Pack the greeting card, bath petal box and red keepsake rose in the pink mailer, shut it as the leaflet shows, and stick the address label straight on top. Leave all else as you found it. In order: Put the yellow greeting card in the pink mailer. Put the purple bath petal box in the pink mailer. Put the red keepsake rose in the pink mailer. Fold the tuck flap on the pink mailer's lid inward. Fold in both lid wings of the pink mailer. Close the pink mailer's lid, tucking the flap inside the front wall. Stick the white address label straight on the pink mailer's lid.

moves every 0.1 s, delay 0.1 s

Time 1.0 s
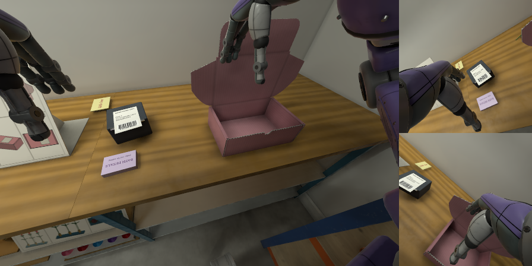C546 R522525322500600500460500592096t515488623i521606624m504606625r487607622e589525308 L450526290500600500540500408096t515512623i521394624m504394625r487393622e396511243

hold
B500502500
B502506500
B504511500
B506517500
B507523500
B509528500
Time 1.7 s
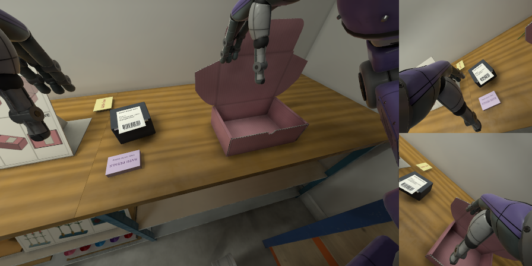C546 R522525322500600500460500592096t515488623i521606624m504606625r487607622e588525307 L449526290500600500540500408096t515512623i521394624m504394625r487393622e394511243

B510532500
B511535500
B512536500
B512537500
B512538500
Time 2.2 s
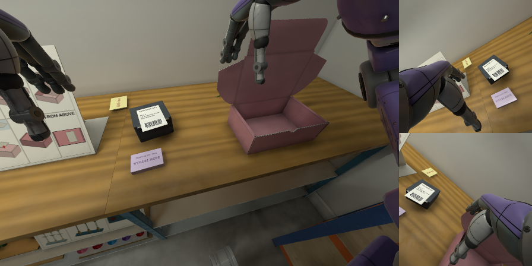C546 R522525322500600500460500592096t515488623i521606624m504606625r487607622e589525308 L450526290500600500540500408096t515512623i521394624m504394625r487393622e396511243

B512537499
B512536499
B510533500
B509530500
B508526500
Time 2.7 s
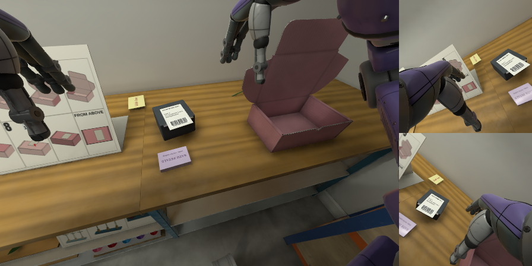C546 R522525322500600500460500592096t515488623i521606624m504606625r487607622e589524307 L450526290500600500540500408096t515512623i521394624m504394625r487393622e396511243

B507521500
B505516500
B503510500
B501504501
B500500506
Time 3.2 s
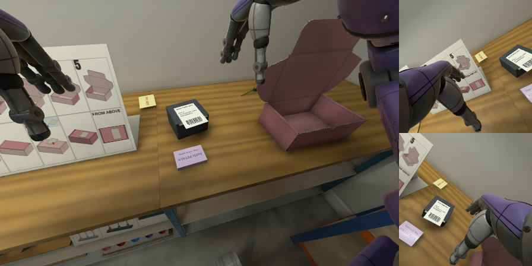C546 R522525322500600500460500592096t515488623i521606624m504606625r487607622e590524308 L450526290500600500540500408096t515512623i521394624m504394625r487393622e396511243

B500499516
B500500528
B500500539
B500500549
B500500558
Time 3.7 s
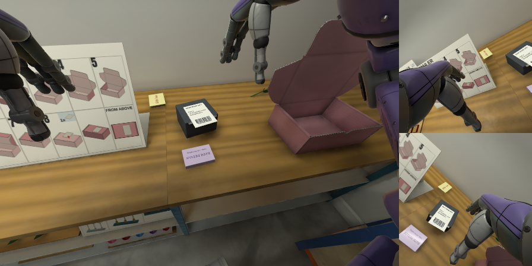C546 R522525322500600500460500592096t515488623i521606624m504606625r487607622e589525308 L450526290500600500540500408096t515512623i521394624m504394625r487393622e396511243

B500500566
B500500573
B500500579
B501500582
B501500585
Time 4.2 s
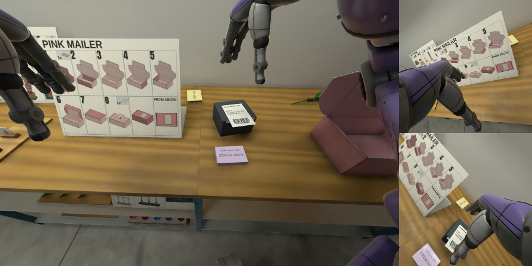C546 R522525322500600500460500592096t515488623i521606624m504606625r487607622e589525308 L450526290500600500540500408096t515512623i521394624m504394625r487393622e396511243

B500500586
B500501584
B500500580
B500500576
B500500570
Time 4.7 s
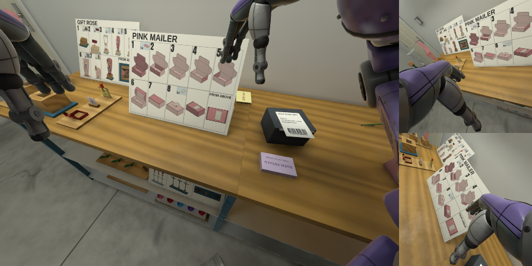C546 R522525322500600500460500592096t515488623i521606624m504606625r487607622e589525308 L450526290500600500540500408096t515512623i521394624m504394625r487393622e396511243

B500500563
B500500556
B500500545
B500500534
B500500524
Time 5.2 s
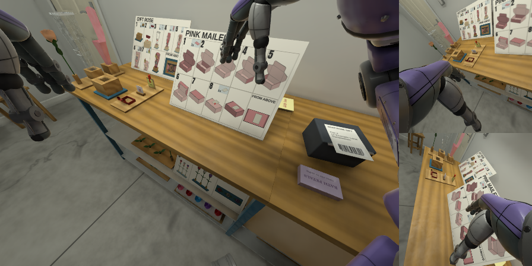C546 R522525322500600500460500592096t515488623i521606624m504606625r487607622e588524308 L450526290500600500540500408096t515512623i521394624m504394625r487393622e396511242

B500500513
hold
hold
R503499502 L497501498
R518493512500497499500t500501500i500497501r500495500e522495485 L479507490e484500469
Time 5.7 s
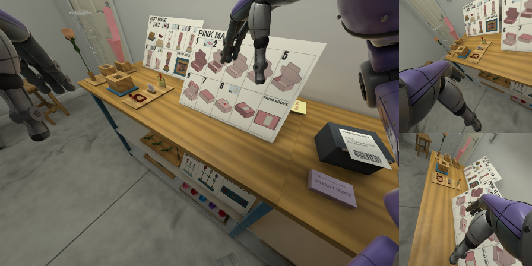C546 R522525322500600500460500592096t515488623i521606624m504606625r487607622e589525307 L449526290500600500540500408096t515512623i521394624m504394625r487393622e396512243

R535486523500493499500t500512503i500493502m500496501e537490473 L459513481e471500440
R545480528501491500500t500501501i500498501m500498500r500499500e536493471 L448516475e469504423
R546480529501491500500t500508502i500496501m500498500r500499500e525498479 L447517474e476514425
R546482531501492499500t500498500i500501500m500498500 L447517475e484521430
R546483530501492499500m500498500 L449516476
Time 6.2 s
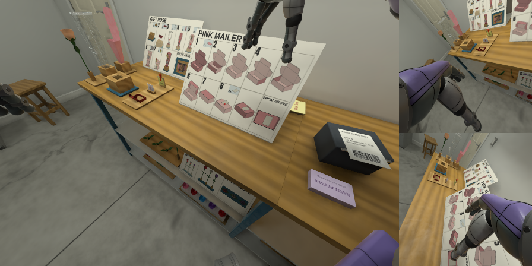C546 R538518333501600500450500587094t515493625i521601626m504604626r487603622e602522298 L431533281500600500540500408096t515512623i521394624m504394625r487393622e385514216

R547483530502492499500 L448516476
R546484529502492498500 L451516479
R545487529501492498500 L468510487
R543491528501491498500 L488504495
R541499526501491498500
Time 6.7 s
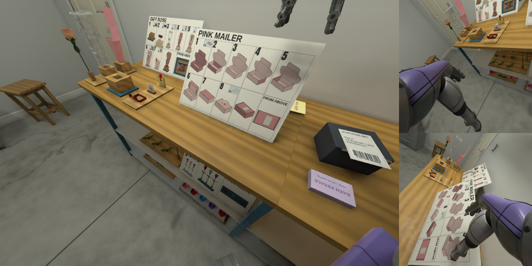C546 R562510348502600502438500579094t515493625i521602626m504602626r488602622e604521296 L407540270500600500540500408096t515512623i521394624m504394625r487393622e384523187

R539506524501492498500
R536516520501493499500
R535525518502493499500
R533535516502493498500
R530541513501493498500
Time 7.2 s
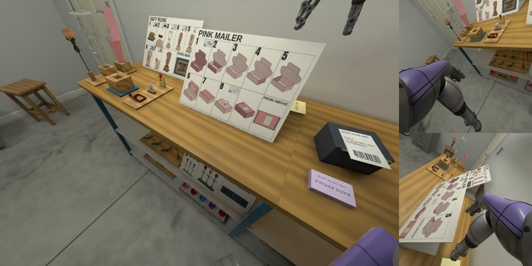C546 R582515359503600504427500569094t515493625i521602626m504602626r488602622e605521295 L407541270500600500540500408096t515512623i521394624m504394625r487393622e384523187

R527546511501493499500
R527549510501493500500
R527550511501493499500
R527550512501493499500
R525549511501493499500
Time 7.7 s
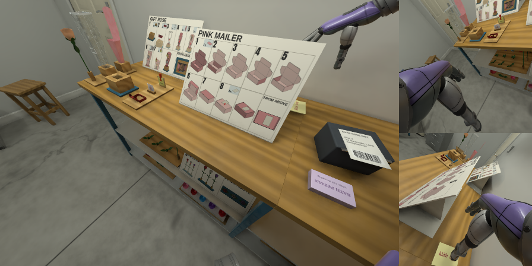C546 R598541366504600506418500558094t515493624i521602626m504602626r488602622e610528289 L407541270500600500540500408096t515512623i521394624m504394625r487393622e384523187

R524549509501493499500
R520549507501495499500
R516550506500497500500
R509549503500498500500e502507497
R502545501e504506495
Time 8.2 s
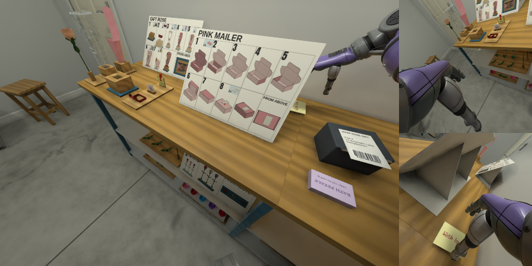C546 R608564370504600507414500550094t515493624i521602626m504602626r488602622e610532289 L407541270500600500540500408096t515512623i521394624m504394625r487393622e384523187

R501528500
R500511500
hold
hold
hold
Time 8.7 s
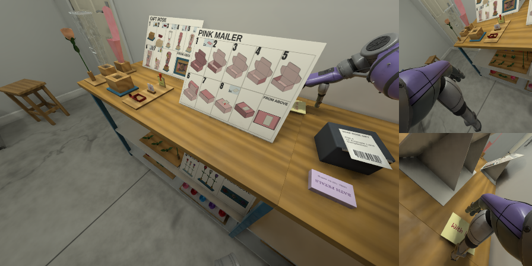C546 R608577370504600507413500549094t515493624i521602626m504602626r488602622e611534288 L407540270500600500540500408096t515512623i521394624m504394625r487393622e384523187

hold
R499499500
R499499501
hold
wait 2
R499507500
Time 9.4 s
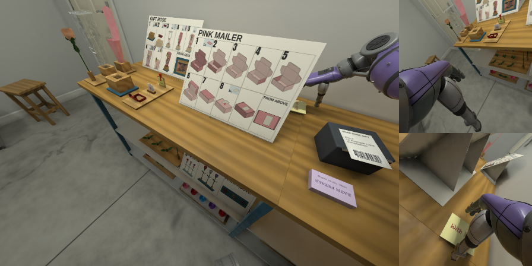C546 R608576371504600507413500549094t515493624i521602626m504602626r488602622e611534288 L407540270500600500540500408096t515512623i521394624m504394625r487393622e384523187

R498514500
R498517500
R500514500
R500509500
hold
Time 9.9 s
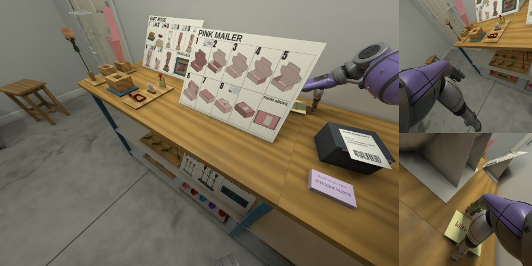C546 R608582371504600507413500549094t515493624i521602626m504602626r488602622e611535288 L407540270500600500540500408096t515512623i521394624m504394625r487393622e384523187

hold
Rt500502500m500498500r500497500
Rt500504500i500498500m500496500r500495500
Rt500504500m500496500
Rt500504500i500497500m500496500r500495500
Rt500504500i500496500m500496500r500495500
Rt500504500m500495500r500495500
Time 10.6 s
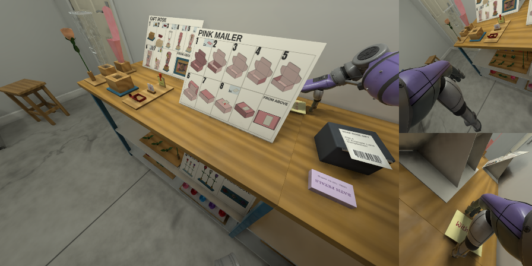C546 R608583371504600507413500549085t515498625i521598626m504597626r488596622e611536288 L407540270500600500540500408096t515512623i521394624m504394625r487393622e384523187

Rt500504500i500497500m500495500r500495500
Rt500504500i500497500m500495500r500495500
Rt500504500m500495500r500495500
Ri500497500m500495500r500495500
Rt500503500i500497500m500495500r500495500
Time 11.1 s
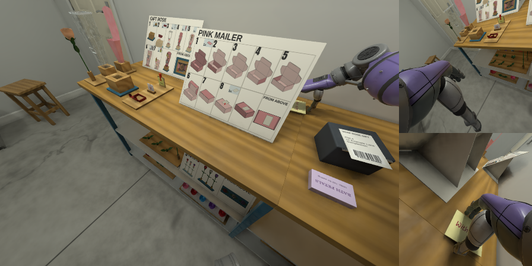C546 R608583371504600507413500549073t515504625i521593626m504590626r488588622e611536288 L407540270500600500540500408096t515512623i521394624m504394625r487393622e384523187

Rt500503500m500495500r500495500
Rt499500500i500497500m500500499r500495500
Rt500498500m500501500r500495500
Ri500497500r500495500
Ri500497499r500495500
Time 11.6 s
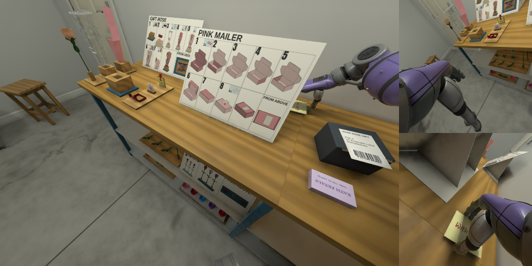C546 R608583371504600507413500549069t515505625i521589626m504587625r488581622e611536288 L407540270500600500540500408096t515512623i521394624m504394625r487393622e384523187

Rr500495500
Rt500497500i500505500m500505500r500516500
Rt500495500i500509501m500507500r500519500
Ri500508500r500514501
Rr500507499
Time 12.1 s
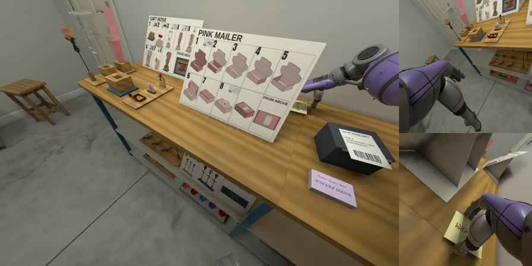C546 R608583371504600507413500549076t515501625i521592626m504592626r488589622e611536288 L407540270500600500540500408096t515512623i521394624m504394625r487393622e384523187

hold
R499502500500499499500m500501500
R499504500t500502500i500497500m500498500r500498500
R499504500t500504500i500494500m500495500r500494500
hold
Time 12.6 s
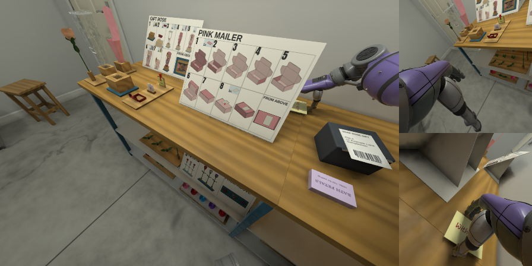C546 R607584371505600507413501549081t515499625i521595625m504595626r488595621e611536288 L407540270500600500540500408096t515512623i521394624m504394625r487393622e384523187

Rt500504500i500494500m500495500r500495500
Rt500504500i500494500m500495500r500495500
Ri500494500m500495500r500495500
Rt499500500i500499500m500495500r500495500
Rt500499500m500495500r500495500
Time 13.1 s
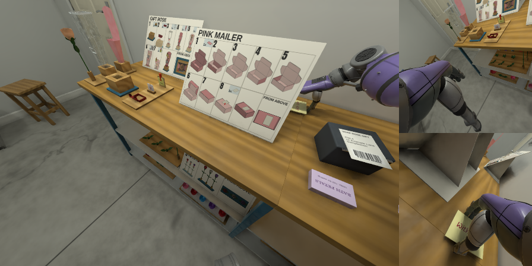C546 R607584371505600507413501549068t515504625i521586625m504587626r488586621e611536288 L407540270500600500540500408096t515512623i521394624m504394625r487393622e384523187

Rt500504500i500498500m500500499r500495500
Rt501510500i500495500m500500499
Rt500515500i500493500m500500499r500499500
Rt500513500m500498500
Rt499513500i500492500m500496500
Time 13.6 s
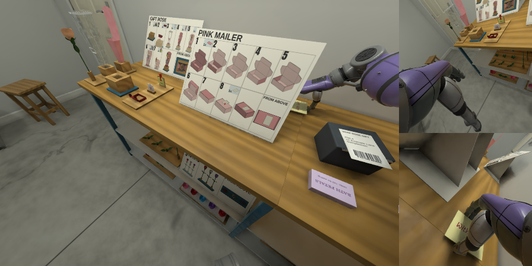C546 R607584371505600508413500549066t516504624i521585625m504586625r488583622e611536288 L407540270500600500540500408096t515512623i521394624m504394625r487393622e384523187

hold
hold
R499477500
R499453499
R500442495
R501449489t500512500i500495500m500493500r500498500
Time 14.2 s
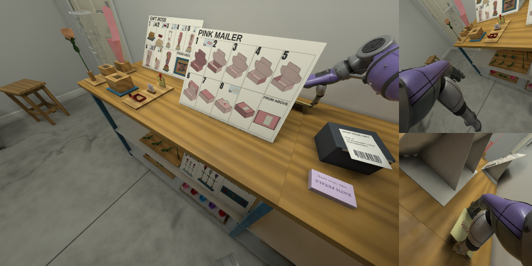C546 R607572370505600508413500549062t515507625i521581625m504586625r488582621e611533288 L407540270500600500540500408096t515512623i521394624m504394625r487393622e384523187

R504458480
R506466470
R507475457500501500500
R504480447e528469439
R495484446499505501500e521467436
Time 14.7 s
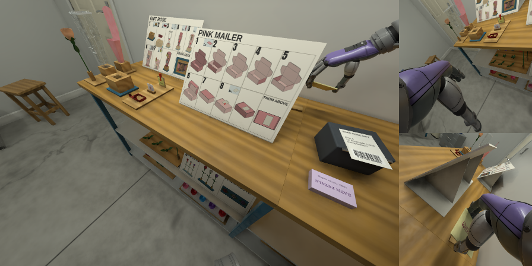C546 R610554356506599508413501550061t515506625i521581625m504584626r487582621e621522270 L407540270500600500540500408096t515512623i521394624m504394625r487393622e384523187

R487487449499509503500
R479489453498513503500
R475488456498516503500
R470486457497518503500
R467485458498519503500
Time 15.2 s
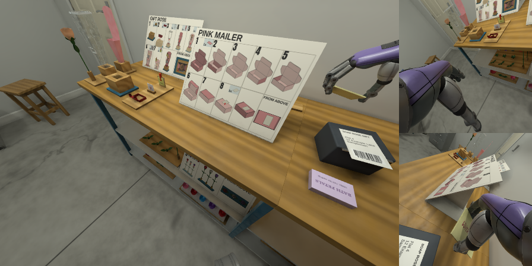C546 R602547333505600506423500564061t515506625i521581625m504584626r487582621e625511245 L407540270500600500540500408096t515512623i521394624m504394625r487393622e384523187

R464485461498519503500
R462487466498518503500
R459489474498517503500e490484476
R457492482498515502500e497496492
R456495492499510502500e502501510
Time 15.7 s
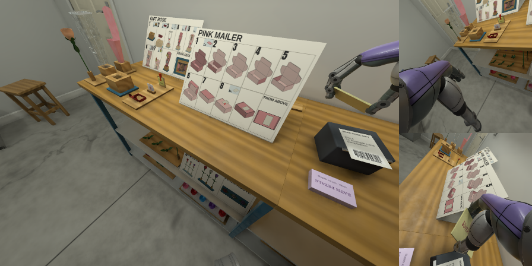C546 R582540314502600501450500586061t515506625i521581625m504584626r487582621e620500225 L407540270500600500540500408096t515512623i521394624m504394625r487393622e384523187

R455497501500505502500e501494522
R451499510500503501500
R448501516500502501500
R447504521500502501500
R448504524500502501500
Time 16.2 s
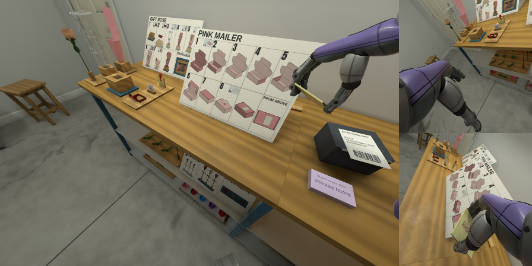C546 R559539316502600500457501590061t515506625i521581625m504584626r487582621e619494238 L407540270500600500540500408096t515512623i521394624m504394625r487393622e384523187

R448504525500503501500e476474556
R450503523e468470547
R468502514e477480527 L499500500
R487500506t501512500m500496499
hold
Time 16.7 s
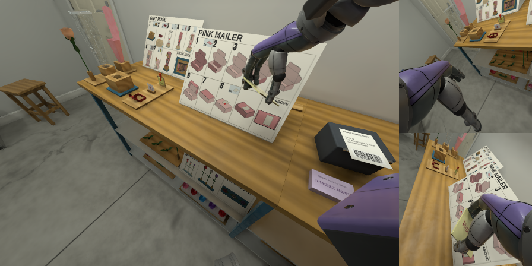C546 R536541326502600499460501592061t515506625i521581625m504584626r487582621e607481262 L407540270500600500540500408096t515512623i521394624m504394625r487393622e384523187

hold
R500500500500501501500
hold
B499500498
B497501491
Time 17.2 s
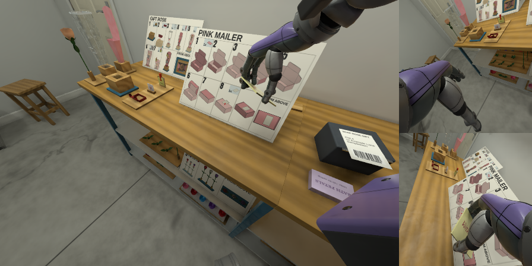C546 R535541327500600500461500592061t516507625i521581625m504584626r487582621e607481263 L407540270500600500540500408096t515512623i521394624m504394625r487393622e384523187

B494502479
B491503467
B488504456
B486505446
B483506436
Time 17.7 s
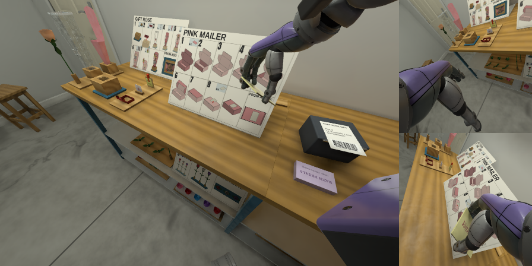C546 R535541327500600500461500592061t516507625i521581625m504584626r487582621e607481262 L407540270500600500540500408096t515512623i521394624m504394625r487393622e384523187

B481507430
B479508423
B479509419
B478509416
Rt499512499 B478508417
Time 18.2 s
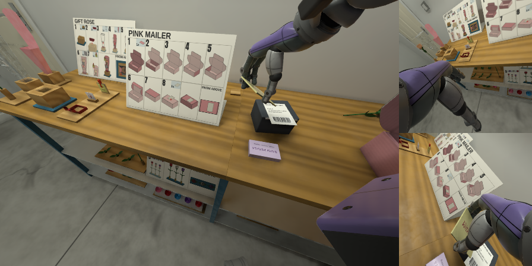C546 R535541327500600500461500592061t516507625i521581625m504584626r487582621e607481263 L407540270500600500540500408096t515512623i521394624m504394625r487393622e384523187

B478508417
B479508421
B480508424
B481507429
B483506437
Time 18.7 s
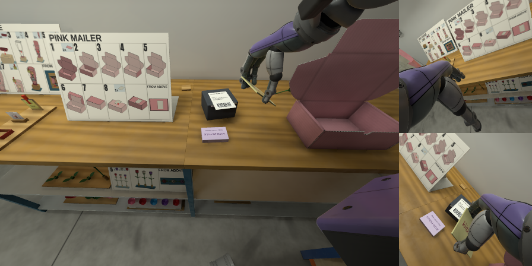C546 R535541327500600500461500592061t515507624i521581625m504584626r487582621e607482263 L407540270500600500540500408096t515512623i521394624m504394625r487393622e384523187

B486505447
B489504458
B492503469
B495502480
hold
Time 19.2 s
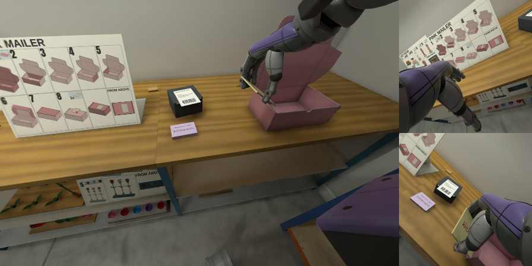C546 R535541327500600500461500592061t515507624i521581625m504584626r487582621e607482263 L407540270500600500540500408096t515512623i521394624m504394625r487393622e384523187

hold
hold
R515506513500502500500 B500500499
R531512525500505500500
R540516533500506500500
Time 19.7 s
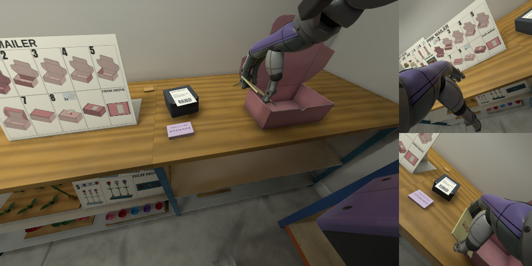C546 R537541328500600500461500592061t515507624i521581625m504584626r487582621e608482263 L407540270500600500540500408096t515512623i521394624m504394625r487393622e384523187

R539515532500506500500
R537515531500506500500e508514503
R537515529501506499500e506512504
R539516529501506499500e505512505
R540516530501505500500e505514506
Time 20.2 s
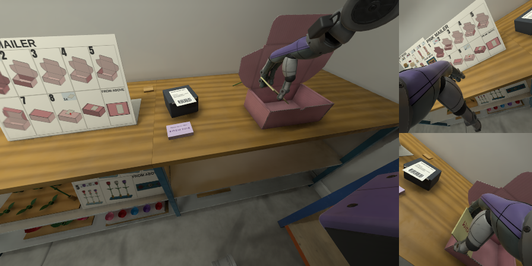C546 R556549344500600499471500596061t515507624i521581625m504584626r487582621e613492265 L407540270500600500540500408096t515512623i521394624m504394625r487393622e384523187

R540517531500505500500
R537516530500506499500
R524510519
R510504508
hold
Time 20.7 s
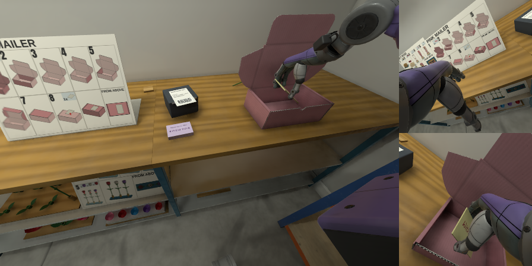C546 R575557358500600499480501598061t515507624i521581625m504584626r487582621e615499269 L407540270500600500540500408096t515512623i521394624m504394625r487393622e384523187

hold
hold
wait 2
R500500499
hold
hold
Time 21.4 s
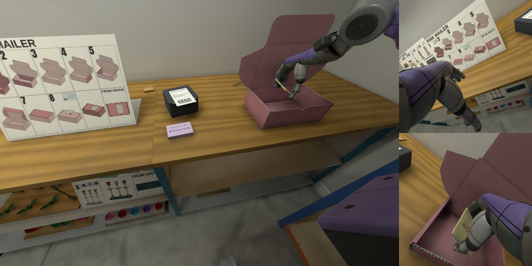C546 R575557358500600500480500598061t515507624i521581625m504584626r487582621e615499269 L407540270500600500540500408096t515512623i521394624m504394625r487393622e384523187

hold
R492510501
R485521501500500501500
R487534501
R494540501
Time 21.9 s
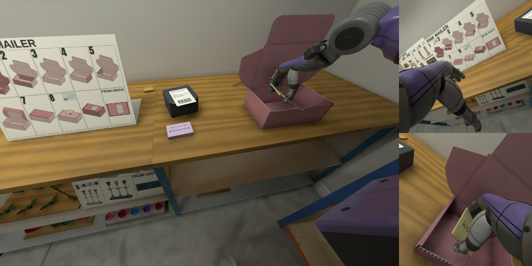C546 R571564359500600500480500598061t515507624i521581625m504584626r487582621e615501272 L407540270500600500540500408096t515512623i521394624m504394625r487393622e384523187

R498542500
R499537500
R499529500
R500522500t501509500i500497500m499497499r501499500
R500514500t500502500i500499500m500499500
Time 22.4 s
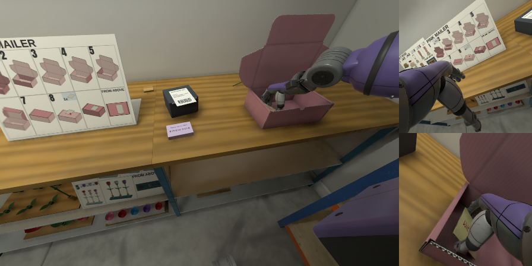C546 R570581359500600501480499598060t515508624i521581625m504584626r487581620e616510276 L407540270500600500540500408096t515512623i521394624m504394625r487393622e384523187

Rt500499500i499500500m500501500r500501501
Rt500499500i499500500m500501500r499503501
Rt500499500i499500500m500502500r499504501
Rt500499500i500501500m500503500r500504501
Rt500495500i500506500m500506500r500508500
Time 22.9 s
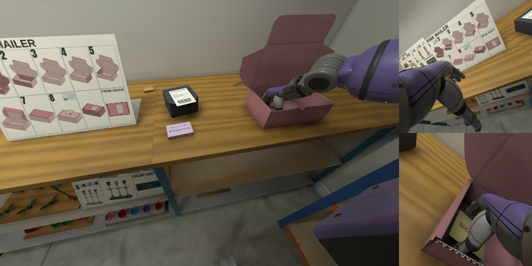C546 R570583359500600500480500598067t515504624i521584626m504587626r487585622e616511276 L407540270500600500540500408096t515512623i521394624m504394625r487393622e384523187

Rt500493500i500511499m500507499r500510500
Rt500495500i500509499
R500500500t500500501i500504500r500504500
Rt500502500
hold
Rt500501500
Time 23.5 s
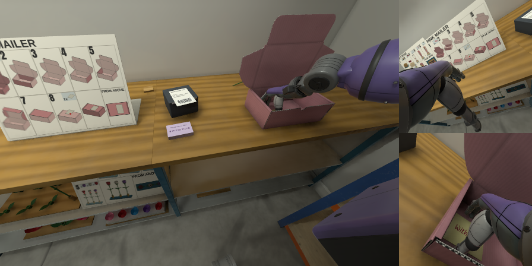C546 R570583359499600500480500598079t515500624i521594625m504594625r487594622e616511276 L407540270500600500540500408096t515512623i521394624m504394625r487393622e384523187

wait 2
R500479498 L516505514t500495501i500505501m500506500r500506500
R501458495 L533509527t500489501i500511501m500511500r500511500
R500447495 L543511536500501500500t500492501i500507501m500512500r500512500
R497451493500500500500 L543511536t500494500i500505500m500505500r500505500
R490458489500498500500 L541511536500501500500t500496500r500503500e506496560
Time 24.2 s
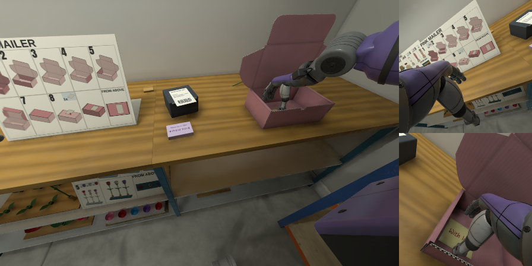C546 R570569357500600500480500598079t515500625i521594625m504594625r487594622e615502272 L417543279500600500540500408084t515503624i521404626m504404625r488403622e382523202

R482465483500497500500 L540510536t500485501i500509501m500503500e510495557
R471471476500495500500 L541510537t500498500i501500500m500501500e515496558
R464478471500494500500e494482490 L541510537t500502500i500500499m500501500e520498557
R462482469499493500500e493482492 L540510535500501500500i500498499e523499552
R461482467499493500500 L541510535e527498550
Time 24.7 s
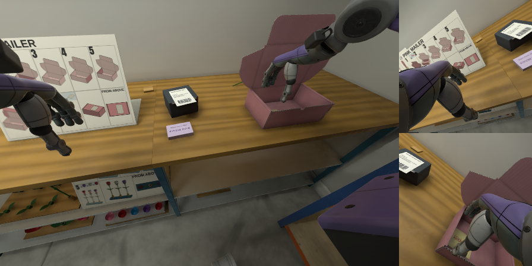C546 R559552348500600501474499597079t515500625i521594625m504594625r487594622e613492266 L438548298500600499539500408075t515497625i521407626m504406625r488406622e388521232

R461482468500494500500 L540509534501501500500
R460481468500494500500 L542509536
R461481469499494501500 L541509535
R463483472499494501500 L542510535
R476489482 L542511536501501500500e538502534
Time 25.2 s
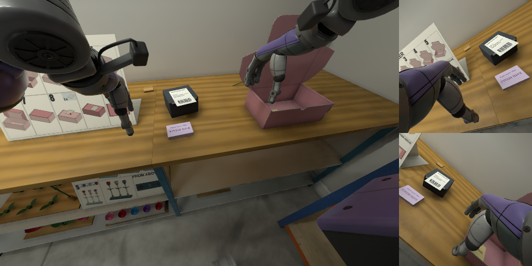C546 R539543331501600501464500593079t515500625i521594625m504594625r487594622e608483264 L459553316500600499538499408078t515500625i521407625m504406625r488406622e404521256

R490496493500498501500 L541512536e539500530
L540513534e540502527
L536515531501501500500e537504522
L527522525
L518529518
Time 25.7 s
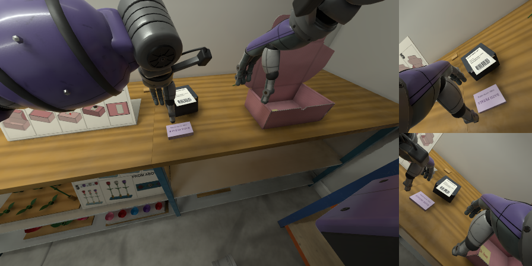C546 R533540326500600501460499592079t515500625i521594625m504594625r487594622e606480263 L480560333499600499537500407078t515500625i521407625m504406625r488406622e424522272

L509537509
L503538503
L500527499
Li500496500
Li500496500
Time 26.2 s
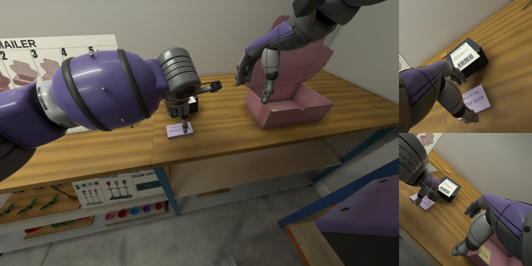C546 R533540327500600501460499592079t515500625i521594625m504594625r487594622e606481264 L485575337499600500536500407077t515500625i521409625m504406625r488406622e430531274

hold
L498500500
R500500500 L492502496499504499500
L487504493499508499500i500498499
L486508494500507499500
L488512498i500501500e487504493
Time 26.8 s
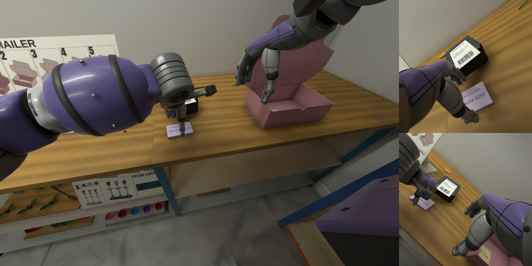C546 R533540327500600500460499592079t515500625i521594625m504594625r487594622e606481263 L482577336500600500532500405078t515500625i521406625m504406625r488406622e425532272

L492517501
L496517502
L499512501
hold
hold
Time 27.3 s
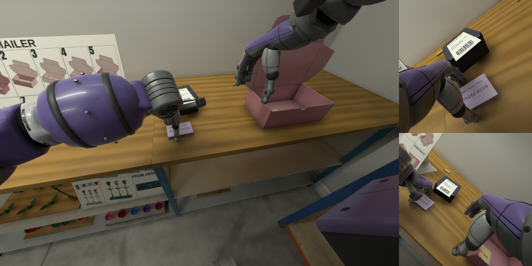C546 R533540326500600500460500592079t515500625i521594625m504594625r487594622e606481263 L479584336500600500529500404078t515500625i521406625m504406625r488406622e422535270

Lt500498500i500503500m500503500r500503500
Lt500496500i500505500m500505500r500505500
L499500500i500505500m500505500r500505500
Lt500496500i500505500m500505500r500505500
Lt500496500i500505500m500505500r500505500
Lt500496500i500505500m500505500r500505500
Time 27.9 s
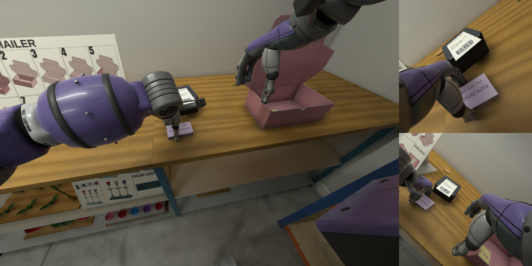C546 R533540326500600500460499592079t515500625i521594625m504594625r487594622e606481263 L479584336500600500529500404069t515496625i521412625m504412625r488412622e422535270

Lt500496500i500505500m500505500r500505500
Lt500496500i500505500m500505500r500505500
Lt500496500i500505500m500505500r500505500
Lt500501500i500505500m500505500r500505500
Lt500497500i500501500m500501500r500505500
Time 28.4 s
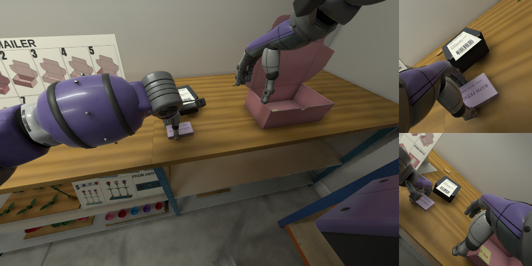C546 R533540326500600500460499592079t515500625i521594625m504594625r487594622e606481263 L479584336501600500529500404057t515492625i521419625m504419625r488419622e422535270

Lt500490500i500503500r500501500
Lt500483499i500505500m500501500r500501500
Lt500483498i500506499m500502499
Li500509499m500505499
Lt499485499i500510499m500506499
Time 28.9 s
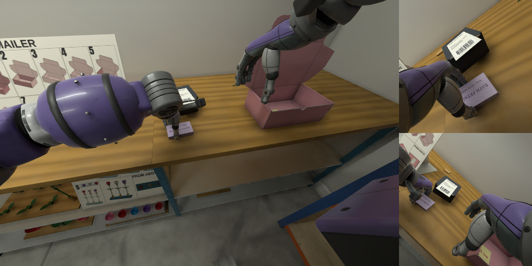C546 R533540326500600500460499592079t515500625i521594625m504594625r487594622e606481263 L479584336501600500529500404055t516490625i521420626m504419626r487420622e422535270

Lt499485499
hold
Li500508499
L501498499
L501485495
L502471491
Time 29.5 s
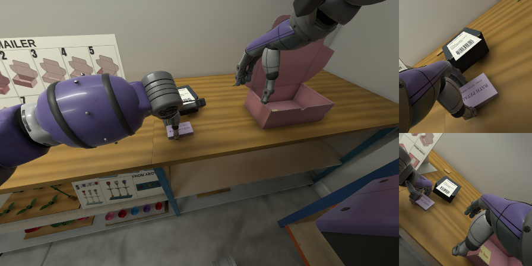C546 R533540326500600500460499592079t515500625i521594625m504594625r487594622e606481263 L479583336500600500529500404055t515490624i521421625m504420625r487420622e422535270

L502459490e498476500
L504455490e501473501
L504452492e503472501
L505455493e505475501
L503470496
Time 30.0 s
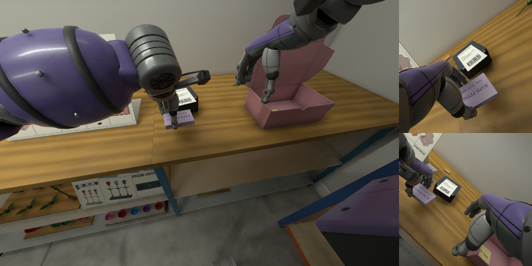C546 R533540326500600500460500592079t515500625i521594625m504594625r487594622e606480263 L480562331500600500529500404055t515490624i521421625m504420625r487420622e422522270

hold
hold
hold
B499500500
B490501500
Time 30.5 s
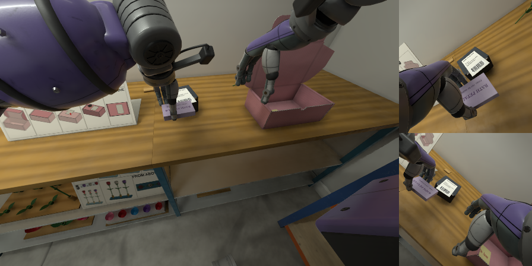C546 R533540326500600500460500592079t515500625i521594625m504594625r487594622e606481263 L481557330500600500529500404055t515490624i521421625m504420625r487420622e422521270

B476502499
B464503499
B463503499
B473502499
L499501502
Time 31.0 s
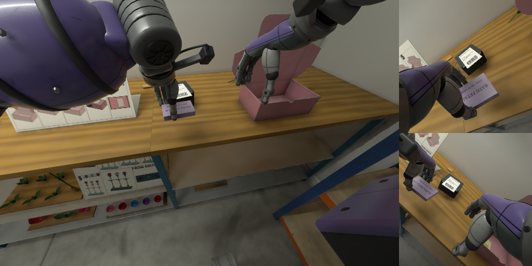C546 R533540327500600501460499592079t515500625i521594625m504594625r487594622e605481266 L481557330500600500529500404055t515490624i521421625m504420625r487420622e421521272

hold
hold
hold
hold
hold
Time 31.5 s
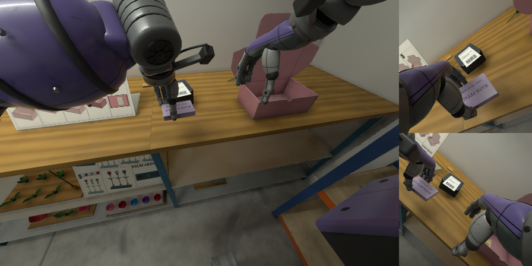C546 R533540327500600500460499592079t515500625i521594625m504594625r487594622e606481264 L481557330500600500529500404055t515490624i521421625m504420625r487420622e422521270

hold
R517505514500503500500t500504500i500495500m500494501r500495500 L482497486500499500500
R534510528500506500500t500510500i500490500m500489501r500489500 L464493471500498500500
R544513536500507500500t500511500i500489500m500488500r500488500 L453490462
R544512535500507500500t500510500i500489500m500488500r500488500 L455489463499498500500e460496465
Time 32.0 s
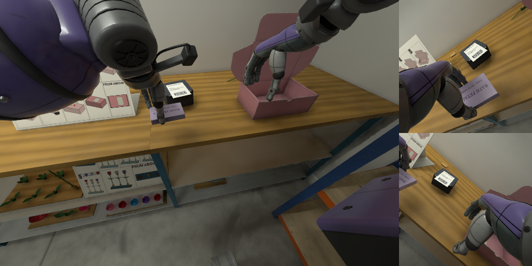C546 R542542334499600500465500594065t515506625i521587626m504586626r487587622e609484264 L472555323501600501530500405055t515490624i521421625m504420625r487420622e415521266

R544513536500507499500t500510500i500490500m500495500r500494500 L454489464499497500500e460495460
R542514536500508499500t500509500i500495500m500495500r500495500 L453489466e463497457
R539516534500508499500t500502500i500496500m500496500r500496500 L453491465499498500500e466500454
R536518531500507499500t500503500 L452490463499498500500e468501449
R526527521501504499500t500502499i500496499m500499499 L453490462499498501500e472500446
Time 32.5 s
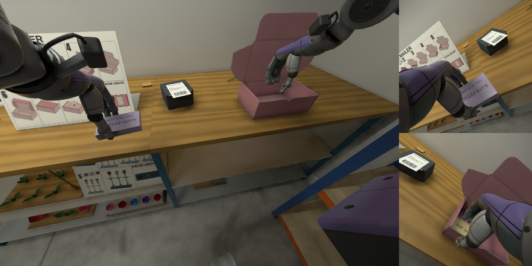C546 R565551353499600499479501598043t515517625i521575626m504575626r487576622e614495268 L446549303501600501534500406055t515490624i521421625m504420625r487420622e392520239

R514533511501502500500t500501500i500499500m500499500 L453490462499498501500
R505524504t500501500 L455489462499497500500
L456489462
L456489462499498500500
R500499500 L455488463500498500500
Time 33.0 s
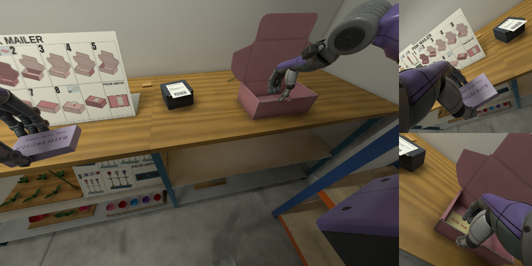C546 R568560356499600500480500598040t515519625i521574626m504574625r487575622e615499270 L423544284501600500537500407055t515490624i521421625m504420625r487420622e383522209

L455488464500497500500
L458489467
L473494479
L489498492499499501500
L499500500
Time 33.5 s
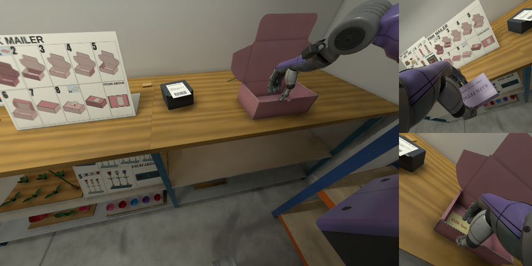C546 R569560356499600500480500598040t515519625i521574626m504574625r487575622e615499270 L407540271501600501540500408055t515490624i521421625m504420625r487420622e383524188

Lt501484499i499508499m500504499
hold
hold
R500512502t500505500i500494500m500495500r500495500
R499524503500500499500e499506508
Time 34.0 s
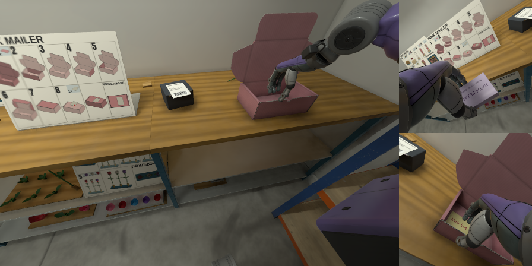C546 R569560356499600500480500598040t515519625i521574626m504574625r487575622e615499270 L407540271500600500541500409054t516490625i521421625m504420625r487420622e383524189

R499532503t500505500i500494500m500495500r500495500e499509510
R499530501t500505500i500495500m500495500r500495500
R500520500t500502500i500499500m500499500r500496500
Rt500508498i500495499m500497499r500497500
R500500500t500502500i500499500m500499500
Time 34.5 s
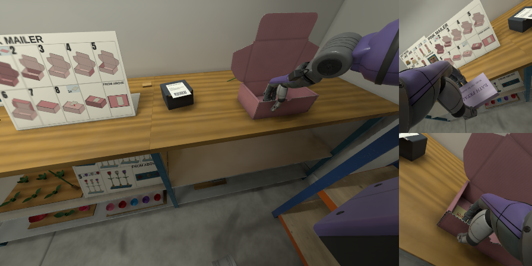C546 R568573357500600500480500598024t515527624i521566625m504567625r487567622e615503274 L407540271500600500541500409054t516490625i521421625m504420625r487420622e383524189

Rt500506498i500495499m500497499r500494500
R500499500t500499500i500499500m500499500r500498500
Rt500503500i500496500m500495500r500495500
R500499500t499501501i500497500r500495500
Ri500496500m500496500
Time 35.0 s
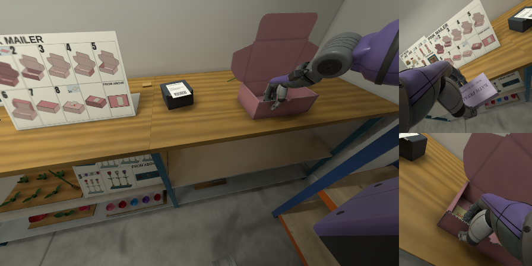C546 R568572357500600500480500598017t515531624i521562625m504563625r487562622e615503274 L407540271500600500541500409054t516490625i521421625m504420625r487420622e383524189

Rt500503500i500496500m500495500r500494500 Lt499484498r501503499
Rt500504500i500496500r500494500
Ri500496500m500495500r500494500
Rt500504500i500496500m500495500r500495500
Rt500504500i500496500m500495500
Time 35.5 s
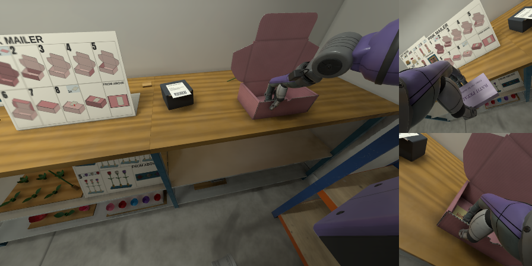C546 R568572357500600500480500598006t515535624i521556625m504556625r487553622e615503274 L407540271500600500541500409054t515490624i521421625m504420625r488420621e383524189

Rt500504500i500495500m500495500
Rt501508498i500496499m500499499r501497499
Rt502520492i499490495m500496497r501495498
Rt504530485i499485492m500493495r501494497
Rt504530484i499484491m500492495
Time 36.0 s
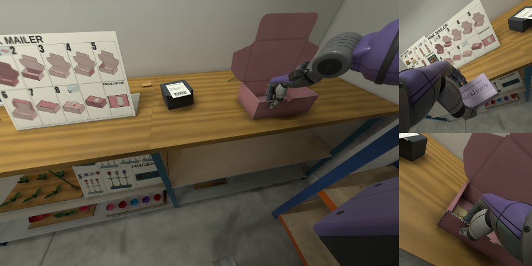C546 R568572357500600500480500598000t515539624i520552625m504552625r487552622e615503274 L407540271500600500541500409054t515490624i521421625m504420625r488420621e383524189

Rt504530485i498482492m500491496r501494497
R500499500
Ri498482491
Rt503530485
hold
hold
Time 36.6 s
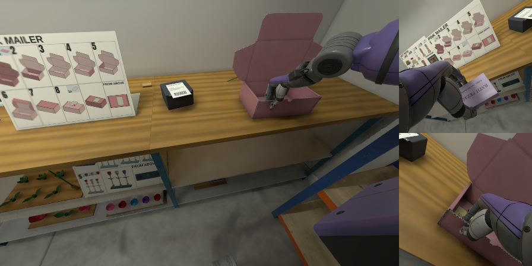C546 R568572357500600500480500598000t516539624i522551625m503551624r487550621e615503274 L407540271500600500541500409054t515490624i521421625m504420625r488420621e383524189

R490500498500501500500
R478500495500502500500
R469501493500502500500
R465501493500502500500
R462500493500503500500t502530485i497481491m502493496r501498499e485493520 Lr500502500
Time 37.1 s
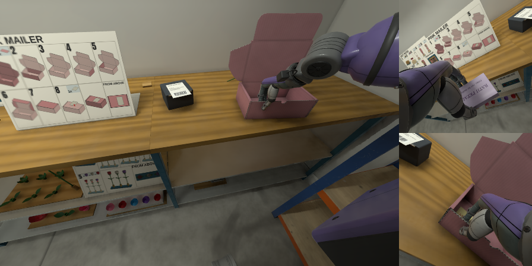C546 R559572355500600500482500598000t516539624i522552625m503550624r488549621e614504277 L407540271500600500541500409054t515490624i521421625m504420625r488420621e383524189

R459499492500503500500e478482522
R457499492500502500500e473477523
R457500493500502501500e469478523
R457500493500503501500
R456499493
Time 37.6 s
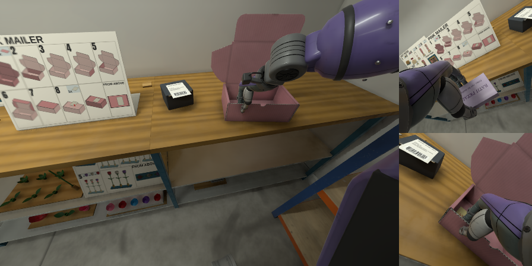C546 R538572351500600500488500599000t516540624i522552625m505550624r488549621e602496288 L407540271500600500541500409054t515490624i521421625m504420625r488420621e383523189

R459499492500502500500
R462500492500502500500i497480490r500499500
R467500493500502501500
R472500495500501501500t501523490i498484493m500495498e477497512
R482500497t500508497i500494498m500498499r500500499e488500508
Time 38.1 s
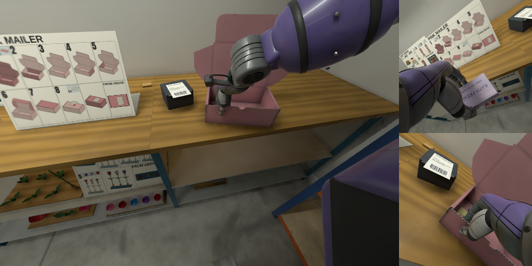C546 R519572348500600500492500600000t516540624i521553625m505550624r488548621e584488297 L407539271500600500541500409054t515490624i521421625m504420625r488420621e383524189

Rt500499500i499500500m500501500r500501500
Rt498499500i497502500m500502500r500501500
Rt499499500i500502500m500502500r500502500 L500500500
Rt499499500i500503500m500502500r500503500
Rt499495500i500507500m500507500r500508500
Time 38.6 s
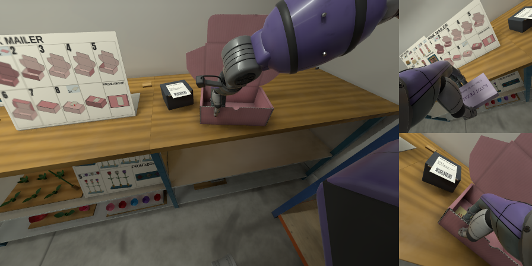C546 R516572347500600500492500600003t517536624i523555626m505553625r488551621e581488300 L407540271500600500541500409054t515490624i521421625m504420625r488420621e383524189

Rt499489500i499512500m500513501r500514500
Rt499488500i499513500m500514501
Rt499492500m499510501r500511501
Ri499504500r500507501
hold
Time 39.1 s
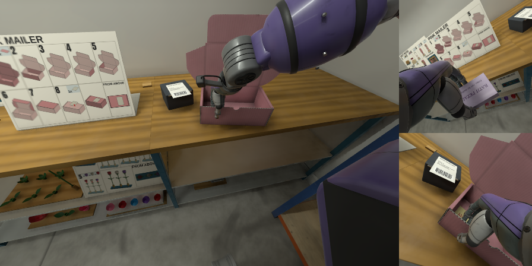C546 R516572347500600500492500600029t515525624i522569626m504568626r488567622e581488300 L407540271500600500541500409054t515490624i521421625m504420625r488420621e383524189

Rm500501500
hold
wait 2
R499477500
R498456498
R491450488500497500500
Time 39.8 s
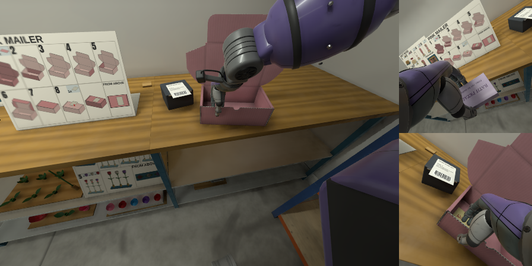C546 R515566347500600500492500600030t515524624i521569626m504569626r488569622e581487298 L407540271500600500541500409054t515490624i521421625m504420625r488420621e383524188

R483461477499494500500e503489488
R475471467499490500500e500494494
R470476459500488500500e495491495
R467477455500487500500e490490497
R466477454500487500500e488491499
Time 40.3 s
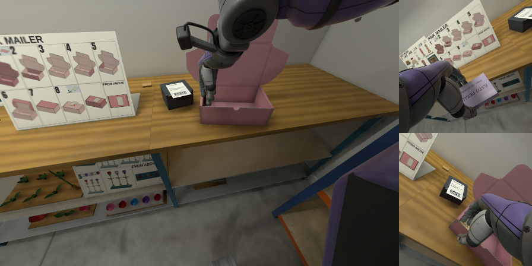C546 R503548330500600500475500597030t515524624i521569626m504569626r488569622e581479292 L407540271500600500541500409054t515490624i521421625m504420625r488420621e383524189

R467478456499487500500e486494502
R470481460499488500500e485494503
R481489474e490497502
R493497490499497500500
hold
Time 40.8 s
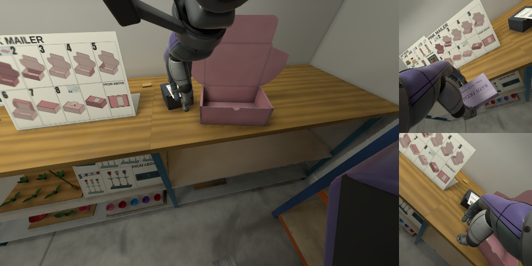C546 R491540314500600500461500592030t515524624i521569626m504569626r488569622e576476292 L407540271500600500541500409054t515490624i521421625m504420625r488420621e383523189

hold
hold
hold
R500500500 B501499500
B502496501
B503492503
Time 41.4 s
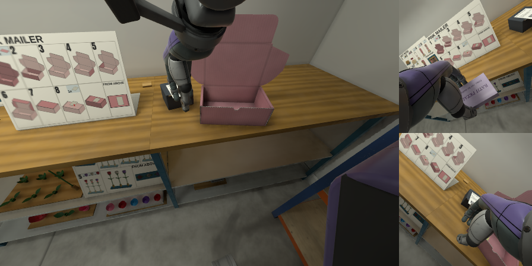C546 R491540314500600499460501592030t515524624i521569626m504569626r488569622e576477292 L407539271500600500541500409054t515490624i521421625m504420625r488420621e383524189

B504487505
B506482507
B508478509
B509475510
B510471511
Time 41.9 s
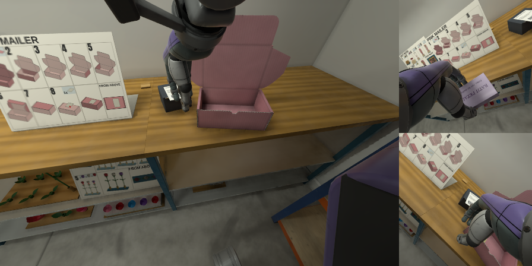C546 R491540314500600499460501592030t515524624i521569626m504569626r488569622e575477291 L407539271500600500541500409054t515490624i521421625m504420625r488420621e382524188

Li501509499m501505499r499502500 B511469512
B512466513
B513463514
B514462515
B514460516
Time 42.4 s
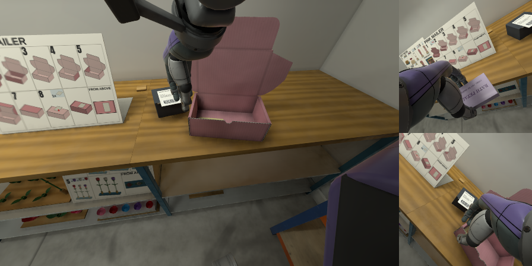C546 R491540314500600499460501592030t515524624i521569626m504569626r488569622e575477291 L407539271500600500541500409054t515490624i522421625m505420625r487420622e382524188

B514460516
B514460515
B515461515
B515461515
B514462515
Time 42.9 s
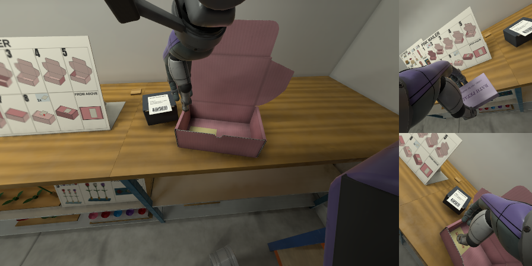C546 R491540314500600499460501592030t515524624i521569626m504569626r488569622e576477292 L407539271500600500541500409054t515490624i522421625m505420625r487420622e383524189

B512465514
B511467513
B510470512
B510472510
B509477509
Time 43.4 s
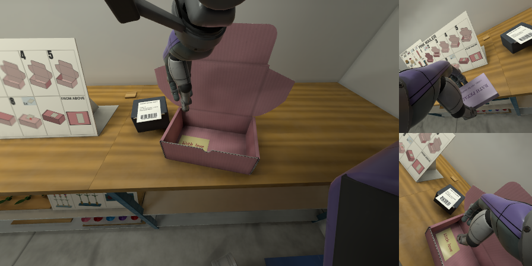C546 R491540314500600499460501592030t515524624i521569626m504569626r488569622e576477292 L407539271500600500541500409054t515490624i522421625m505420625r487420622e383524189

Lt501484499i499508499 B507481508
B505485506
B503489504
B502493502
hold
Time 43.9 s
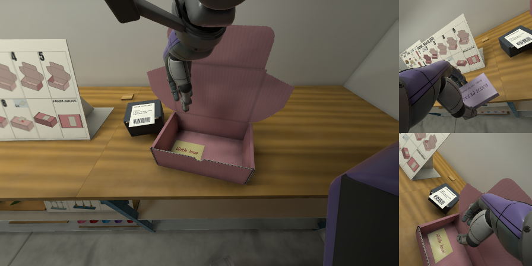C546 R491540314500600499460501592030t515524624i521569626m504569626r488569622e576477292 L407539271500600500541500409054t516490624i521421625m505420625r487420622e383524189

hold
hold
hold
hold
R503478501500501500500t500499500i500501500m500501500r500502500
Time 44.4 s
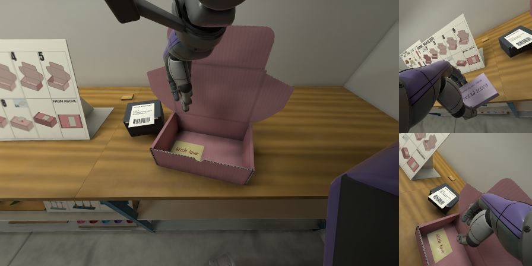C546 R491540314500600499460501592030t515524624i521569626m504569626r488569622e576477292 L407539271500600500541500409054t516490624i521421625m505420625r487420622e383524189

R506455502t500495500i500505500m500505500r500506500
R508444500500502500500
R509445499500502500500
R511448500500502500500e507494488
R514451504500502500500e506497491
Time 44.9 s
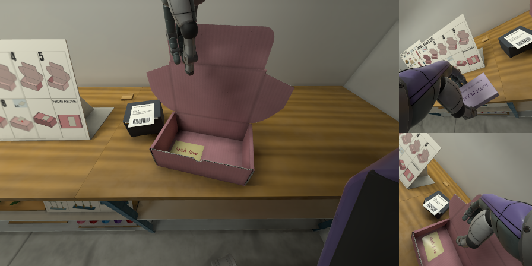C546 R495515314500600500463500593040t515520624i521574626m504574626r488575622e581472285 L407539271500600500541500409054t516490624i521421625m505420625r487420622e383524189

R519458511
R523465517500502499500
R529476523 Lt500484499m499504500r501503499
R533484529500502500500
R539491536500502500500
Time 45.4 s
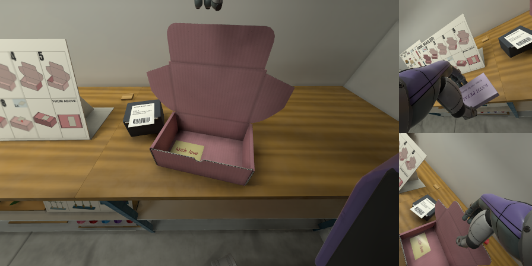C546 R506499322500600499465501594040t515519624i521574626m504574626r488575622e585473283 L407539271500600500541500409055t516490625i521421625m504420625r487420621e383524189

R542495539
R543497540501502499500
R542497539501502500500
R539498538500502500500e510515507
R536500537500502500500e506514508
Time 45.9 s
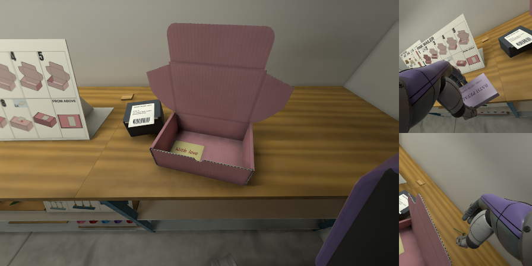C546 R527497341499600499468500595040t515519624i521574626m504574626r488575622e593481284 L407539271500600500541500409055t516490625i521421625m504420626r488420621e383524189

R531508536501502499500
R526517533
R518525531501501500500
R511533530500501500500
R504542529
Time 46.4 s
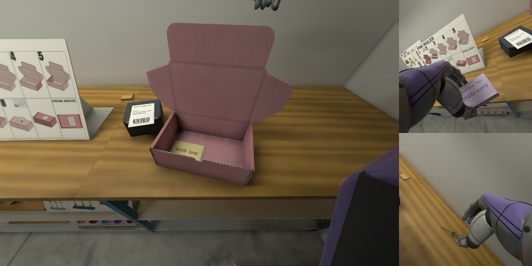C546 R541504358500600500470500596040t515519624i521574626m504574626r488575622e596488288 L407539271500600500541500409055t516490625i521421625m504420626r488420621e383524189

R499548527500501500500
R496550526501501500500
R494550527501501500500 Lt499484498r500502500
R494548526
R495550525
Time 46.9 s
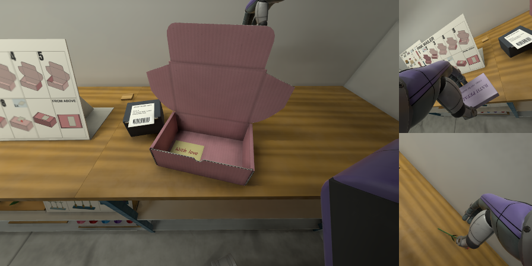C546 R539528373500600499472501596040t515519624i521574626m504574626r488575622e596496294 L407539271500600500541500409054t515490625i521421625m504420626r487420621e383524189

R496549524500501500500
R496549523
R496548520
R497550515501501501500e495519512
R499548509
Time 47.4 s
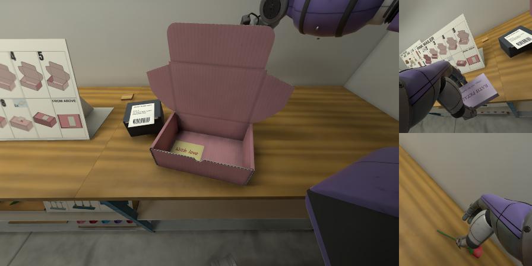C546 R538554384501600499472501596040t515519624i521574626m504574626r488575622e591502301 L407539271500600500541500409054t515490624i521421625m504420626r487420621e383524189

R500545503
R500529500
hold
hold
Lm501505499
R500502500
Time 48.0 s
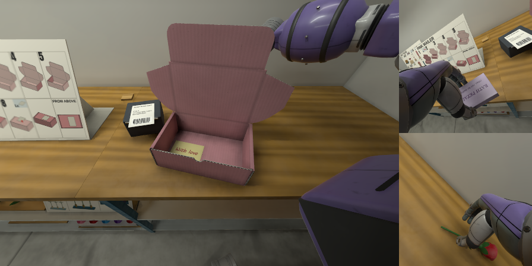C546 R537569385500600500473500596040t515519624i521574626m504574626r488575622e590508304 L407539271500600500541500409054t515490624i521421625m504420626r487420621e383524189

R500511501500499500500
R500521502
R501526503500498500500
R501526503
R500524501
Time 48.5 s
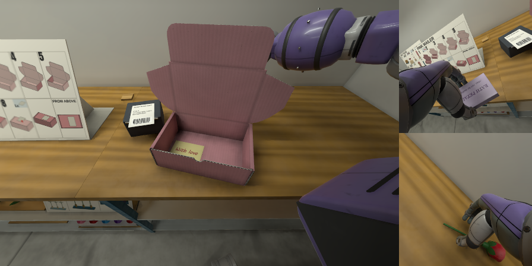C546 R537577386500600500471500596040t515519624i521574626m504574626r488575622e590511305 L407539271500600500541500409054t515490624i521421625m504420626r487420621e383524189

R500521499
R500513499
hold
hold
Rt500503500i500496500m500496500r500497500
R499500500t500506500i500494500m500494500r500495500
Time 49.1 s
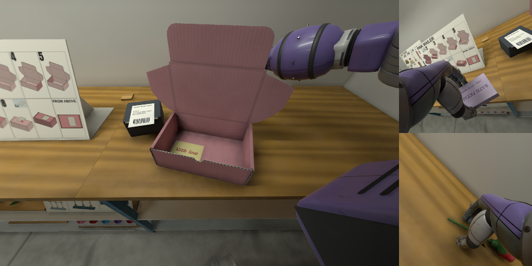C546 R537584386500600500471500596040t515519624i521574626m504574626r488575622e589513306 L407539271500600500541500409054t515490624i521421625m504420626r487420621e383524189

Ri500494500r500495500
R499500500t500504500i500494500m500494500r500495500
Rt500504500i500494500m500494500r500495500
Ri500494500m500494500r499495500
Rt500504500i500494500m500494500r499495500
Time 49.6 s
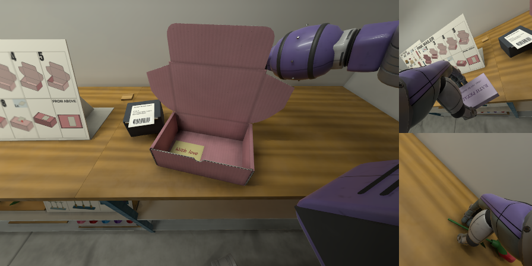C546 R537584386500600500471500596025t515526624i521566626m504566626r488568622e589513306 L407539271500600500541500409054t515490624i521421625m504420626r487420621e383524189

Rt500504500i500494500m500494500r500495500
Rt500504500i500494500m500494500r500494500
Rt500504500i500494499m500494499r500494500
Rt499504500i500493499m500494499r500494500
Rt499505500i500494500m500494500r500494500
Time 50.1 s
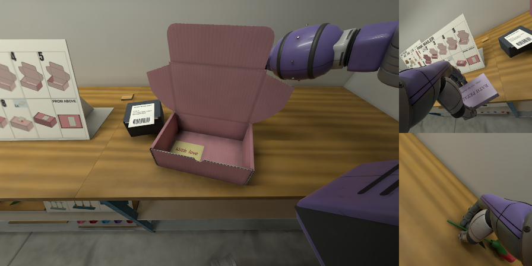C546 R537584386500600500471500596009t516532624i521555625m504556625r487559622e589513306 L407539271500600500541500409054t515490624i521421625m504420626r487420621e383524189

Rt500505500r500494500 Lt501484499m500505499
Rt500505500r500495500
Rt501505498i499497498m500498498r500493500
Rt501513495i499493497m500496497r501497499
Rt502521491i499489495m500494496r501496498
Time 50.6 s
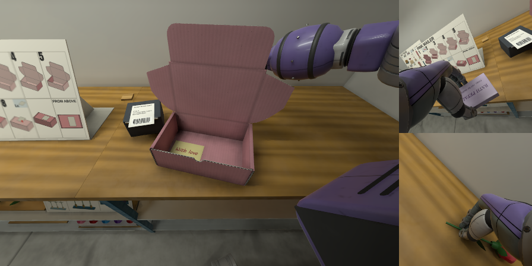C546 R537584386500600500471500596002t515535625i521551626m504552626r487552623e589513306 L407539271500600500541500409054t516490624i521421625m504420625r487420621e383524189

Rt502521492i499489495r501497498
Ri499487495r500498499
hold
hold
hold
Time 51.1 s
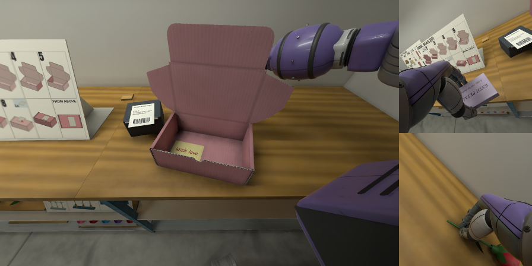C546 R537584386500600500471500596000t515537624i522550625m503551624r487550622e589513306 L407539271500600500541500409054t516490624i521421625m504420625r487420621e383524189

R500490500
R500478500
R500466499t502513495i498492496m501497499
R500459497t502513495m501497499
R500451494t503514494i497491495
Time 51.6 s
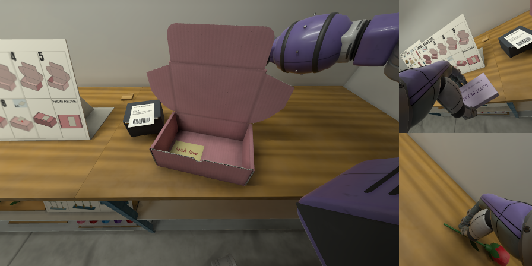C546 R537576386500600500471500596000t514542622i523548625m504548623r488548621e589511305 L407539271500600500541500409054t516490624i521421625m504420625r487420621e383524189

R500447492t503515494i497490495
R500443491i498489495m500496498
R501449491t503515494
R501466494
R500487498
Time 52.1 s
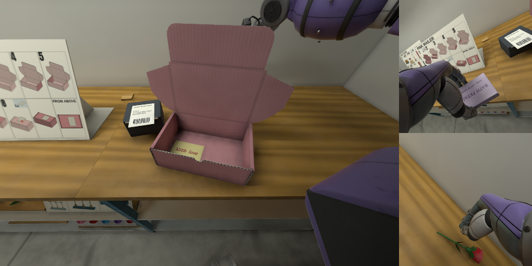C546 R537550382499600500471499596000t515544622i522550625m504548624r488548621e592502300 L407539271500600500541500409054t516490624i521421625m504420625r487420621e383524189

hold
hold
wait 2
Lt499484499r501502500
R501501500
hold
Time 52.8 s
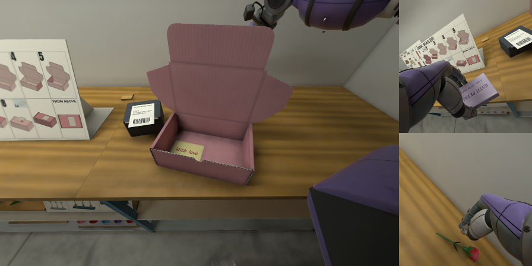C546 R537546382500600500471500596000t515544622i522550625m504548624r488548621e592501300 L407539271500600500541500409054t516490625i521421625m504420625r488420621e383524189

hold
hold
R502524503500501500500t503513494e502512504
R504547507t502505497i498496498m500503500r500506501
R505561509500502499500t501490501i499511501m500511501r500512501
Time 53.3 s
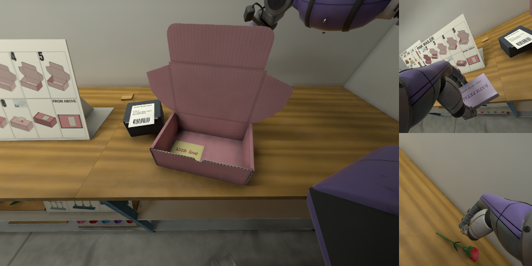C546 R538552383500600500472500596000t515544622i522550625m504548624r488548621e593505301 L407539271500600500541500409054t515490625i521421625m504420625r488420621e383524189

R502556508500502500500t500479503i500521502m499522502r500523501
R500552504t500479503i501519501m500519502
R499547502i500513499m500514500r500513500
R499537500i499505499
R500524499m500502500
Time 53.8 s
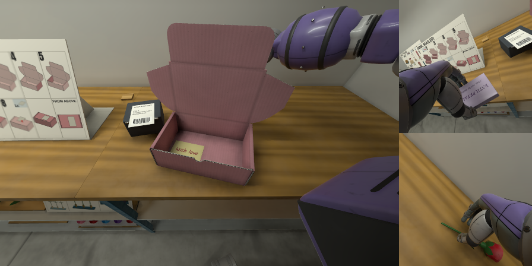C546 R539577385500600499474501596032t515523625i522570626m504570625r488571622e591511304 L407539271500600500541500409054t515490625i521421625m504420625r488420621e383524189

R500511499
R500504500
R500501500
hold
Lt501484499r500502500
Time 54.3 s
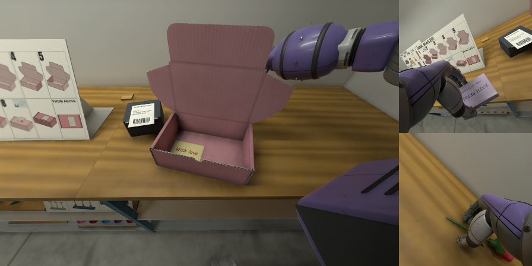C546 R539584385500600500474500596036t515521625i521572626m504572625r488573622e590513305 L407539271500600500541500409054t515490625i521421625m504420625r488420621e383524189

R500501500
R499503501t500504500i500496500m500497500r500497500
Rt500507500i500494500m500495500r500494500
Ri500494500m500495500
Rt500506500i500494500m500495500r500494500
Rt500506500i500494500m500495500r500494500
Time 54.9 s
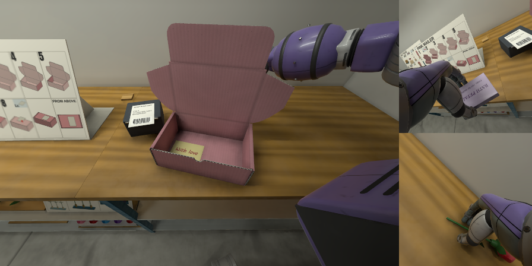C546 R538584385500600500474500596027t515525625i521567626m504568625r488568622e590513306 L407539271500600500541500409054t516490625i521421625m504420625r488420622e383524189

Rt500506500i500494500m500495500r500494500
Rt500507500i500493500m500495500r500494500
Rt501508499i500493500m500495500r500494500
Rt501508499i500493500m500495500r500494500
Rt500508499i500493499m500494500r500494500
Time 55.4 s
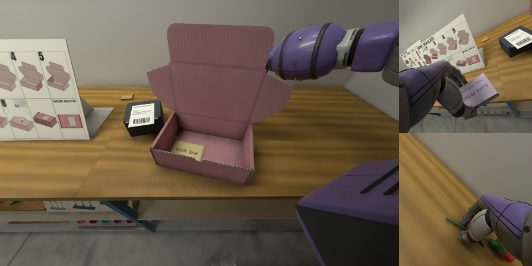C546 R538584385500600500474500596010t515533625i521557626m504560626r488558622e590513306 L407539271500600500541500409054t516490625i521421625m504420625r488420622e383524189

Rm500494500r500494500
Rt500501500i500497499m500494500
Rt500504499i500496499m500499499r500498499
Rt501513496i499492497m500498498r500497499
Rt502521492i499488495m501497497r500497499
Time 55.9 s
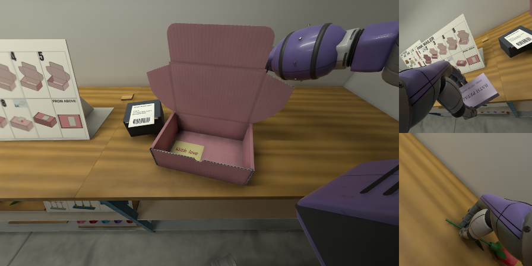C546 R538584385500600500474500596002t515537625i521553626m504553626r487553622e590513306 L407539271500600500541500409054t516490625i521421625m504420625r488420622e383524189

Rt502523490i499487494m501496497
Ri499486494m500495498r501497499
Ri498485494r501496498
Rt502521491
R500498500
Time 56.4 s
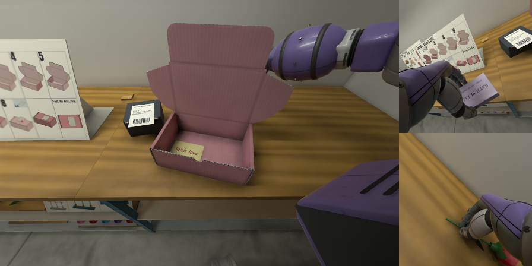C546 R539584385500600500474500596000t516539624i522553626m504553625r487552622e590513306 L407539271500600500541500409054t516490625i521421625m504420625r488420622e383524189

R501494500
R500491500m501497498r500498499
R500489499
R500484498
R500479498
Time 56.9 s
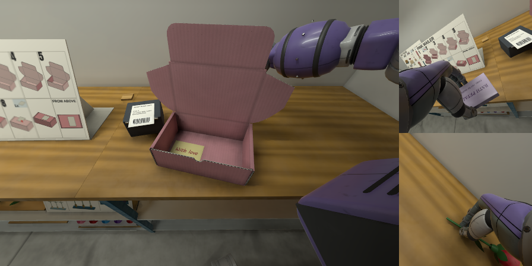C546 R539581385500600500474500596000t516539624i521553626m504553624r487551621e590512305 L407539271500600500541500409054t516490625i521421625m504420625r488420622e383524189

R500476498
R500477498
R500486499
R500495499
hold
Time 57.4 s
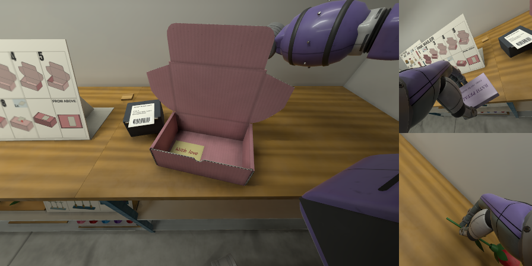C546 R539571384500600500474500596000t516539624i521553626m504553624r487551621e592509303 L407539271500600500541500409054t516490625i521421625m504420625r488420622e383524189

Rt501521492i499484493m500497499r501498499
L500499500
R501495500e499492499 L500494500e500499503
R501486500501501500500e497479498 L500485499e499496505
R500476500e494467497 L501478499e500491507
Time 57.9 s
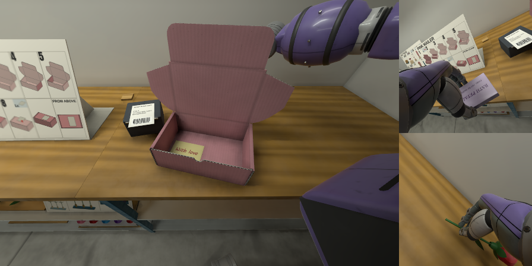C546 R539571384500600499474501596000t516538624i524552626m504553625r488552622e592508303 L407539271500600500541500409054t516490625i521421625m504420625r488420622e383524189

R500473499e493464497 L501474499e500489510
R500474500e494468497 L500474500e500491512
R500476501e494471498 L500476501e501491512
R500484500e494476500 L499483501e501493509
Re495486501 L499492501e501501507
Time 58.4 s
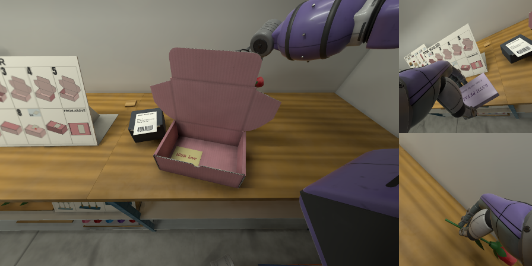C546 R538570387500600501475499597000t516538625i524552626m504553625r488552622e588504304 L406538273500600500541500409054t516490625i521421625m504420625r488420622e382531197

R500499500 Le501504507
hold
L501500500
hold
R500498500
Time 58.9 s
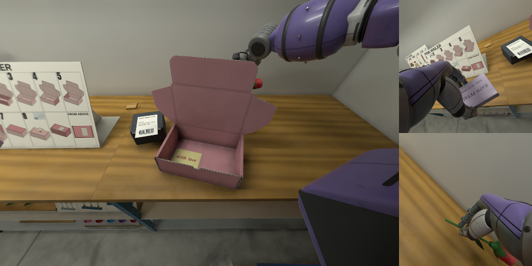C546 R537572388500600501475499597000t516538625i524552626m504553625r488552622e586504305 L405540274500600500541500409054t516490625i521421625m504420625r488420622e382535200

R503483497
R506462493t501522491i496484493
R507447489
R505445487
R500447487499499499500t502519492i494493497m500495498
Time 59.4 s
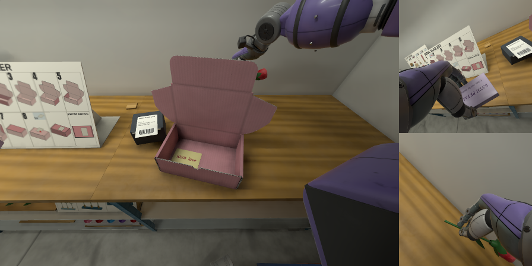C546 R539559385500600501475499597000t515541623i526546624m504553625r488552622e590500301 L405540274500600500540500409054t516490625i521421625m504420625r488420622e382535200

R495447487i496496498
R487449486499498499500t504512495
R479452486500497500500i498493496m501494497
R472453485500496500500
R469457484499496500500
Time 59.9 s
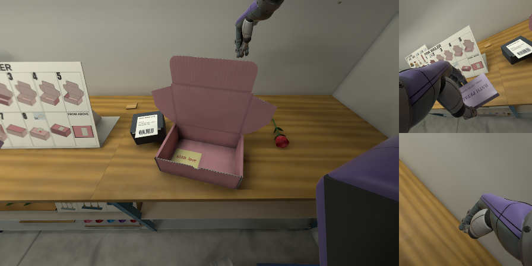C546 R535532378500600500472500596000t512549621i521546624m503553625r488549621e589490296 L405540274500600500541500409054t516490625i521421625m504420625r488420622e382535200

R466457482499496500500
R467461483500496500500
R476473488
R489488494
R498498499
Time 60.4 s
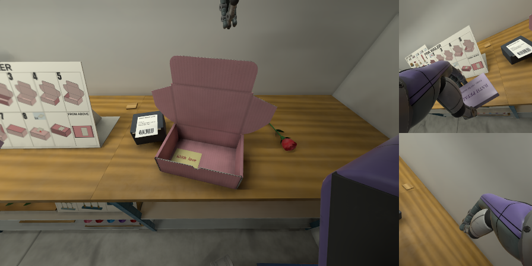C546 R519512370500600500466500594000t511549621i520546623m504554625r488549621e579480295 L405540274500600500541500409054t516490625i521421625m504420625r488420622e382535201

hold
hold
hold
hold
hold
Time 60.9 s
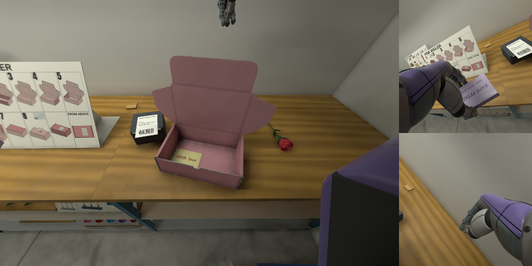C546 R519512370500600500466500594000t511549621i520546623m504554625r488549621e579480295 L405540274500600500541500409054t516490625i521421625m504420625r488420622e382535200

hold
hold
hold
R509508495499508499500t506510496i500494498m501495498r500501500
R517515490498516498500t505495501i501508502m500506500r499512502
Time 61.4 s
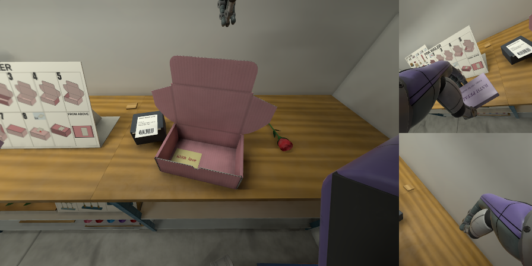C546 R519512370500600500466500594000t511549621i520546623m504554625r488549621e579480295 L405540274500600500541500409054t516490625i521421625m504420625r488420622e382535200

R520518487498520498500t504473504i501524504m500517501r499527502 Lt499484499
R519519486498521498500t504463503i501540502m500528500r500529501
R518519486499520498500t504464503i501532501m500522500
R519520486498520498500i500518498m500516499r500513499
R520520486498521498500t500492500r500507499
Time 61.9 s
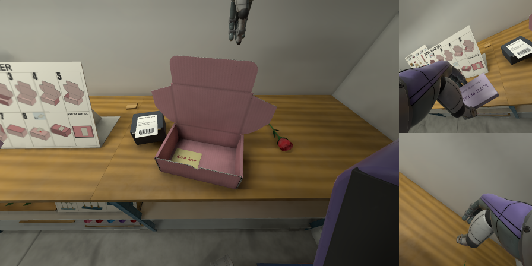C546 R528521364503600497498503600048t515517625i522580627m504579626r488578622e583478290 L405540274500600500541500409054t515490625i521421625m504420625r488420622e382535200

R520520486498521498500
R520520487498521497500r500502500
R519519488498520498500
R520519488498520498500
R520519488498520498500e505507503
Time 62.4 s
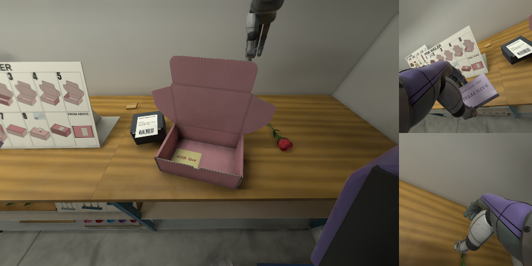C546 R538531357504600493534506594062t515508625i521585625m504586625r488586622e585477287 L405540274500600500541500409054t515490625i521421625m504420625r488420622e382535200

R520519488498520498500e506511507
R519520488498521498500e505509506
R519519488498521498500
R519520487497521499500
R519519488497520500500 Lt501484498r499502500
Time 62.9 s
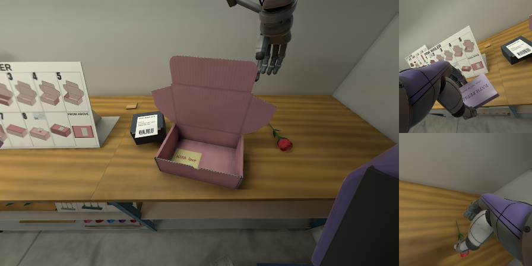C546 R548541350503599488566507575062t515508625i521585625m504586625r487586622e588480288 L405540274500600500541500409054t515490625i521421625m504420625r488420622e382535200

R520520488497520500500
R520520487497520500500
R519519487497520501500
R520519488498520501500
R521519488498520500500e505504498
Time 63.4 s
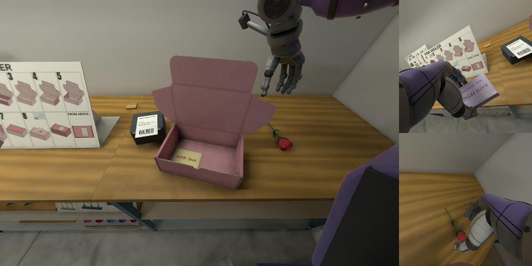C546 R558551344497599484588511547062t515508625i521585625m504586625r487586622e591483289 L405540274500600500541500409054t516490624i521421625m504420625r487420622e382535200

R521519487497520500500e505504499
R519518487497521500500
R520519487498521501500
R520520486498520501500
R519519487497520500500
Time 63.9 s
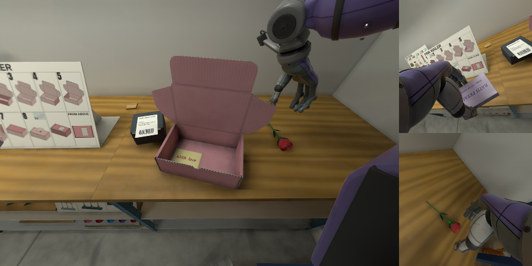C546 R569562336488598482599513508062t515508625i521585625m504586625r487586622e596488288 L405540274500600500541500409054t516490624i521421625m504420625r487420622e382535200

R517519489497520500500
R516522490498518500500
R516526490498516501500
R513535493499510500500
R508540496
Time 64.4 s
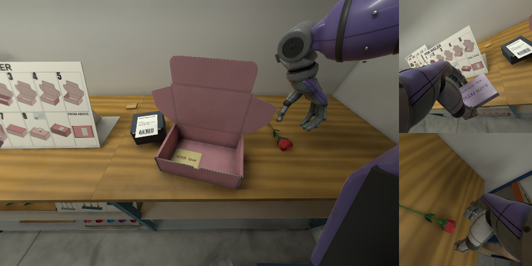C546 R577572331482597483597514479062t515508625i521585625m504586625r487586622e600493288 L405540274500600500541500409054t516490624i521421625m504420625r487420622e382535200

R503529498
R501511499
Lt499484499r501502500
R500499500
hold
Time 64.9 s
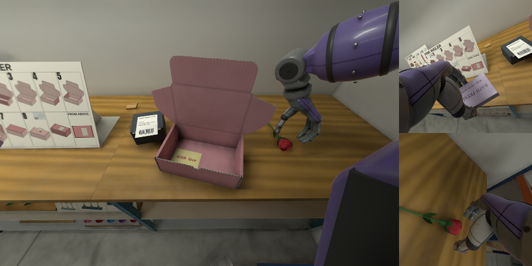C546 R579583330482597483596513475062t515508625i521585625m504586625r487586622e601498290 L405540274500600500541500409054t515490624i521421625m504420625r487420622e382535200

hold
hold
R499499501
hold
hold
hold
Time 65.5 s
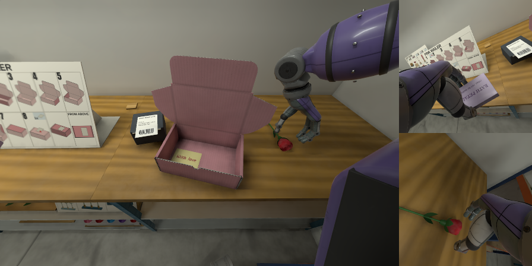C546 R579583330482597483596513476062t515508625i521585625m504586625r487586622e601498291 L405540274500600500541500409054t515490625i521421625m504420625r488420622e382535200

R505512499500497501500
R508523498500495501500
R507526498500496500500
R504523499500497500500
R501521500
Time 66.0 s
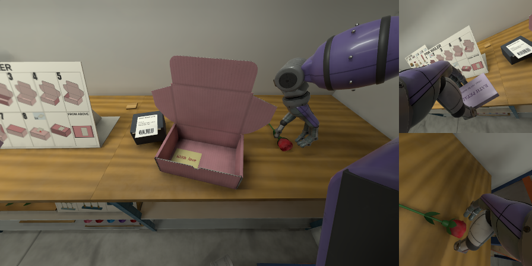C546 R581590330482597482597514480062t515508625i521585625m504586625r487586622e602501291 L405540274500600500541500409054t515490625i521421625m504420625r488420622e382535200

R500519500
R500512500
hold
hold
hold
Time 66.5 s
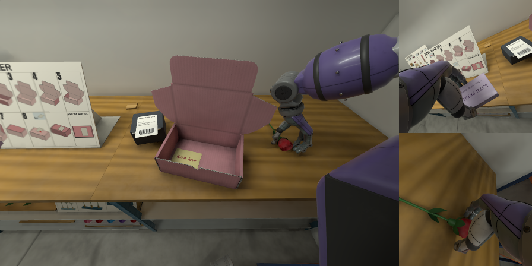C546 R581597330483597482597514481062t515508625i521585625m504586625r487586622e601504294 L405540274500600500541500409054t515490625i521421625m504420625r488420622e382535200

Rt500502500i500496500m500497500r500497500
Rt500505500i500494500m500495500r500495500
Rr500495500 Lt501484499
Rt500504500i500495500m500495500r500495500
Rt500504500i500495500m500495500r500495500
Rt500504500i500495500m500495500r500495500
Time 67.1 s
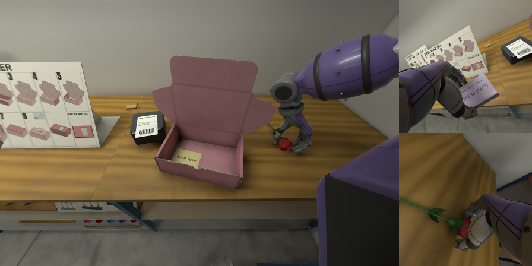C546 R581597330483597482597514481049t515514625i521577625m504579625r488579622e601504294 L405540274500600500541500409054t516490625i521421625m504420625r488420622e382535200

Rt500504500i500495500m500495500r500495500
Rt500504500i500496500m500495500r500495500
Rt500504500i500496500m500495500r500495500
Rt499500500i500496500m500499500r500495500
Ri500496500r500495500
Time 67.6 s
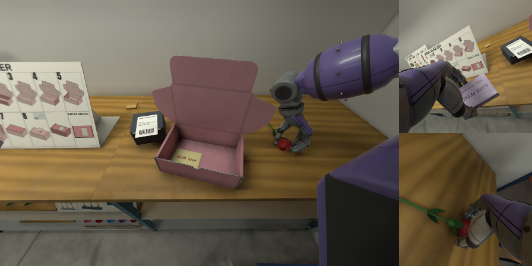C546 R581597330483597482597514481040t515517625i521571625m504573626r488571622e601504294 L405540274500600500541500409054t516490625i521421625m504420625r488420622e382535200

Rt500502499i500501500m500499499r500495500
Rt501508499i500499500m500498500r500497500
Rt501512498i500497499m500497499
Rt501513498i499494499m500495499
Ri499493498
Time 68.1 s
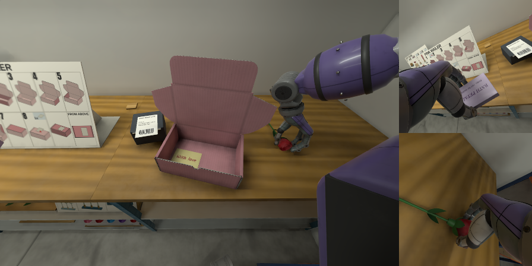C546 R581597330483597482597514481038t515519624i521571625m504574625r488567622e601504294 L405540274500600500541500409054t516490625i521421625m504420625r488420622e382535200

Rm501494499
hold
hold
hold
R500487499
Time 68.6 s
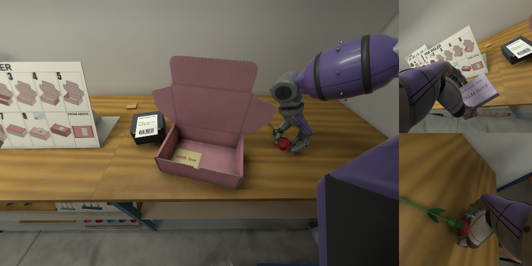C546 R581597330483597482597514481038t515519624i521570625m504573626r488567622e601504294 L405540274500600500541500409054t516490625i521421625m504420625r488420622e382535200

R499473500
R496466503500498500500
R493466507501496500500
R489468512502490500500
R486469516502484500500
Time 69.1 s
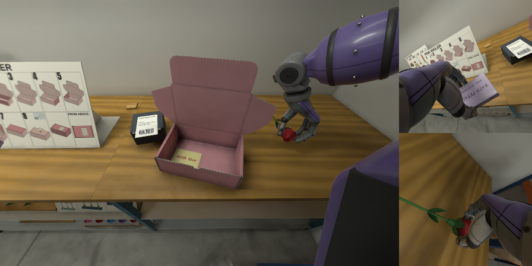C546 R579583332483597483598515485038t515519624i521570625m504573626r488567622e602499290 L405540274500600500541500409054t516490625i521421625m504420625r488420622e382535200

R483470518502481500500
R482469521503481500500
R482471521504481500500
R482471521504481500500
R482471520503481500500
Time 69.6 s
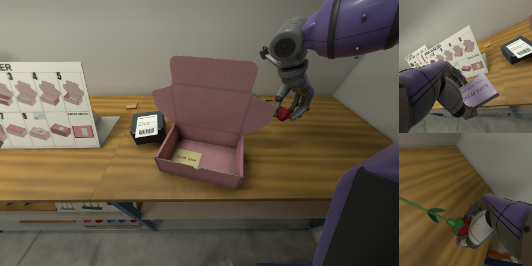C546 R571568341489598483597514519037t515519624i521570625m504573626r488567622e596491290 L405540274500600500541500409054t516490625i521421625m504420625r488420622e382535200

R481469521503481501500
R480469521503481501500
R480469522504481501500
R480470522504481500500
R479471521504481500500
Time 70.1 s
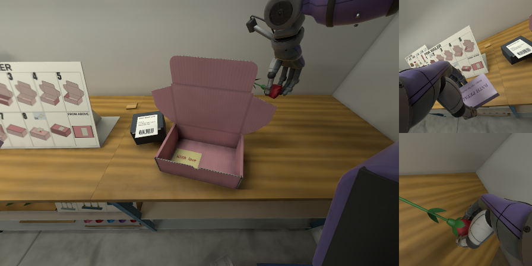C546 R561552352494599486585513551037t515519624i521570625m504573626r488567622e591485290 L405540274500600500541500409054t516490625i521421625m504420625r488420622e382535200

R480472520503481500500
R481471521503481501500
R482470521504481501500
R481469521504481501500
R480469520504481500500
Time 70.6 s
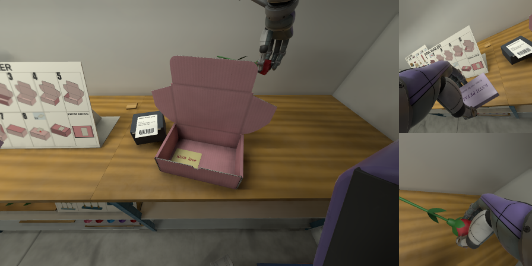C546 R551537363498599490563509577037t515519624i521570625m504573626r488567622e586481291 L405540274500600500541500409054t516490625i521421625m504420625r488420622e382535200

R480471520503481500500
R481471521503481501500 Lt499484498
R482470521504481501500
R482470521504481500500
R481471520504481500500e489505511
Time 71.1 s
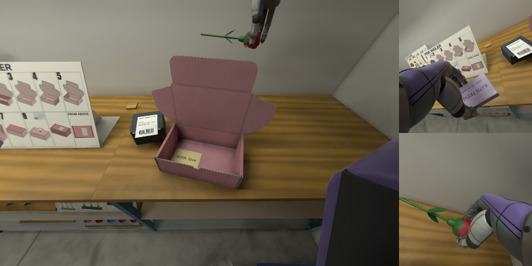C546 R542522374500600495534505594037t515519624i521570625m504573626r488567622e580480293 L405540274500600500541500409054t515490624i521421625m504420625r488420622e382535200

R480470521504481501500e487507513
R482472520503482501500
R488482513502489500500
R495493505
R500499500501499500500
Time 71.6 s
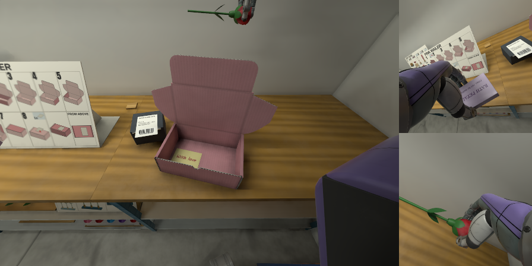C546 R534510383501600499508501600037t515519624i521570625m504573626r488567622e573481298 L405540274500600500541500409054t515490624i521421625m504420625r488420622e382535201

hold
Ri500494499m500494498
hold
B499502497
B498506493
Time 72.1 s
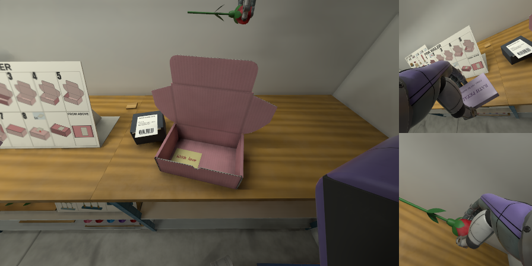C546 R534509382500600500507500600037t515519624i521570625m504573625r488567622e573481298 L405540274500600500541500409054t515490624i521421625m504420625r488420622e382535201

B497510488
B495514482
L499500500 B494518477
R500500500 B492522472
B491525468
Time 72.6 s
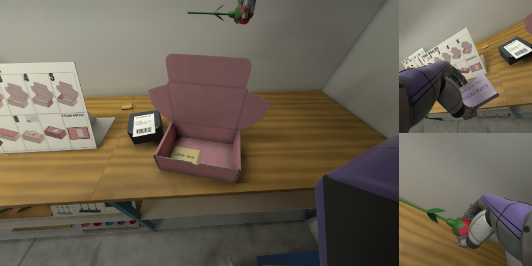C546 R534510382500600500507500600037t515519624i521570625m504573625r488567622e573481299 L405540274500600500541500409054t515490624i521421625m504420625r488420622e383535200

Lt501484499m500505498 B490528463
B490531460
B489534457
B488537453
B488539451
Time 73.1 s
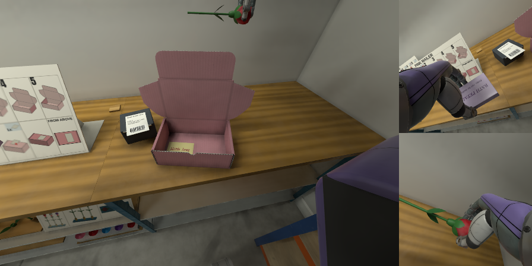C546 R534510383500600500507500600037t515519624i521570625m504573625r488567622e573481300 L405540274500600500541500409054t516490625i521421625m504420625r488420622e383535200

B488540449
B487541448
B487541447
B487541447
B487541448
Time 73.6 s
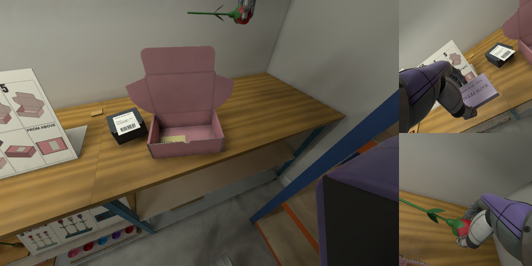C546 R534509383500600500507500600037t515519624i521570625m504573625r488567622e573481301 L405540274500600500541500409054t516490625i521421625m504420625r488420622e383535200

B487541447
B487540449
B488538452
B488536454
B489534457
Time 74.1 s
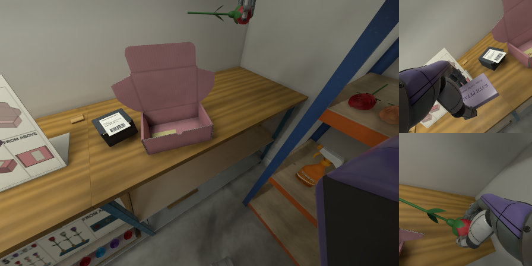C546 R534510383500600500507500600037t515519624i521570625m504573625r488567622e573481298 L405540274500600500541500409054t516490625i521421625m504420625r488420622e382535201

B490531460
B491528464
B492524468
B493521473
B494518477
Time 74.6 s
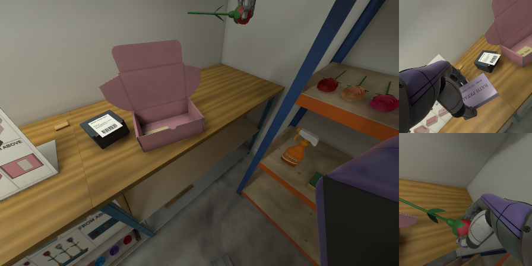C546 R534509383500600500507500600037t515519624i521570625m504573625r488567622e573481298 L405540274500600500541500409054t516490625i521421625m504420625r488420622e382535201

B495514482
B496509488
B498505493
hold
Rt499511498i500494499
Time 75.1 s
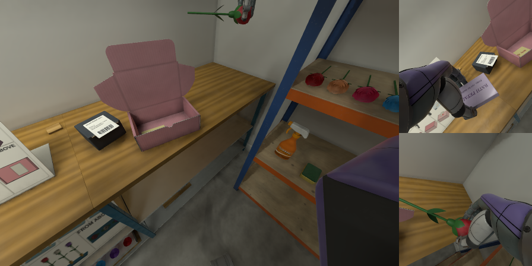C546 R534509383500600500507500600037t515519624i521570625m504573625r488567622e573481298 L405540274500600500541500409054t516490625i521421625m504420625r488420622e382535201

hold
hold
hold
hold
R506515486500496500500 L512508517e500502519
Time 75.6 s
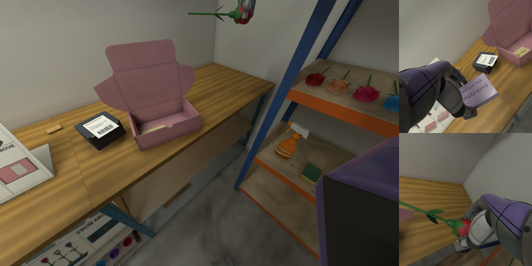C546 R534510383500600500507500600037t514519624i522570625m504573625r488567622e573481298 L405540274500600500541500409054t516490625i521421625m504420625r488420622e382535201

R512530472500491500500t501511498i500495499m500494498 L525516534500499500500t499484499m500504500e501501538
R516537466500489501500 L531519543e504502548
R515537465500488501500 L530519544500498500500e507502548
R512536463500488500500 L528521545e510501547
R511536463499489500500 L528521544501498500500e514504547
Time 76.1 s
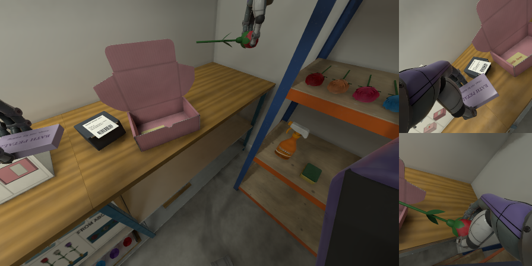C546 R539525368500600501491499600037t515519624i522570625m503572625r488567622e592488291 L417548292500600499542499409055t515490625i521421625m504420625r488420622e383536218

R512536463499489500500 L528520543e516508544
R513536462499488500500 L530521543501499500500
R512536463499488500500 L530520543501499500500
R512537463499489500500t502511498 L531521544501498500500
R512536464499489500500 L529521544
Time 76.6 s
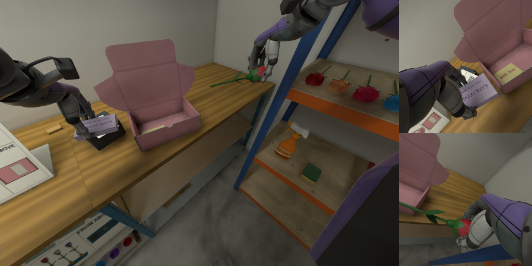C546 R545543349500600501471499596037t515519624i522570625m503572625r488567622e611508283 L432558314500600499544499410055t515490625i521421625m504420625r488420622e392539241

R512534467499490500500 L529522545500499500500
R508521479499493500500 L529521545500499500500e530503534
R504508492 L529520543501498500500
L528519544
L526519542
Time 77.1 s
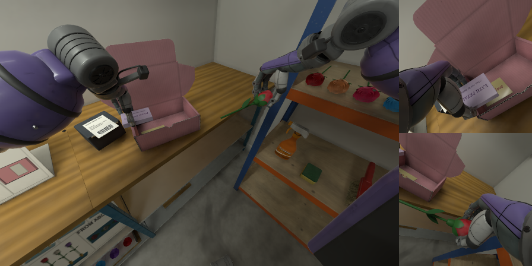C546 R549554338500600501460499592037t516519624i522570625m503572625r488567622e618534277 L447568337500600499547499412055t515490625i521421625m504420625r488420622e408542260

L516512527501499500500
L506505510
Lt501484498m500505499
hold
L500502500
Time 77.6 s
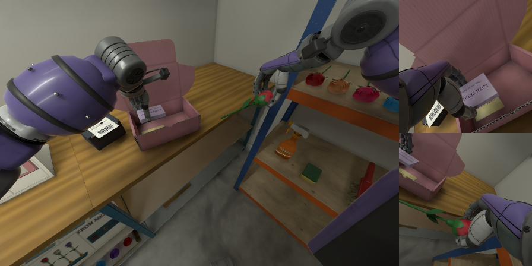C546 R549554338500600500460500592037t516519624i522570625m503572625r488567622e618534278 L453573346500600500548500412054t515490625i521421625m504420625r488420622e418543268

L501513500
L502526500501499499500
L503536499
Rt500511499i499494499 L502539499e501518495
L501537499e501515496
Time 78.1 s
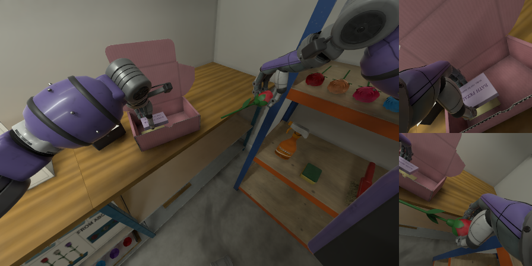C546 R549554338500600500460500592037t516519624i522570625m503572625r488567622e618534277 L454584346501600501548500412054t515490624i521421625m504420625r488420622e418549266

L500532500
L501526499
L500517500500500500500t500488499i500506499m500504499
L501510500t500496500i500502500m500501500r500501500
Lt500501500i500499500m500499500r500499500
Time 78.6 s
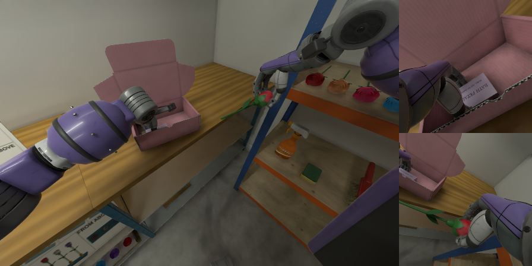C546 R549554338500600500460500592037t516519625i521570625m503572625r488567622e618534277 L454597345501600500548500412055t515490624i521420625m504420625r488420622e419555264

Lt500501500i500499500m500498500r500498500
Lt500501500i500498500m500498500r500497500
Lt500502500i500498500m500497500r500497500
Lt500505500i500493500m500494500r500493500
Li500493500m500494500r500493500
Lt500503500i500495500
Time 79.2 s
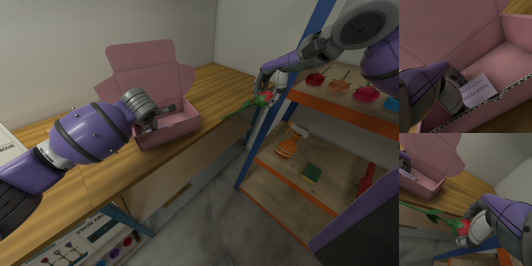C546 R549554338500600500460500592037t516519625i521570625m503572625r488567622e618534277 L454597346501600500548500412065t515495624i521414625m504414625r488414622e419556264

Lm500498500
Lt499500500
hold
Rt499512498m501495499
hold
hold
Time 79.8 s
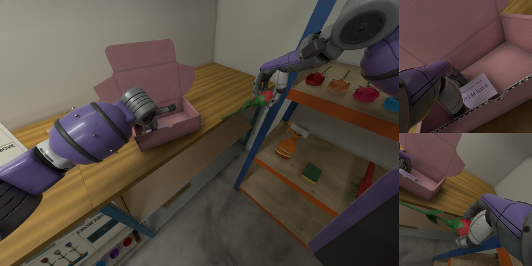C546 R549554338500600500460500592037t515519625i521570625m504573625r488567622e618534277 L454597346501600500548500413069t515496624i521411625m504412625r488410622e419556264

hold
Re498502502
Re498509503
Re496513505
Re495515506
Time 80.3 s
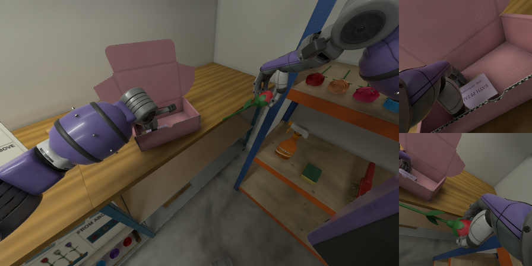C546 R549554338500600500460500592037t514519625i521570625m504573625r488567622e617535278 L454597346501600500548500413069t515496624i521411625m504412625r488410622e419556264

Rt502511498e494519507
Re490524510
Re486528512
Re482531514
Re479532515
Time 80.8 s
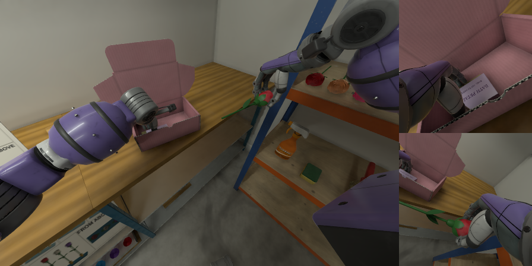C546 R549554338500600500460499592037t515519624i521570625m504573625r488567622e611550284 L454597346501600500548500412069t515496624i521411625m504411625r488410622e419556264

Re482524512 Lt500499500
hold
hold
R500500500
hold
hold
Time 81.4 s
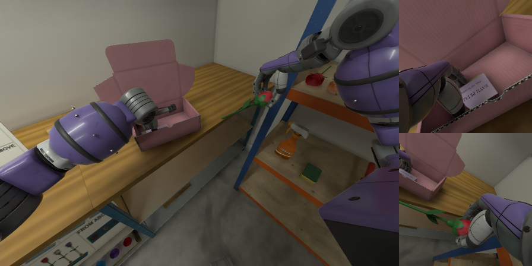C546 R549554338500600500460500592037t515519624i521570625m504573625r488567622e606556287 L454598346501600500548500412069t515495624i521411625m504411625r488410622e419556264

R486503506503500500500e503490502 L500483499
R467509513506501501500e497488510 L501460499
R454513517508502501500e484499520 L502443499500500501500
R449514519509502502500 L502441499i500501500m500501500r500501500
R448513518510502502500 L501442497501501502500t500494500i500507500m500507500r500506500
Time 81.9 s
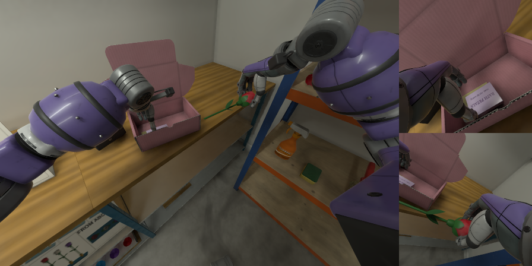C546 R536558344500600508462492592037t515519624i521570625m504573625r488567622e604553291 L455581345500600500549501413068t515495625i521411625m504411625r488410622e418550266

R450513517510501502500 L500442495505502503500t500489500i500512500m500512500r500511500e495471503
R449513517510501501500 L499440494507503504500t500489500i500512500m500512500r500512500e493471500
R449514518510502501500 L498440495508503504500t500490500i500512500m500512500r500512500e493470499
R449514518511502501500 L496442499508503504500t500490500i500505500m500505500r500505500
R450515518510502501500 L494446504508503504500t500492500i500505500m500505500r500506500
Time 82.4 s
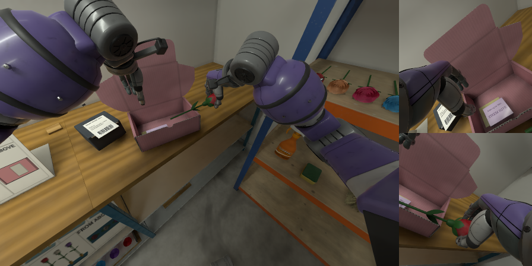C546 R510564354498597525465476591037t516519624i521570625m504573625r488567622e584563303 L454551343495599511545512411040t515482625i521427626m504427625r488425622e416535268

R450514518510502501500 L491448511508503504500t500499500m500502500r500504500
R449514518510502501500 L488450518508503504500t500501500i500501500m500501500r500501500
R449513517511501501500 L486451525508503504500t500498500i500501500m500501500r500502500e507473502
R451513517510501501500 L485454530509503503500t501491498i500504499m500502499e508474502
R465509512507501501500 L482466534508503503500t500499500i500501500m500501500
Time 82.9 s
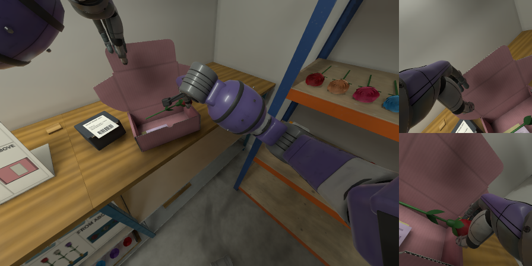C546 R485571363499591541468461586037t516519624i521570625m504573625r488567622e562570307 L448525352489596525538527412032t515477625i521430625m504430625r488429622e418521268

R483504505504500501500 L478484538505502502500t500501500
L483496531503501501500t500503500
L492501515t500501500
hold
hold
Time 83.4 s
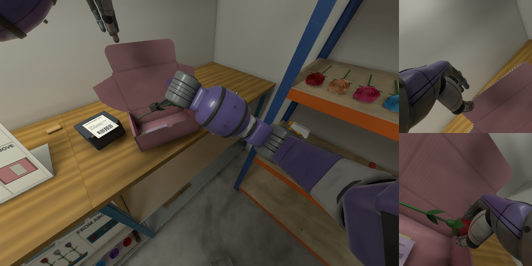C546 R479572366498589545468456584037t516519624i521570625m504573625r488567622e555571307 L441518365487594531536533413030t515476624i521431625m504430625r488430622e423516271

hold
hold
L500500501
R501501501 L500500501
hold
hold
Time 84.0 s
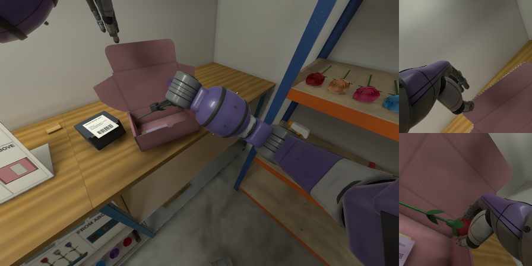C546 R479572366498589545468456584037t516519624i521570625m504573625r488567622e555571307 L441518365487594531536534413030t515476624i521431625m504430625r488430622e423516271

hold
R498514504
R496529508500499500500
R495537509
R496533508e502508493
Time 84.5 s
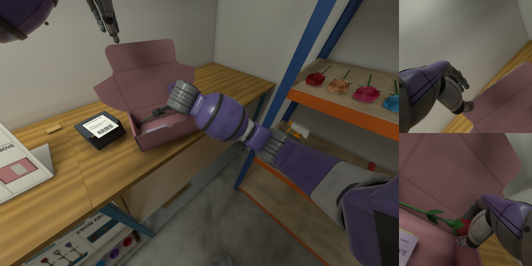C546 R478580368498589545468457584037t516519624i521570625m504573625r488567622e555574306 L441518365487594531536534413030t515476624i521431625m504430625r488430622e423516271

R496530507 L500500500
R496527506
R496522504
R497517502t500508499i500496499m500496499
R499510501t500503500i500499500m500499500
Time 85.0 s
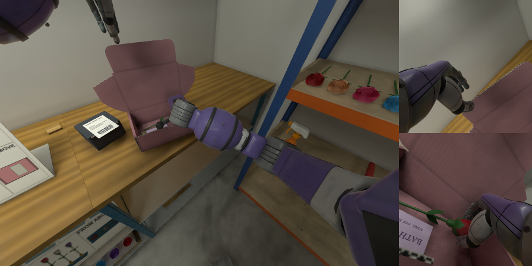C546 R476594371498589545468456584037t516519624i521570625m504573625r488567622e555578303 L441518366487594531536534413030t515476624i521431625m504430625r488430622e423516271

Rt500499500i500501500m500501500
Rt500499500i500501500m500501500r500502500
Rt500498500i500502500m500502500r500503500
Rt500498500i500503500m500502500r500504500
Rt500495500i500507500m500506500r500507500
Rt500496500i500507500m500505500r500511500
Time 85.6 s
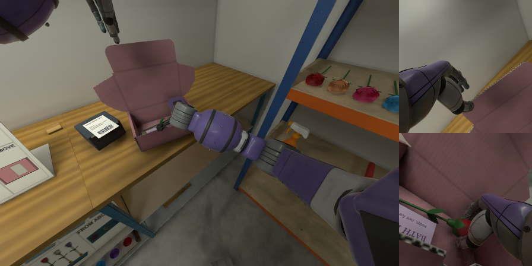C546 R476595371497589545468456584043t516516625i522573625m504576625r488570622e554579302 L441518366487594531536534413030t515476624i521431625m504430625r488430622e423516271

Rt500498500
hold
Rt499499500i499501500
hold
hold
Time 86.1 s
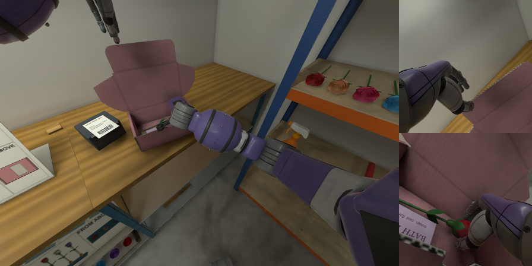C546 R476595371497589545468456584051t515514625i521579625m504580625r488580622e554579302 L441518366487594531536534413030t515476624i521431625m504430625r488430622e423516271

hold
R502487497
R505474493500499500500
R505468491498496502500
R505473492494492503500e514486509
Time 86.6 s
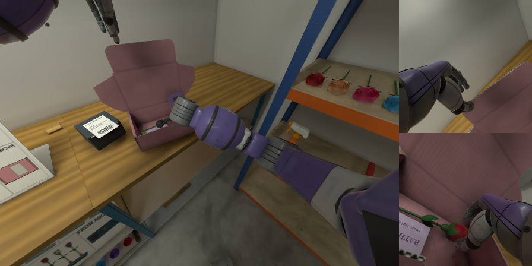C546 R477589369497589545467456584051t515514625i521579625m504580625r488580622e555578303 L441518366487594531536534413030t515476624i521431625m504430625r488430622e423516271

R504476492491488504500
R503479492490486504500t500503500i500497500m500497500r500497500
R502484492490485501500t500509500i500492500m500491500r500491500
R501489493491484498500t500512500i500488500m500488500r500488500
R500493494491484495500t500512500i500488500m500488500r500488500
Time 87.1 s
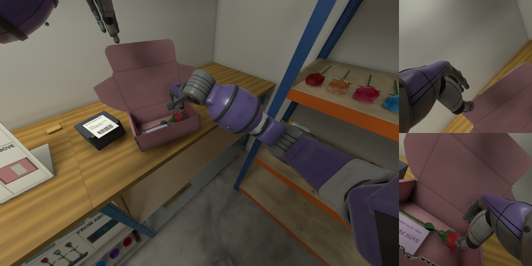C546 R478578364485594529450467580041t515518625i521574625m504575626r488575622e563571307 L441518366487594531536534413030t515476624i521431625m504430625r488430622e423516271

R500496494492483494500t500511500i500488500m500487500r500487500
R501498494492483493500t500511500m500494500r500494500
R501499493493484492500t500504500i500495500m500494500r500494500
R500498493493484492500t500505500i500496500m500496500
R499499493492484493500t501507498i500495499m500496499
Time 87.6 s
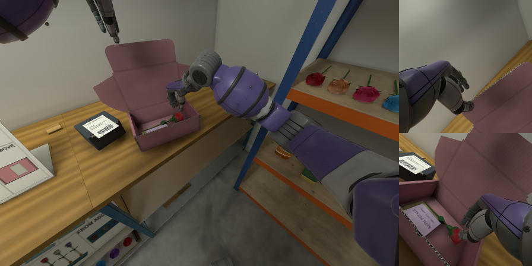C546 R478577360491599512426485565013t515533625i521560625m504561626r487561622e564563310 L441518366487594531536534413030t515476624i521431625m504430625r488430622e423516271

R499499493492483493500t500502500i500498500m500498500
R499500493493484493500
R500500496496490495500
hold
R500500500
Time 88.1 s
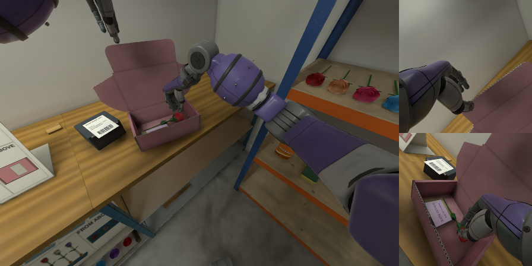C546 R479577357500600500411500547008t515535625i521558626m504558626r488559622e560558313 L441518366487594531536534413030t515476624i521431625m504430625r488430622e423516271

hold
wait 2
R498506497500492500500
R496513495500485500500 L500502500t500498500i500503500m500503500r500504500
R496516494499481500500 L499513501t500495500i500505500m500505500r500505500
R497517494499481500500 L498524501i500505500m500505500r500506500
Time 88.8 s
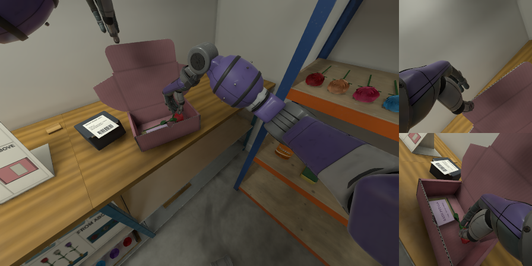C546 R478579356500600500407500537008t515535625i521558626m504558626r488559622e559559313 L441518366487594531536534413030t515476624i521431625m504431625r488431622e423516271

R497521494500483500500 L498527502499500500500t500496500i500506500m500505500r500506500
R497526494500487500500 L498522501t500496500i500506500m500505500r500506500
R498532496500492500500e500510495 L499515500502500501500t500496500i500506500m500505500r500506500
R499534498 L499510499504500501500t500496500i500506500m500506500r500506500
R500531500 L500504499505500502500t500496500i500506500m500506500r500506500
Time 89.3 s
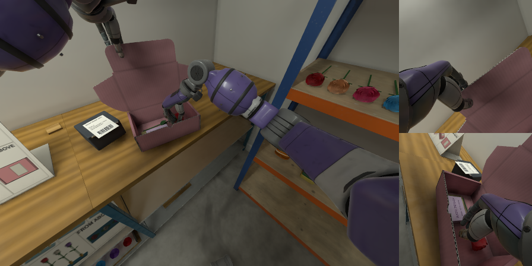C546 R476591353500600500401500512008t515535625i521558626m504558626r488559622e558563312 L440529366487594532536534413014t515469624i521440626m504439626r488441622e420523270

R500523500 L501503498507500503500t500496500i500506500m500506500r500506499
R500512500 L502502496512500505500t500496500i500506499m500506499e487509492
Rt500501500 L502503493516500507500t500496500m500505499r500503500
L503504493518500507500t500492498i499506498m500502499r500505500
L503505493518500507500t502475489i498515493m501505497
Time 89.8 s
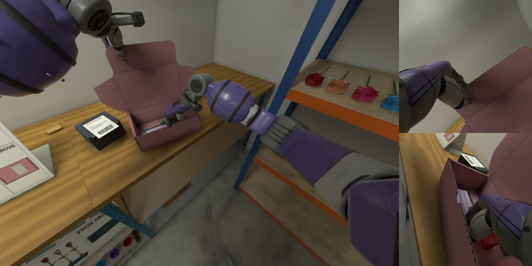C546 R476599354500600500401500512008t515535625i521558626m504558626r488559622e558566310 L441530365480586548532551421003t516465625i521447626m504448625r488448621e414529267

L503506494518500508500t505461478i498525487m501509494
L502507494519500508500t506458474i499527485m501511494r502507496
Rt500501499m500501499 L501507493520500508500i500526486r502508496
L502507493520500508500m501511494e494522491
L502508494520500508500t506460476r501507496e496520492
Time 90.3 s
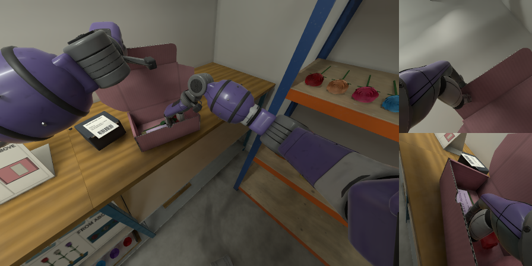C546 R476599354500600500401500512008t515535625i521558626m504558626r488559622e558566310 L442532362470563572523578442000t516462623i520449625m504450624r488451622e409540262

L502509494520500508500e498521493
Ri501501500 L503509494520500508500e501523494
L503511494519500507500e502523494
Rt500501500 L505523491516500506500e504524494
Rt500505499i500498499m500499500 L507534487511500504500t504469485i498519491m499509495r501506497e504525493
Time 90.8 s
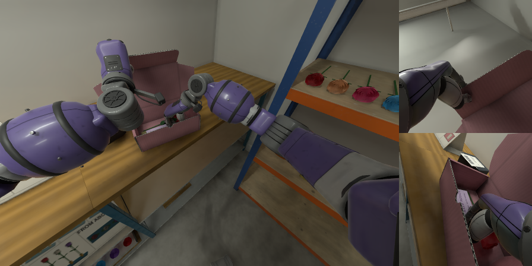C546 R476599354500600500401500512009t515535624i521558625m504559625r488559622e558566310 L445535358464529589510596473000t516461623i521449625m506450624r488450622e408552257

Rt501510497i499495498m500498499 L506535489502500500500t501489496i500507497m499503498r500502499e503519494
Rt501513496i499493498m501497499 L503528495493499497500t500501500i500499500m501500500r500501500
L501523499488499495500t500501499i500497500m501498500r500499500
L500524500485500494500t500499499i499500500m500501500
Rt501504499i500499500 L499522501484500493500t500498499i499501499m500503499r501501499
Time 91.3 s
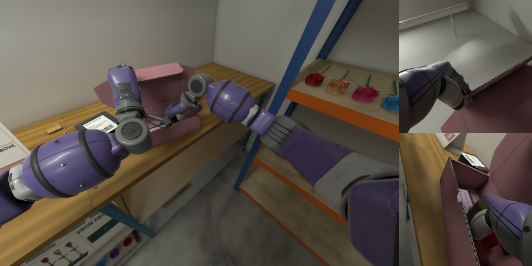C546 R476600353500600500401500512000t515542622i520552623m504556624r488559622e558566310 L447547353464530588511595472004t515466624i521446625m507446625r487447623e408557256

Rt501503499i500501500 L498522502483500492500t500499499i499497499m500500498r501498499
Rt501501500m500501501 L498520503484500493500t500502499i500488499m499495498r500490498e499496501
Rt501499501i500503501 L499514502486500494500t500507499i500480499m498490497r500481498e499493502
Rt500498501 L500492498487499494500t500512500i500482500m498485498r500481498e498485505
R501502500t500497501m499502501 L502471494486500494500t500509500i500490500m498486498r500489499e498476509
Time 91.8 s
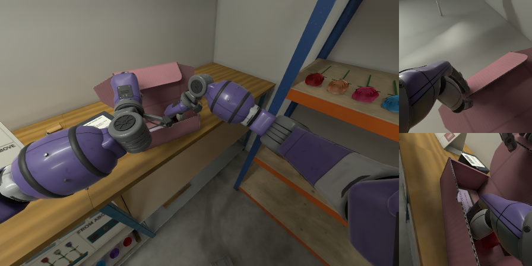C546 R476600353500600500401500512000t515542622i521553623m505556624r488559622e558566310 L447555352468553578520585451024t515473624i521434625m506433625r487434622e408556255

R504484500i500503501 L502453496485500494500i500497501m497491499r500498500e499466513
R507462500t500496501 L499448497487500493500t500496500i500499500m498495500r500503500e501463513
R508445501t500495502i500503501m500501501 L492458490492501489500t501488499i500504500m500502501r500505500
R509446501499501501500t500493502i500505501m500504501r500502500 L483475482496502484500t501487498m501505501r500504500
R512459507497505504500t500489501i500510501m500509500r500508500 L473489481499502481500t500500501i500501500m501501501r500501500
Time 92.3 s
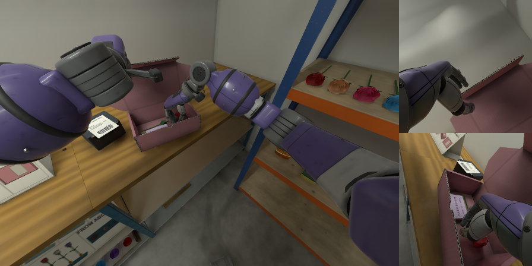C546 R478587353500600500401500512004t515538623i521556625m504558625r488559622e559561312 L447535348476572565529569434040t515477624i521425625m503419624r487426621e406542259

R516477514494510507500t500489500i500511500m500511500r500510500 L469495485500501481500t499504501i500504500m500504501r500503500
R519484518492514510500 L468501490500501480500m500504501e479508470
R518485518492515511500 L468505495501501480500e481509470
R517485517493514510500t500498500 L467508499501501480500m500505500
R518486517492514510500 L466511501501501481500t500494499i500502500m500502499
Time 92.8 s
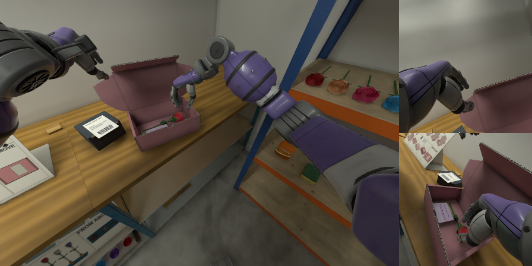C546 R485573359486599492405489529029t515525624i521569625m504569625r487569622e565557313 L434533342504576565549555433032t515476624i521431625m504426625r487430621e396545245

R518486516493514510500 L465511502501502481500t502479494i500510498m500506498
R518486516493514510500 L461513503501502480500t500499500i500500501m500501500
R517486516493514510500 L461513504501501481500t500506502i500497501m500502501
R518486518492514510500 L463516506501501482500t499512503m500500501
R517486518492514510500 L477520513501501486500e500507494
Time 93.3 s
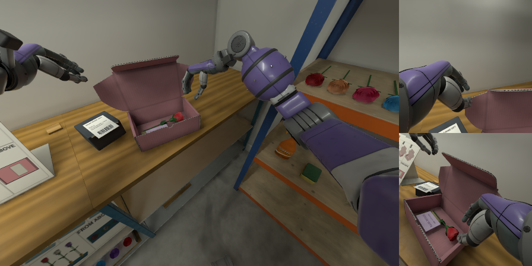C546 R494565367466593485418479554030t515524624i521569625m504569625r487570622e572558311 L416539343531569565563536431023t515470623i521433625m504430625r487430621e391551233

R517486517492514510500 L489523520500500490500t500502500
R515488515493514510500 L499516516500500495500
R514489515493514510500e512500495
R513488515493514511500 L500501500
R513488516493514511500
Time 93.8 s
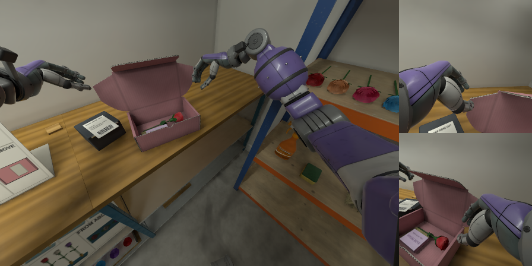C546 R501558376446583484439475575030t515524624i521569625m504569625r487570622e576557309 L410547349542563565567526431029t515475624i521431626m504431625r487430621e392554233

R513486519493514510500
R513482526494515510500
R508476536496514511500
R500476543497513511500
R487489536499510508500
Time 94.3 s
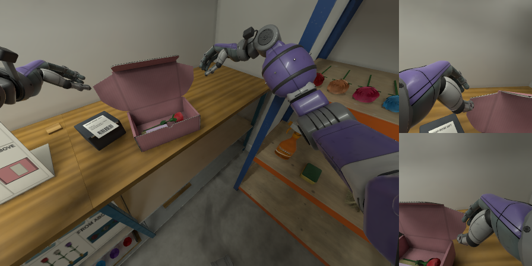C546 R507549388428569491464475590030t515524624i521569625m504569625r487570622e576555310 L411547349542563565567527431029t515475624i521431626m504431625r487430621e392554233

R477504523500507505500
R481508511
hold
hold
L500500500
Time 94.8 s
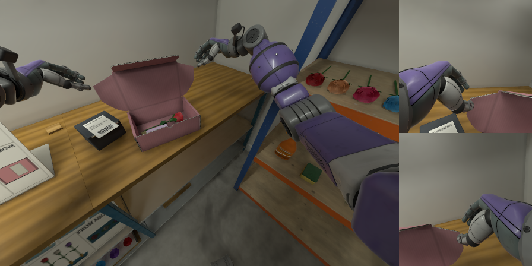C546 R500547399422563498476473593030t515524624i521569625m504569625r487570622e567553314 L411547349542563565567527431029t515475624i521431626m504431625r487430621e392554233

hold
hold
hold
L499500500
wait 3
R491506500496500498500t500506500i500496500m500495500r500494500 L507509510494500497500t500495500i500506500m500505500r500504500
R483513499492500495500 L513519519489500494500
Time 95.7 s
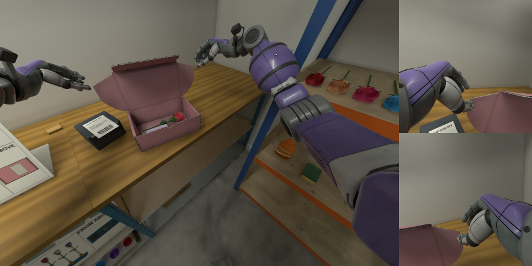C546 R500547399422563498476473593030t515524624i521569625m504569625r487570622e567554314 L410547349542563565567527431029t515475624i521431626m504431625r487430621e392554233

R480516498491500495500i500496500m500494500r500494500 L517523519491500495500t500495500i500506500m500505500r500504500
R484516497494500496500t500504500i500496500m500494500r500494500 L515519511t500495500i500506500m500505500r500504500
R486513494497500498500t500504500i500496500m500494500r500494500 L510511504t500496500i500506500m500505500r500504500
R488512493t500504500i500496500m500494500r500494500 L504504502500500500500t500496500i500506500m500505500r500504500
R493507496t500505500i500496500m500494500r500494499 Lt500495500i500507500m500505500r500504500
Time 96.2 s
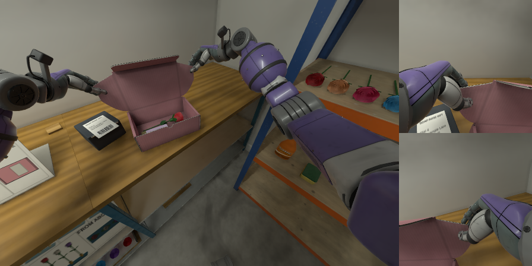C546 R492554398426567491475485596015t515532624i521563625m504561626r487560622e562553315 L417556355546567558569515429013t515468624i521440626m504439625r487436621e397556241

R498503498500501500500t500504500i500496500m500494500r500494499 L500500500500499500500i500507500m500505500r500504500
R501500496502507500500t500505500i500496500m500494500r500494500 L503500497500493501500t500495500i500506499m500505500r500504500
R503500493503514500500t500505500i500495500m500495500r500498500 L506500494501486503500t500495500m500505500r500504500
R503500490504518500500t500500499i500495500r500501500 L508499493502482504500t500499500i500503499m500503500r500505500e507508505
R501501490504519500500t500500499i500495500m500499499 L508499494502481504500t501491496i500508497m500502498r500509500e509507509
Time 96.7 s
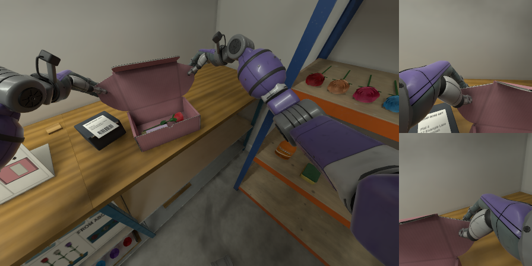C546 R491556396426567500484483597004t515536625i521557625m504553626r487554623e566557313 L418556355539567563575516436001t515463625i521447626m504446626r487442621e398557241

R500501490502518500500t500504499i500497500m500497499r501498499e510510492 L508499495501481502500t502481492i499513495m500504497r500507499e512506513
R500500489500518499500t501513497i500496498m501495498 L509499495500481501500t503473488i498516493m500506496r501504498e514505517
R499499488497518498500t503522492i500492495m501492496r501495498 L511498495498481499500i498514494m500505497r501506498
R498500488495518499500t504528488i499488493m501489494r501494497 L511498495496482497500t504474489r501505498
R498499488492517500500t504526489i499489495r501493497 L512498496495483494500r501505498
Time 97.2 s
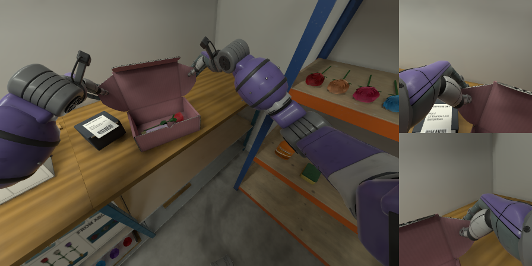C546 R492556391432568525516481597000t515538624i521552625m504553627r487557623e570563309 L420555352514568572591519464000t515462624i522450625m504447624r487446622e403560248

R498499488489516500500 L512499496495484491500i500515493r501505498
R497497488487515501500r500495498 L513498496495484489500
R495498489487515502500i500488494 L513499497495485489500
R494499489487515504500 L514499498497485488500
R493499489488515505500 L514499499498485487500e521494518
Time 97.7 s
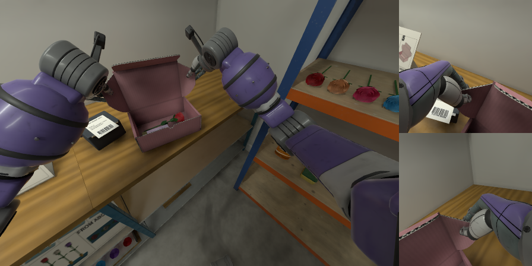C546 R491555385439573531543497590000t515540624i521552624m503552626r487553621e562563311 L426555349505573568599503489000t515461624i521450625m504447624r487447622e414559259

R492499489488514506500i499489495r500499500 L514499501500485487500e520494516
R490499490489515507500 L514499502501485487500i498514494m501503499e517492515
R490501491490514509500 L513501503503486488500e514492513
R489501491491514510500 L513500504504485488500e512490511
R489500492492514510500 L513500505505485489500e509487510
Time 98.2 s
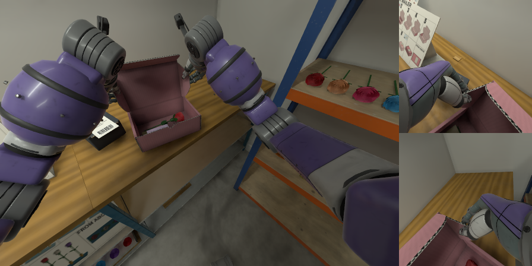C546 R488555381439571534563519575000t515539624i522552624m503552626r487552621e551562312 L432555350503571570597481515000t514462624i518449625m504448624r487448622e422556266

R488501491494513510500 L514501504506487490500i502516493e503485507
R495506486498508511500 L514506496508492493500e493494499
R503511480503502510500 L514510486510498498500e486505490
R507516477506499510500 L516515481511502500500e485516485
R507518477506498510500 L516517480511503501500t505476489m500506498r501506497e488520484
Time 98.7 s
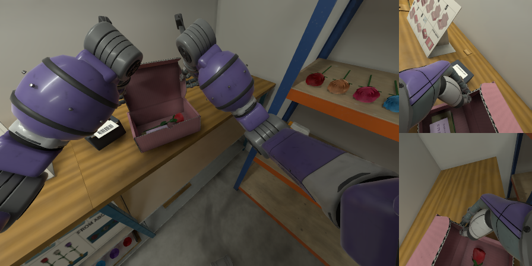C546 R487556376436563544573532561000t514539624i522552624m503556627r487555622e548568310 L437556348496563578590468531000t514462624i520448626m505445625r487446622e421552267

R506523479505497509500r501495498e527528478 L515521482511503501500e492524484
R505526481505496509500t505525489m502484492 L514523485510503501500e497529483
R504529483505496509500t506525489i498490496m502483491 L513526487510504500500e501534481
R503529485504496508500 L512527489509504500500t504481493i500512495m500505498r501505498e503534480
R499521491501496505500 L509520495t502493498i500504499m500502499r500501500e503523486
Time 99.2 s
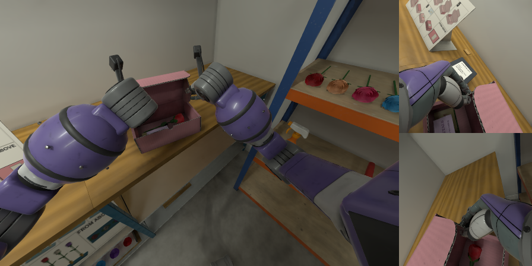C546 R492564367428545552568531567000t514539624i522552624m508556627r487556622e562581299 L442564339493546589592469523001t513463624i520448626m505445626r487446622e418564260

L505511500501503499500t501500500i499500500m500500499r500499500
R495507499t507525490m495482491 Lt501501500i498499499m500499499r500497500
Lt500502500i499500499m500498500r500496500
Lt500501500i499500499m500497500r500496500
Rt509526490m501484492 Lt500505500i499496499m500494500r500493500
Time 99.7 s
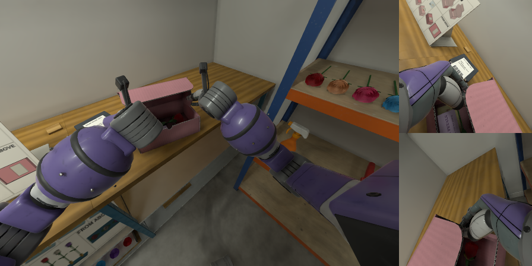C546 R492568364426541553566531569001t513539624i521552624m504557628r487556622e566585294 L444568337495541591593468520007t514466624i520444626m505443625r487444622e419570256

Lt501509500i500488499m500492500r500490500
Rt508526489m503482490 Lt501510500i501488498r500492500
Lt501504500i501490499
R498504500 Lt501499500i501497500
Lt500497500i500502501m499500500
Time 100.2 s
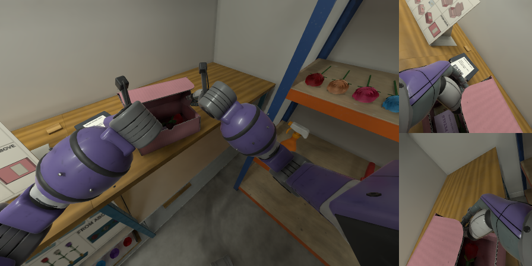C546 R492568364425541553566531569000t515539624i521552624m501556627r487554622e566585294 L444568337496542591593468519027t514475624i521432624m505434625r487434622e419570256

Li500504501
hold
Rm504482490r501498499 Lt500499500
L501500499m500501500
L507499489e515521494
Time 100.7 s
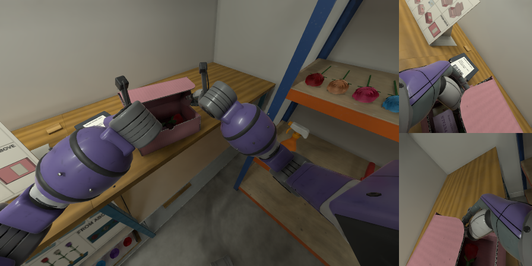C546 R492569364425541552565531569000t517539624i521552624m504555627r488554621e566585294 L444568337496542591593468519023t515472624i521434626m504434625r487434622e418570256

Rt503525490r500498499 L512498478e544552483
L510497470e555559476
L500494469500501500500m500502499e543543475
L486484473500505500500e512521481
R499502501499500500500 L475476479500509501500t500503500i500497500m500497500r500497500
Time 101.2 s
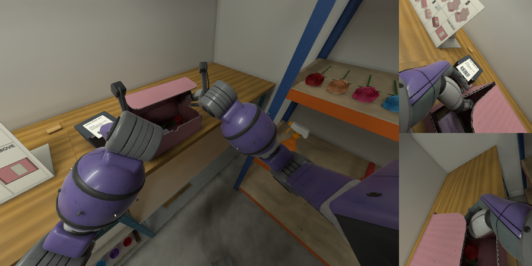C546 R492569363424541551564532569000t517539625i521551624m508554626r488554621e566585294 L447566325499542591593467517022t515472624i521434626m504435625r487434622e435590246

R500501501501502496500t503526489i499492497 L478478489497513504500t501509500i500492500m500491500r500492500
R502501502502505492500 L486484496494514507500t501512499i500486500m500486500r500487500
R503501503503506490500t504527488i499495498 L492490500492515509500t502510499i500486500m500486500r500487500
R501501502503506491500 L495492503492515509500t500508500r500491500
R501501501504506490500i499493496 L496491504492516509500t500502500e480486502
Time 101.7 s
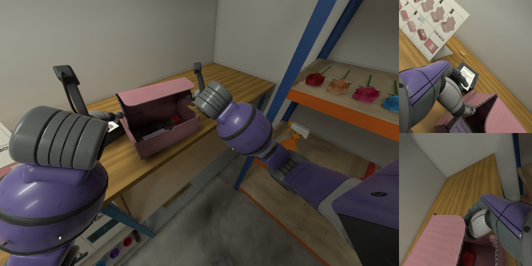C546 R492569364431546556570524567000t517539625i521551624m508553626r488552620e564584295 L440558321513549586597476499050t515487624i521422626m504422625r487422622e427587245

R501501501503506490500 L496490504492516509500
R501501500502504493500 L496490505492516509500
Rt502524490i500491497m498484491 L497490505492516509500
L497491506492515509500
R500502501 L497491505492515509500
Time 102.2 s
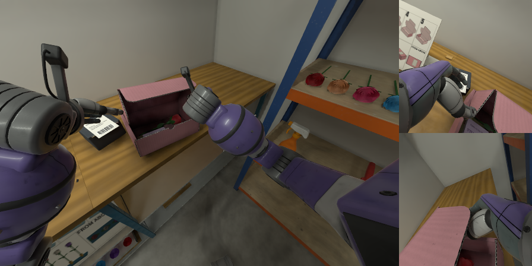C546 R493568364441550564577512562000t518540624i520553624m506553626r488552620e561583297 L438554323526564572596489474056t515489624i521418626m504418625r487417622e419579247

Rm502485492 L497491506492515509500
L497490505492515509500
L498490506492516509500
Rt502525489m504487493 L498490506492516509500e488478506
L499491506492515509500e485475504
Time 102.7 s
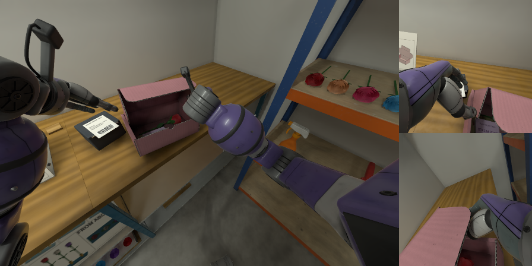C546 R493568364441550564577511562000t517539625i521552624m501552626r488551620e560583297 L437550325532578554587499450056t515489624i521418626m504418625r487417622e413571250

L499492506492515509500e483471503
Rt501525489m501486491 L500492507492515508500e483471502
L500492507492515508500e485469503
L501492507492515509500e488469503
L502493507492516509500e492471504
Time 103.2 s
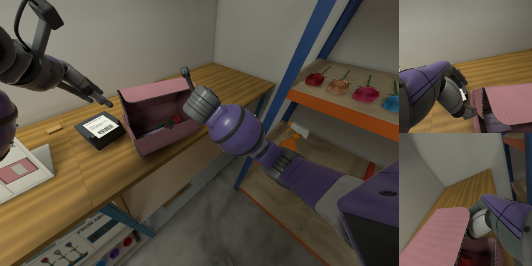C546 R493568364441550564577511562000t517539625i521552625m503552626r488551620e560583297 L437546327530589533570502429056t515489624i521418626m504418625r487417622e405556252

L503493508492516508500e497475507
L503494509492515508500
L508491513492515509500
L514487518492515509500
Rt500524489 L524485524492515509500
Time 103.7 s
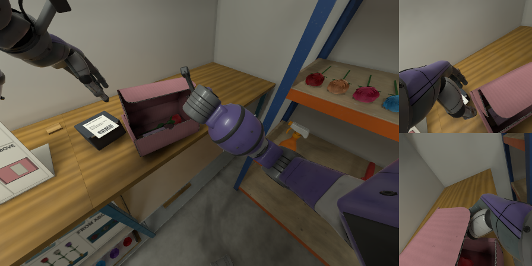C546 R493568364441550564577511562000t517539625i521552625m503552626r488551620e561583297 L439542331522597511547500412056t515489624i521418626m504418625r487417622e405543257

L532486528492515509500
L540487532492516509500e538462530
L542491532493515509500e537458523
L533505525495511507500e528472515
L523519516497507504500e517492509
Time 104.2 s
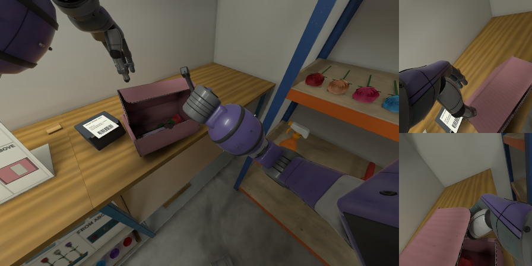C546 R493569364441550564577511562000t517539624i521552625m503552626r488551620e560583297 L454536344507599492522491403056t515489624i521418626m504418625r487417622e421526271

L511520508499503502500
Rt499524489
hold
hold
Rt500529486i499489495m502484491r500499500 L501513491497495499500e493500497
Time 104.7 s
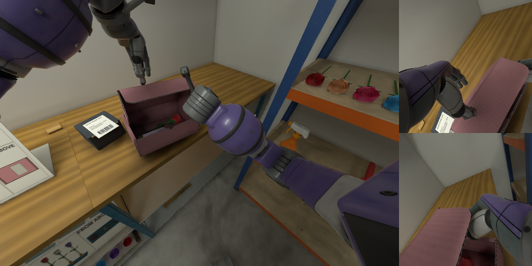C546 R493568364441550564577511562000t516539624i521552625m503552626r488551620e560583297 L460541348501599489517489402056t515489624i521418626m504418625r487417622e426524273

Rt503541476i498482490m503480488r500497499 L503524484494490498500e489502494
Rt503542474i498481489m502480487 L503530483494490498500e488502494
Rt501533483i498485493m501484491 L503526489497494499500e491507495
Rt500512495i499496498m501494497r500501500 L502518494e495505498
Rt501500500i498502501m500500499r500503501 L501508498e498503499
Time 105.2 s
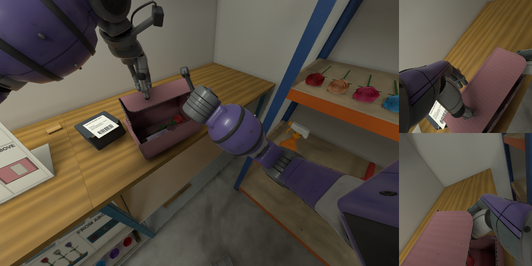C546 R493569364441551563577511562000t516539624i523550624m504553626r488549619e560583297 L462551342505599484527483405057t515490624i521418626m504418625r487417622e421525271

Rt500499500i495503501m500501500r500504501
Rt500499500i498503501m500502500r500504501 Lt502499501
Rt500499499i499504500m500502500r500504500 L500505500500500500500t502498501
Rt500496499i500507500m500507499r500507500 Li501500500
Rt499491499i500511500m500511499r500511501 Lt502497500
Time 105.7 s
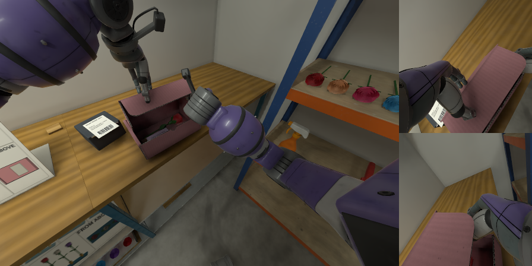C546 R493569364441550564577512563005t516535625i521554625m504555626r488554620e561584297 L462552342505598483528482406058t514491625i520417625m504418625r487417622e421525271

Rt499490500r500510501 Lt502496500i501502500m500501500r500504500
Rt499491499m500505500 Lt502492500i500504500m500502500r500505500
hold
hold
R500500498499500499500t500498500
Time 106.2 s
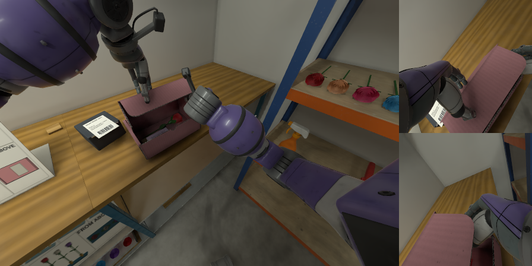C546 R493569364441550563577512563025t515525623i521564625m504565625r488565621e561583297 L461552342505598483528482406058t513491624i520417625m504419625r487422622e421525271

R508499489499497499500t500499501i500501501
R517498480499494499500t500500501e527499493
R523495478499492499500t500502501e536496491 Lt501492500i500505500m500501500r500502500
R526492484499491500500t501504501e538493491 Lt500493499i500506500m500503500r500503500
R531483500500490500500e542485493 Lt500496499i500505500
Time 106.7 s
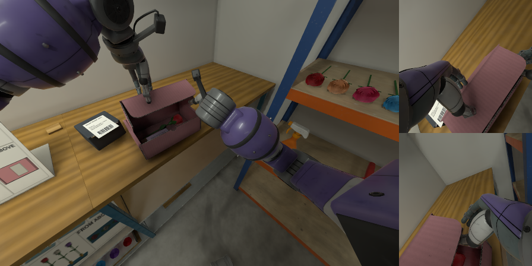C546 R499568358437550559572512568027t514524624i521566626m504565625r488565621e570583294 L462553342505598483528482406052t515487625i521418625m504420625r487422622e421526271

R534476513500490500500t500503500e542477497 Lt500498500i500504500m500501500
R523481513500493500500 Lt500501500i500502500
R509492505 Lt500499500i500504500m500502500r500503500
Lt500499500i500503500m500502500
hold
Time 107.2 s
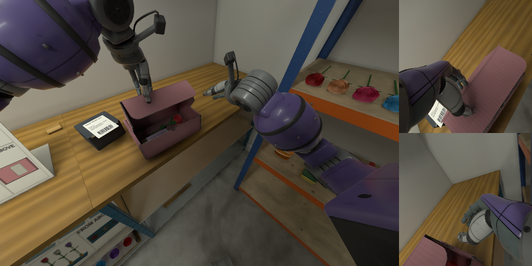C546 R510560360429550550563512577023t515528625i521565626m504565625r488565621e585576292 L462553342505598483528482406048t516485624i521420626m504422625r487425622e421526271

R500500500500500500500 L500501499501500500500t499500500
L502505496507499502500i500501500m500499500r500498500
R500500500 L504509493514497505500t499501500i500500499m500497500r500494500
L505512491518497506500t500502500i500499500m500496500r500492500
L505513492519497506500t499500500i500501500m500499500r500496500
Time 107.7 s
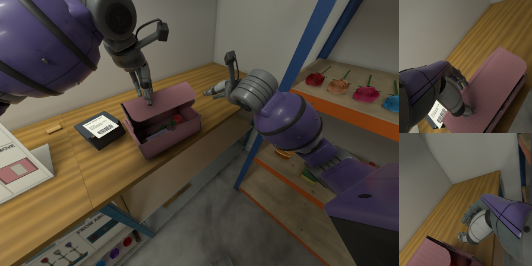C546 R510560360429550550563512577023t515528624i521565626m504565625r488565621e586576292 L462554341502600493530492405048t515485624i521421625m504423625r487426622e418528269

L504513493519498506500t500499500i500501500
L504513495519499506500t500499500i500503500m500503500r500504500
L502514496519499507500t501492500i500504500m500502500r500505500
L502515497519500507500
L501515497519500507500t501491500i500503500m500501500r500503500e495514494
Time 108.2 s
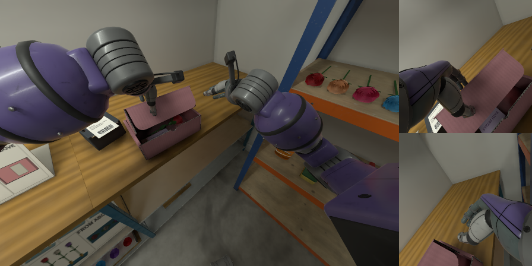C546 R510560360429550550563512577023t515528624i521565626m504565625r488565621e586576292 L464560339491596525532527409047t514485624i521423625m504423625r487424622e412535265

L501515498517500506500t501493499i500505499m500502500r500503500e496513495
L501510499511500504500i500507499r500503500e498509497
L500506500t501495499i500507499m500502500r500503500
hold
Lm500502500
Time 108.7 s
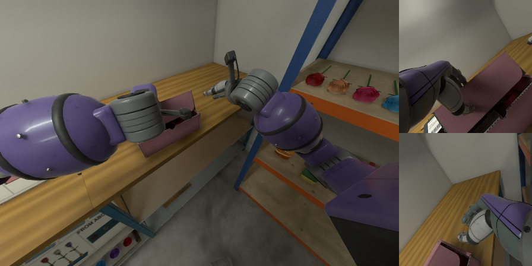C546 R510560360429550550563512577023t515528624i521565626m504565625r488565621e586576292 L464565338484587547529549418040t514480624i521424625m504425625r487429622e411540263

L499502501501500500500
L499504501506500502500
L499507500512500504500t501494499i500507499
L500511498514500505500i500506500
L502513496513500505500r500501500
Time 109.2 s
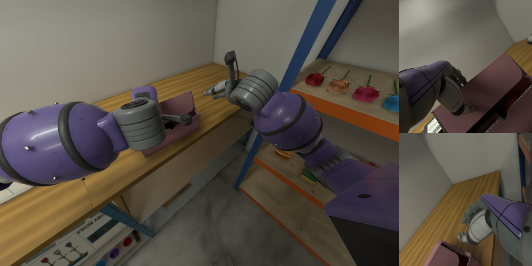C546 R510560360429550550563512577023t515528624i521565626m504565625r488565621e586576292 L464565339481583553528556422038t514479624i521425625m504427625r487430622e410542262

L502510497509500503500
Li499507499m500501500r500502500
L499502501t501495500
hold
hold
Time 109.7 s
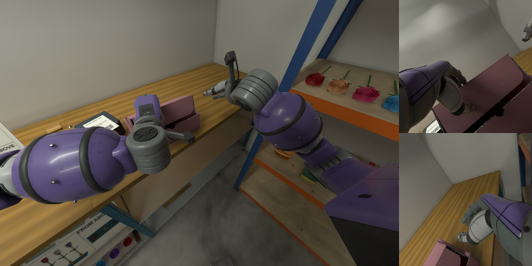C546 R510560360429550550563512577023t515528624i521565626m504565625r488565621e586576292 L465568338478574563525567430036t514478624i521426626m504427625r487431622e411547262

Li500505499
L500503500
L501508499501501501500t501497500i500504499e500501500
L503513498t501498500i500503499e501503500
L503513498495501499500t501499500
L502510500487501495500m500499500
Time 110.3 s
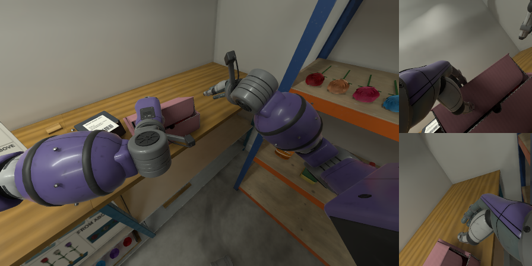C546 R510560360429550550563512577023t515528624i521565626m504565625r488565621e586576292 L466571337478574564524567430037t515479624i521426625m504427625r487432622e411547262

L500507502482500494500
L499506502481500494500m501500500
L500505498485500495500t499499500i500501500m500501500e499492502
L499505494490500496500t500502500i500498500m499500500r500499500
R500500500 L498505492493500498500t500504500i500497500m499499500r500498500
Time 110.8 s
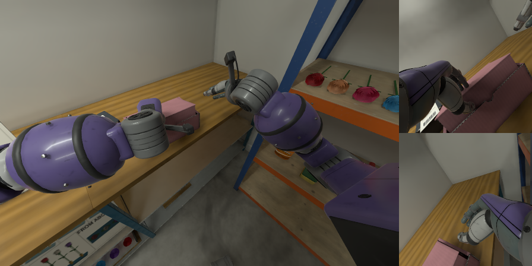C546 R510560360429550550563512577023t515528624i521565626m504565625r488565621e586576292 L466575336486589543529545416036t516478624i521427625m504426625r487432622e411545262

L499505491494500498500t500502500i500499500m500501500r500499500
L500511491493500498500t500501500i500499500m500501500r500499500
L502517492491500497500t500504500i500496500m500499499r500496500
L502520495492500497500t500510500i500490500m500492499r500487500
L501516498494500498500t500513500i500487501m501486499r500485500
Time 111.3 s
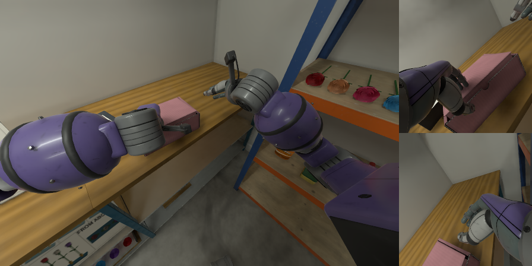C546 R510560360429550550563512577023t515528624i521565626m504565625r488565621e586576292 L466579331490594531530533411043t515482624i521424625m503423626r487430622e410546261

L500509500i500491501m501486500r500485500
L500502500m501488500
L501489499m501492501e499491502
L502474497m500498501e499483504
L504463495m500504501e500480505
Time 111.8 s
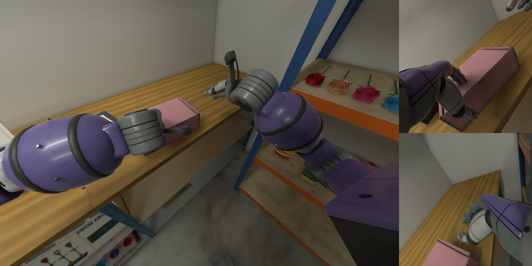C546 R510560360429551550563512577023t515528624i521565626m504565625r488565621e586576292 L467582330491596526531528409070t515495624i522412626m504406625r487411622e410547261

L505464495m499506500e501482505
L503477497
L501491499
Lm500501500
hold
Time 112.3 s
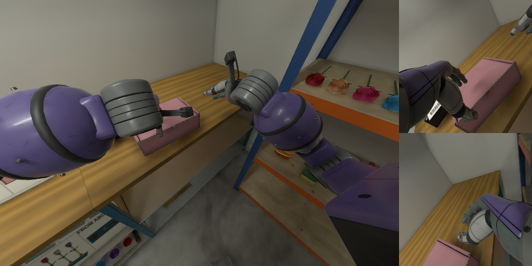C546 R510560360429550550563512577023t515528624i521565626m504565625r488565621e586576292 L468569328491596526531528409068t515495624i522412626m504411625r487411622e411540263

R499500500500499499500t500503500i500496500m500498500r500498500 L498499500500499500500t500497500m500503500r500502500
R496500503499493496500t500505500i500493500m500495500r500496500 L486496499502492501500t500492500i499506499m500508500r500507500
R493501506499486493500t500505500 L473492498505485502500t500488500i499510499m500512500r500511500
R491500507499482491500t500504500m500495500r500496500 L466491497506481503500t500489500i500510500m500512500r500511499
R490500506499482491500t501508498i500495498m500498499 L466491497506481504500t500490500i500512500m500512500r500512499e496496497
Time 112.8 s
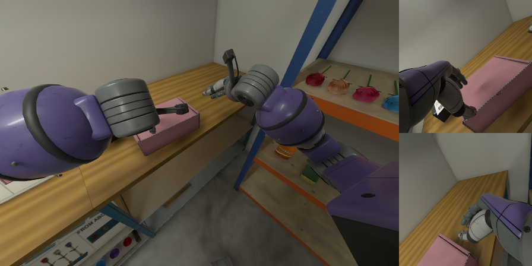C546 R508561361427556540553509584013t515533625i521559626m504561625r488562621e587574293 L461567328486595529542532415051t515486624i521419625m504421625r487419622e410539262

R490500507499482491500t500502500i500500499m500498500r500499500 L465491497505480504500t500491500i500511500m500505500r500505500e497494498
R490501507499482490500i500501500r500499500 L465491497505480504500t499496500i500505500m500505500r500505500e497494498
R490500507499482490500 L467493498505481505500t500497500i500504500m500503500r500504500e497489499
R490499508499482491500t500499500 L467495499504481505500m500501500e497471500
R490500507499483491500 L469499500504482505500t501487497i500508498m500503499e499462501
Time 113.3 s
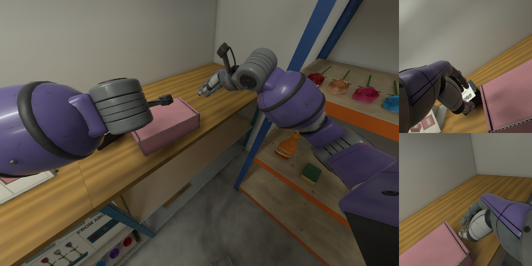C546 R503561363429569515525504597009t515535624i521559625m504559625r488559621e588567298 L443563327469590530565543437031t515477625i521430625m504431625r487430621e408537261

R489501507499482491500 L471504501503484504500t500498500i500501500m500501500e503465502
R488501506499482491500 L476519504502490503500t500490498i500505499m500504499e501478500
R488501507499482491500 L480529506t499505501i500497501m500499501e499495499
R488501507499483490500 L488524504
R488500507499482490500
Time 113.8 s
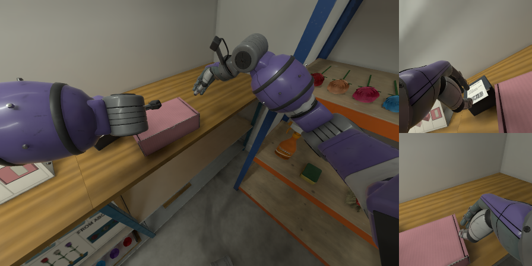C546 R498562366440580493494505600009t515535624i521559625m504558625r488559621e582561305 L429570328459587527573549453022t515470624i521434625m504433625r487431621e408524261

R488499507499482491500
R489500507499483491500
R488501506502483492500
R488501505506482493500
R489502504508482494500
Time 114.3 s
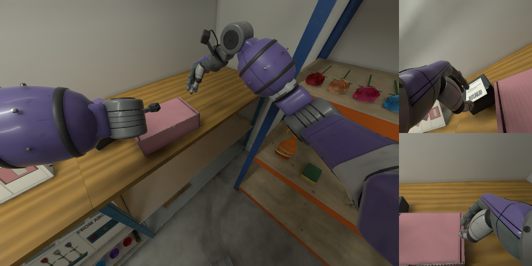C546 R492563369460589477462507592009t515535624i521559625m504558625r488559621e569554313 L429571328459587527573549452028t515475624i521432625m504431626r487431621e407525261

R489501504509483495500
R489501504508483495500
R489501504508482495500
R488500505508482495500
R488501504508483495500
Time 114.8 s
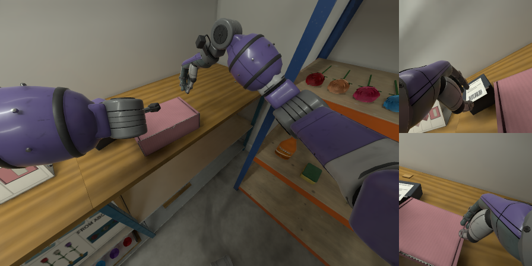C546 R487563371474594480437500578009t515535624i521559625m504558625r488559621e563552315 L429571328459587527573549452028t515475624i521432625m504431626r487431621e407525261

R488501504508483495500
R488502504508482495500
R487501504508482495500
R488501504508482495500
R489502504508482494500
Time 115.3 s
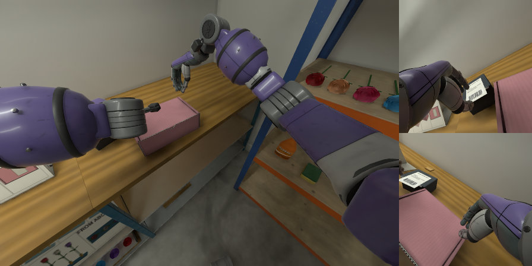C546 R481564373488598487416497554009t515535624i521559625m504558625r488559621e554547317 L429571328459587527573549452028t515475624i521432625m504431626r487431621e407525261

R489502504508482494500
R489501504508483495500
R490501503508484495500
R494501502506489497500
hold
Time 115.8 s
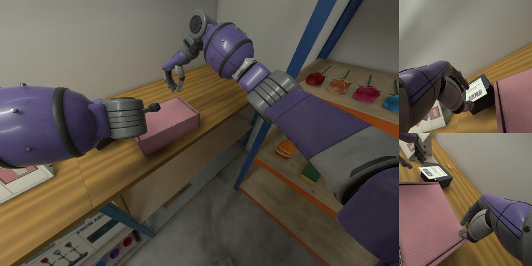C546 R477565376500600499404500526009t515535624i521559625m504558625r488559621e544542319 L429571328459587527573549452028t515475624i521432625m504431626r487431621e407525261

hold
R500500500
L499502500
L497511501504500506500
L494521502508501512500
L493527502510501515500
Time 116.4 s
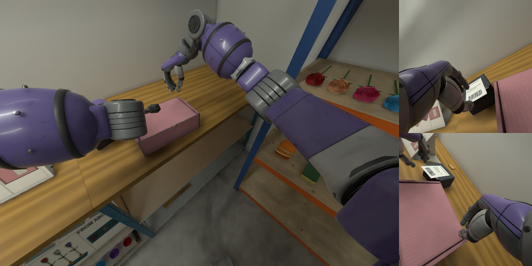C546 R476565376500600500403500525009t515535624i521559625m504558625r488559621e543542319 L428572328457586528572552453028t515475624i521432625m504431626r487431621e407526261

L491527503510501514500e510517508
L490520506507501510500
L488511508503501505500
L485505510501500502500
L484502510
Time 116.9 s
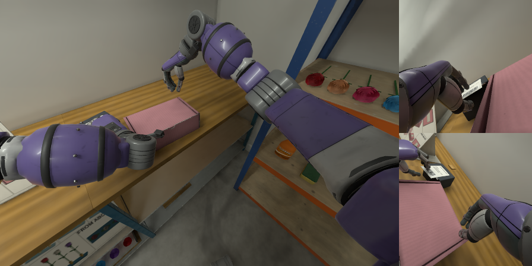C546 R476565376500600500403500525009t515535624i521559625m504558625r488559621e543542319 L423583331442571540559570460028t515475624i521432625m504431626r487431621e411533264

L490500506
L496500502
hold
Lt500497500i500503500m500503500r500502500
Lt500495500i500505500m500506500r500505500
hold
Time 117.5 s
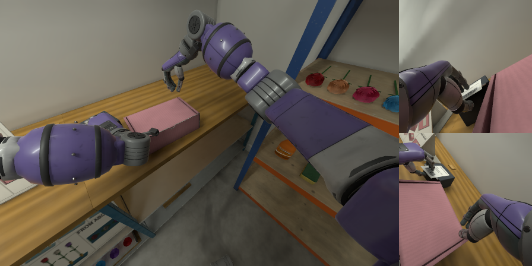C546 R476565376500600500403500525009t515535624i521559625m504558625r488559621e543542319 L419583334442571540559571461027t515474624i521432625m504432626r487431621e409533263

Lt500496500i500505500m500506500r500505500
Lt500497500i500505500m500506500r500505500
Lt500497500i500505500m500506500r500505500
Lt500496500i500505500m500506499r500505500
Lt500496500i500505500m500506499r500505500
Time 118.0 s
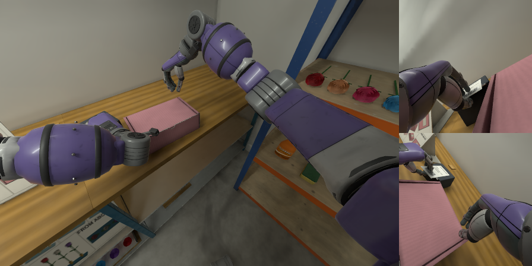C546 R476565376500600500403500525009t515535624i521559625m504558625r488559621e543542319 L419583334442571540559571461012t515468624i521440625m504441626r487439621e409533263

Lt500496500i500505500m500506500r500505500
Lt500495500i500506500m500501500r500505500
L500501500t500496499i500502499m500502499r500507500
Lt501491497i500503498m501503498
hold
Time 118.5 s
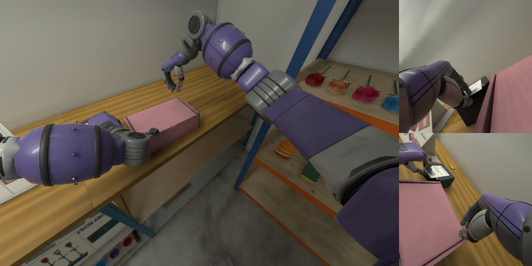C546 R476565376500600500403500525009t515535624i521559625m504558625r488559621e543542319 L419583334441571540559571461006t515466625i521446626m504444626r487447622e409533263

hold
Lr501502499
hold
Lt501492497i500503499m500504498
L500500500t501491497i500504499
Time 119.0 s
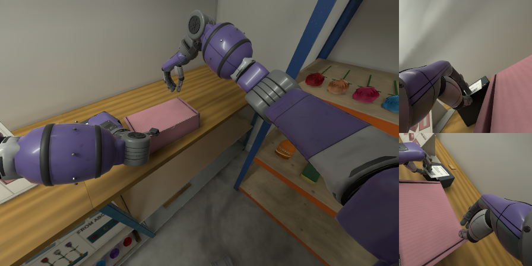C546 R476565376500600500403500525009t515535624i521559625m504558625r488559621e543542319 L419583334441570540558571461004t515465624i521447625m504444626r487449622e410533263

L500493500t501490497m500505498
L500484501t501489497i499505498
L500478500t501490497i499506497e496485497
L503476499t501491497i499508497m500503499r500502499e499484499
L505471497502500503500t501491497e499483499
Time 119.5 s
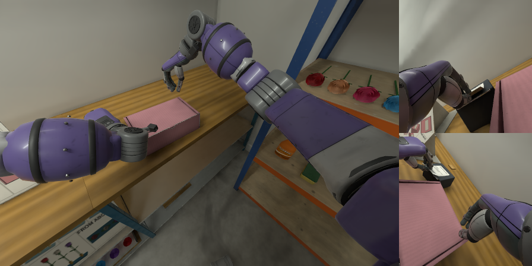C546 R476565376500600500403500525009t515535624i521559625m504558625r488559621e544542319 L419577334442571540559571460000t515459623i521448624m504447625r488451621e409528262

L505467495504500506500t501490496i499508497m500504498e501483500
L508464494505500508500t501489496i499508496r500501500e506476503
L512464496506500508500e517460509
L519472501505502507500e528458513
L528479506505504507500i500509497r500501500e535465516
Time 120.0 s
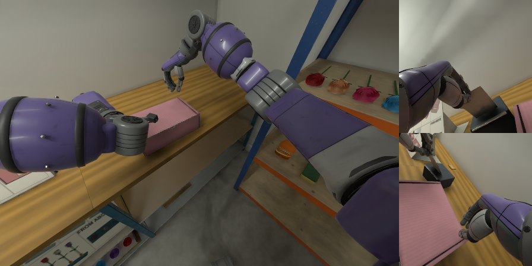C546 R476565376500600500403500525009t515535624i521559625m504558625r488559621e543542319 L422561332436562544552578465000t515459623i520449624m504448625r488452621e411518263

L538493514503507505500e536487519
L547499521503509503500e538499521
L551503524502509502500e536507520
L552504524502510503500e536509518
L550503523502510503500e530514515
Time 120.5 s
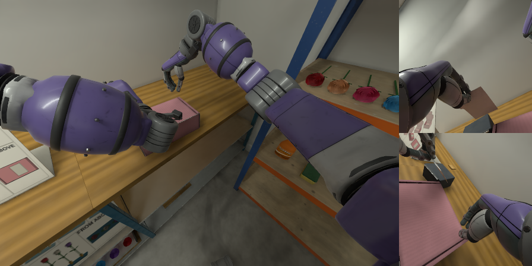C546 R476565376500600500403500525009t515535624i521559625m504558625r488559621e543542319 L445556341437553557540585465000t515460623i521449625m504448625r488453621e433511274

L550502523503511503500e523524512
L550503523503511502500e519532511
L546503522503510502500e518533509
L530500514e512522505
L511501505501503501500
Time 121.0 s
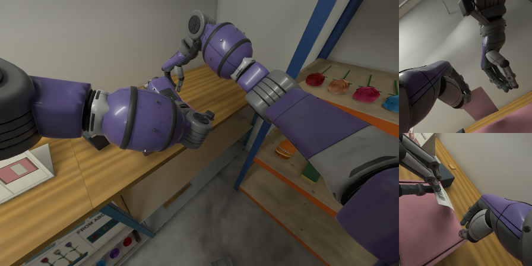C546 R476565376500600500403500525009t515535624i521559625m504558625r488559621e543542319 L470557353446548569530588463000t515460623i521449625m504448625r488453621e443524279

hold
L499500500
L500501500
L501508499501501500500e498510500
R498501498 L501517498e495520499
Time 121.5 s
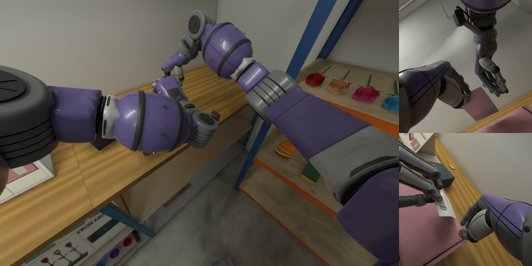C546 R476565376500600500403500525009t515535624i521559625m504558625r488559621e543542319 L471557354446547570529588463000t515460623i521449625m504448625r488453621e443525279

R487506490 L501519498500501500500e496522499
R475512481 L501516497i499510496m500504499r500501500e498518499
R469517475500499500500 L503515495e499519499
R471519477 L504518493e499524498
R479521484 L506519491e500526497
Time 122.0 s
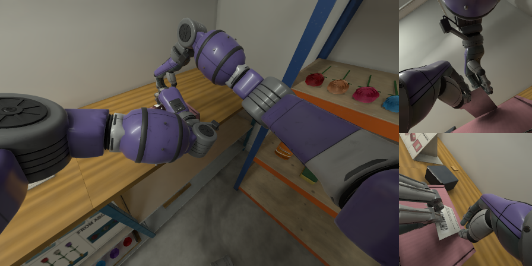C546 R468569369500600500403500524009t515535624i521559625m504558625r488559621e542546318 L472565352447547571528588463000t515460623i521450625m504448625r488453621e442534279

R486523489 L507519491e500525496
R495522495 L505512494
R499517499 L502505498t501491497i499507497m500503499r500501500
R500509500 Lt500497499i500502499m500501499r500501500
Rm500501500 Lt500501500i500499500m500499500r500499500
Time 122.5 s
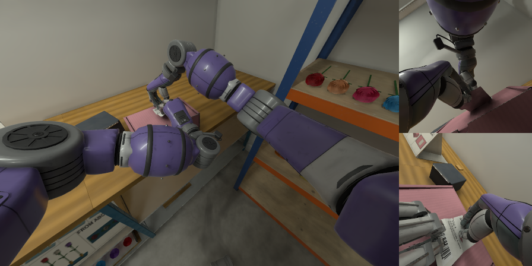C546 R462579365500600500403500524008t515535624i521558625m504558625r488559621e540552316 L474572349447547571528588463000t515460623i521450625m504449625r488454621e442544278

Lt500501500m500498500r500498500
Lt500502500i500498500m500497500r500497500
Ri500502501 Lt500503500i500498500m500497500r500496500
Lt500506500i500493500m500493500r500493500
Lt500508500i500492500m500493500r500488500
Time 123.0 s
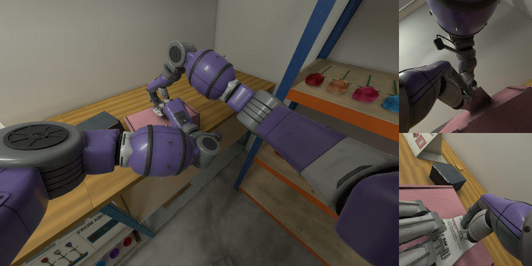C546 R462579365499600500403499524009t515535624i521558625m504559625r488559621e540552316 L474572349447547571528588463002t515463623i521447625m504445625r488450621e442544278

Lt501508501
Ri500503501 Lt501507501r500493501
Rt500500501 Li500498501r500497501
Ri500504501
hold
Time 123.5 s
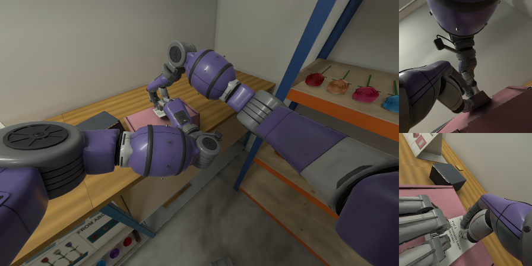C546 R462579365499600500403499524009t515535624i521557625m504559625r488559621e540552316 L474572349447547571528588463019t515473624i521439625m504439625r488439622e442544278

Lt501500501
Lt501499501
Rt500498500 Lt501498500
Lt501497500
L500501502
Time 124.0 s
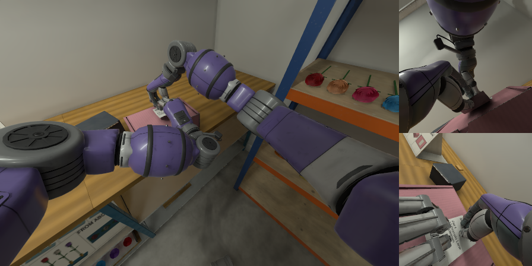C546 R462579365500600500403500524008t515536625i521558625m504559625r488559621e540552316 L474572349447547571528588463019t515473625i521439626m504439625r488439622e442544278

Ri501504501 Lt501498500
hold
Lt501499499
Rt500498500 Lt501499499
hold
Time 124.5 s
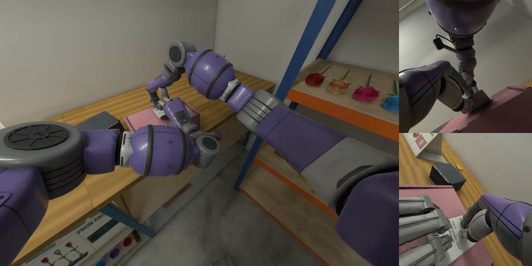C546 R462579365499600500403499524009t515535624i521558625m504559625r488559621e540552316 L474572349447547571528588463017t515471625i521439626m504439625r488439622e442544278

Lt501499500
Ri500505501
L503500497
L510500491499499499500e502514497
Rt500502499i500501500 L513500486497498498500t501500500e500532492
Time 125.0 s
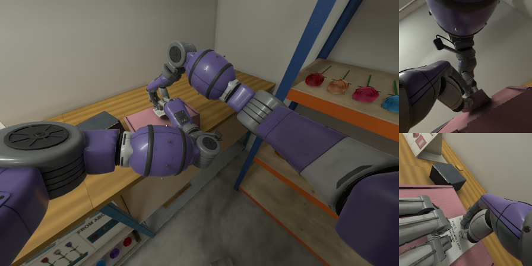C546 R462579365499600500403499524009t515535624i521558625m504559625r488559621e540552316 L474572349447547571528588463016t515470624i521439626m504439625r488439622e443544278

Rt501507498i500497499m500499499 L508500484496498497500e495544486
R500506500499500499500t501511496i500494498m500497499 L492499481494498496500t500498500e483539482
Rt502514496i499492498m500496499 L471498476491499493500e465527478
R502505500t501511496i499493498 L459499479490502492500e455520473
Rt501507498m500499500 L459502492490506493500e455515471
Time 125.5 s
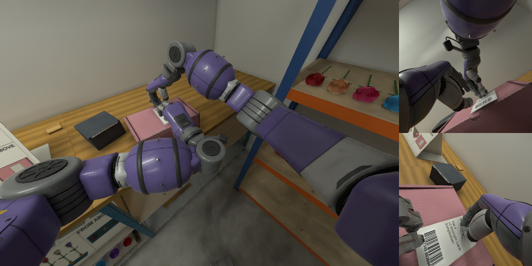C546 R461579364499600500403499524000t516544621i521555623m504556623r488559621e540552316 L474572339449557564536582455014t516468624i521439626m504439625r488438622e436560271

Rt499490503i501505502m500504502 L465506507491510494500t499500500
Ri501505502 L471509517492512495500
Ri501506503 L479512517494510496500
Ri500506502 L489516510497506498500
R502505499t500497501i500507502m499503501 L497515504
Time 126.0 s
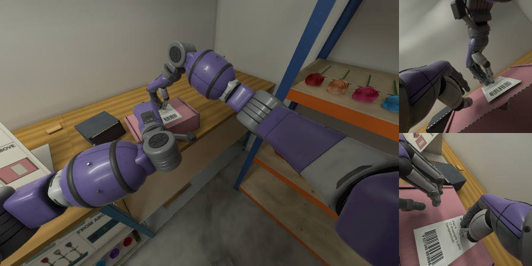C546 R462579365499600500403499524004t515537623i521556625m504557624r488559621e540552316 L458576341466571561535570438014t515468624i521439626m504439625r488438622e417563259

R504505496m499503501
R507505492i501507502 Lt500503501
R509506489 L499503501t500505502
R511506486e518507499
R512507486m500499500 Lt500507502
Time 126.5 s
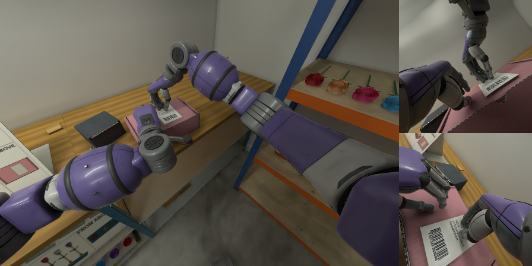C546 R464579362499600500403499524012t515534624i521562626m503560626r488559621e543554316 L457579342468572562534570437010t515464623i521439626m504439625r488438622e416564258

R512507485i500499500
R513506484t501498501i500497499 Lt500509502
R515507483t501498501i500495499 Lt500509502
R516506483i500494498 Lt500510502
R515505483i500494499
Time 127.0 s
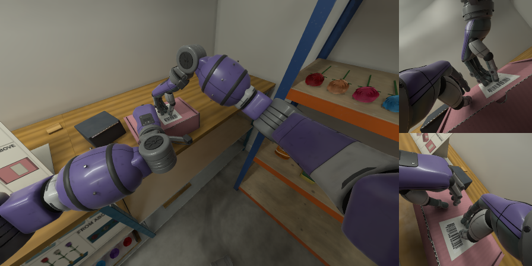C546 R470579354499600500403499524012t515534625i521563627m503559626r488559621e553557315 L457578342468572562534570437010t515464624i521439626m504439625r488438622e416564258

R515505483t500501500i500495499 Lt499511502
R513494487i500497499 L500504501t499511502
R510476495i500498499m501500500 Lt499512502
R513464506t500495500i500505500m501505500r500505500 L498494498
R523469515t500489500i500512501m500510500r500511500 L495477494498500499500t500513502e493486502
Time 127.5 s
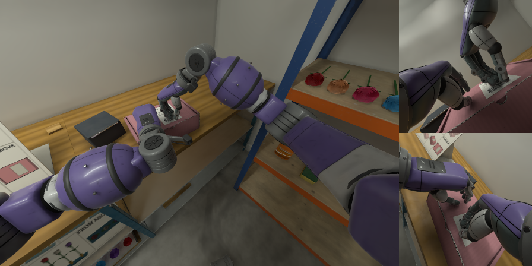C546 R476576348500600500403500524008t515535625i521557625m504559625r488559621e560558314 L457578342468572562534570437011t515465624i521439626m504439625r488438622e416564257

R534477522t500485500i500517501m500514500r500514500 L490467483495500497500t500517501i500494499m500494500r500494500e485481498
R539481526r500511500 L484471469490500495500t500509499i500489499m500489500r500489500e478483490
R540482527m500506500 L479479460487499494500t500504499i500488500m500488500r500489500e475488483
R542482528 L476481458486499493500t500499499r500492500e474487480
R532487521 L482487468489500494500
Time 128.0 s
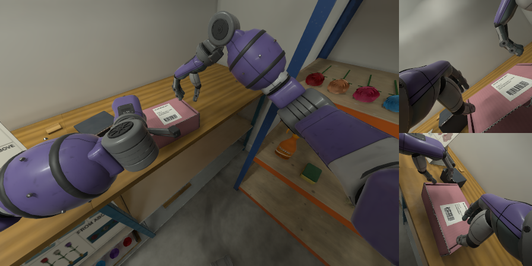C546 R492563358500600499403500524039t515520625i521574626m504574625r488574621e567550315 L451566330472580553538559429038t515482625i521429625m504429625r488429622e407557254

R518494511 L490494482
hold
hold
hold
hold
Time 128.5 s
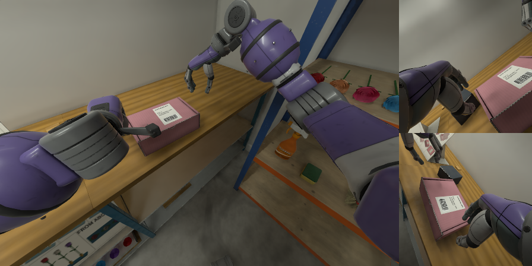C546 R501560364500600499403500524040t515519625i521575626m504574625r488575621e569547315 L446563321477586545541550424040t515481624i521426625m504426625r488425622e402555249

hold
R499500500 L500499500
hold
hold
hold
hold
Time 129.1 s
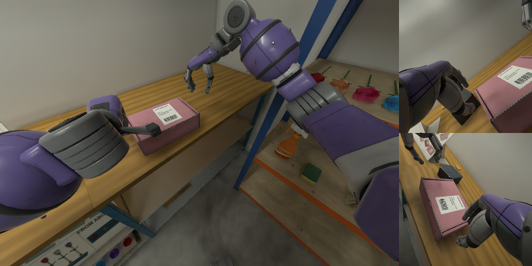C546 R501560364500600500403500524040t515519625i521575626m504574625r488575621e569547315 L446563321477586545541550424040t515481624i521426625m504426625r488425622e402555249

hold
hold
hold
hold
hold
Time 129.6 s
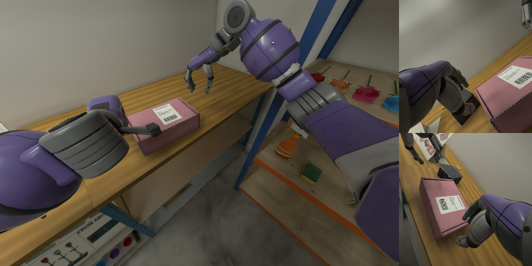C546 R501560364500600500403500524040t515519625i521575626m504574625r488575621e569547315 L446563321477586545541550424040t515481624i521426625m504426625r488425622e402555249

hold
hold
hold
hold
hold
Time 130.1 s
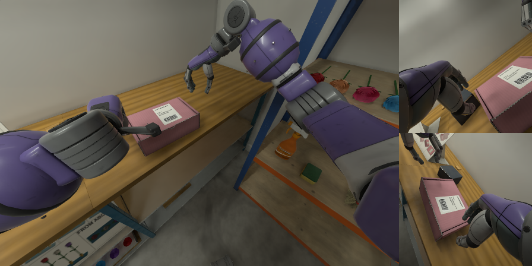C546 R501560364500600500403500524040t515519625i521575626m504574625r488575621e569547315 L446563321477586545541550424040t515481624i521426625m504426625r488425622e402555249

done
